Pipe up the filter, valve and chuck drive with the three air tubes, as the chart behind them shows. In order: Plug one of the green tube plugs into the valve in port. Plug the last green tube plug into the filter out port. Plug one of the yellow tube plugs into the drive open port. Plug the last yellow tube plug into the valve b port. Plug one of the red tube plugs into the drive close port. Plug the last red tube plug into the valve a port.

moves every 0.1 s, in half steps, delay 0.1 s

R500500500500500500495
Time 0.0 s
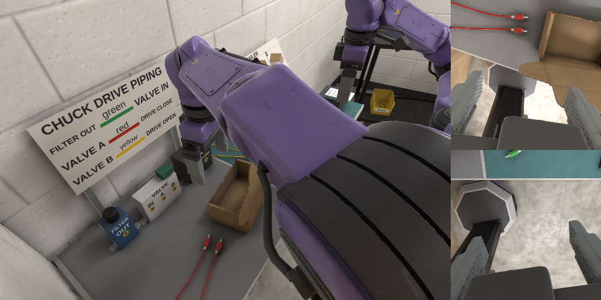C542 R575594407500600500544500590094e647581411 L485598348500600500544500590094e519534272

R496502500500498500500
R486508500500496500484
R470520502500490500500
R451534506500484500483
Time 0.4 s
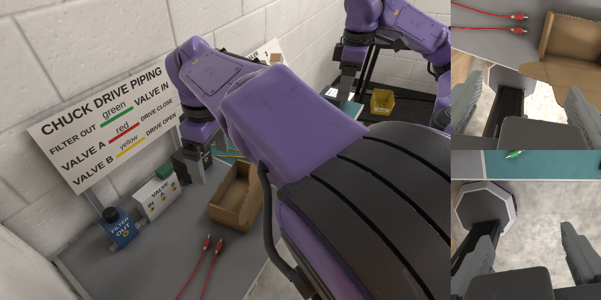C542 R574594407500600500543500590076e647581411 L485598348500600500544500590094e519534272

R431546508500474500500
R410554507500466500490
R397554501500454500500
R388550493502444501500e401514536 Le500500500
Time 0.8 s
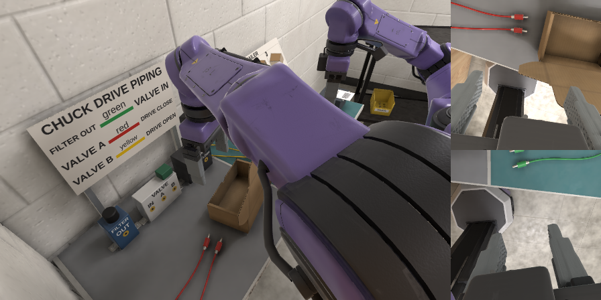C542 R564601408500600499531501595049e640583415 L485598348500600500544501590094e519534272

R386536482502432501500
R390518472501422503500
R394504458501414503500
R398494449501408503503
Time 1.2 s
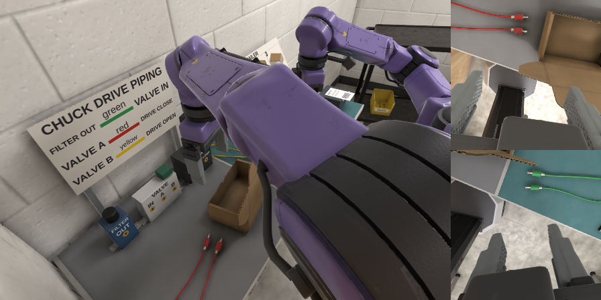C542 R548606406501600499498501600049e624586421 L485598348500600500544501590094e519534272

R401492439502406501500
R406494432502404501495
R411496424502404501500
R416500416500406500500
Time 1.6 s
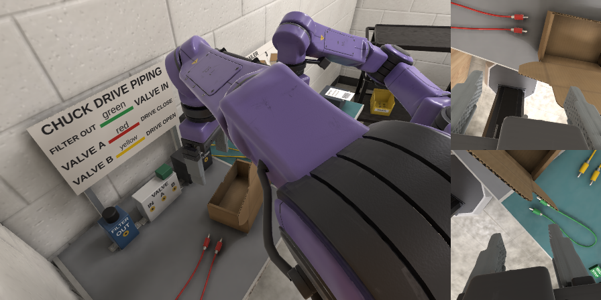C542 R533606397501600500452501588047e608584422 L485598348500600500544501590094e519534272

R425500416499414502500
R434502425499424502500
R450502442499440502500
R463502457499456502500
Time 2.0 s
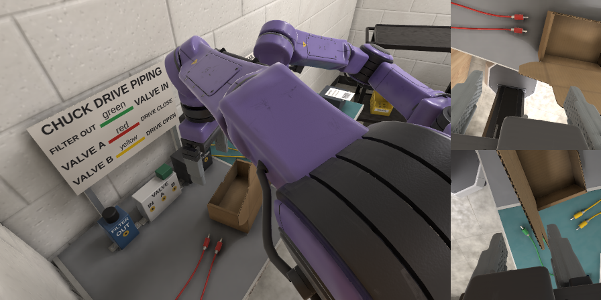C542 R522606385501600500419501559047e593581420 L485598348500600500544501590094e519534272

R477500473499472502500
hold
hold
hold
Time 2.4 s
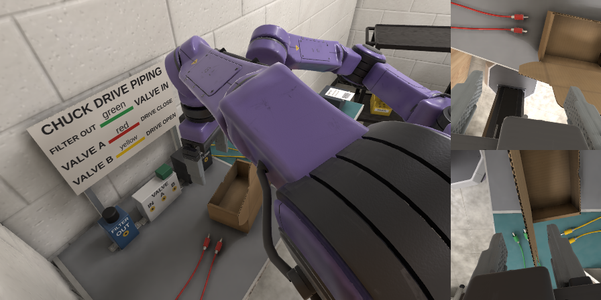C542 R518606381500600500411501545047e587580418 L485598348500600500544501590094e519534272

hold
R500508500500500500503
R500520500500500500495
R500538500
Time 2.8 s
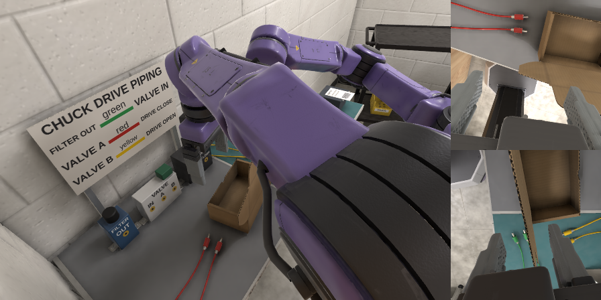C542 R518606381500600499411500545050e587580418 L485598348500600500544501590094e519534272

R499556502500500500496
R499570502e504546505
R499580502500500500496
R499582502
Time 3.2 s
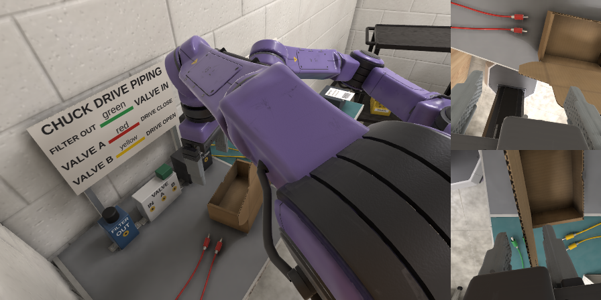C542 R518614381500600499411501545034e588584419 L485598348500600500544500590094e519534272

R500580500
R500564500
R500548500
R500528500
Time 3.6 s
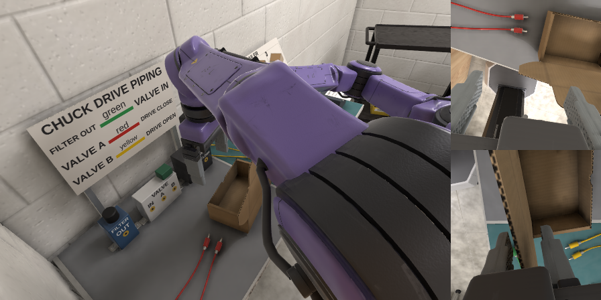C542 R518626381500600499411501545034e589591419 L485598348500600500544501590094e519534272

R500514500502500501503
hold
R500500500500500500463
hold
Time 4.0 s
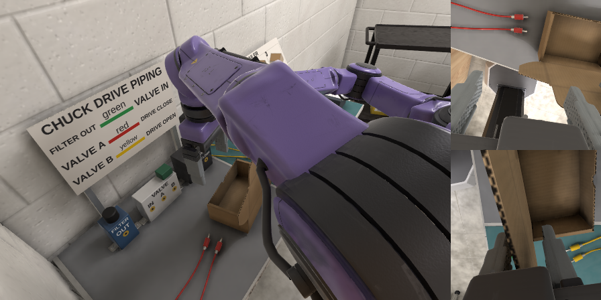C542 R518628381500600500411500545037e590593419 L485598348500600500544501590094e519534272

hold
hold
hold
R500494500
R500486500
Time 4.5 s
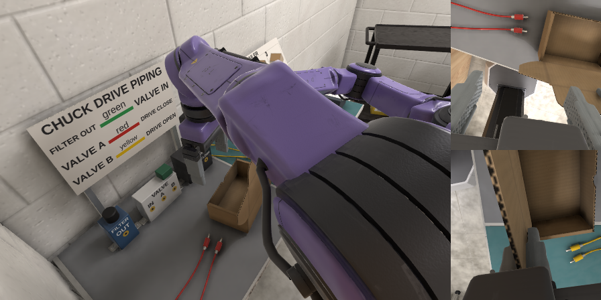C542 R517628381500600499411501545006e590593419 L485598348500600500544501590094e519534272

R500472500
R500458500
R500444500
R498432503502502501500
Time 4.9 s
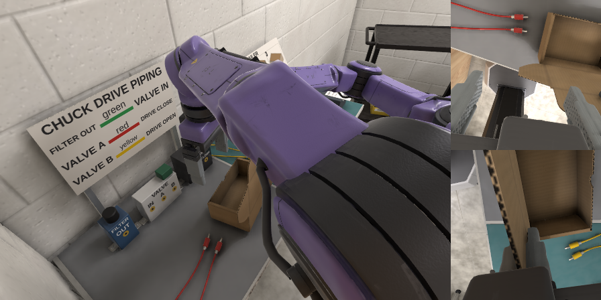C542 R517624381500600499411501545006e589592419 L485598348500600500544501590094e519534272

R495432516500508500500
R491436530500514500500
R489448543500518500500
R488458549500520500500
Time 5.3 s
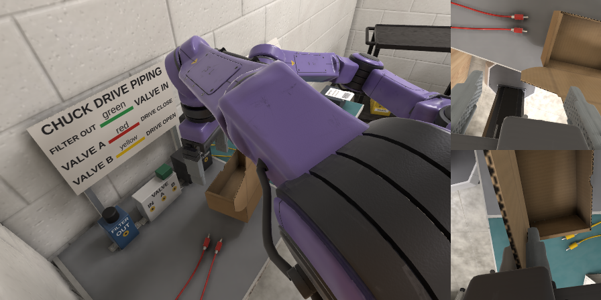C542 R517614384501600499412501548006e588586419 L485598348500600500544501590094e519534272

R489470543502516501500
R491478532502512501500
hold
R499494509500504500500
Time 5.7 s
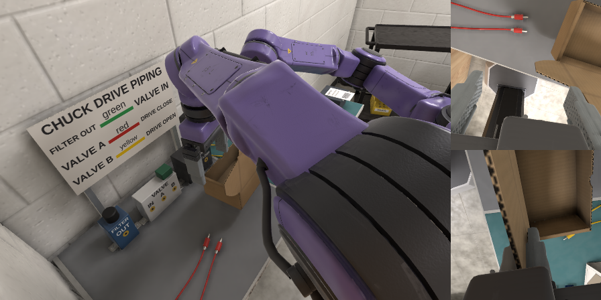C542 R515610390500600500417500555006e589583419 L485598348500600500544501590094e519534272

hold
hold
hold
hold
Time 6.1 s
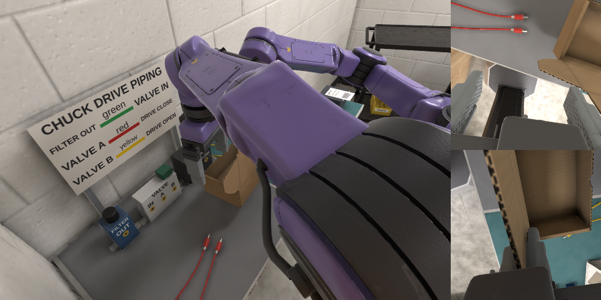C542 R515609391500600500417501556006e589582419 L485598348500600500544501590094e519534272

hold
B500500495
B500500486
B500500475
B500500464
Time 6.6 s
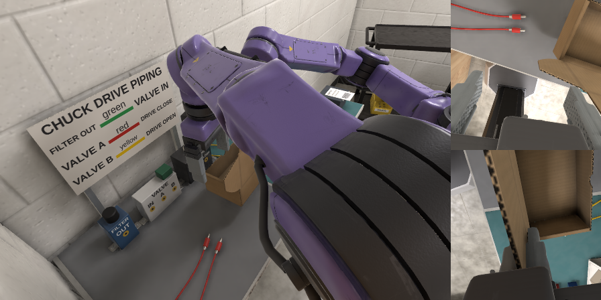C542 R517609392501600500419501558006e591582419 L486598350500600500546500589094e518534273

R503498502 B500500454
L503500502 B500500445
B500500438
B500500430
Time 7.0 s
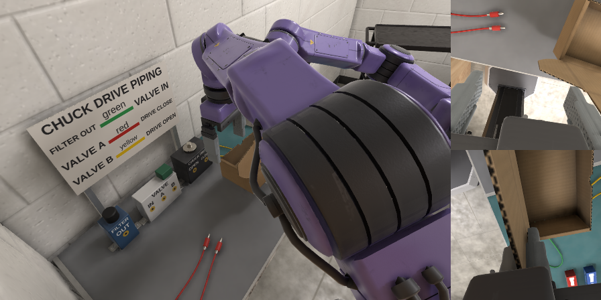C542 R532609402500600500427501568006e606582419 L496598365500600500557500582094e517534282

R503500499 L502498501 B500500424
B500500419
R504500500 B500500415
L503500499 B500500412
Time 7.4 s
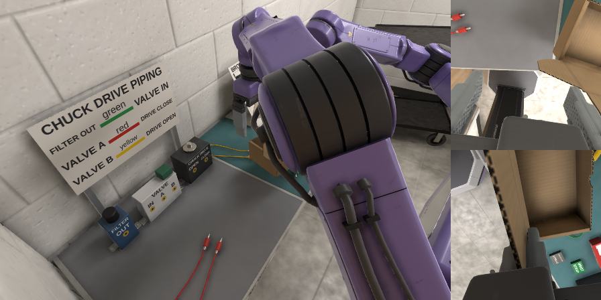C542 R558610413500600499443501582006e633582415 L515598385500600500573500568094e518534299

B500500411
B500500412
B500500414
B500500416
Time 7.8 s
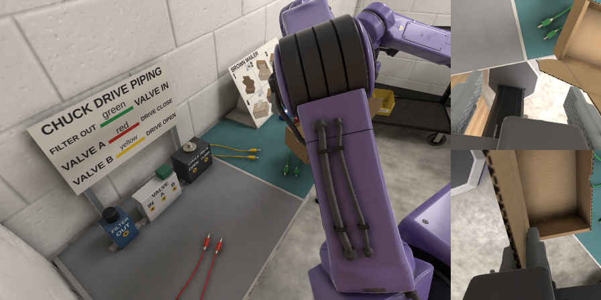C542 R590610419500600499465501594006e664583402 L541598402500600500588501548094e524534318

R498498499 B500500420
B500500426
B500500433
B500500441
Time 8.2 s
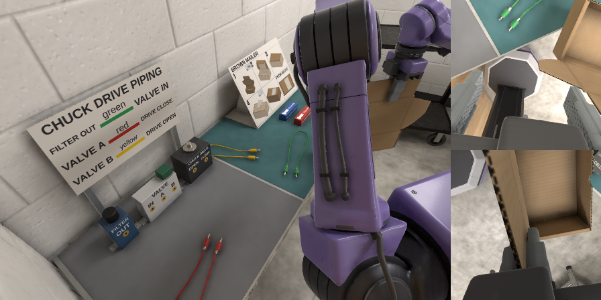C542 R619609418500600499486501599006e687582385 L568598411499600500596501528094e533534333

B500500449
B500500459
R497500501 L496500500 B500500468
B500500479
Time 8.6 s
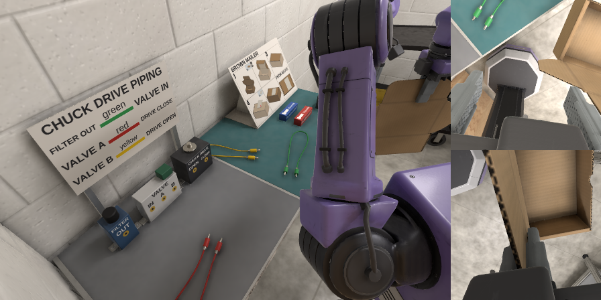C542 R637609414500600499499501600006e701582370 L585598414499600500599501515094e540534342

R494500501
L496498500 B507500502
B521500513
B538501523
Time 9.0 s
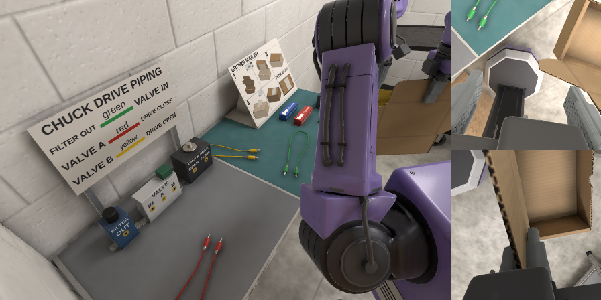C542 R639609414500600500501500600006e704583367 L587598415499600500599501513094e542534345

R494504513 L494506513 B549501529
B551501530
B543501525
B527501517
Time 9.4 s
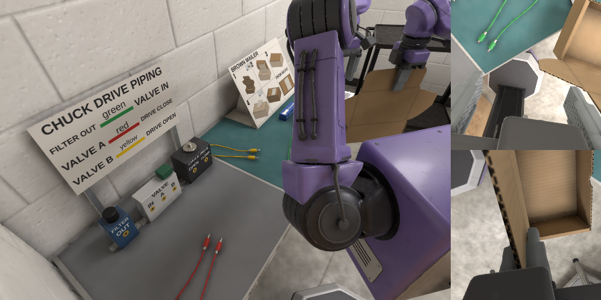C542 R626610437500600499494501600006e695582391 L574599434499600499598501520094e535534358

R504492483 L504492483
hold
hold
hold
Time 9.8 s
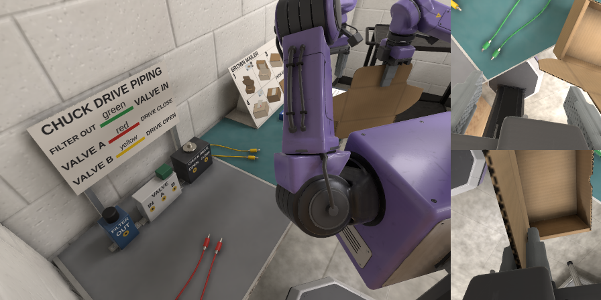C542 R622609440500600499492501600006e691582401 L571598437500600500598500522094e532533362

hold
hold
R498500503
hold
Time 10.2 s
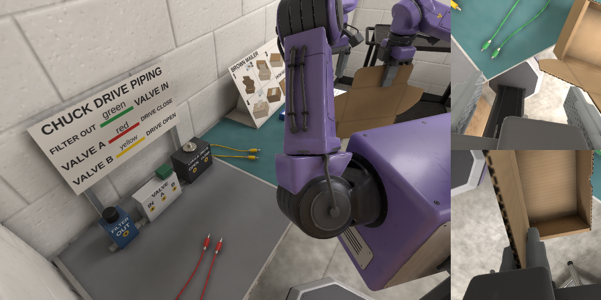C542 R622610441500600499492501600006e691583401 L570599438500600499598501522094e532534363

hold
hold
hold
hold
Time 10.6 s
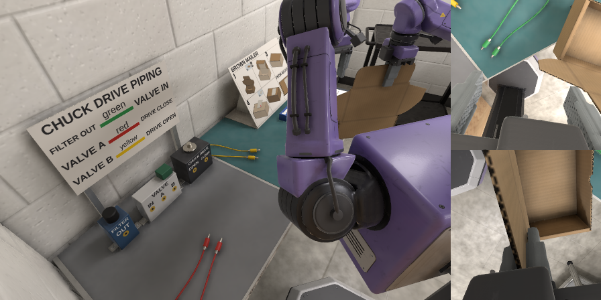C542 R623609440500600500492500600006e691582401 L571598437499600500598501522094e532534363

hold
hold
R494498501500502500500 L499502497500506500500
R487498509500506500500 L498508499502514501497
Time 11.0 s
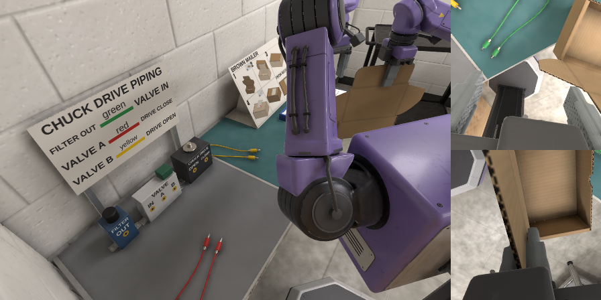C542 R623609440500600499492501600006e691582401 L571598437499600500598501522094e532534363

R475500520500510500500 L495518497503528499500
R465498532500516500500 L492528495504542500496
R454498542502520501500 L489538491506560499500
R444494550502526501500 L489548488507574500496
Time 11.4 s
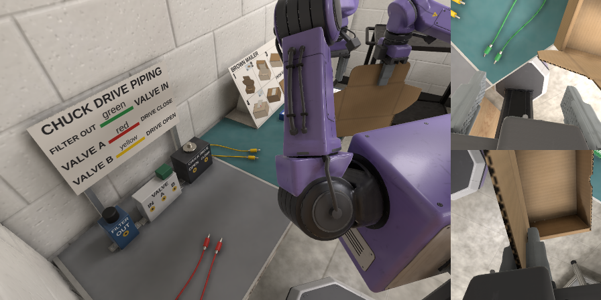C542 R619609443500600499497501600006e688582403 L570601436499600501600500508087e531533363

R439494554502528501500 L486554489508586498500
R438492556500528500500 L486558489508592498496e436516511
R442492553500526500500 L487560487509596496500e429524514
R448494548502524501500 L488560485509596496496
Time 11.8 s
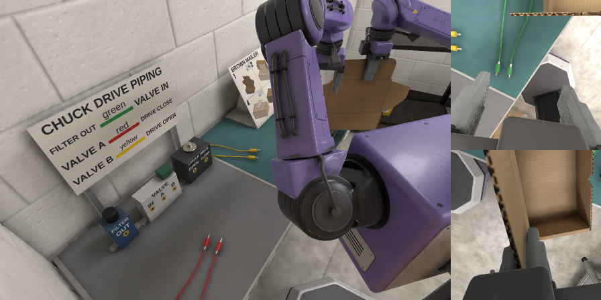C542 R611608451500600499511501599006e678581408 L568609435501600505594500466079e524534363

R459496538503520499500 L489560484508598495500
R470498528503514499500 L492560483506598494497
R482498517 L492560483507598493500
L489562484505596492496e431558522
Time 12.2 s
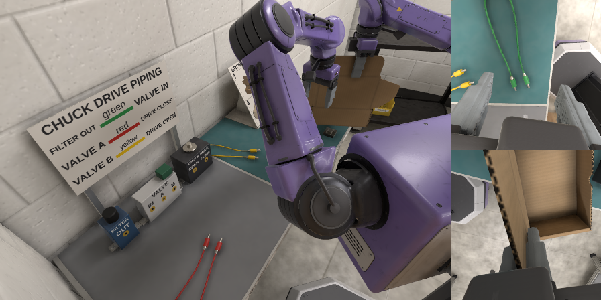C542 R604608457500600499521501598006e670580411 L567618433507600507565501424072e513539366

L488562485504596491500e431564522
L487562482504596491496e437570524
L487562482501596491500e445572522
L487564480501596491496e451574521
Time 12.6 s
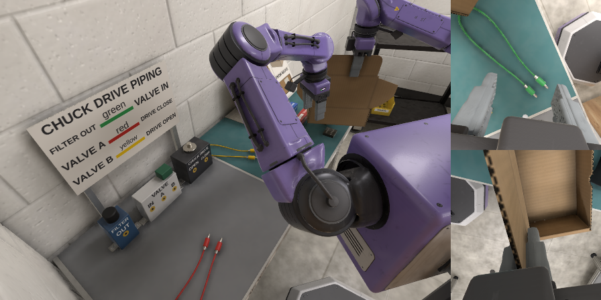C542 R604608458500600500522500598006e668580411 L565627430515599503521500402064e504548369

L487562480501598491500
L490562479499598490496
L489562481498598492500
L489562481496596491496
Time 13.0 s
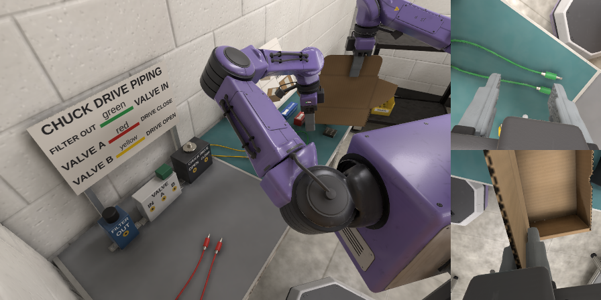C542 R604608458500600500522500598006e668580411 L563637427519598495471501404056e497559372

L487562480495596492500e493572522
L485564479493596493496
L482562479493596493500
L482562479492596495496
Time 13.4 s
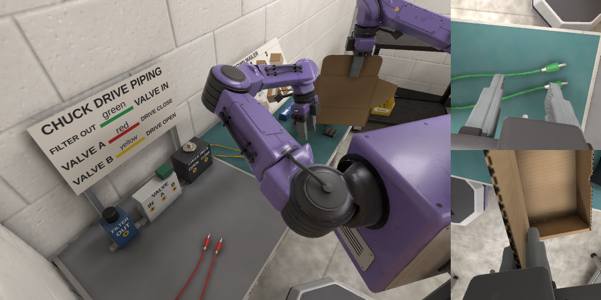C542 R604608458500600500522500598006e668580411 L561646424517597483429500430048e495569375

L482560479493598496500
L482560479492598497497e522556521
L482558479492596497500
L481556481491592499500
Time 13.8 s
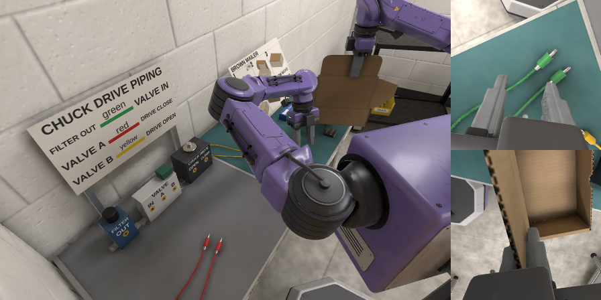C542 R604608458500600500522500598006e668580411 L559655421508596472404500474041e498578379

L480552483493582500500
L483542486493570500497
L487532491494552501500
L492522495497538501500
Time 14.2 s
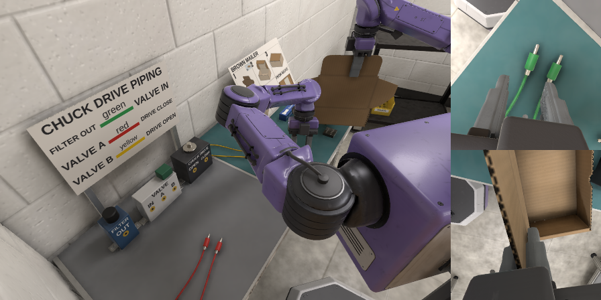C542 R604608458500600500522500598006e668580411 L556663419495595468401500516038e501584381

L495514497
L497508498500512500500
hold
hold
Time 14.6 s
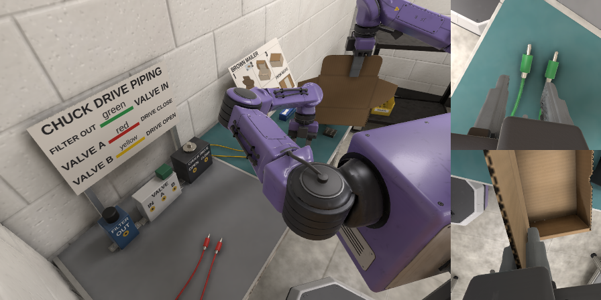C542 R604608458500600500522500598006e668579411 L555665418491594468404500528038e502586382

hold
hold
L500510496497500501489
L499524490494498501500e505518503
L496544483491498504500e509536504
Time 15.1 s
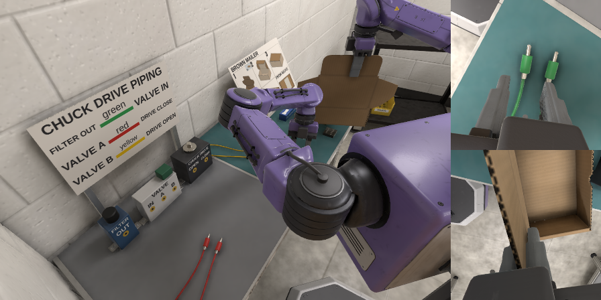C542 R604608458500600500522500598006e668579411 L555666418491594467404500529027e503586382

L495560478488498504500e509540501
L495566475e509542501
L496564476492500502500e509538501
L495550482
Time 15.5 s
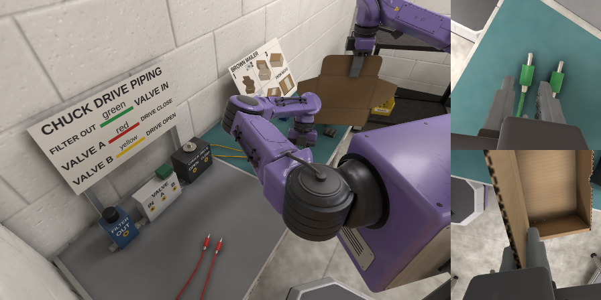C542 R604608458500600500522500598006e668580411 L554674415489592462404500528027e504591382

L496534488
L499518494
hold
hold
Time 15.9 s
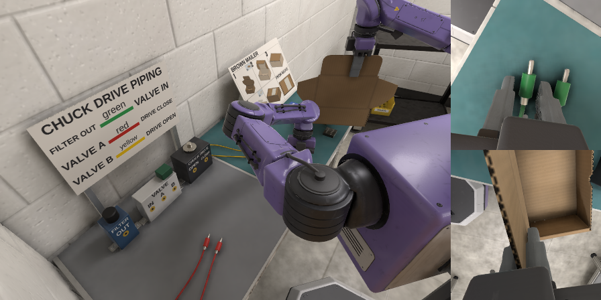C542 R604608458500600500522500598006e668580411 L554679413489591461404501528027e504595382

L500502500500500500473
hold
hold
hold
hold
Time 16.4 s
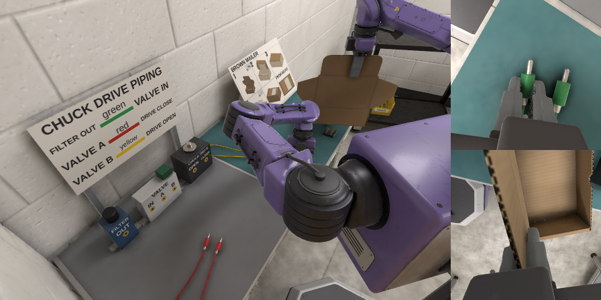C542 R604608458500600500522500598006e668580411 L554679413489591461404500528014e505595382

L500498500
L500490500
L497474501500494500500
L493456500502488501500
L484436495503478499500
L477422488506470499500
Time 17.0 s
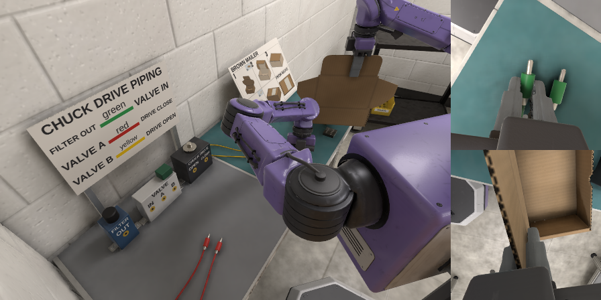C542 R604608458500600500522500598006e668580411 L553676414490591461403500525014e504593382

L473414483506464499500e435442468
L471416482506462499500e438448467
L475432484503466499500
L481448488500474500500
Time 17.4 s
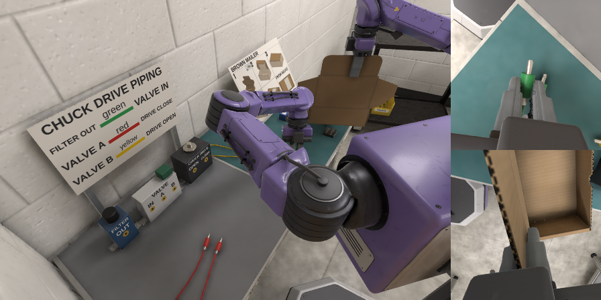C542 R604608458500600500522500598006e668580411 L550664411497593463400500507014e495585378

L491470492500484500500
hold
L498494499
hold
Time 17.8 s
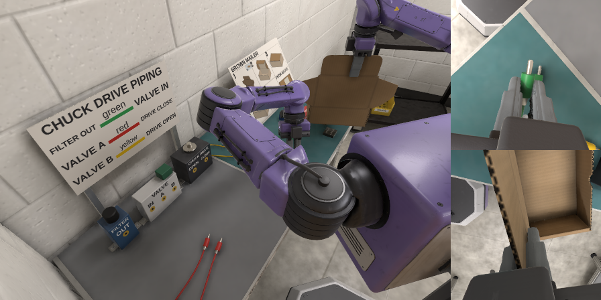C542 R604608458500600500522500598006e668580411 L548659410501593463400500498014e491581375

hold
hold
hold
L501494498500494500500
L501486498500484500500
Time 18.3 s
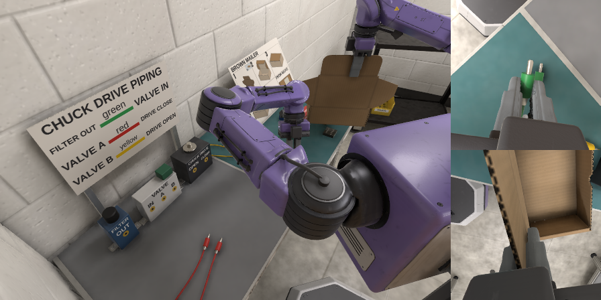C542 R604608458500600500522500598006e668580411 L548659410501593463400500498014e490581375

L500474500500468500500
L501460503502452501500
L498444506502432501500
L499430509503416499500e459458460
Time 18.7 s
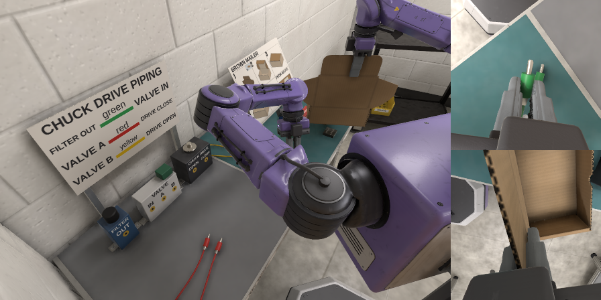C542 R604608458500600500522500598006e668580411 L548656410505593464401500486014e489579374

L497420512503402499500e455454452
L496414514502396501500e455448445
L496412514502392501500e458446443
L496412514502392501500e462444440
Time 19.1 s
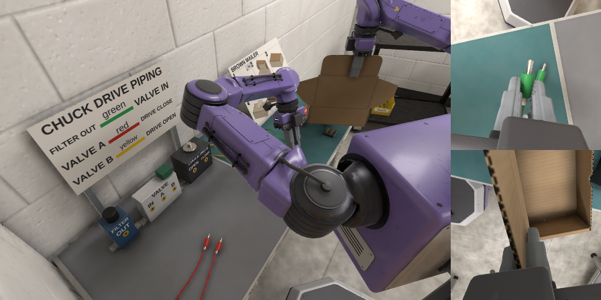C542 R604608458500600500522500598006e668580411 L547645412520594471418501443014e483572367

L493412515502392501500e464446437
L490412515501392503500
L485418512499390502500
L479428510499390502500
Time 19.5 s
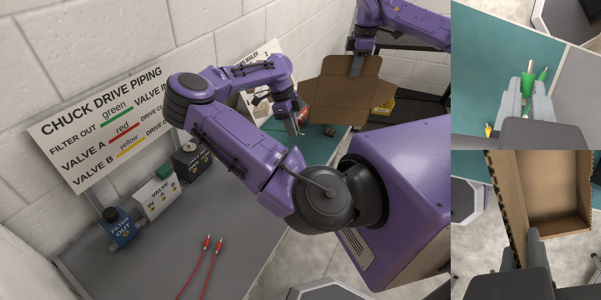C542 R604608458500600499522500598006e668580411 L546632414531594488461501408014e477563358

L469442508499390502500
L458458506501392503500e482458432
L447474504499392502500e484464433
L441490503499392502500e486468436
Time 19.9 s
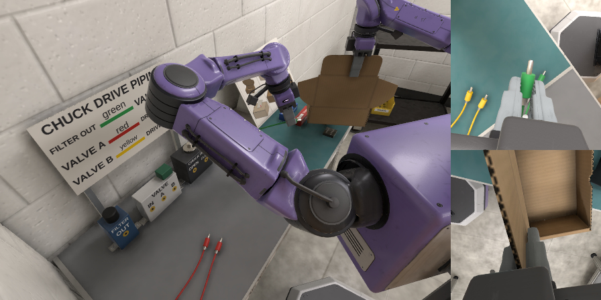C542 R604608458500600499522500598006e668580411 L543622416532595506516500401014e474555348

L432498502498390503500e493466441
L431504501498390503500
L429504500498390503500
L429504500498390503500
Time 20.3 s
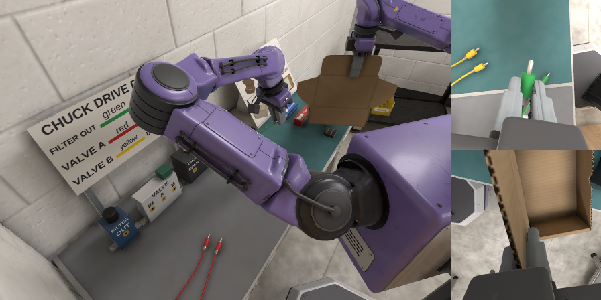C542 R604608458500600500522500598006e668580411 L533621416523595521567500425014e472550338

L427502499497390501500e526450467
L426502497497390501500e533448474
L425504495497392501500e537448479
L421508490497392501500e544446483
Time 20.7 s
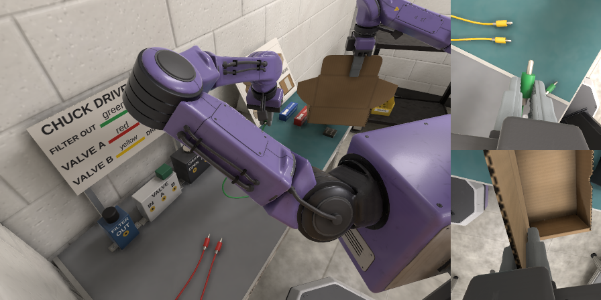C542 R604608458500600500522500598006e668580411 L522622416508595529596500473014e476543333

L418516480497398501500e540454483
L408526470497406501500e532464480
L396542455497418501500e514478471
L383556442497430501500e498492466
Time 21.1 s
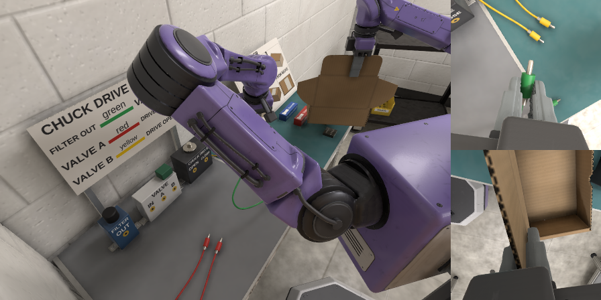C542 R604608458500600500522500598006e668580411 L510624414493596528597500526014e481536330

L372570430497440501500e484504459
L364580423498448499500e474514455
L360584418498452499500e470520455
L361584413498456499500e485508464
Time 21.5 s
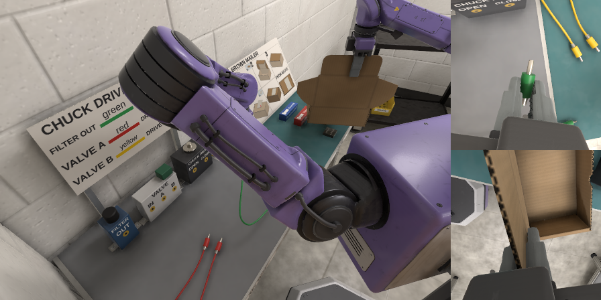C542 R604608458500600500522500598006e668580411 L492633405484596523582500557014e480536324

L364584408499460502500e505492482
L367582403499464502500e522480500
L368578394499472502500e531474515
L371574386499480502500e530476527
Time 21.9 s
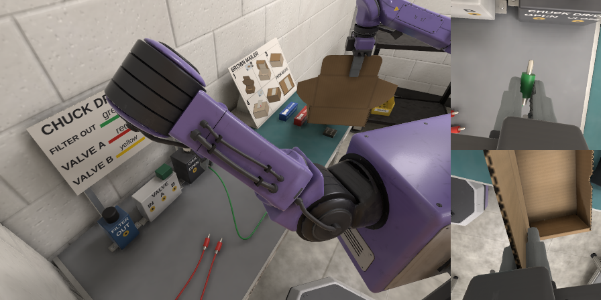C542 R603608458500600500522500598006e668580411 L472646392481596518568500574014e478536320

L373568383499488502500e521486530
L379564385e504500527
L387562399499496502500e482520517
L397560420e465536506
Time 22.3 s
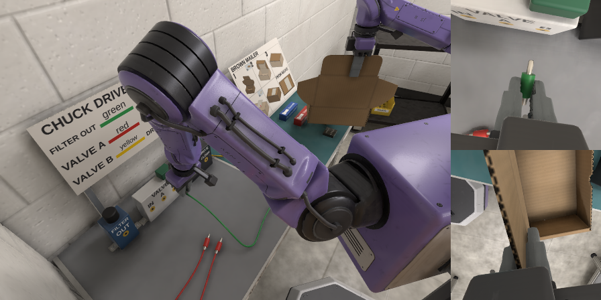C542 R604608458500600500522500598006e668580411 L453657376479596516561500579014e482534323

L417558444e460542507
L436550466e464540508
L458540485
L474528495
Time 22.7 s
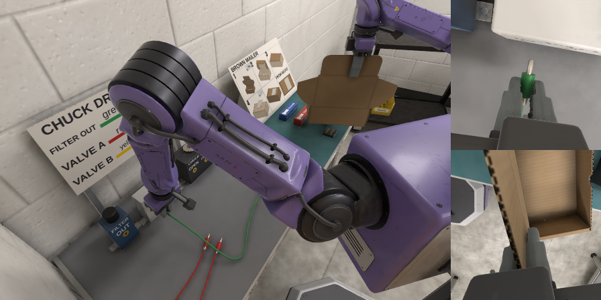C542 R603608458500600500522500598006e668580411 L439666365479596516560500580014e476539324

L487516501
hold
hold
hold
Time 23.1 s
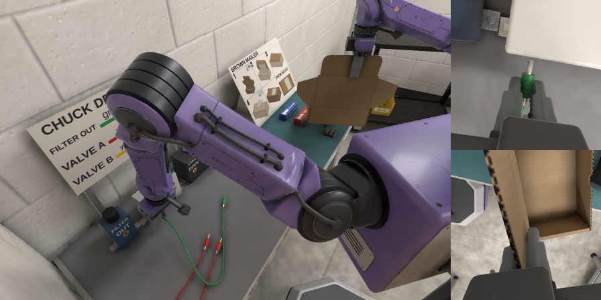C542 R604608458500600500522500598006e668580411 L436669365478596516560501580014e474543325

hold
L499500502502500501500
L498498506
L494498510
L489498514502500501500
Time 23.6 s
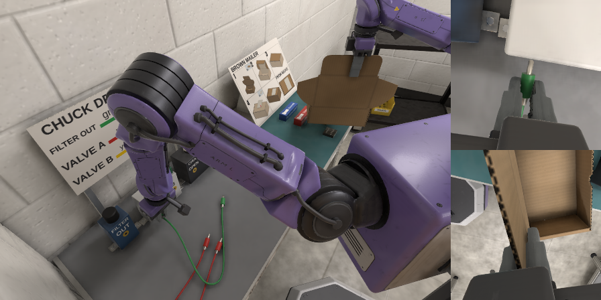C542 R604608458500600500522500598006e668580411 L436670365478596516560500580014e474543326

L484498518
L481498519502500501500
L478498519503500502500
L472500522
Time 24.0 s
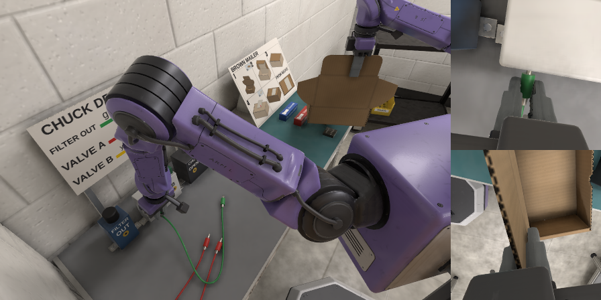C542 R604608458500600500522500598006e668580411 L434669367478596516560500580014e473544325

L472500522504500505500
L474500522
hold
hold
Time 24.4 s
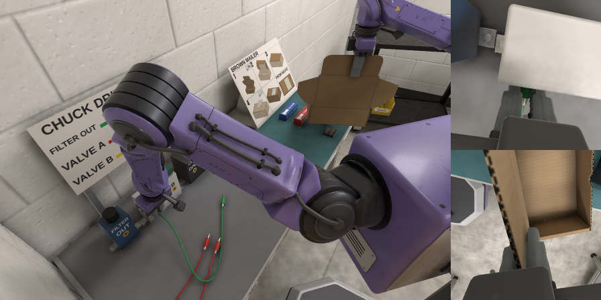C542 R604608457500600500522500598006e668580411 L432669369477596517560500580014e471545325

L488498511503500502500
L493498507502500501500
L498498503
L503498499
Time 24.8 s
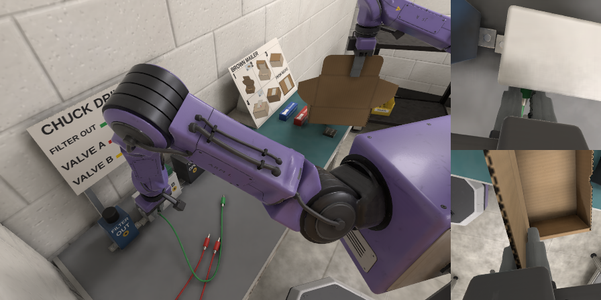C542 R604608457500600500522500598006e668580411 L432669369478596516560500580014e471546324

L503498499502500501500
hold
hold
hold
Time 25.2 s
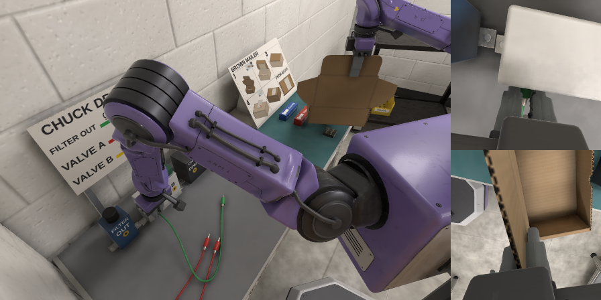C542 R604608458500600500522500598006e668580411 L432669369477596516559500580014e472545325

L501498503500502500518
L500498504
hold
hold
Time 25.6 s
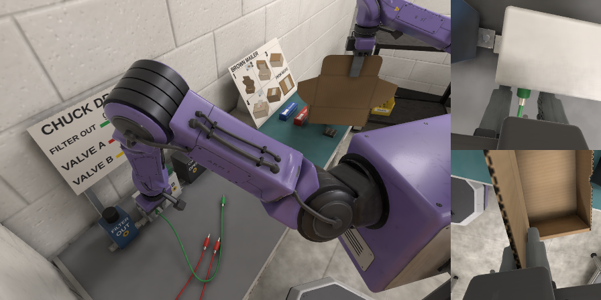C542 R604608458500600500522500598006e668580411 L432669369477596517560501580032e472545325

hold
L498500499
hold
hold
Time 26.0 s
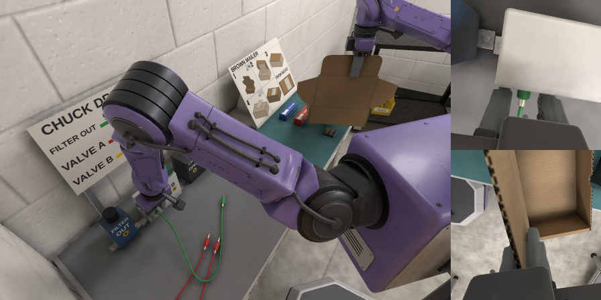C542 R604608458500600500522500598006e668580411 L432669369477596517560500580032e472545325

hold
hold
L504492498500500500504
L508484495
L520472494500506500500
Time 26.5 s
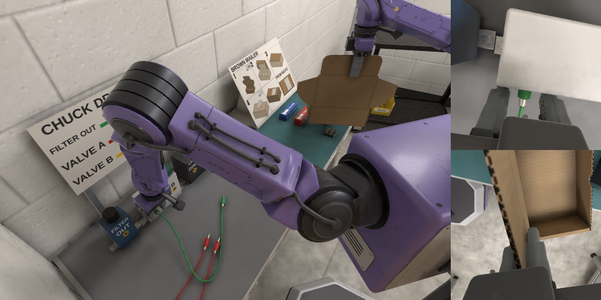C542 R604608458500600500522500598006e668580411 L432669369477596517560500580036e472545325

L535464497502514501500e526464486
L560460498502528501500e536454488
L581460504502542501500e543452489
L606474513502558501505e539460492
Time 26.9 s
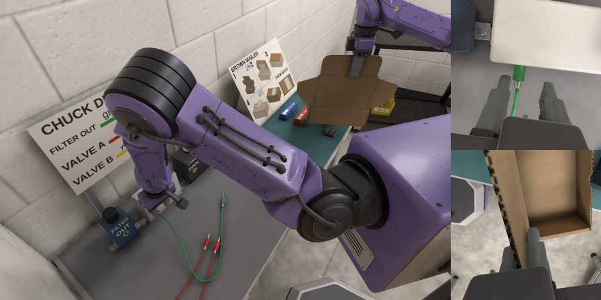C542 R604608458500600500522500598006e668580411 L437664368478596519566500575036e475540323

L622490521502572501500e530470498
L635506527503582502500e523480512
L641516531503586502497
L643522530504588500500
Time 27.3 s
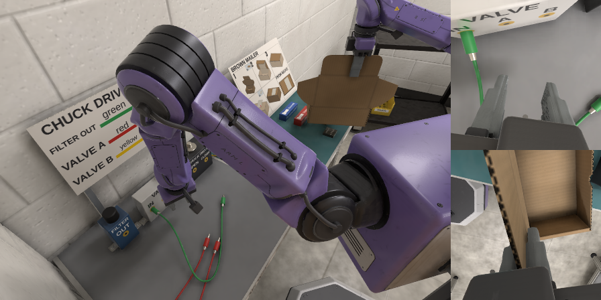C542 R604608458500600500522500598006e668580411 L455662371485595527588501547041e481535323

L638524529504584500500
L624526525504576498500e531500577
L607526521503566499500e534504581
L582522517503550499500e524508563
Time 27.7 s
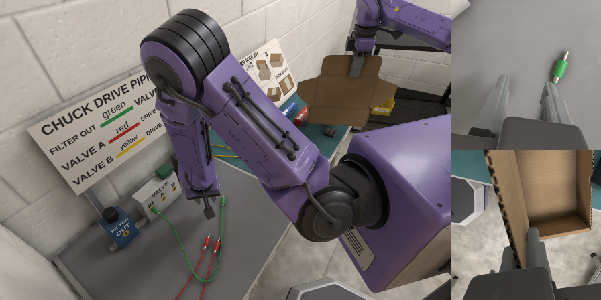C542 R604608458500600500522500598006e668580411 L474665376497595532600501506038e485533333

L557518511501536498500e515508543
L533510504e507506523
L516506501501510498500e501504510
L507502500e499502502
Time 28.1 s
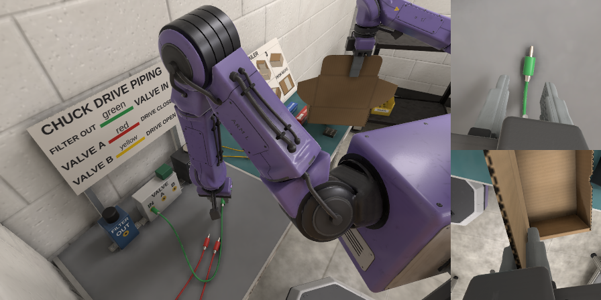C542 R604608458500600500522500598006e668580411 L483668378504595532599501487038e489534341

Le497502501
hold
hold
hold
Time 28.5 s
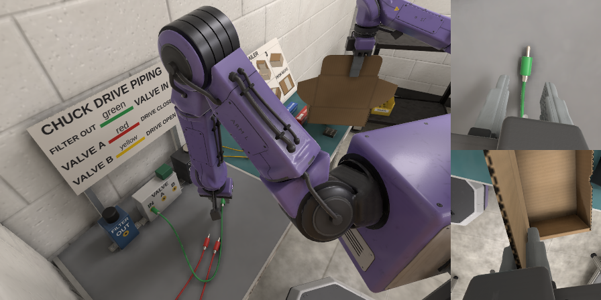C542 R604608458500600500522500598006e668580411 L484668378504594533599500486038e489534342

L501508503497498501490
L500518507497496501500
L502534515494492501500
L503548521492490502500
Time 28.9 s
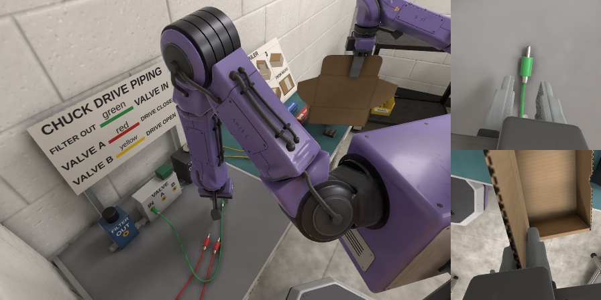C542 R604608458500600500522500598006e668580411 L484669378504595532599500487028e489535343

L503556521
L503554518494494501500
L501544513
L500530507
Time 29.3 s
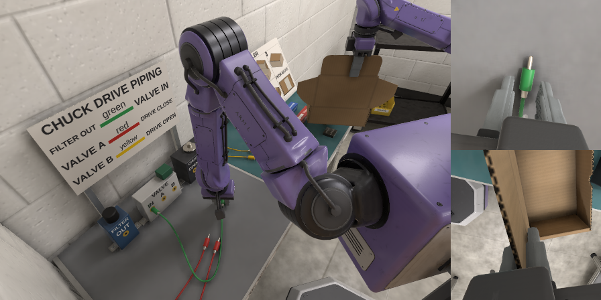C542 R604608458500600500522500598006e668580411 L484677381502596529600501491028e492540355

L499518502
hold
hold
hold
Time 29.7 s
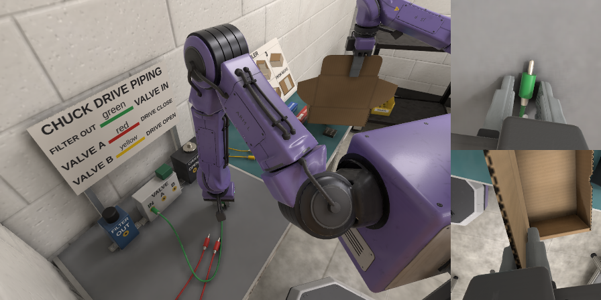C542 R604608458500600500522500598006e668580411 L484680382502596529600501492028e493544360

hold
L500502500500500500473
hold
hold
hold
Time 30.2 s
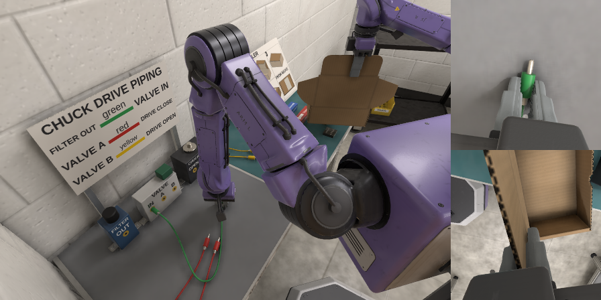C542 R604608458500600500522500598006e668580411 L484680382502596529600501492014e493544360

L498498499
L497494498
L496482495
L495466492500496500500
L490444489500490500500
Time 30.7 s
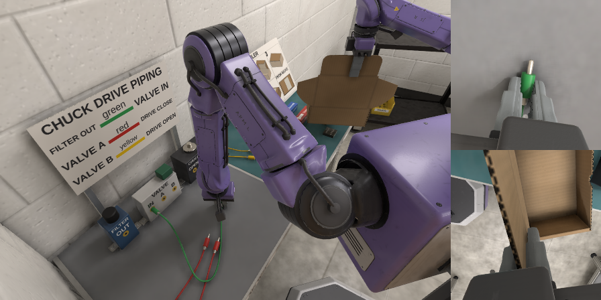C542 R604608458500600499522500598006e668580411 L484679382502596529600501492014e493543359

L483426486498482499500
L475416484498476499500
L470416483498474499500
L472426484500476500500
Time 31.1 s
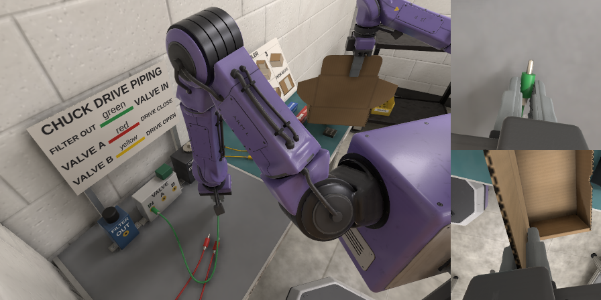C542 R604608458500600499522501598006e668580411 L481668380499596528600501500014e490535346

L477442488500480500500
L487462491
hold
L497492498500496500500
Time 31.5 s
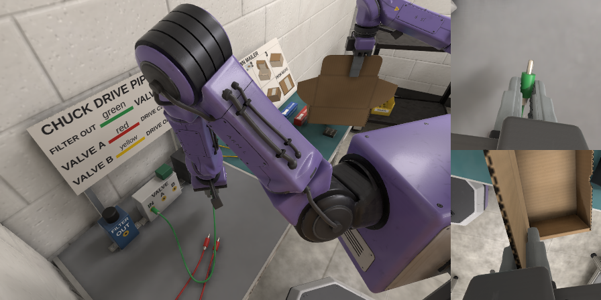C542 R604608458500600500522500598006e668580411 L478659378497596528599500511014e486531328

hold
L498498499
hold
hold
L491498504500496500500
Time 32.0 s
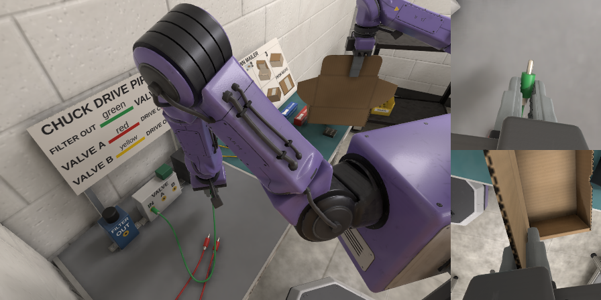C542 R604608458500600500522500598006e668580411 L477659378496596528599500512014e486530326

L480498506500492500500
L457496511500482500500
L438494512500474500500e475518477
L413492506500462500500e472518473
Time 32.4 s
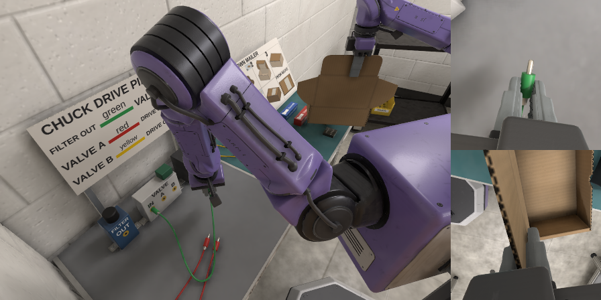C542 R604608458500600500522500598006e668580411 L475659378495596528599500515014e485531325

L394490494500456500500e478516474
L382490472500452500500e485510476
L378492450500450500500e495504482
L378496427499450502500e500498488
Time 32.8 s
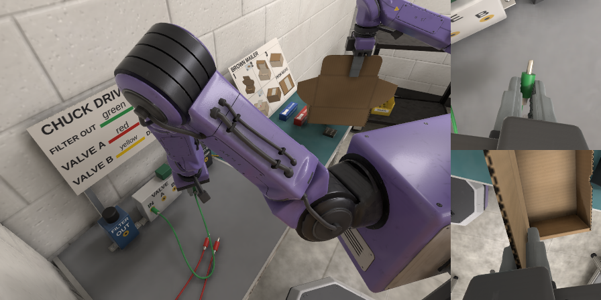C542 R604608458500600500522500598006e668580411 L461657378490596527594500535014e481534321

L383500408499452502500e504496493
L389508396499452502500e500498496
L396514388499454502500e494504494
L401522387499456502500e485514490
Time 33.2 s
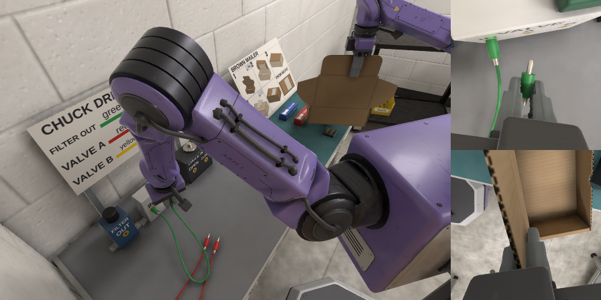C542 R604608458500600500522500598006e668580411 L444657367484596523582500557014e481534318

L405528392499460502500e475524487
L415536407499464502500e468532487
L429540426500470500500e464538489
L444542450500478500500e466540495
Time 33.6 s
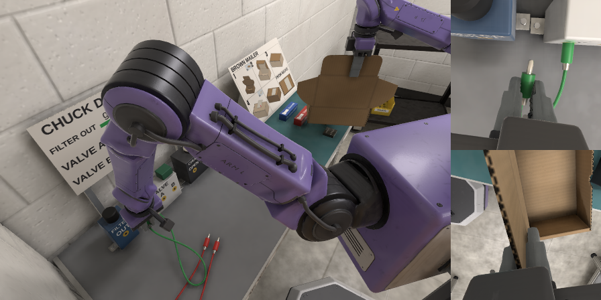C542 R604608458500600500522500598006e668580411 L429661351479596519568500573014e478537316

L458540469500486500500e469538499
L471534486e475532503
L482526495e482524505
Le488514504
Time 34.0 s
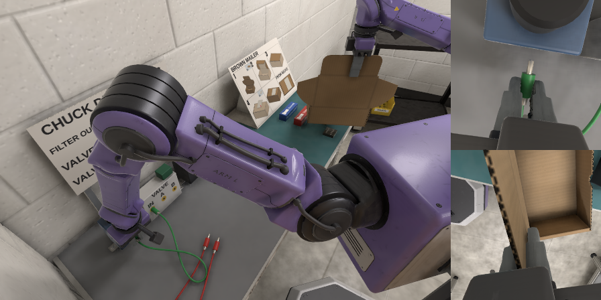C542 R604608458500600500522500598006e668580411 L422667344478596517561500580014e473543315

hold
L499502502
hold
hold
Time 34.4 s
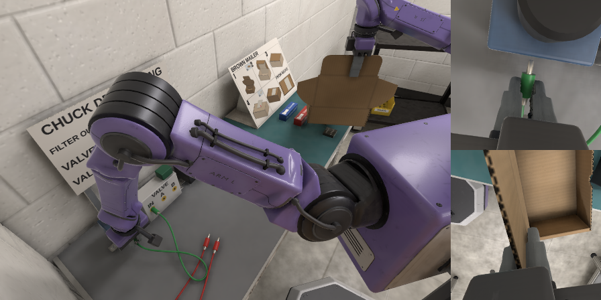C542 R604608458500600500522500598006e668580411 L420669344477596517560500580014e471544316

L499500502
L495500504
L490502508
L485502512501500503500
L481502514
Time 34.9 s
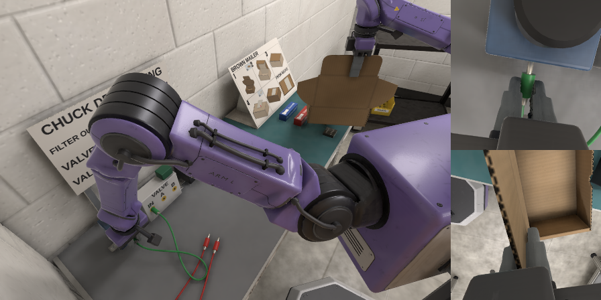C542 R604608458500600500522500598006e668580411 L420669345478596517560500580014e471545316

L479500515
L474500519
L469500523502500504500
L473502520
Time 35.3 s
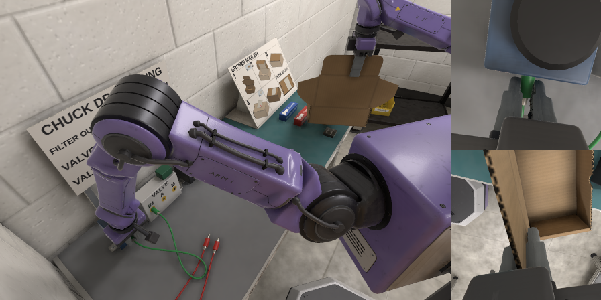C542 R604608458500600500522500598006e668580411 L417669347477596517560501580014e470546317

L474502519
L476502515
L480502513
L485502509
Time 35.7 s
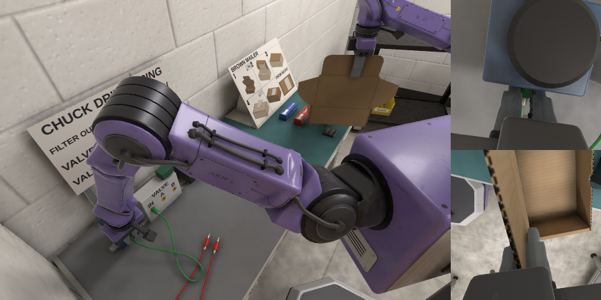C542 R604608457500600500522500598006e668580411 L416669347477596516560501580014e469547318

L491502506
L496502502503498502500
R496500502 L500502500502500501500
R497500501 L501502498
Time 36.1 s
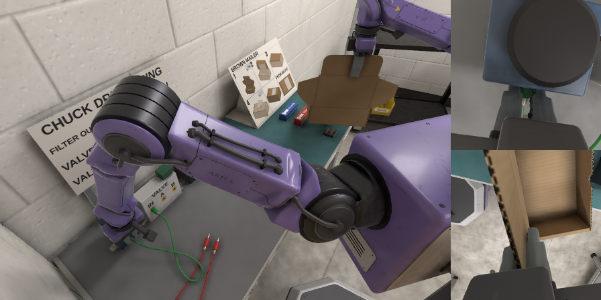C542 R604608458500600500522500598006e668580411 L416669348477596517560501580014e470547318

L500502500500500500500
hold
hold
hold
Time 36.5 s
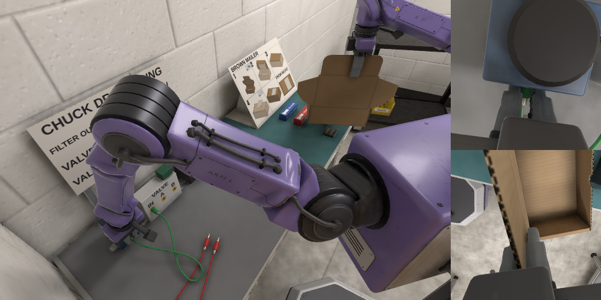C542 R604608458500600500522500598006e668580411 L416669348476596517560501580014e470546318

L498504503500500500518
R499500502 L496504502
L495504504
hold
hold
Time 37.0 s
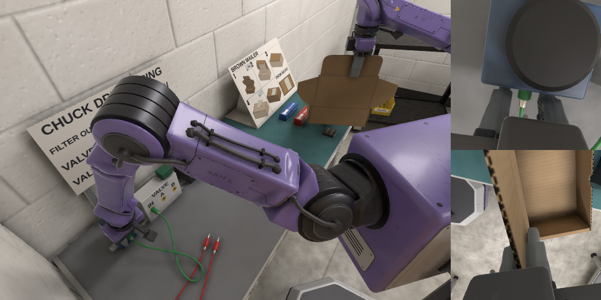C542 R604608458500600500522500598006e668580411 L416670348476596517560501580032e470547318

hold
hold
hold
L504490498500500500504
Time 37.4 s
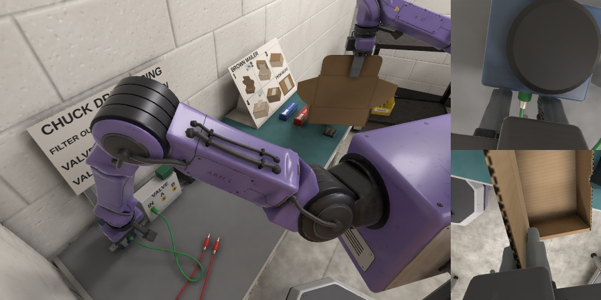C542 R604608458500600500522500598006e668580411 L415670348476596517560501580032e470547318

L508480498500502500500
L519464503500508500500
L533450512500516500500
L551438528500528500500
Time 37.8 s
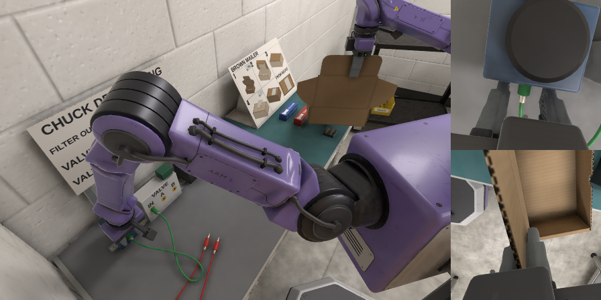C542 R603608458500600500522500598006e668580411 L417667348477596517561501579036e471545318

L564432545502542501500e549444494
L579434570502558501500e552446507
L590440589502570501505e549452517
L601450605503580499500e540464519
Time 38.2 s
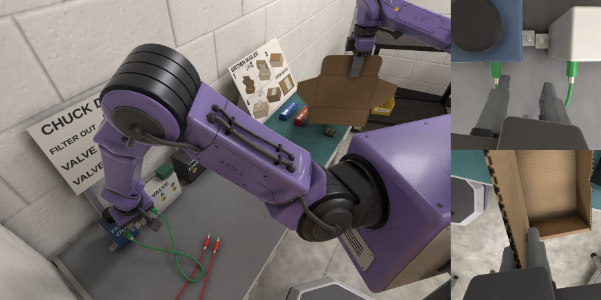C542 R604608458500600500522500598006e668580411 L426657355480595522577501564036e477537317

L608462614501586498500
L610474618503588499497
L610484621503588499500
L612492622503588499500
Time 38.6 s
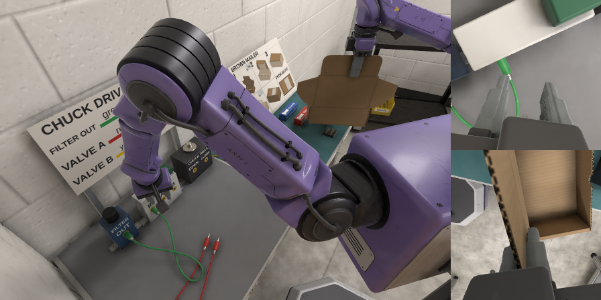C542 R604608458500600500522500598006e668580411 L442651371491595529596501526038e483532320

L613498624503588499500
L613500624503588499500
L614500625504588498500
L613500627504588498500
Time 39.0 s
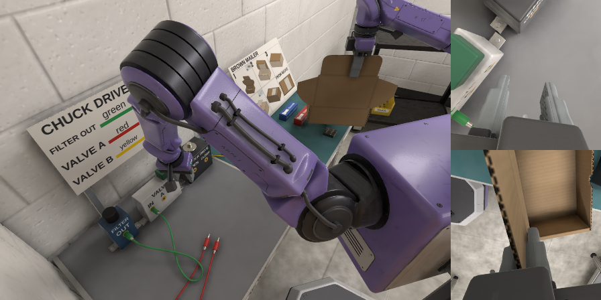C542 R604608458500600500522500598006e668580411 L458651390505595530598501481038e482534324

L613500624504588498500
L611500623504588498500
L610502618502588497500
L608504614502586497500
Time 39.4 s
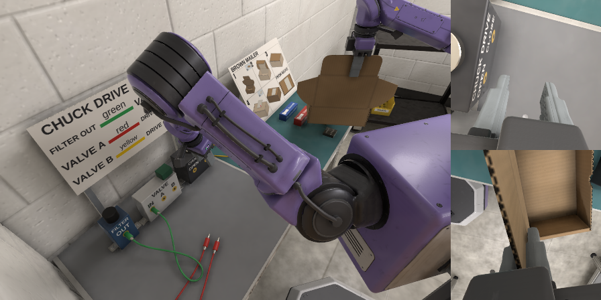C542 R604608458500600500522500598006e668580411 L475651408519595526580500440038e479540334

L605510610502586497500
L604520609502586497500
L601534610502588497500
L597548607502586497500
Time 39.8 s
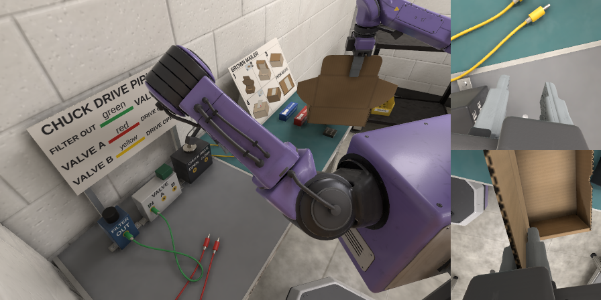C542 R604608458500600500522500598006e668580411 L490653425529594515546500411038e479549348

L593560603502582497500
L583562589503574495500
L571558574502562497500
L554546556502548497500
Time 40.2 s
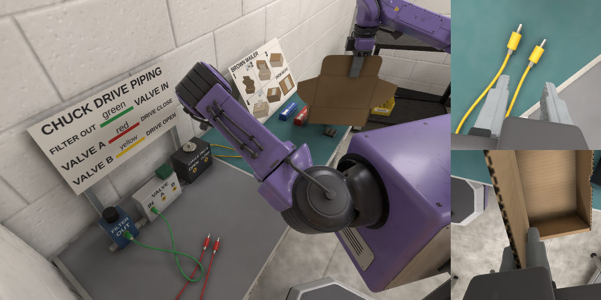C542 R604608458500600500522500598006e668580411 L504661440534594501505499400038e485563366

L536532540501532498500
L521520523501518498500
hold
L504504505503504499500
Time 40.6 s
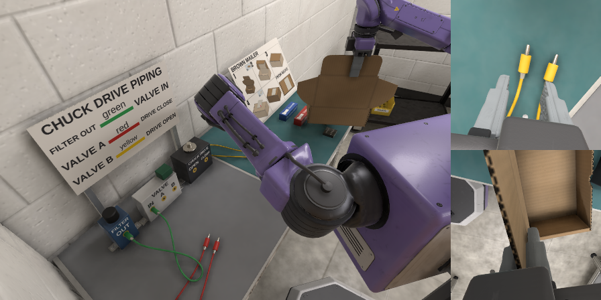C542 R604608458500600500522500598006e668580411 L510666446535594495487499401038e492574375

hold
hold
hold
L504510498499500497490
L509522496
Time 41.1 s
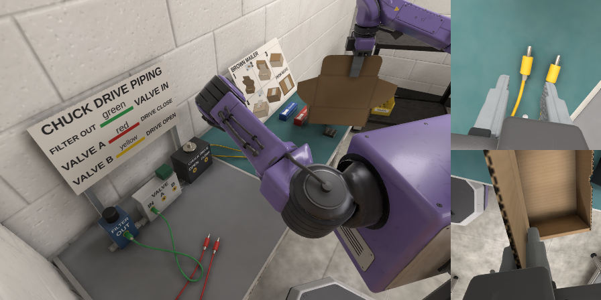C542 R604608458500600500522500598006e668580411 L510666446535593495486500401038e492575375

L517542496498498492500
L520556499499498490500
L521564497
L520560499500500493500
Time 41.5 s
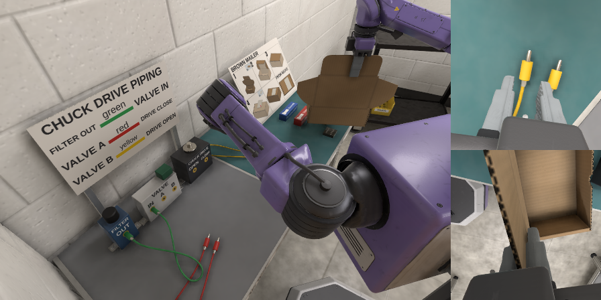C542 R604608458500600500522500598006e668580411 L512671446538592495486500401028e492578376

L517546499
L512532500
L506518499
hold
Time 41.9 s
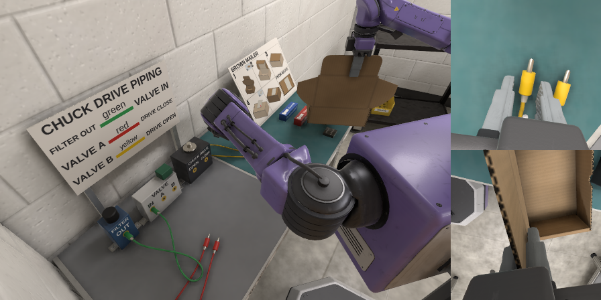C542 R604608458500600500522500598006e668580411 L515679446541591495486500401028e494584377

hold
L500504500
L500504500500500500473
hold
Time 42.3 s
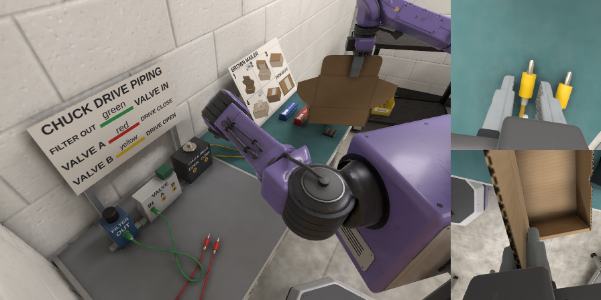C542 R604608458500600500522500598006e668580411 L515679446541591495486500401026e494585377

hold
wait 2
L499498502
L497492501
L493476500500496500500
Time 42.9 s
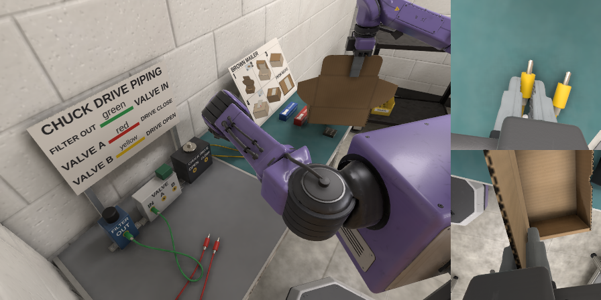C542 R604608458500600500522500598006e668580411 L515679446541591495486500401014e494585377

L489458495499488502500
L481436488500478504500
L479420482500468504500
L478414479500464504500
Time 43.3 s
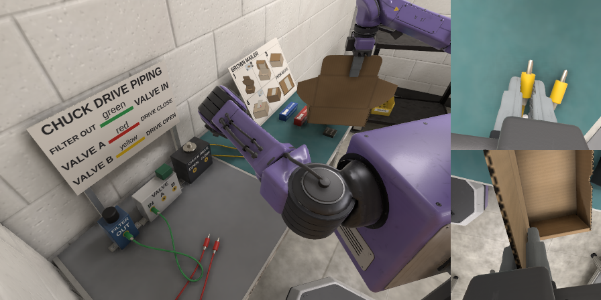C542 R604608458500600499522501598006e668580411 L513675445540591497491500400014e492580376

L479418477500462504500
L484432480500468504500
L489450484498476503500
L496470488499484502500
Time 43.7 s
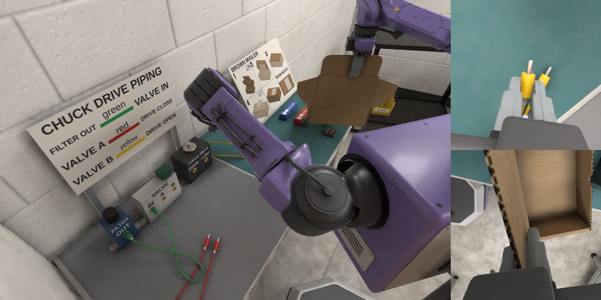C542 R604608458500600500522500598006e668580411 L510663442538592504509501400014e487567369

hold
hold
L500498500
hold
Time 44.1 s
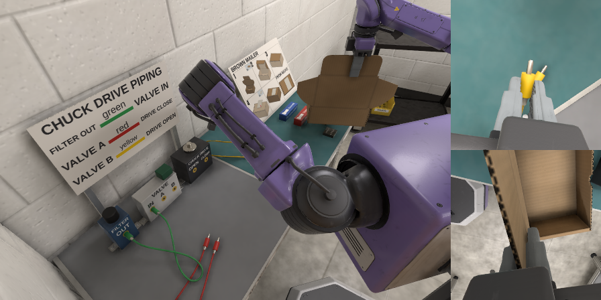C542 R604608458500600500522500598006e668580411 L510659441537593506516500401014e486563367

hold
hold
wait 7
L500494496499494502500
L504488491499486502500
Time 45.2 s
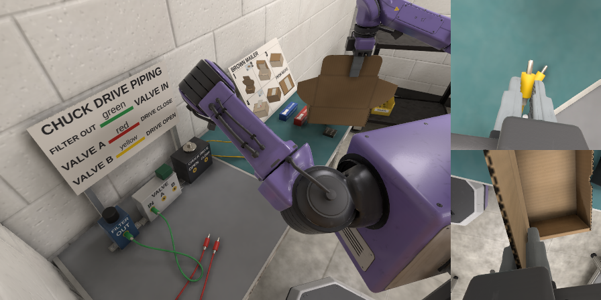C542 R604608458500600500522500598006e668580411 L510659441537593506516500401014e487563367

L511480483499472502500
L519472474499458502500
L527458465499442502500
L535448456498428503500
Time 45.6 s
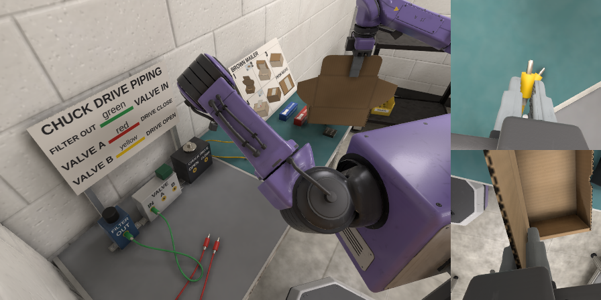C542 R604608458500600499522500598006e668580411 L511657439535593510527500404014e487558365

L540440449498416503500
L540436445498410503500
L532438442495406504500
L519446441495404504500
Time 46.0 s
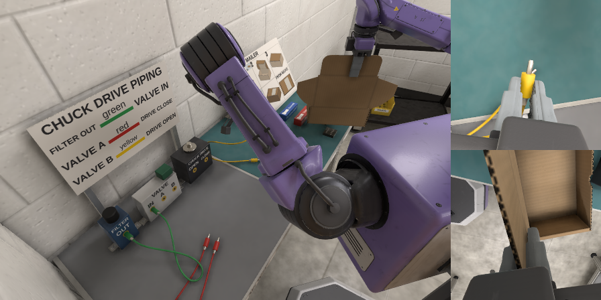C542 R604608458500600499522501598006e668580411 L516649433527594522562500422014e493542358

L496462440495404504500
L470482443496404502500
L437508446496404502500
L411530450496404500500
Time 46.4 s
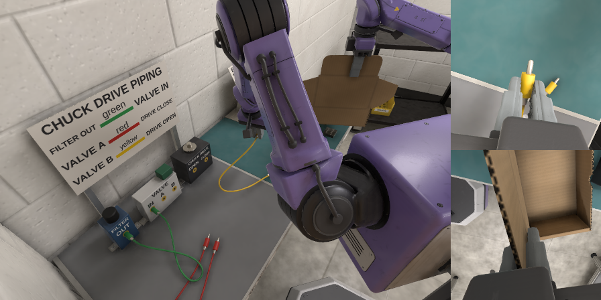C542 R604608458500600499522501598006e668580411 L518642424512595530592501461014e510528351

L388546449496404500500
L373556450496404500500
L368560446494404501500
L367564448494404501500
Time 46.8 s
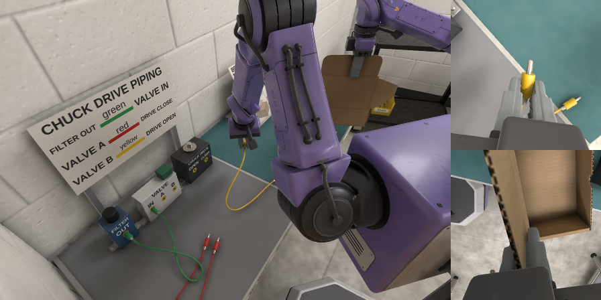C542 R604608458500600500522500598006e668580411 L503647417498595530600499509014e516527352

L370564450494406501500
L373566454497410501500
L384566462497422501500
L398564470497434501500
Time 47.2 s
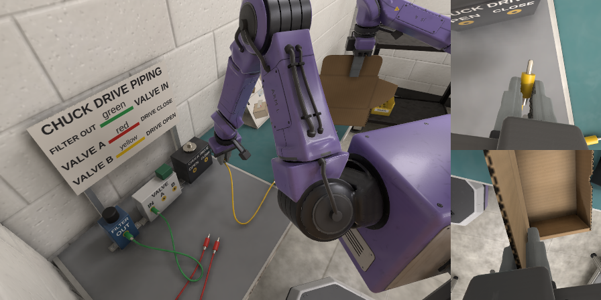C542 R604608458500600500522500598006e668580411 L484657409484596523583500555014e516532360

L418558483498452499500
L439552492498468499500
L461540501500482500500
L476528504
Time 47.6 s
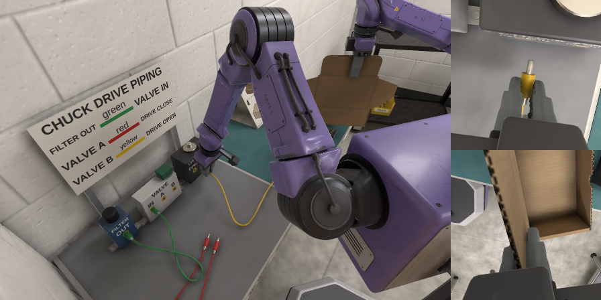C542 R604608458500600500522500598006e668580411 L470666406479596517563500578014e512540367

hold
hold
hold
hold
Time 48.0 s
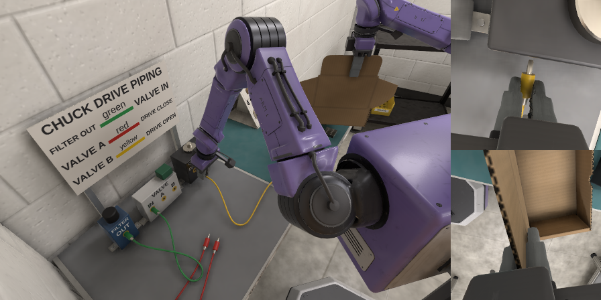C542 R604608458500600500522500598006e668580411 L467669406478596516560501580014e510544369

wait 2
L497500501
L495498504
L488498507
L484496511
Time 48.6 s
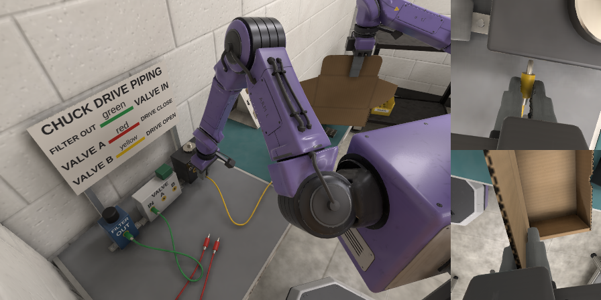C542 R604608458500600500522500598006e668580411 L467670406478596516560501580014e510544369

L480498513
L478498517
L476498515502500501500
L474498519
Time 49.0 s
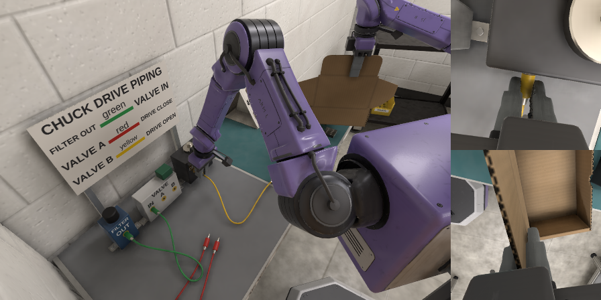C542 R604608458500600500522500598006e668580411 L465669408478596516560501580014e509545369

L474500519502498504500
L473500520504498505500
L474500519e505508508
L479500515
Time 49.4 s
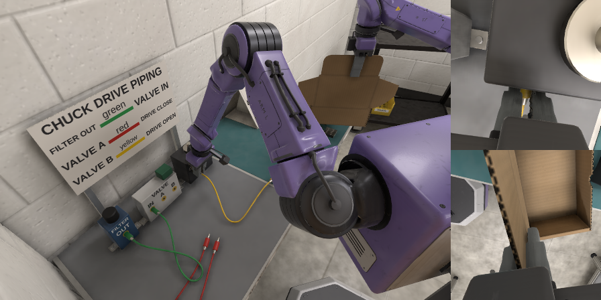C542 R604608458500600500522500598006e668580411 L463669409479596515560501580014e508546370

L484500511
L490500505502500504500
L494500501
L498500499502500501500
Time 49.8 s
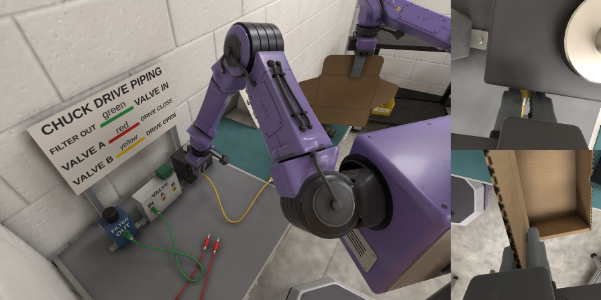C542 R604608457500600500522500598006e668580411 L463669409479596515560500580014e509547370

hold
hold
hold
L497500501500500500518
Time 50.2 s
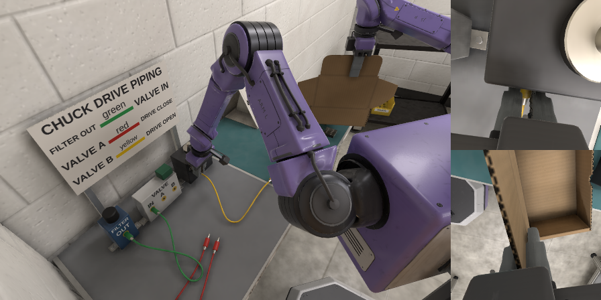C542 R604608458500600500522500598006e668580411 L463669409478596516560500580014e509546370

L496500502
L496500502
hold
hold
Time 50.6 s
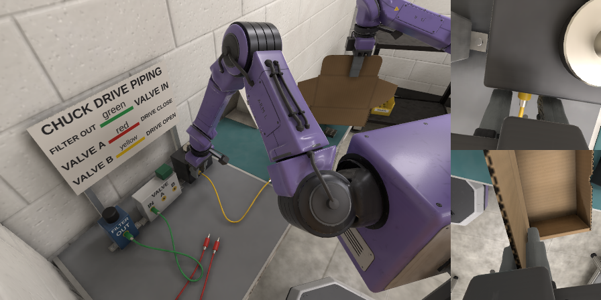C542 R604608458500600500522500598006e668580411 L462669410479596516560500580032e509546370

hold
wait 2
L504492498500500500504
L508480495
L520468491502508501500
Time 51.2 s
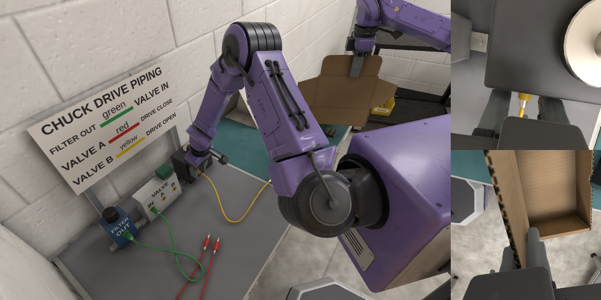C542 R604608458500600500522500598006e668580411 L462669410479596516560500580036e509546370

L534460488501518503500
L555458485501534503500
L572462487501550503500
L593474488502568501505
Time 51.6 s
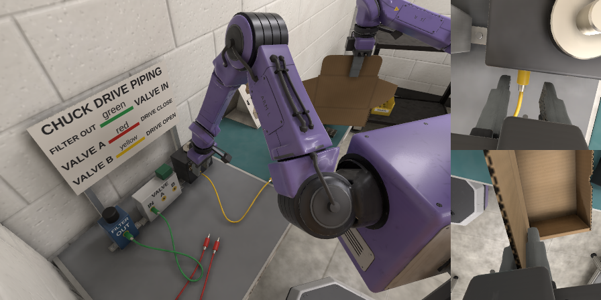C542 R604608458500600499522500598006e668580411 L466664408479596518565501576036e511541367

L608488491502582501500
L618498490503592499497
L621502489504596500500
L624504489504600500500
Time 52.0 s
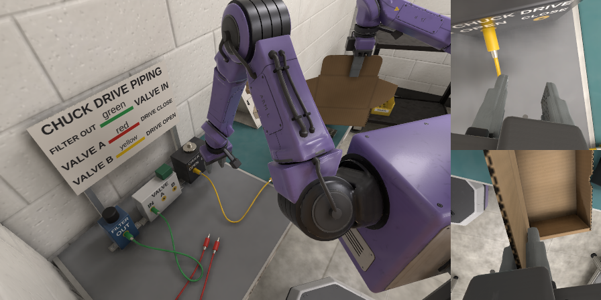C542 R604608458500600500522500598006e668580411 L480661407486596525589501546038e509534359

L624504489504600500500
L626506488506600499500
L625510487504600498500
L623514486504598498500
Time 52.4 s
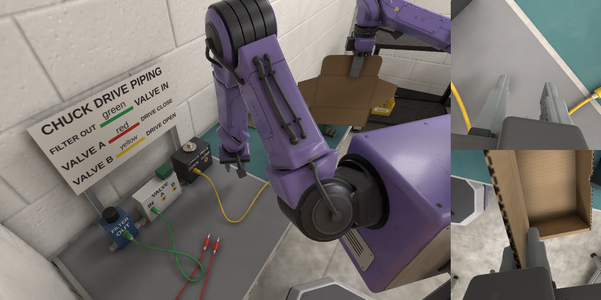C542 R604608458500600500522500598006e668580411 L499662405500595531600501497038e503533354

L616516486504596498500
L601518486504586498500
L586516488502574497500
L563512491502554497500
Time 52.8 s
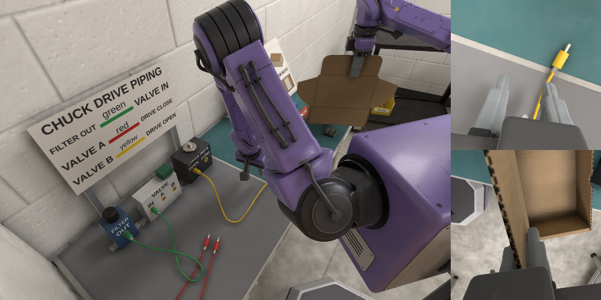C542 R604608458500600500522500598006e668580411 L517664403516595528586501449038e498535354

L543508492502538497500
L525504495501522498500
hold
hold
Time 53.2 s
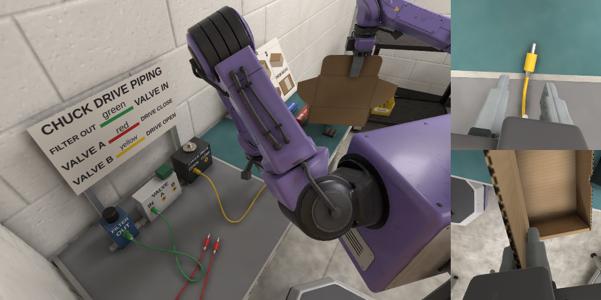C542 R604608458500600500522500598006e668580411 L525666402524594524571501429038e496538355

hold
hold
L505508503499500502490
L509520508496500502500
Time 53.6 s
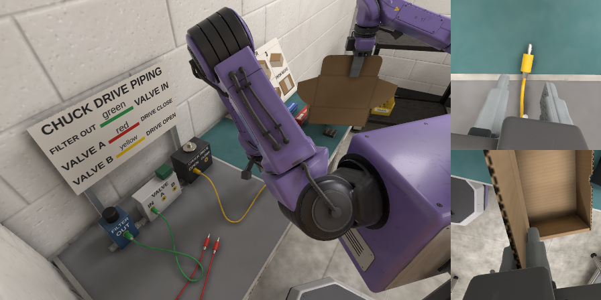C542 R604608458500600500522500598006e668580411 L525666402524594524569501428033e496539355

L517542514494500506500
L521558518493498507500
L521566518
L518562516495500504500
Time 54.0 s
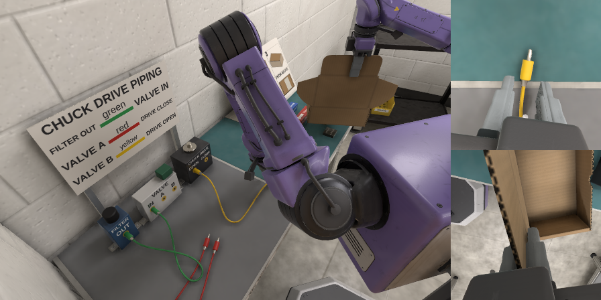C542 R604608458500600500522500598006e668580411 L528672404521595521570500428028e499541361

L512550510
L507534504
L502520501
hold
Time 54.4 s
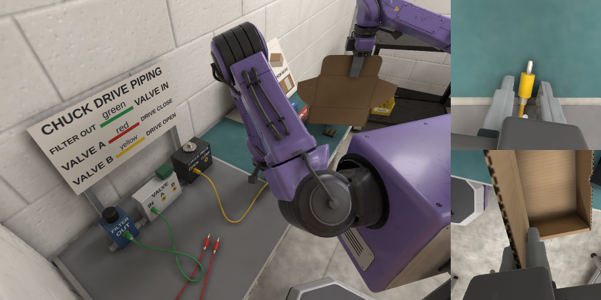C542 R604608458500600500522500598006e668580411 L529679406520596520570500428028e503547369

hold
hold
L500500500502500501473
hold
hold
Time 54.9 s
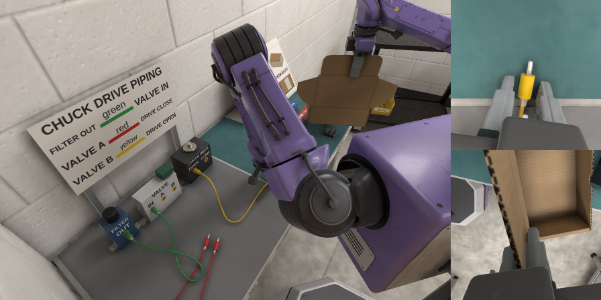C542 R604608458500600500522500598006e668580411 L529680406520596520570500428026e503548369

L501500498500500500500
L501498498
L499492497
L497480498500496500500
L492464497500492500500
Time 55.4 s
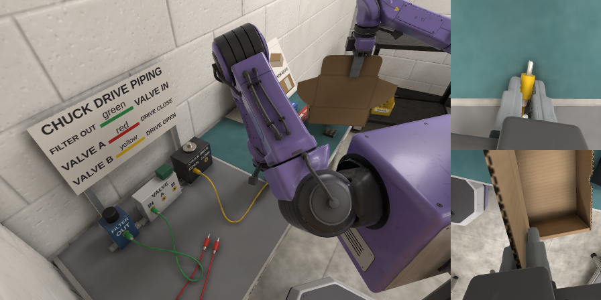C542 R604608458500600500522500598006e668580411 L530680405520596520570501428014e504548369

L484444495500484500500
L475424494500474500500
L468416491500466500500
L465414492500462500500
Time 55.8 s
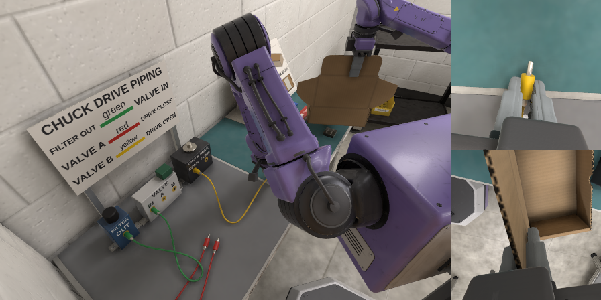C542 R604608458500600499522500598006e668580411 L528673405519596521574501433014e504542365

L468426494500464500500
L474444495498470499500
L485464498498480499500
L491480499
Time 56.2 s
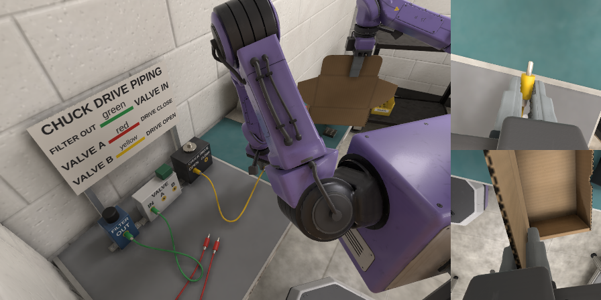C542 R604608458500600500522500598006e668580411 L523661404514596525585501448014e506533355

hold
L498496499499498502500
hold
hold
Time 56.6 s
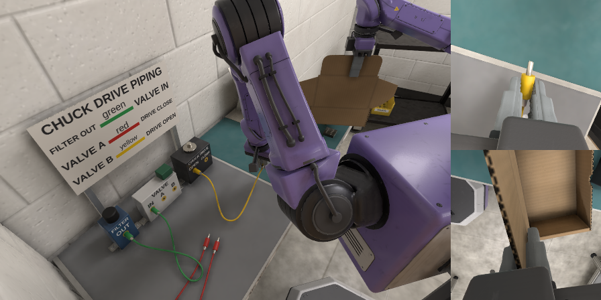C542 R604608458500600500522500598006e668580411 L522659404514596525588500452014e507531353

hold
hold
L492500497500494500500
L482498498500486500500
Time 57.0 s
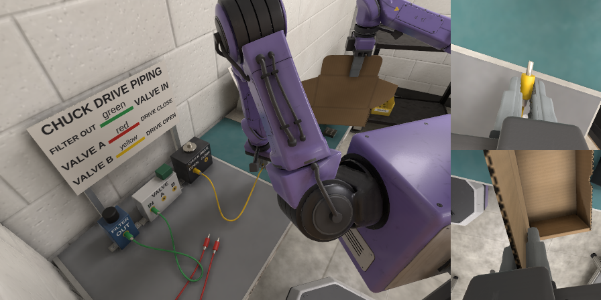C542 R604608458500600500522500598006e668580411 L522659404513596525588500452014e507531353

L463494495500472500500
L445492493500456500500
L419488489500438500500
L401488484500424500500
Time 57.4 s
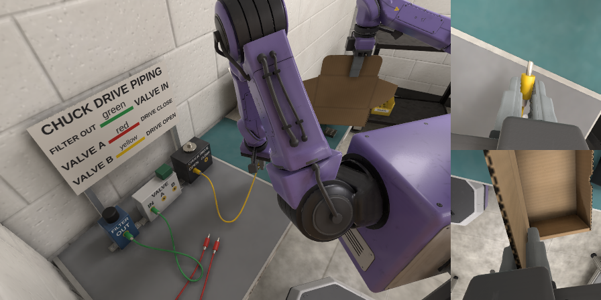C542 R604608458500600500522500598006e668580411 L516658403509596526594500465014e507530352

L383488479500414500500
L372490473499408502500
L365498466499408502500
L362504459499412502500
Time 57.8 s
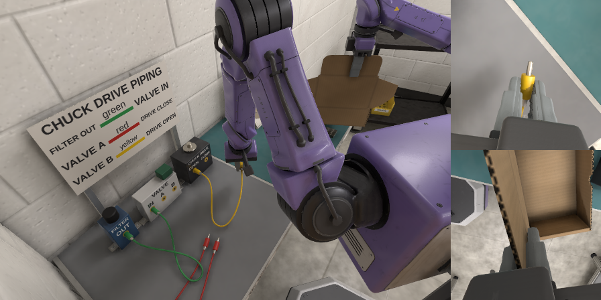C542 R604608458500600500522500598006e668580411 L499656400498596528600500508014e508528349

L359514450499416502500
L356522443499420502500
L355530441499424502500
L357536442499428502500
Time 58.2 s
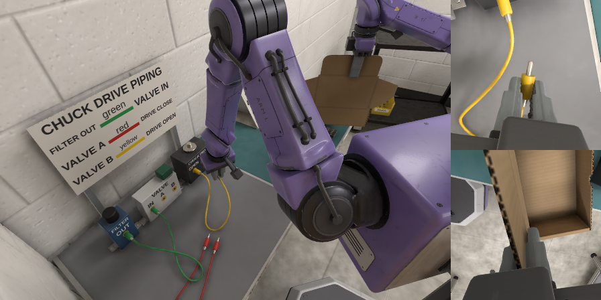C542 R604608458500600500522500598006e668580411 L479658393487596524587500549014e506529350

L368540451500438500500
L381544459499448502500
L403542473499462502500
L426540486499474502500
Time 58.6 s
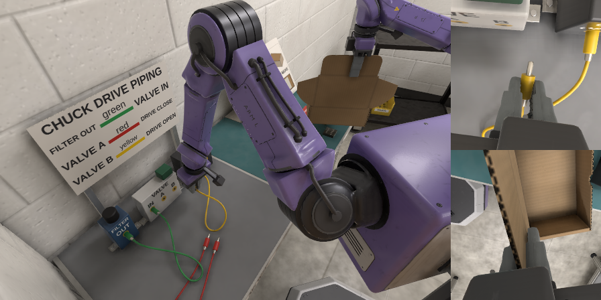C542 R604608458500600500522500598006e668580411 L459664386480596518567500574014e498534352

L452532498
L472524503500492500500
hold
hold
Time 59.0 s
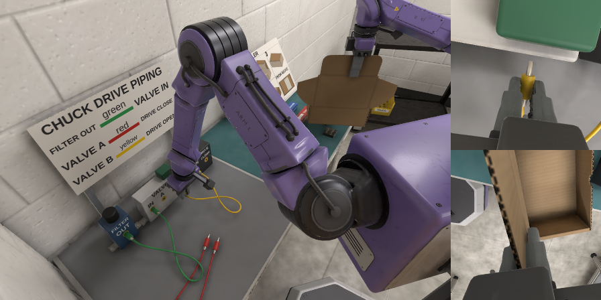C542 R604608458500600500522500598006e668580411 L451669385478596516560501580014e492540354

hold
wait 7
L497498501502500501500
L495498504
L488498507
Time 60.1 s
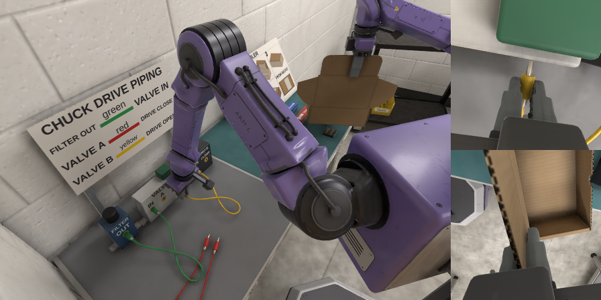C542 R604608458500600500522500598006e668580411 L451670385478596516560500580014e492541355

L484498511501500503500
L481498514
L478500517502502504500
L476500518
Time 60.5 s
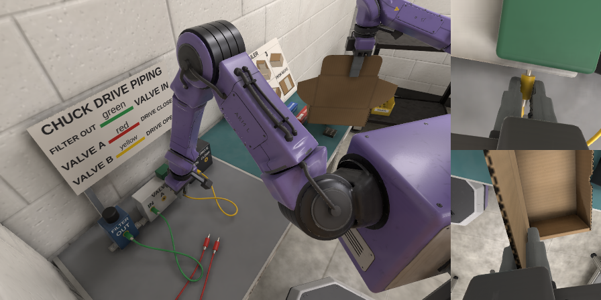C542 R604608458500600500522500598006e668580411 L449669387477596516560500580014e492541355

L474502519
L475500520502500504500
L475500520
L476500518
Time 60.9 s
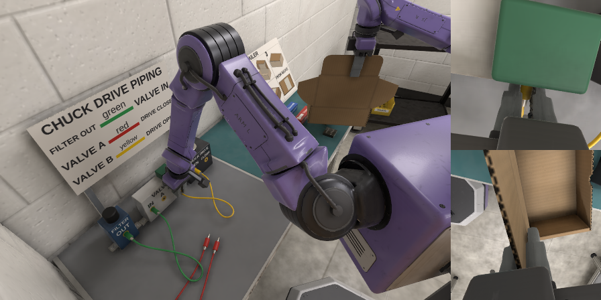C542 R604608457500600500522500598006e668580411 L447669388477596517560500580014e491543356

L481500514
L486500510
L492500505503500502500
L497500501
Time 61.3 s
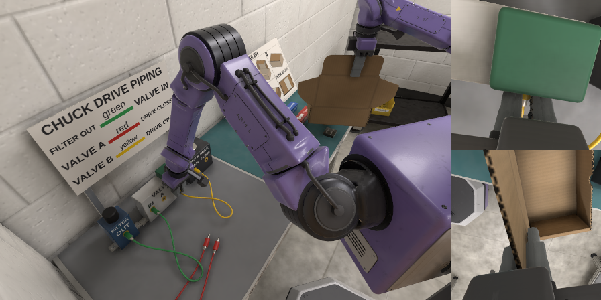C542 R604608457500600500522500598006e668580411 L447669389477596516560501580014e491543357

L501500498502500501500
hold
L501500498
hold
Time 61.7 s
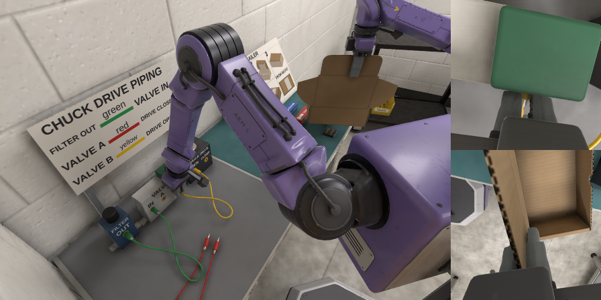C542 R604608458500600500522500598006e668580411 L447669389477596517560500580014e491542356

hold
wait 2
L500500500500500500517
L499500502
hold
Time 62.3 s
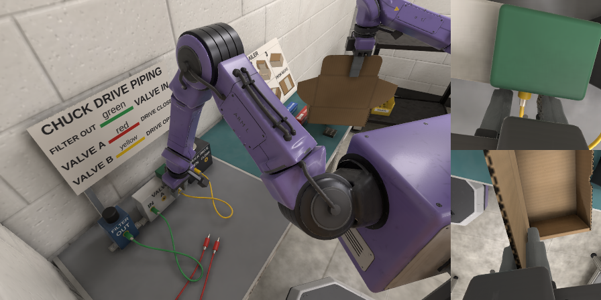C542 R604608458500600500522500598006e668580411 L447669389477596517560500580031e491542356

hold
hold
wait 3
L503492499500500500505
L506480494500502500500
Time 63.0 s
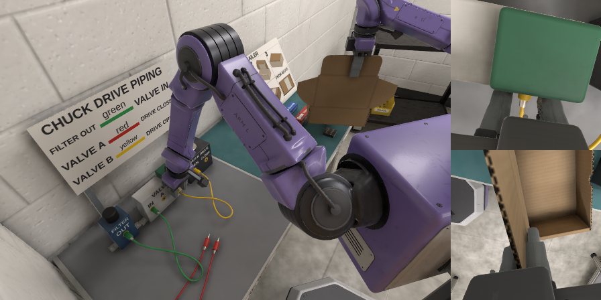C542 R604608458500600500522500598006e668580411 L446669389477596517560500580031e491542356

L513462487501506498500
L519444474501514498500
L528428456501526498500
L535420434501540498500
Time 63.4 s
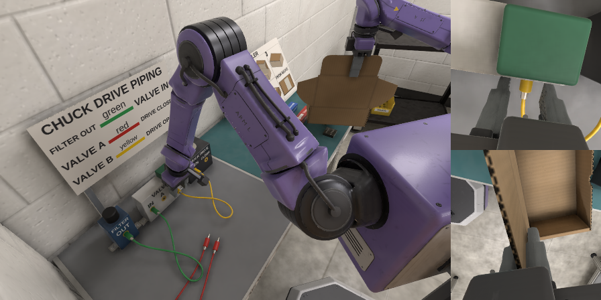C542 R604608458500600499522501598006e668580411 L448665388478596518562500579036e492539353

L543426414502556497505
L549440401503566495500e492446343
L550462404502566494500e492462364
L546480413502560494497e507474414
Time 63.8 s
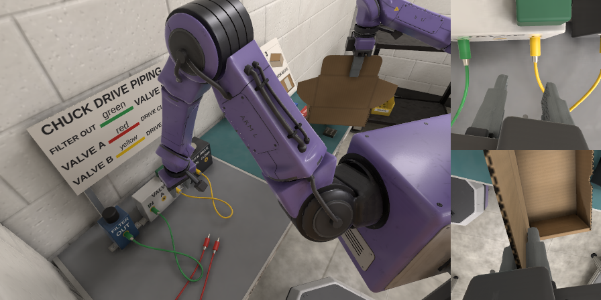C542 R604608458500600499522501598006e668580411 L453654377483596523579499562041e493528334

L541492424500552496500e520480461
L539498428500550496500e525484487
L542510420500558496500e514492493
L545526408502570494500e492504490
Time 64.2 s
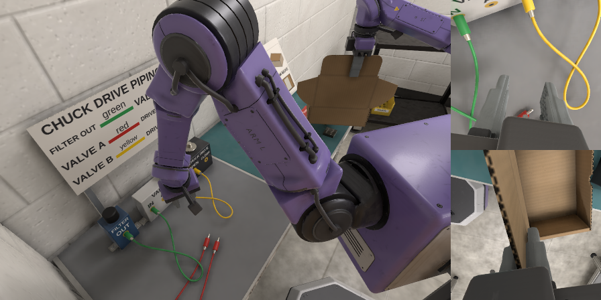C542 R603608458500600500522500598006e668580411 L460651364493596527593496536038e494525323

L542548401502578494500e462520485
L540566404500580493500e443536492
L533576419500572493500e433546505
L528574437499562494500e438550519
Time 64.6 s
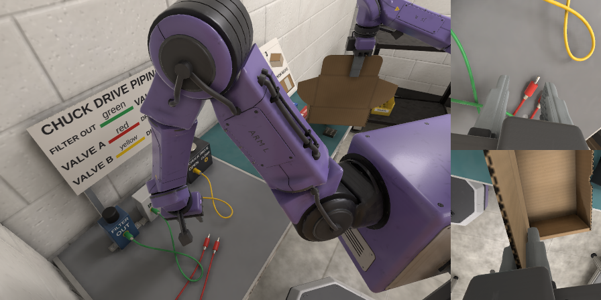C542 R604608458500600500522500598006e668580411 L466656350507596528600493501038e491526321

L521560456499546497500e450542523
L514542471498532499500
L507524481498518499500
hold
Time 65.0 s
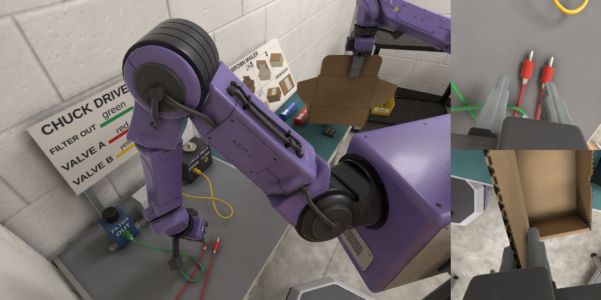C542 R603608458500600500522500598006e668580411 L470666342517596525596490473038e483533323

L502504497500504500500
hold
hold
L500500500
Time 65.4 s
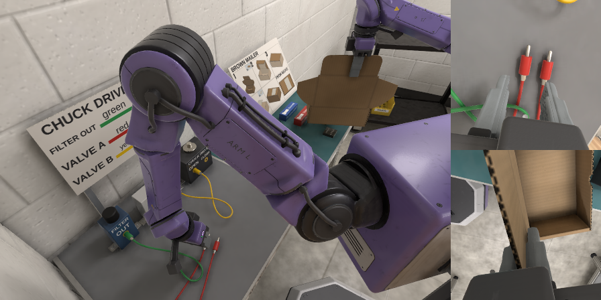C542 R604608458500600500522500598006e668580411 L470668341518596524595490469038e481534324

L500502500500500500486
L501510503503500499500
L502522508506498499500e478520493
L505538515509496496500e461536487
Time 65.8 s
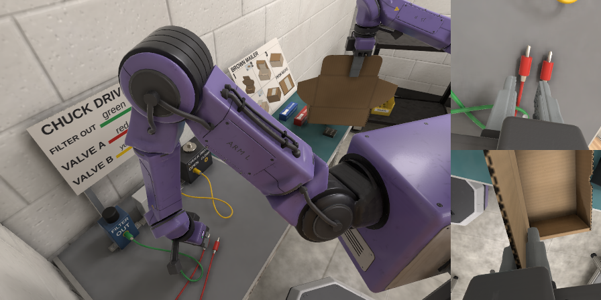C542 R604608458500600500522500598006e668580411 L470668341518595524594490469024e481534324

L507550519512496496500e452548486
L510556518e450554485
L507552514508498498500e458550485
L505540510e470538488
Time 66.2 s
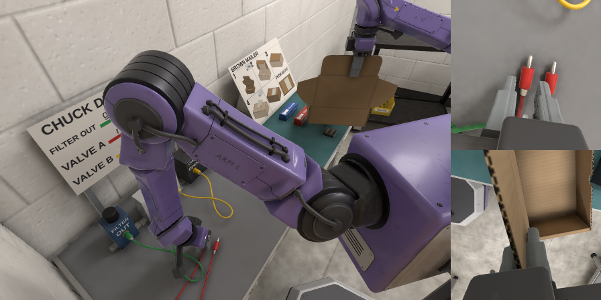C542 R604608458500600500522500598006e668580411 L471676344519594529595490470024e475540322

L503526507e480526490
L502514504e488514492
L502506501500500500477e493508496
hold
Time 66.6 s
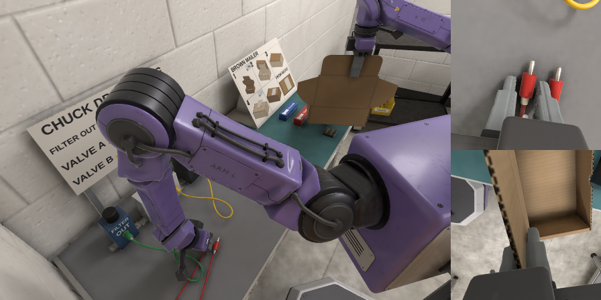C542 R604608458500600500522500598006e668580411 L472679345519593531595491470024e471545320

hold
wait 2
L500502500
L500496500
L500484500498498499500
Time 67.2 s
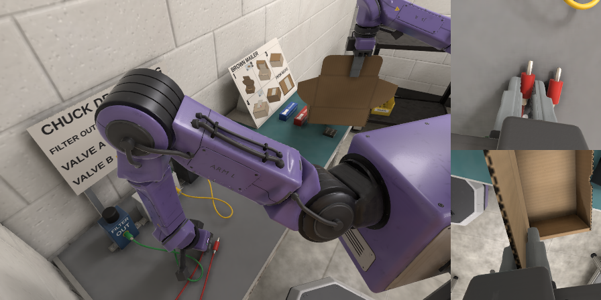C542 R604608458500600500522500598006e668580411 L472679345519593531595491470014e471545320

L500466504498494499500
L501442510497486501500e548448529
L501424520497478501500e572432551
L503414528497472501500e592426571
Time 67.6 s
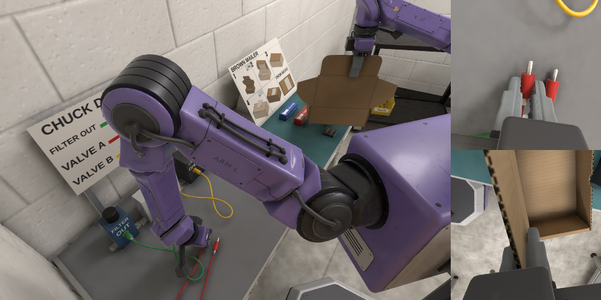C542 R603608458500600500522500598006e668580411 L471674346518594530596490474014e474541322

L506414535496470500500e605432584
L506428535496472500500e599446575
L505446529497478501500e579462555
L504466519498484499500e551478532
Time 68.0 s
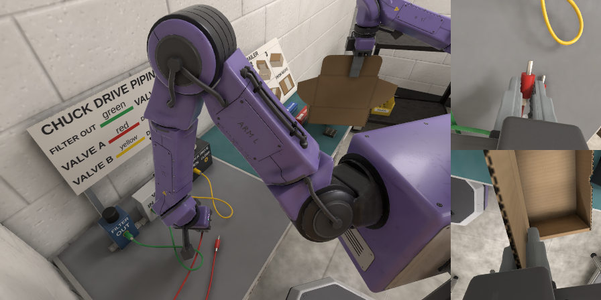C542 R604608458500600500522500598006e668580411 L472662350513594531599490489014e488531333

hold
hold
hold
L500498500
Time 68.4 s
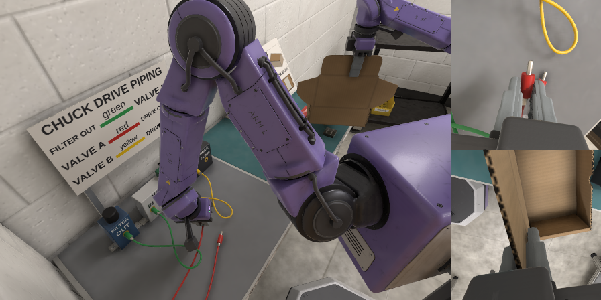C542 R604608458500600500522500598006e668580411 L472659352512594531599490494014e495528337

hold
hold
L500500500
L501500510
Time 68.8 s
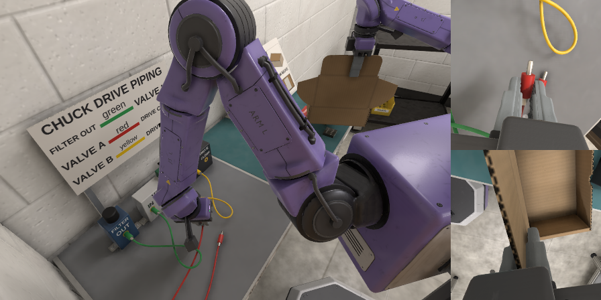C542 R604608458500600500522500598006e668580411 L472659352512594531599490494014e495528337

L503498521499498502500
L510496544499494502500
L515494566499490502500
L521492597499484502500
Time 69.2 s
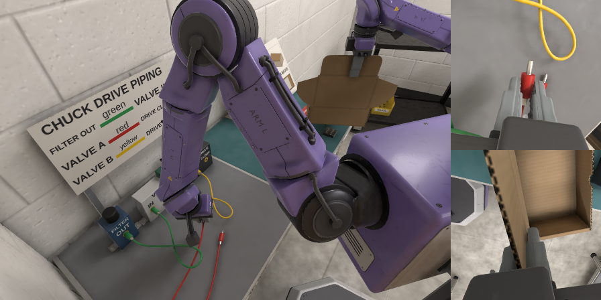C542 R603608458500600500522500598006e668580411 L473659356511595531599490495014e496528338

L524490622499478502500e547498549
L526490640498470503500e561502565
L529494651498464503500e572510577
L529498654497458505500
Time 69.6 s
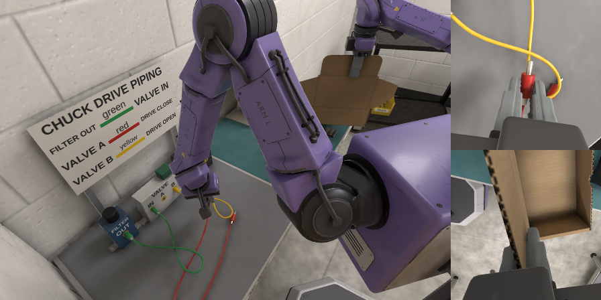C542 R604608458500600500522500598006e668580411 L476657373506595530599491507014e502527344

L531504653495452504500
L529506644495446504500
L524510634493442503500
L517512618493440503500
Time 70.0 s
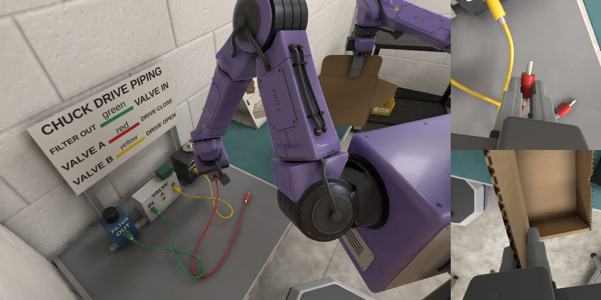C542 R604608458500600500522500598006e668580411 L480658395497596527595494531014e515531357

L512516600493438503500e600564574
L503520580493438503500e577562559
L494524565493438503500e552560548
L487530551494444501500e530558543
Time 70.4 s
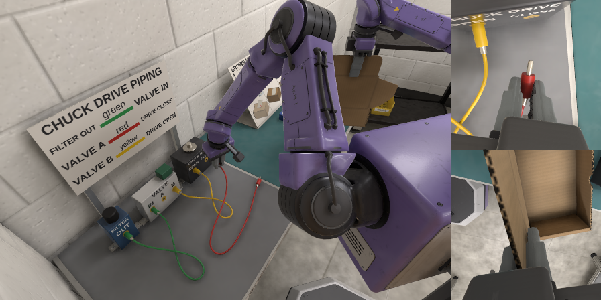C542 R604608458500600500522500598006e668580411 L481660410487597521580498560014e531540369

L482534543494452501500e511556538
L480538535496464500500e493548533
L482536529497476501500e481538526
L484530521e475526517
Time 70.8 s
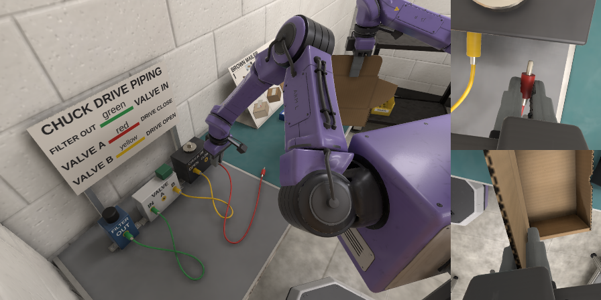C542 R604608458500600500522500598006e668580411 L479665417483598514564500577014e534549375

L488522511e475516510
L492514505500496500500e481508504
L496506502
hold
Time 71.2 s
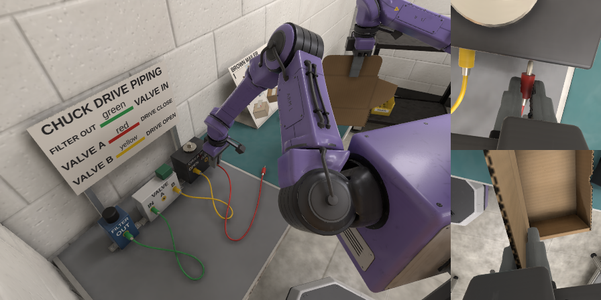C542 R604608458500600500522500598006e668580411 L477669419482598513560501580014e530552378

hold
hold
hold
L497500501
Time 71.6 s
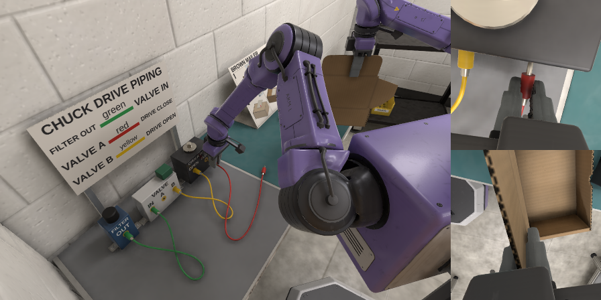C542 R604608458500600500522500598006e668580411 L477669419482598513560501580014e530552378

L495500504
L490500508
L486500510
L482500513
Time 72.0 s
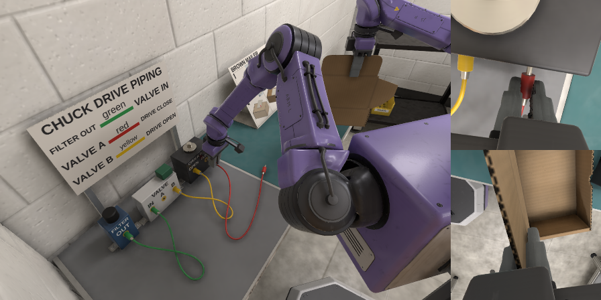C542 R604608458500600500522500598006e668580411 L476669420482598513560501580014e529552378

L480500513502500501500
L479498515
L474498519502500504500
L473498520502500504500
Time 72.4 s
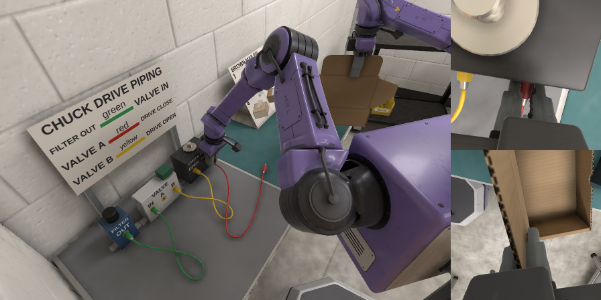C542 R604608458500600500522500598006e668580411 L474669422482598513560500580014e528554379

L474498519
hold
L482500513
L490500508
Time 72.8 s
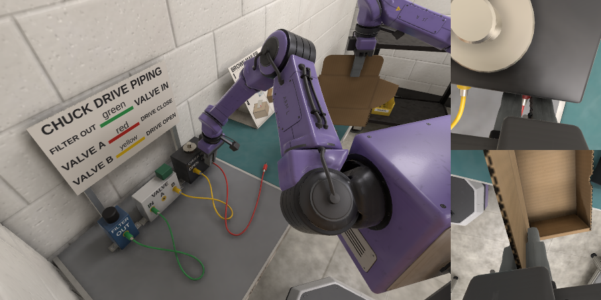C542 R604608457500600500522500598006e668580411 L472669423483598512560501580014e527555379

L495500504
L500500500503500502500
L502500497502500501500
L503500495
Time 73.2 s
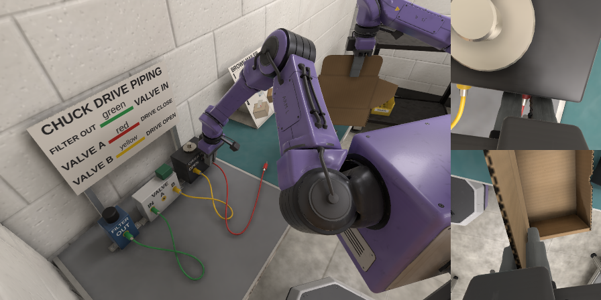C542 R604608458500600500522500598006e668580411 L472669423482597513560501580014e527555379

hold
hold
hold
L501500498498500499518
L500500500
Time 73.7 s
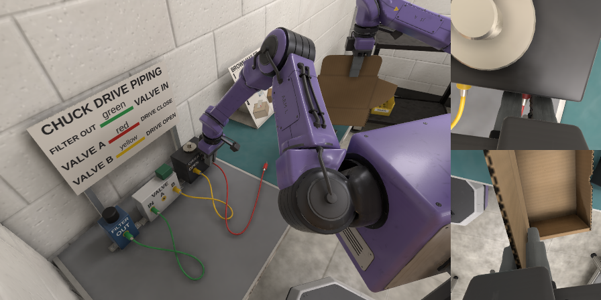C542 R604608458500600500522500598006e668580411 L472669423481597514560500580014e527554379

hold
hold
hold
hold
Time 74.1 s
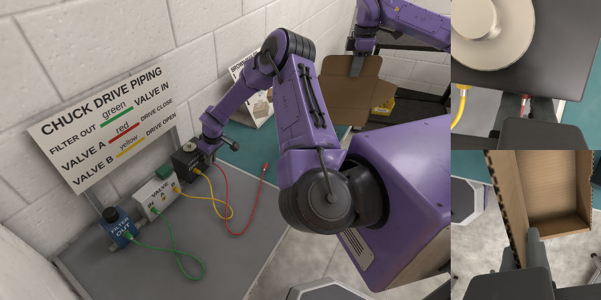C542 R604608458500600500522500598006e668580411 L473669423482597513560501580028e527554379

hold
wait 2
L501492498
L505482496500500500504
L516470494502506501500
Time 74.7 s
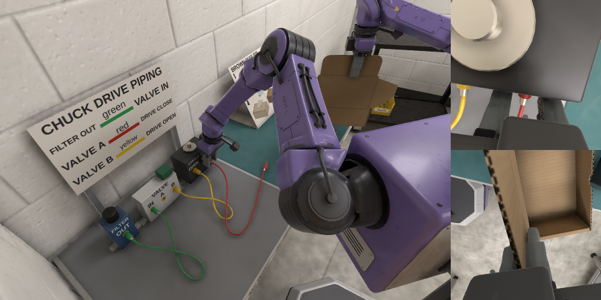C542 R604608458500600500522500598006e668580411 L473669423482598513560501580032e527554379

L528462489502514501504
L546460487502528501500e512444467
L565462484502542501500e505436458
L585474486503558502500e494436454
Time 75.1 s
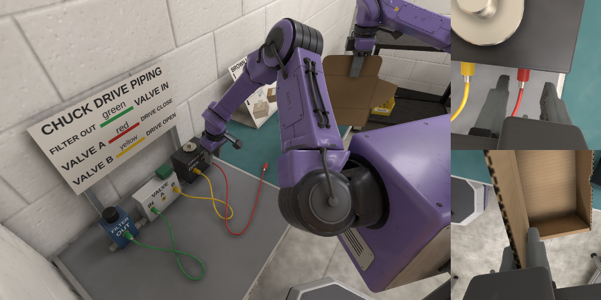C542 R604608458500600499522500598006e668580411 L477664421482597515566500575038e529549376

L600488485503572502500e481440452
L607500485505582503500
L611508486505586503500
L613512487506588502500
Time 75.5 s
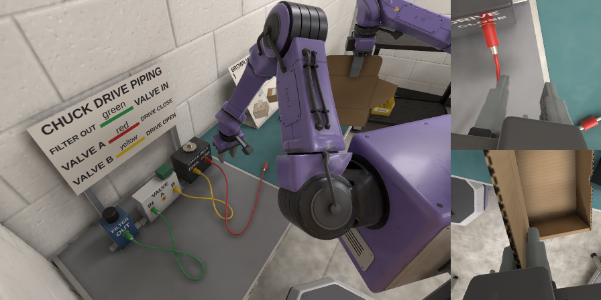C542 R604608458500600500522500598006e668580411 L491662419488597522588501547038e527540369

L615514488506590502500
L616514489507588500500
L615514488507586500500
L602514489506576499500
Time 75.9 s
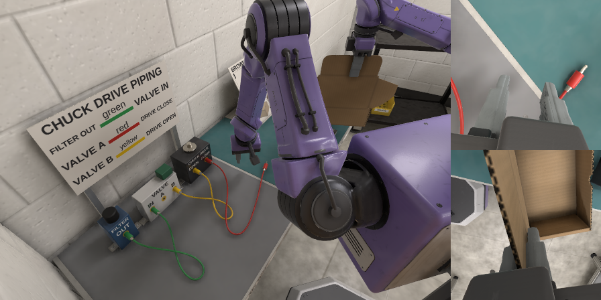C542 R604608458500600500522500598006e668580411 L508664417498596528600501503038e519536365

L586512491506566499500
L564508493504550498500
L546506494502536497500
hold
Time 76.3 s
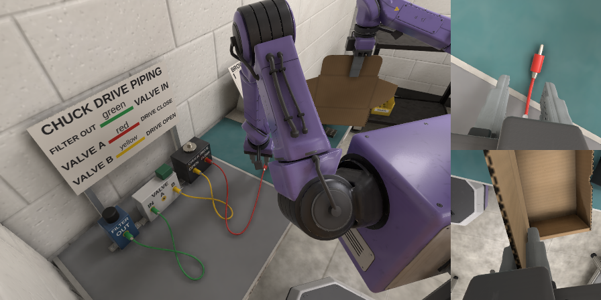C542 R604608458500600500522500598006e668580411 L521666416508595530595501469038e514537364

L514502497
L506500499500504500500
hold
hold
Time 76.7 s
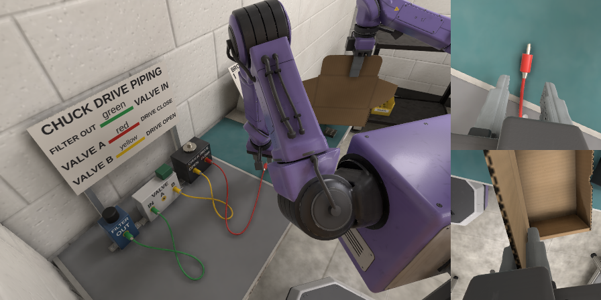C542 R604608458500600500522500598006e668580411 L523666416511595529593500463038e512538364

hold
L502510504500498500490
L504522509497498501500
L507542519497496501500
L508558524496496502500
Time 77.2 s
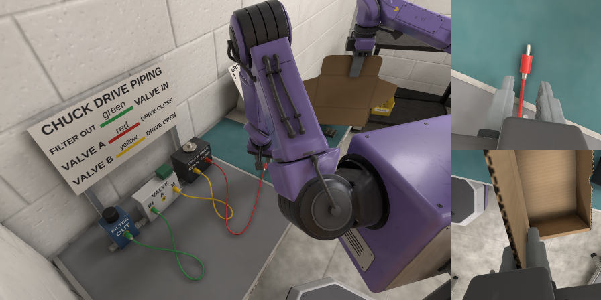C542 R604608458500600500522500598006e668580411 L523667416511595529593500464028e512538365

L507564523496496502500
L504560519
L501546513
L500532507500498500500
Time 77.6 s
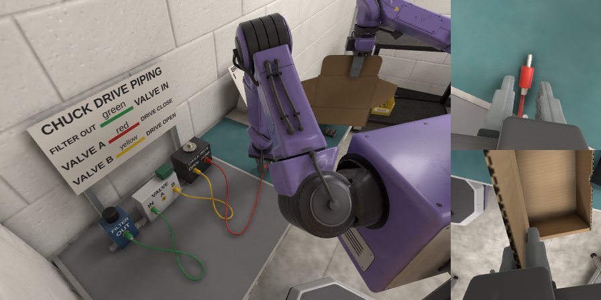C542 R604608458500600500522500598006e668580411 L524676419509596527594501465028e515546372

L501520503
hold
hold
hold
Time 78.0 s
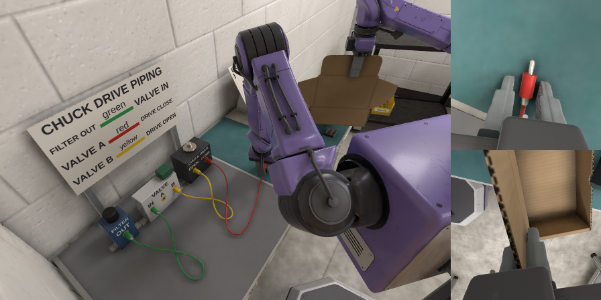C542 R604608458500600500522500598006e668580411 L524680420509596527594501466028e514549374

hold
L500500500500500500473
hold
hold
hold
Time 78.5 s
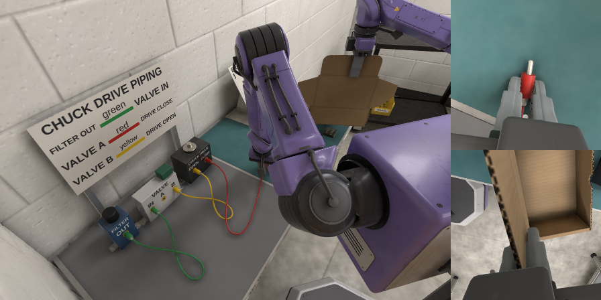C542 R604608458500600500522500598006e668580411 L525680420509596527594500466014e514549374

L500498500
L500494500
L498482496500498500500
L493466493500494500500
L486446489500486500500
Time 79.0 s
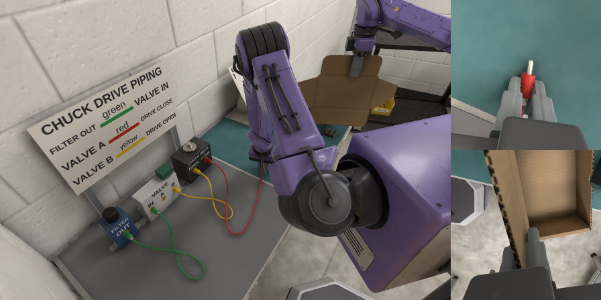C542 R604608458500600500522500598006e668580411 L524679420509596527594501466014e514549374

L478426486500478500500
L471416482500472500500
L469414482500468500500
L472426484500470500500
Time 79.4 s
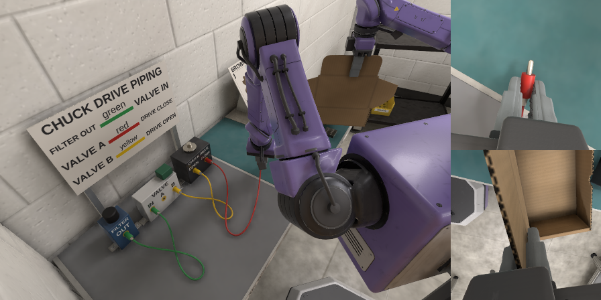C542 R604608458500600499522500598006e668580411 L521668418506596528597501477014e517541368

L477442488497474501500
L484462492497482501500
L491478496
hold
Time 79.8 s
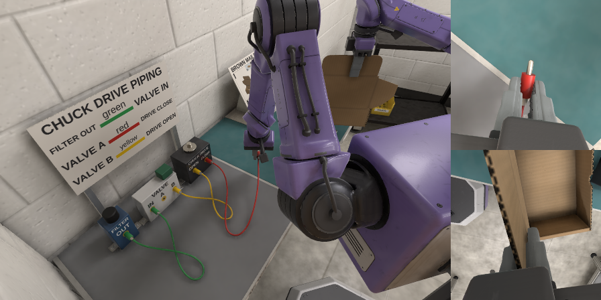C542 R604608458500600500522500598006e668580411 L518659416502596528599501489014e522533362

hold
hold
hold
L492496497500496500500
L481494493500490500500
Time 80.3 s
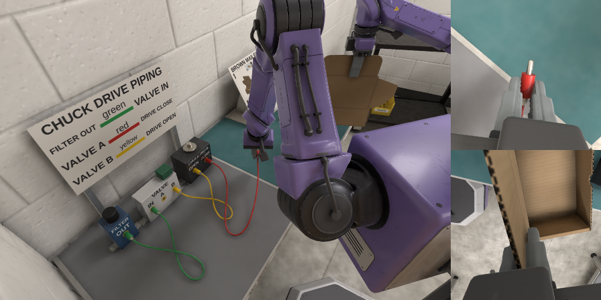C542 R604608458500600500522500598006e668580411 L517659416502596528600501491014e523532361

L459488483500478500500
L435484475500468500500
L407478464500456500500
L387476454500446500500
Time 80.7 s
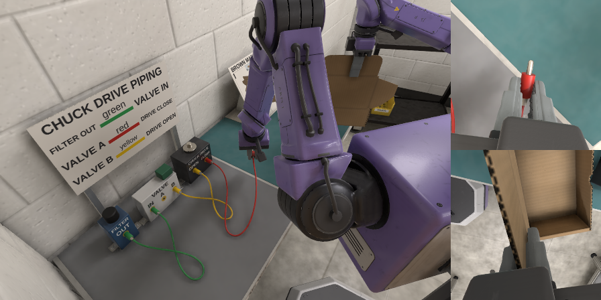C542 R604608458500600500522500598006e668580411 L511657414499596528600500502014e522531359

L375476444500440500500e490482475
L368478435498438499500e489486476
L368484428497438501500e481490481
L367490422497442501500e469494482
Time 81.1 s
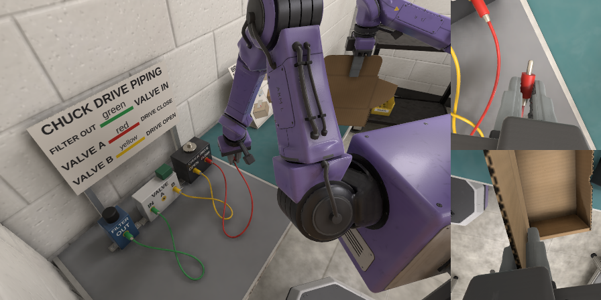C542 R604608458500600500522500598006e668580411 L493654406492596526595500531014e520528355

L370500417497444501500e456498484
L371508413499448502500e446504484
L375516410499452502500e438510486
L376524409499454502500e430516486
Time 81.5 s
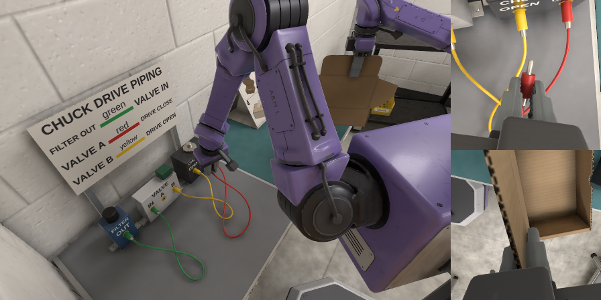C542 R604608458500600500522500598006e668580411 L474653394485596522582500557014e513528352

L381536412498458499500
L386546415498462499500
L399556428498468499500
L415560441499474502500
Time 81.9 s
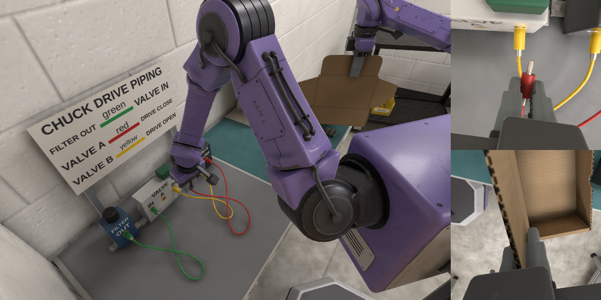C542 R604608458500600500522500598006e668580411 L456659381481597518568500573014e502531350

L435556461499482502500
L453550477499488502500
L469538492
L481528500
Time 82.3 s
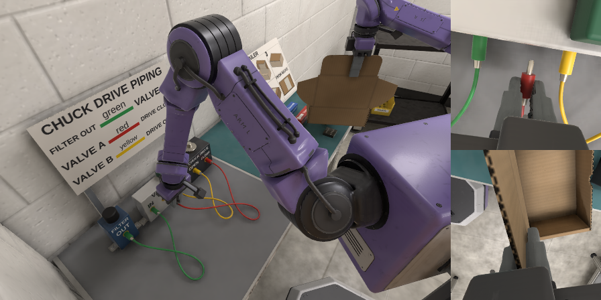C542 R603608458500600500522500598006e668580411 L446667375479597516561500580014e490537349

L489516502
hold
hold
hold
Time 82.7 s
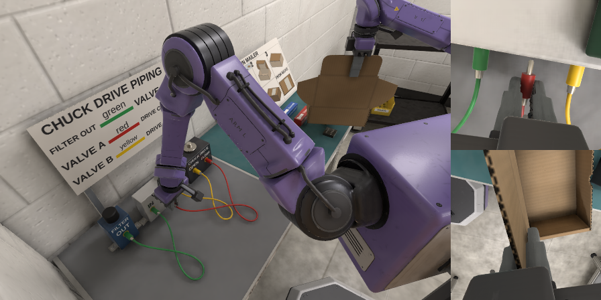C542 R604608458500600500522500598006e668580411 L444670375479597515560500580014e487541350

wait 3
L497500501
L495498504502500501500
L488498507
L485498509
L481498511
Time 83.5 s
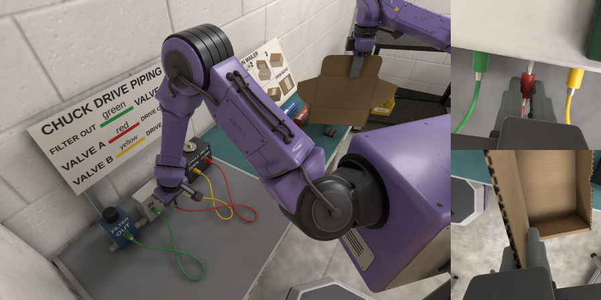C542 R604608458500600500522500598006e668580411 L443670376479596516560500580014e487541349

L478498512
L476498515502500501500
L470500521502500504500
L470500521
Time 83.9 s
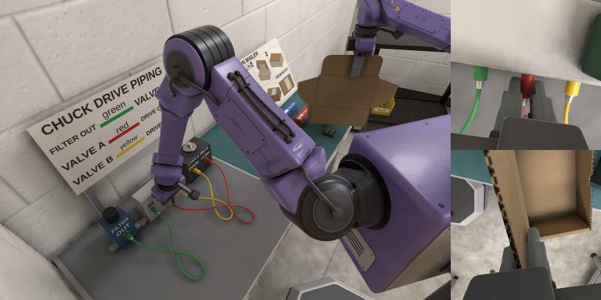C542 R604608458500600500522500598006e668580411 L441669377479596516560500580014e487542351

L474500519502500504500
L475500517
L480500513
L486500507
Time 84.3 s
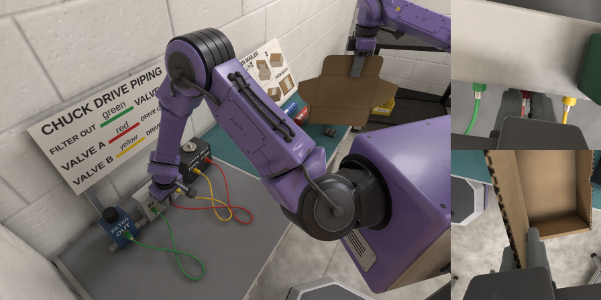C542 R604608457500600500522500598006e668580411 L439669378479596516560500580014e486543352

L491500504502498504500
L497500501
L501500498501498503500
L501500498
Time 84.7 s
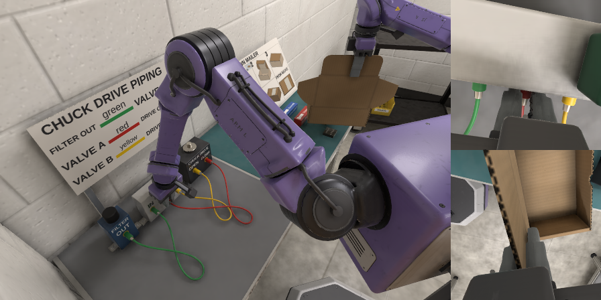C542 R604608458500600500522500598006e668580411 L439669378479596516560500580014e487543352

L501500498500500500500
hold
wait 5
L502500497
hold
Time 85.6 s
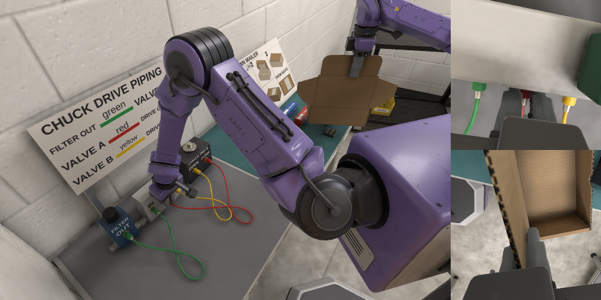C542 R604608458500600500522500598006e668580411 L439669378478596516560500580014e487542352

hold
hold
L501500498500500500518
L500500500
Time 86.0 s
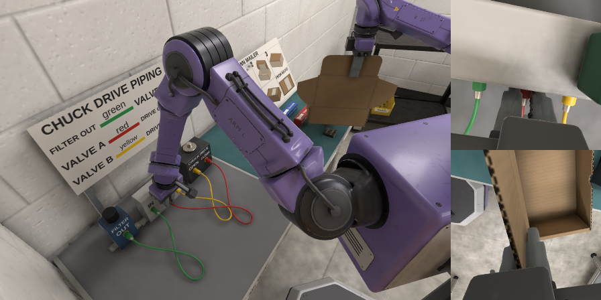C542 R604608458500600500522500598006e668580411 L439669378478596516560500580016e487542351

hold
hold
hold
hold
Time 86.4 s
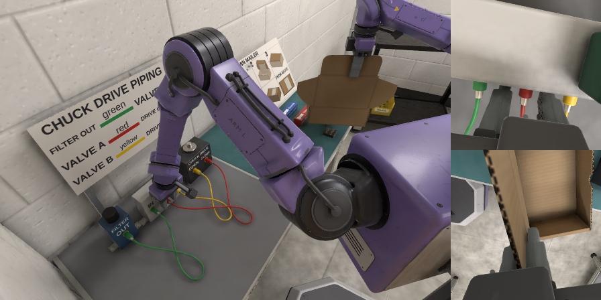C542 R604608458500600500522500598006e668580411 L439669378478596516560500580032e487542351

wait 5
L499500502
hold
hold
hold
R494500494500494500500 L501492498
R486502484500488500500 L505482496500500500505
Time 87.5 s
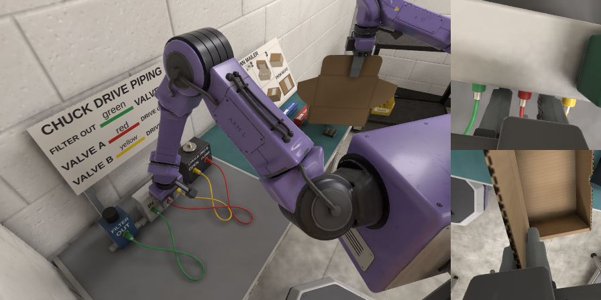C542 R604608458500600500522500598006e668580411 L439669379478596516560500580032e487543352

R470506469500472500500 L510466488498506499500
R454512456500458500500 L515450476498512496504
R438516441500442500500 L520436458496528495500
R427520429500432500500 L523428439493542493511
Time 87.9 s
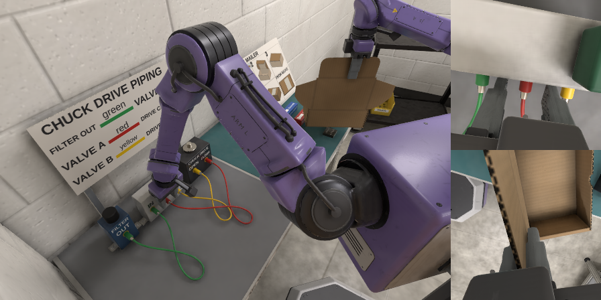C542 R600609455500600499512500599006e667580411 L440666378479596516562500579041e489539350

R420522420500426500500 L525426416489560491500e525440424
R415522414500424500500 L525430402486574489512
R412522415500426500500 L525434390481586488500
R405524415499428502500 L522440384479592489511e526460434
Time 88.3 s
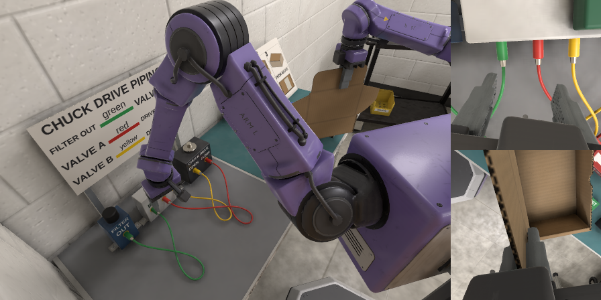C542 R589612444501600500476500597006e663581412 L444655367487598516579501561064e493531340

R397528415499434502500 L519442381477596492500e539466458
R392532417499438502500 L517444385477594495507e549470484
R386536418500442500500 L515448395478584498500e554476504
R384540418502444501500 L515454410482572498503e551480516
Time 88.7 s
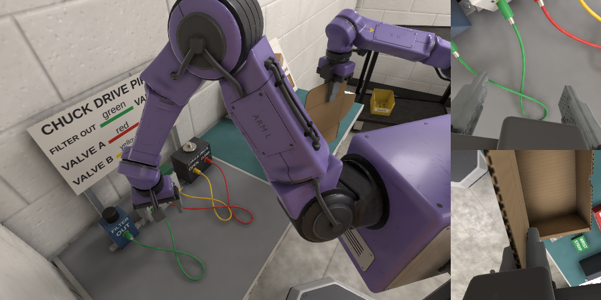C542 R574616431500600499443501582006e653582414 L446646350497599510598501517082e497525331

R384540418502446501500 L511464431486554500500e542488520
R384538418502448501500 L509474453490540501500e531492518
R387532421500454500500 L504484472493524500500
R393526427499460502500
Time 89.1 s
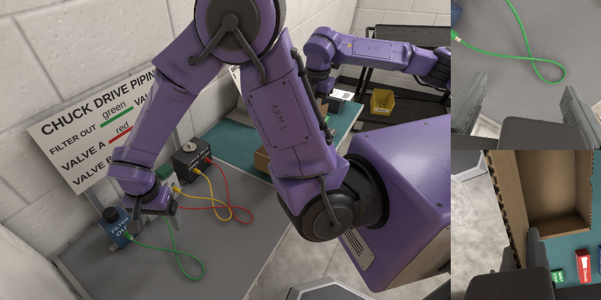C542 R557622419501600500422501562006e639584413 L448640339499600502599501485085e504522333

R403520433499468502500
R412516437501474503500
R423510439502482501500
R429506440502484501500
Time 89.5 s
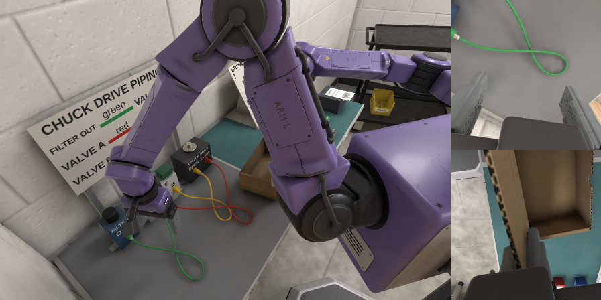C542 R541626409501600499411501546006e624585409 L449639337500600501598501479085e505522333

R435504442500486500500
R440504445499486502500
R445502446499484502500
R449502446499482502500
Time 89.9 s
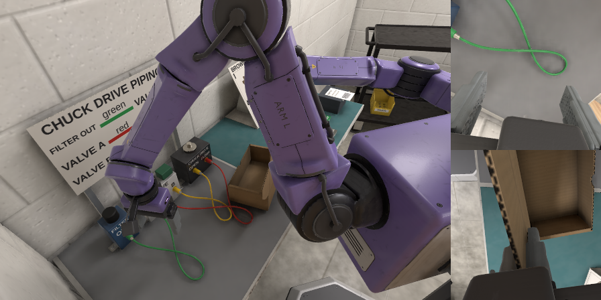C542 R531627400501600500408501539006e614585404 L449639337500600500598500479085e505522334

R455500448500480500500
R460502451500478500500
R468504458500482500500
R476506468499484502500
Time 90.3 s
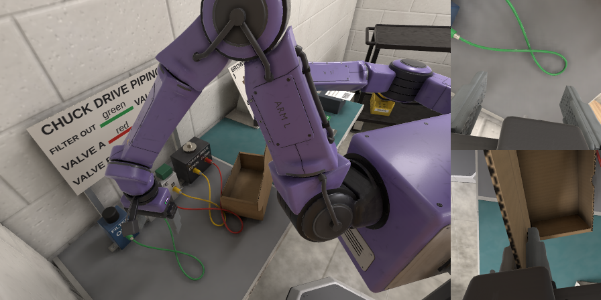C542 R524627392501600500405501530006e607584399 L449639337500600500598500479085e505522334

R483506478
R491506487
R494504494499496502500
R498502496
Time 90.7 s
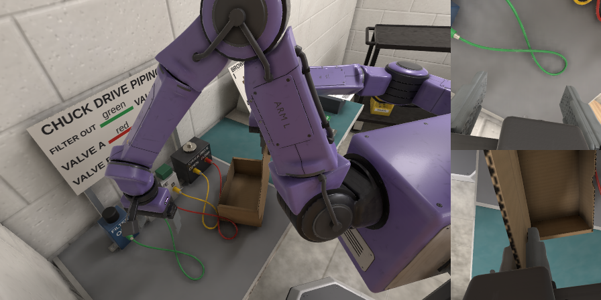C542 R521628388501600500403501524006e603584397 L449639337500600500598500479085e505522334

hold
hold
hold
R500500500
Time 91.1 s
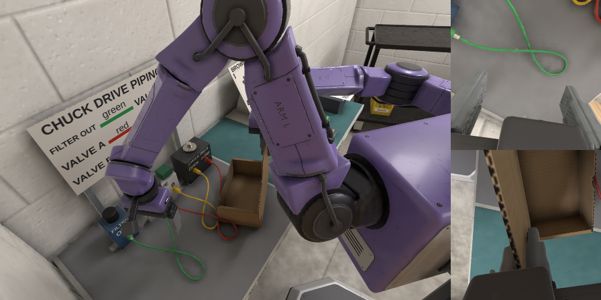C542 R521628388501600500403501523006e603584397 L449639337500600500598500479085e505522334

R500500500500500500536
hold
hold
hold
hold
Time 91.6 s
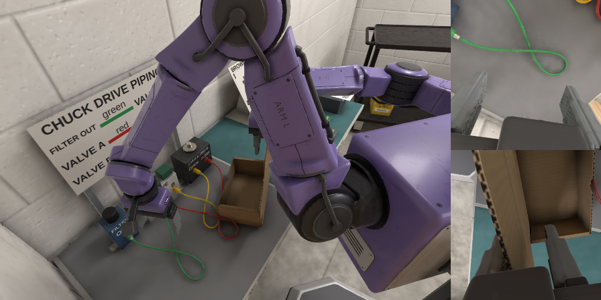C542 R520628387501600500403501523042e603584397 L449639337500600500598500479085e505522334

hold
hold
hold
hold
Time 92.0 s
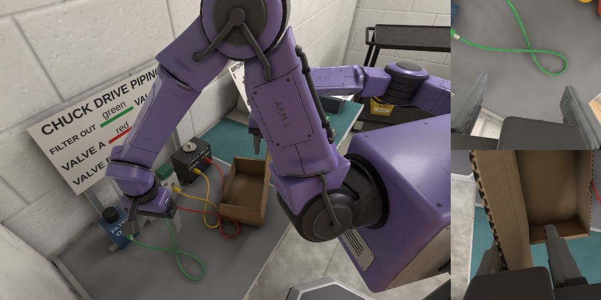C542 R520628388501600500403501523042e603584397 L449639337500600500598500479085e505522334

R502490504
R503478507
R506456516
R511436524500500500505
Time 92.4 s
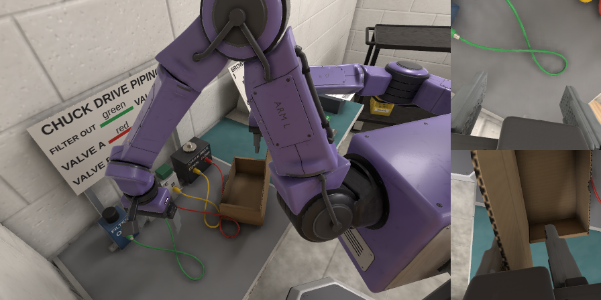C542 R521627388501600500403501523042e603584397 L449639337500600500598500479085e505522334

R515414536
R518400547500500500505
R525402566
R528414582500500500510
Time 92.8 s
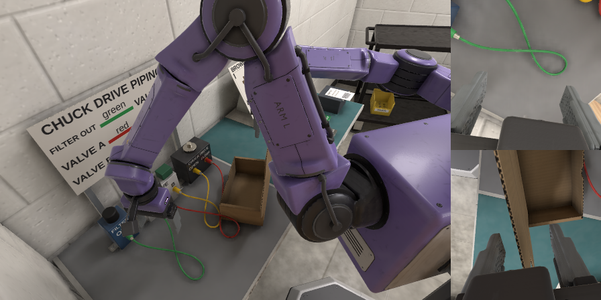C542 R523614393501600500403501523052e605577397 L449639337500600500598500479085e505522334

R534432595
R537448602500500500503
R532464587
R525476568
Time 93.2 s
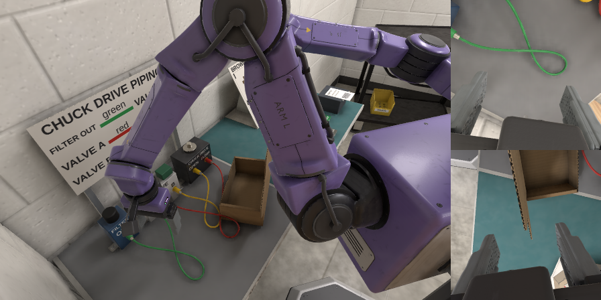C542 R527604407500600500403500523065e608569398 L449639337500600500598500479085e505522334

hold
hold
R503498507
hold
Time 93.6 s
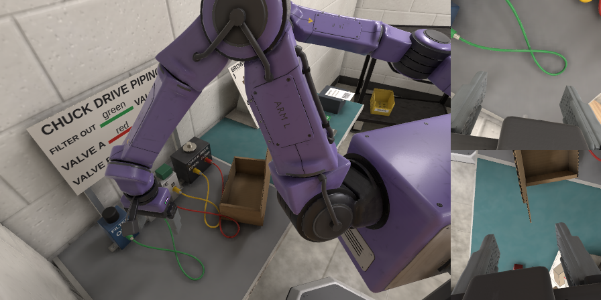C542 R530602414501600500403501522065e610567398 L449639337500600500598500479085e505522334

hold
hold
hold
hold
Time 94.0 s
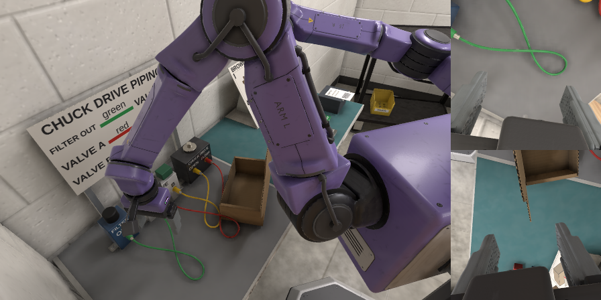C542 R530602414501600500403501523065e610567398 L449639337500600500598500479085e505522334

hold
hold
hold
hold
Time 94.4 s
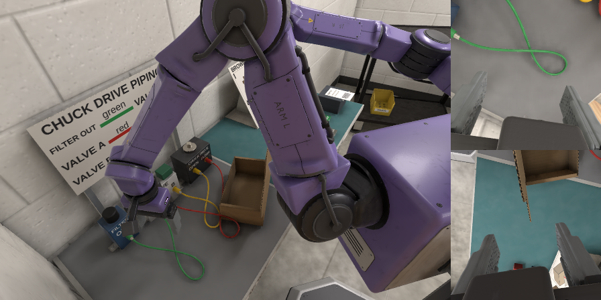C542 R530602414501600500403501523065e610567398 L449639337500600500598500479085e505522334

hold
hold
hold
hold
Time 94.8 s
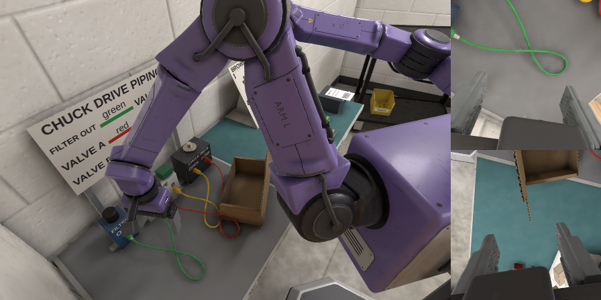C542 R530602414501600500403501523065e610567398 L449639337500600500598500479085e505522334

done
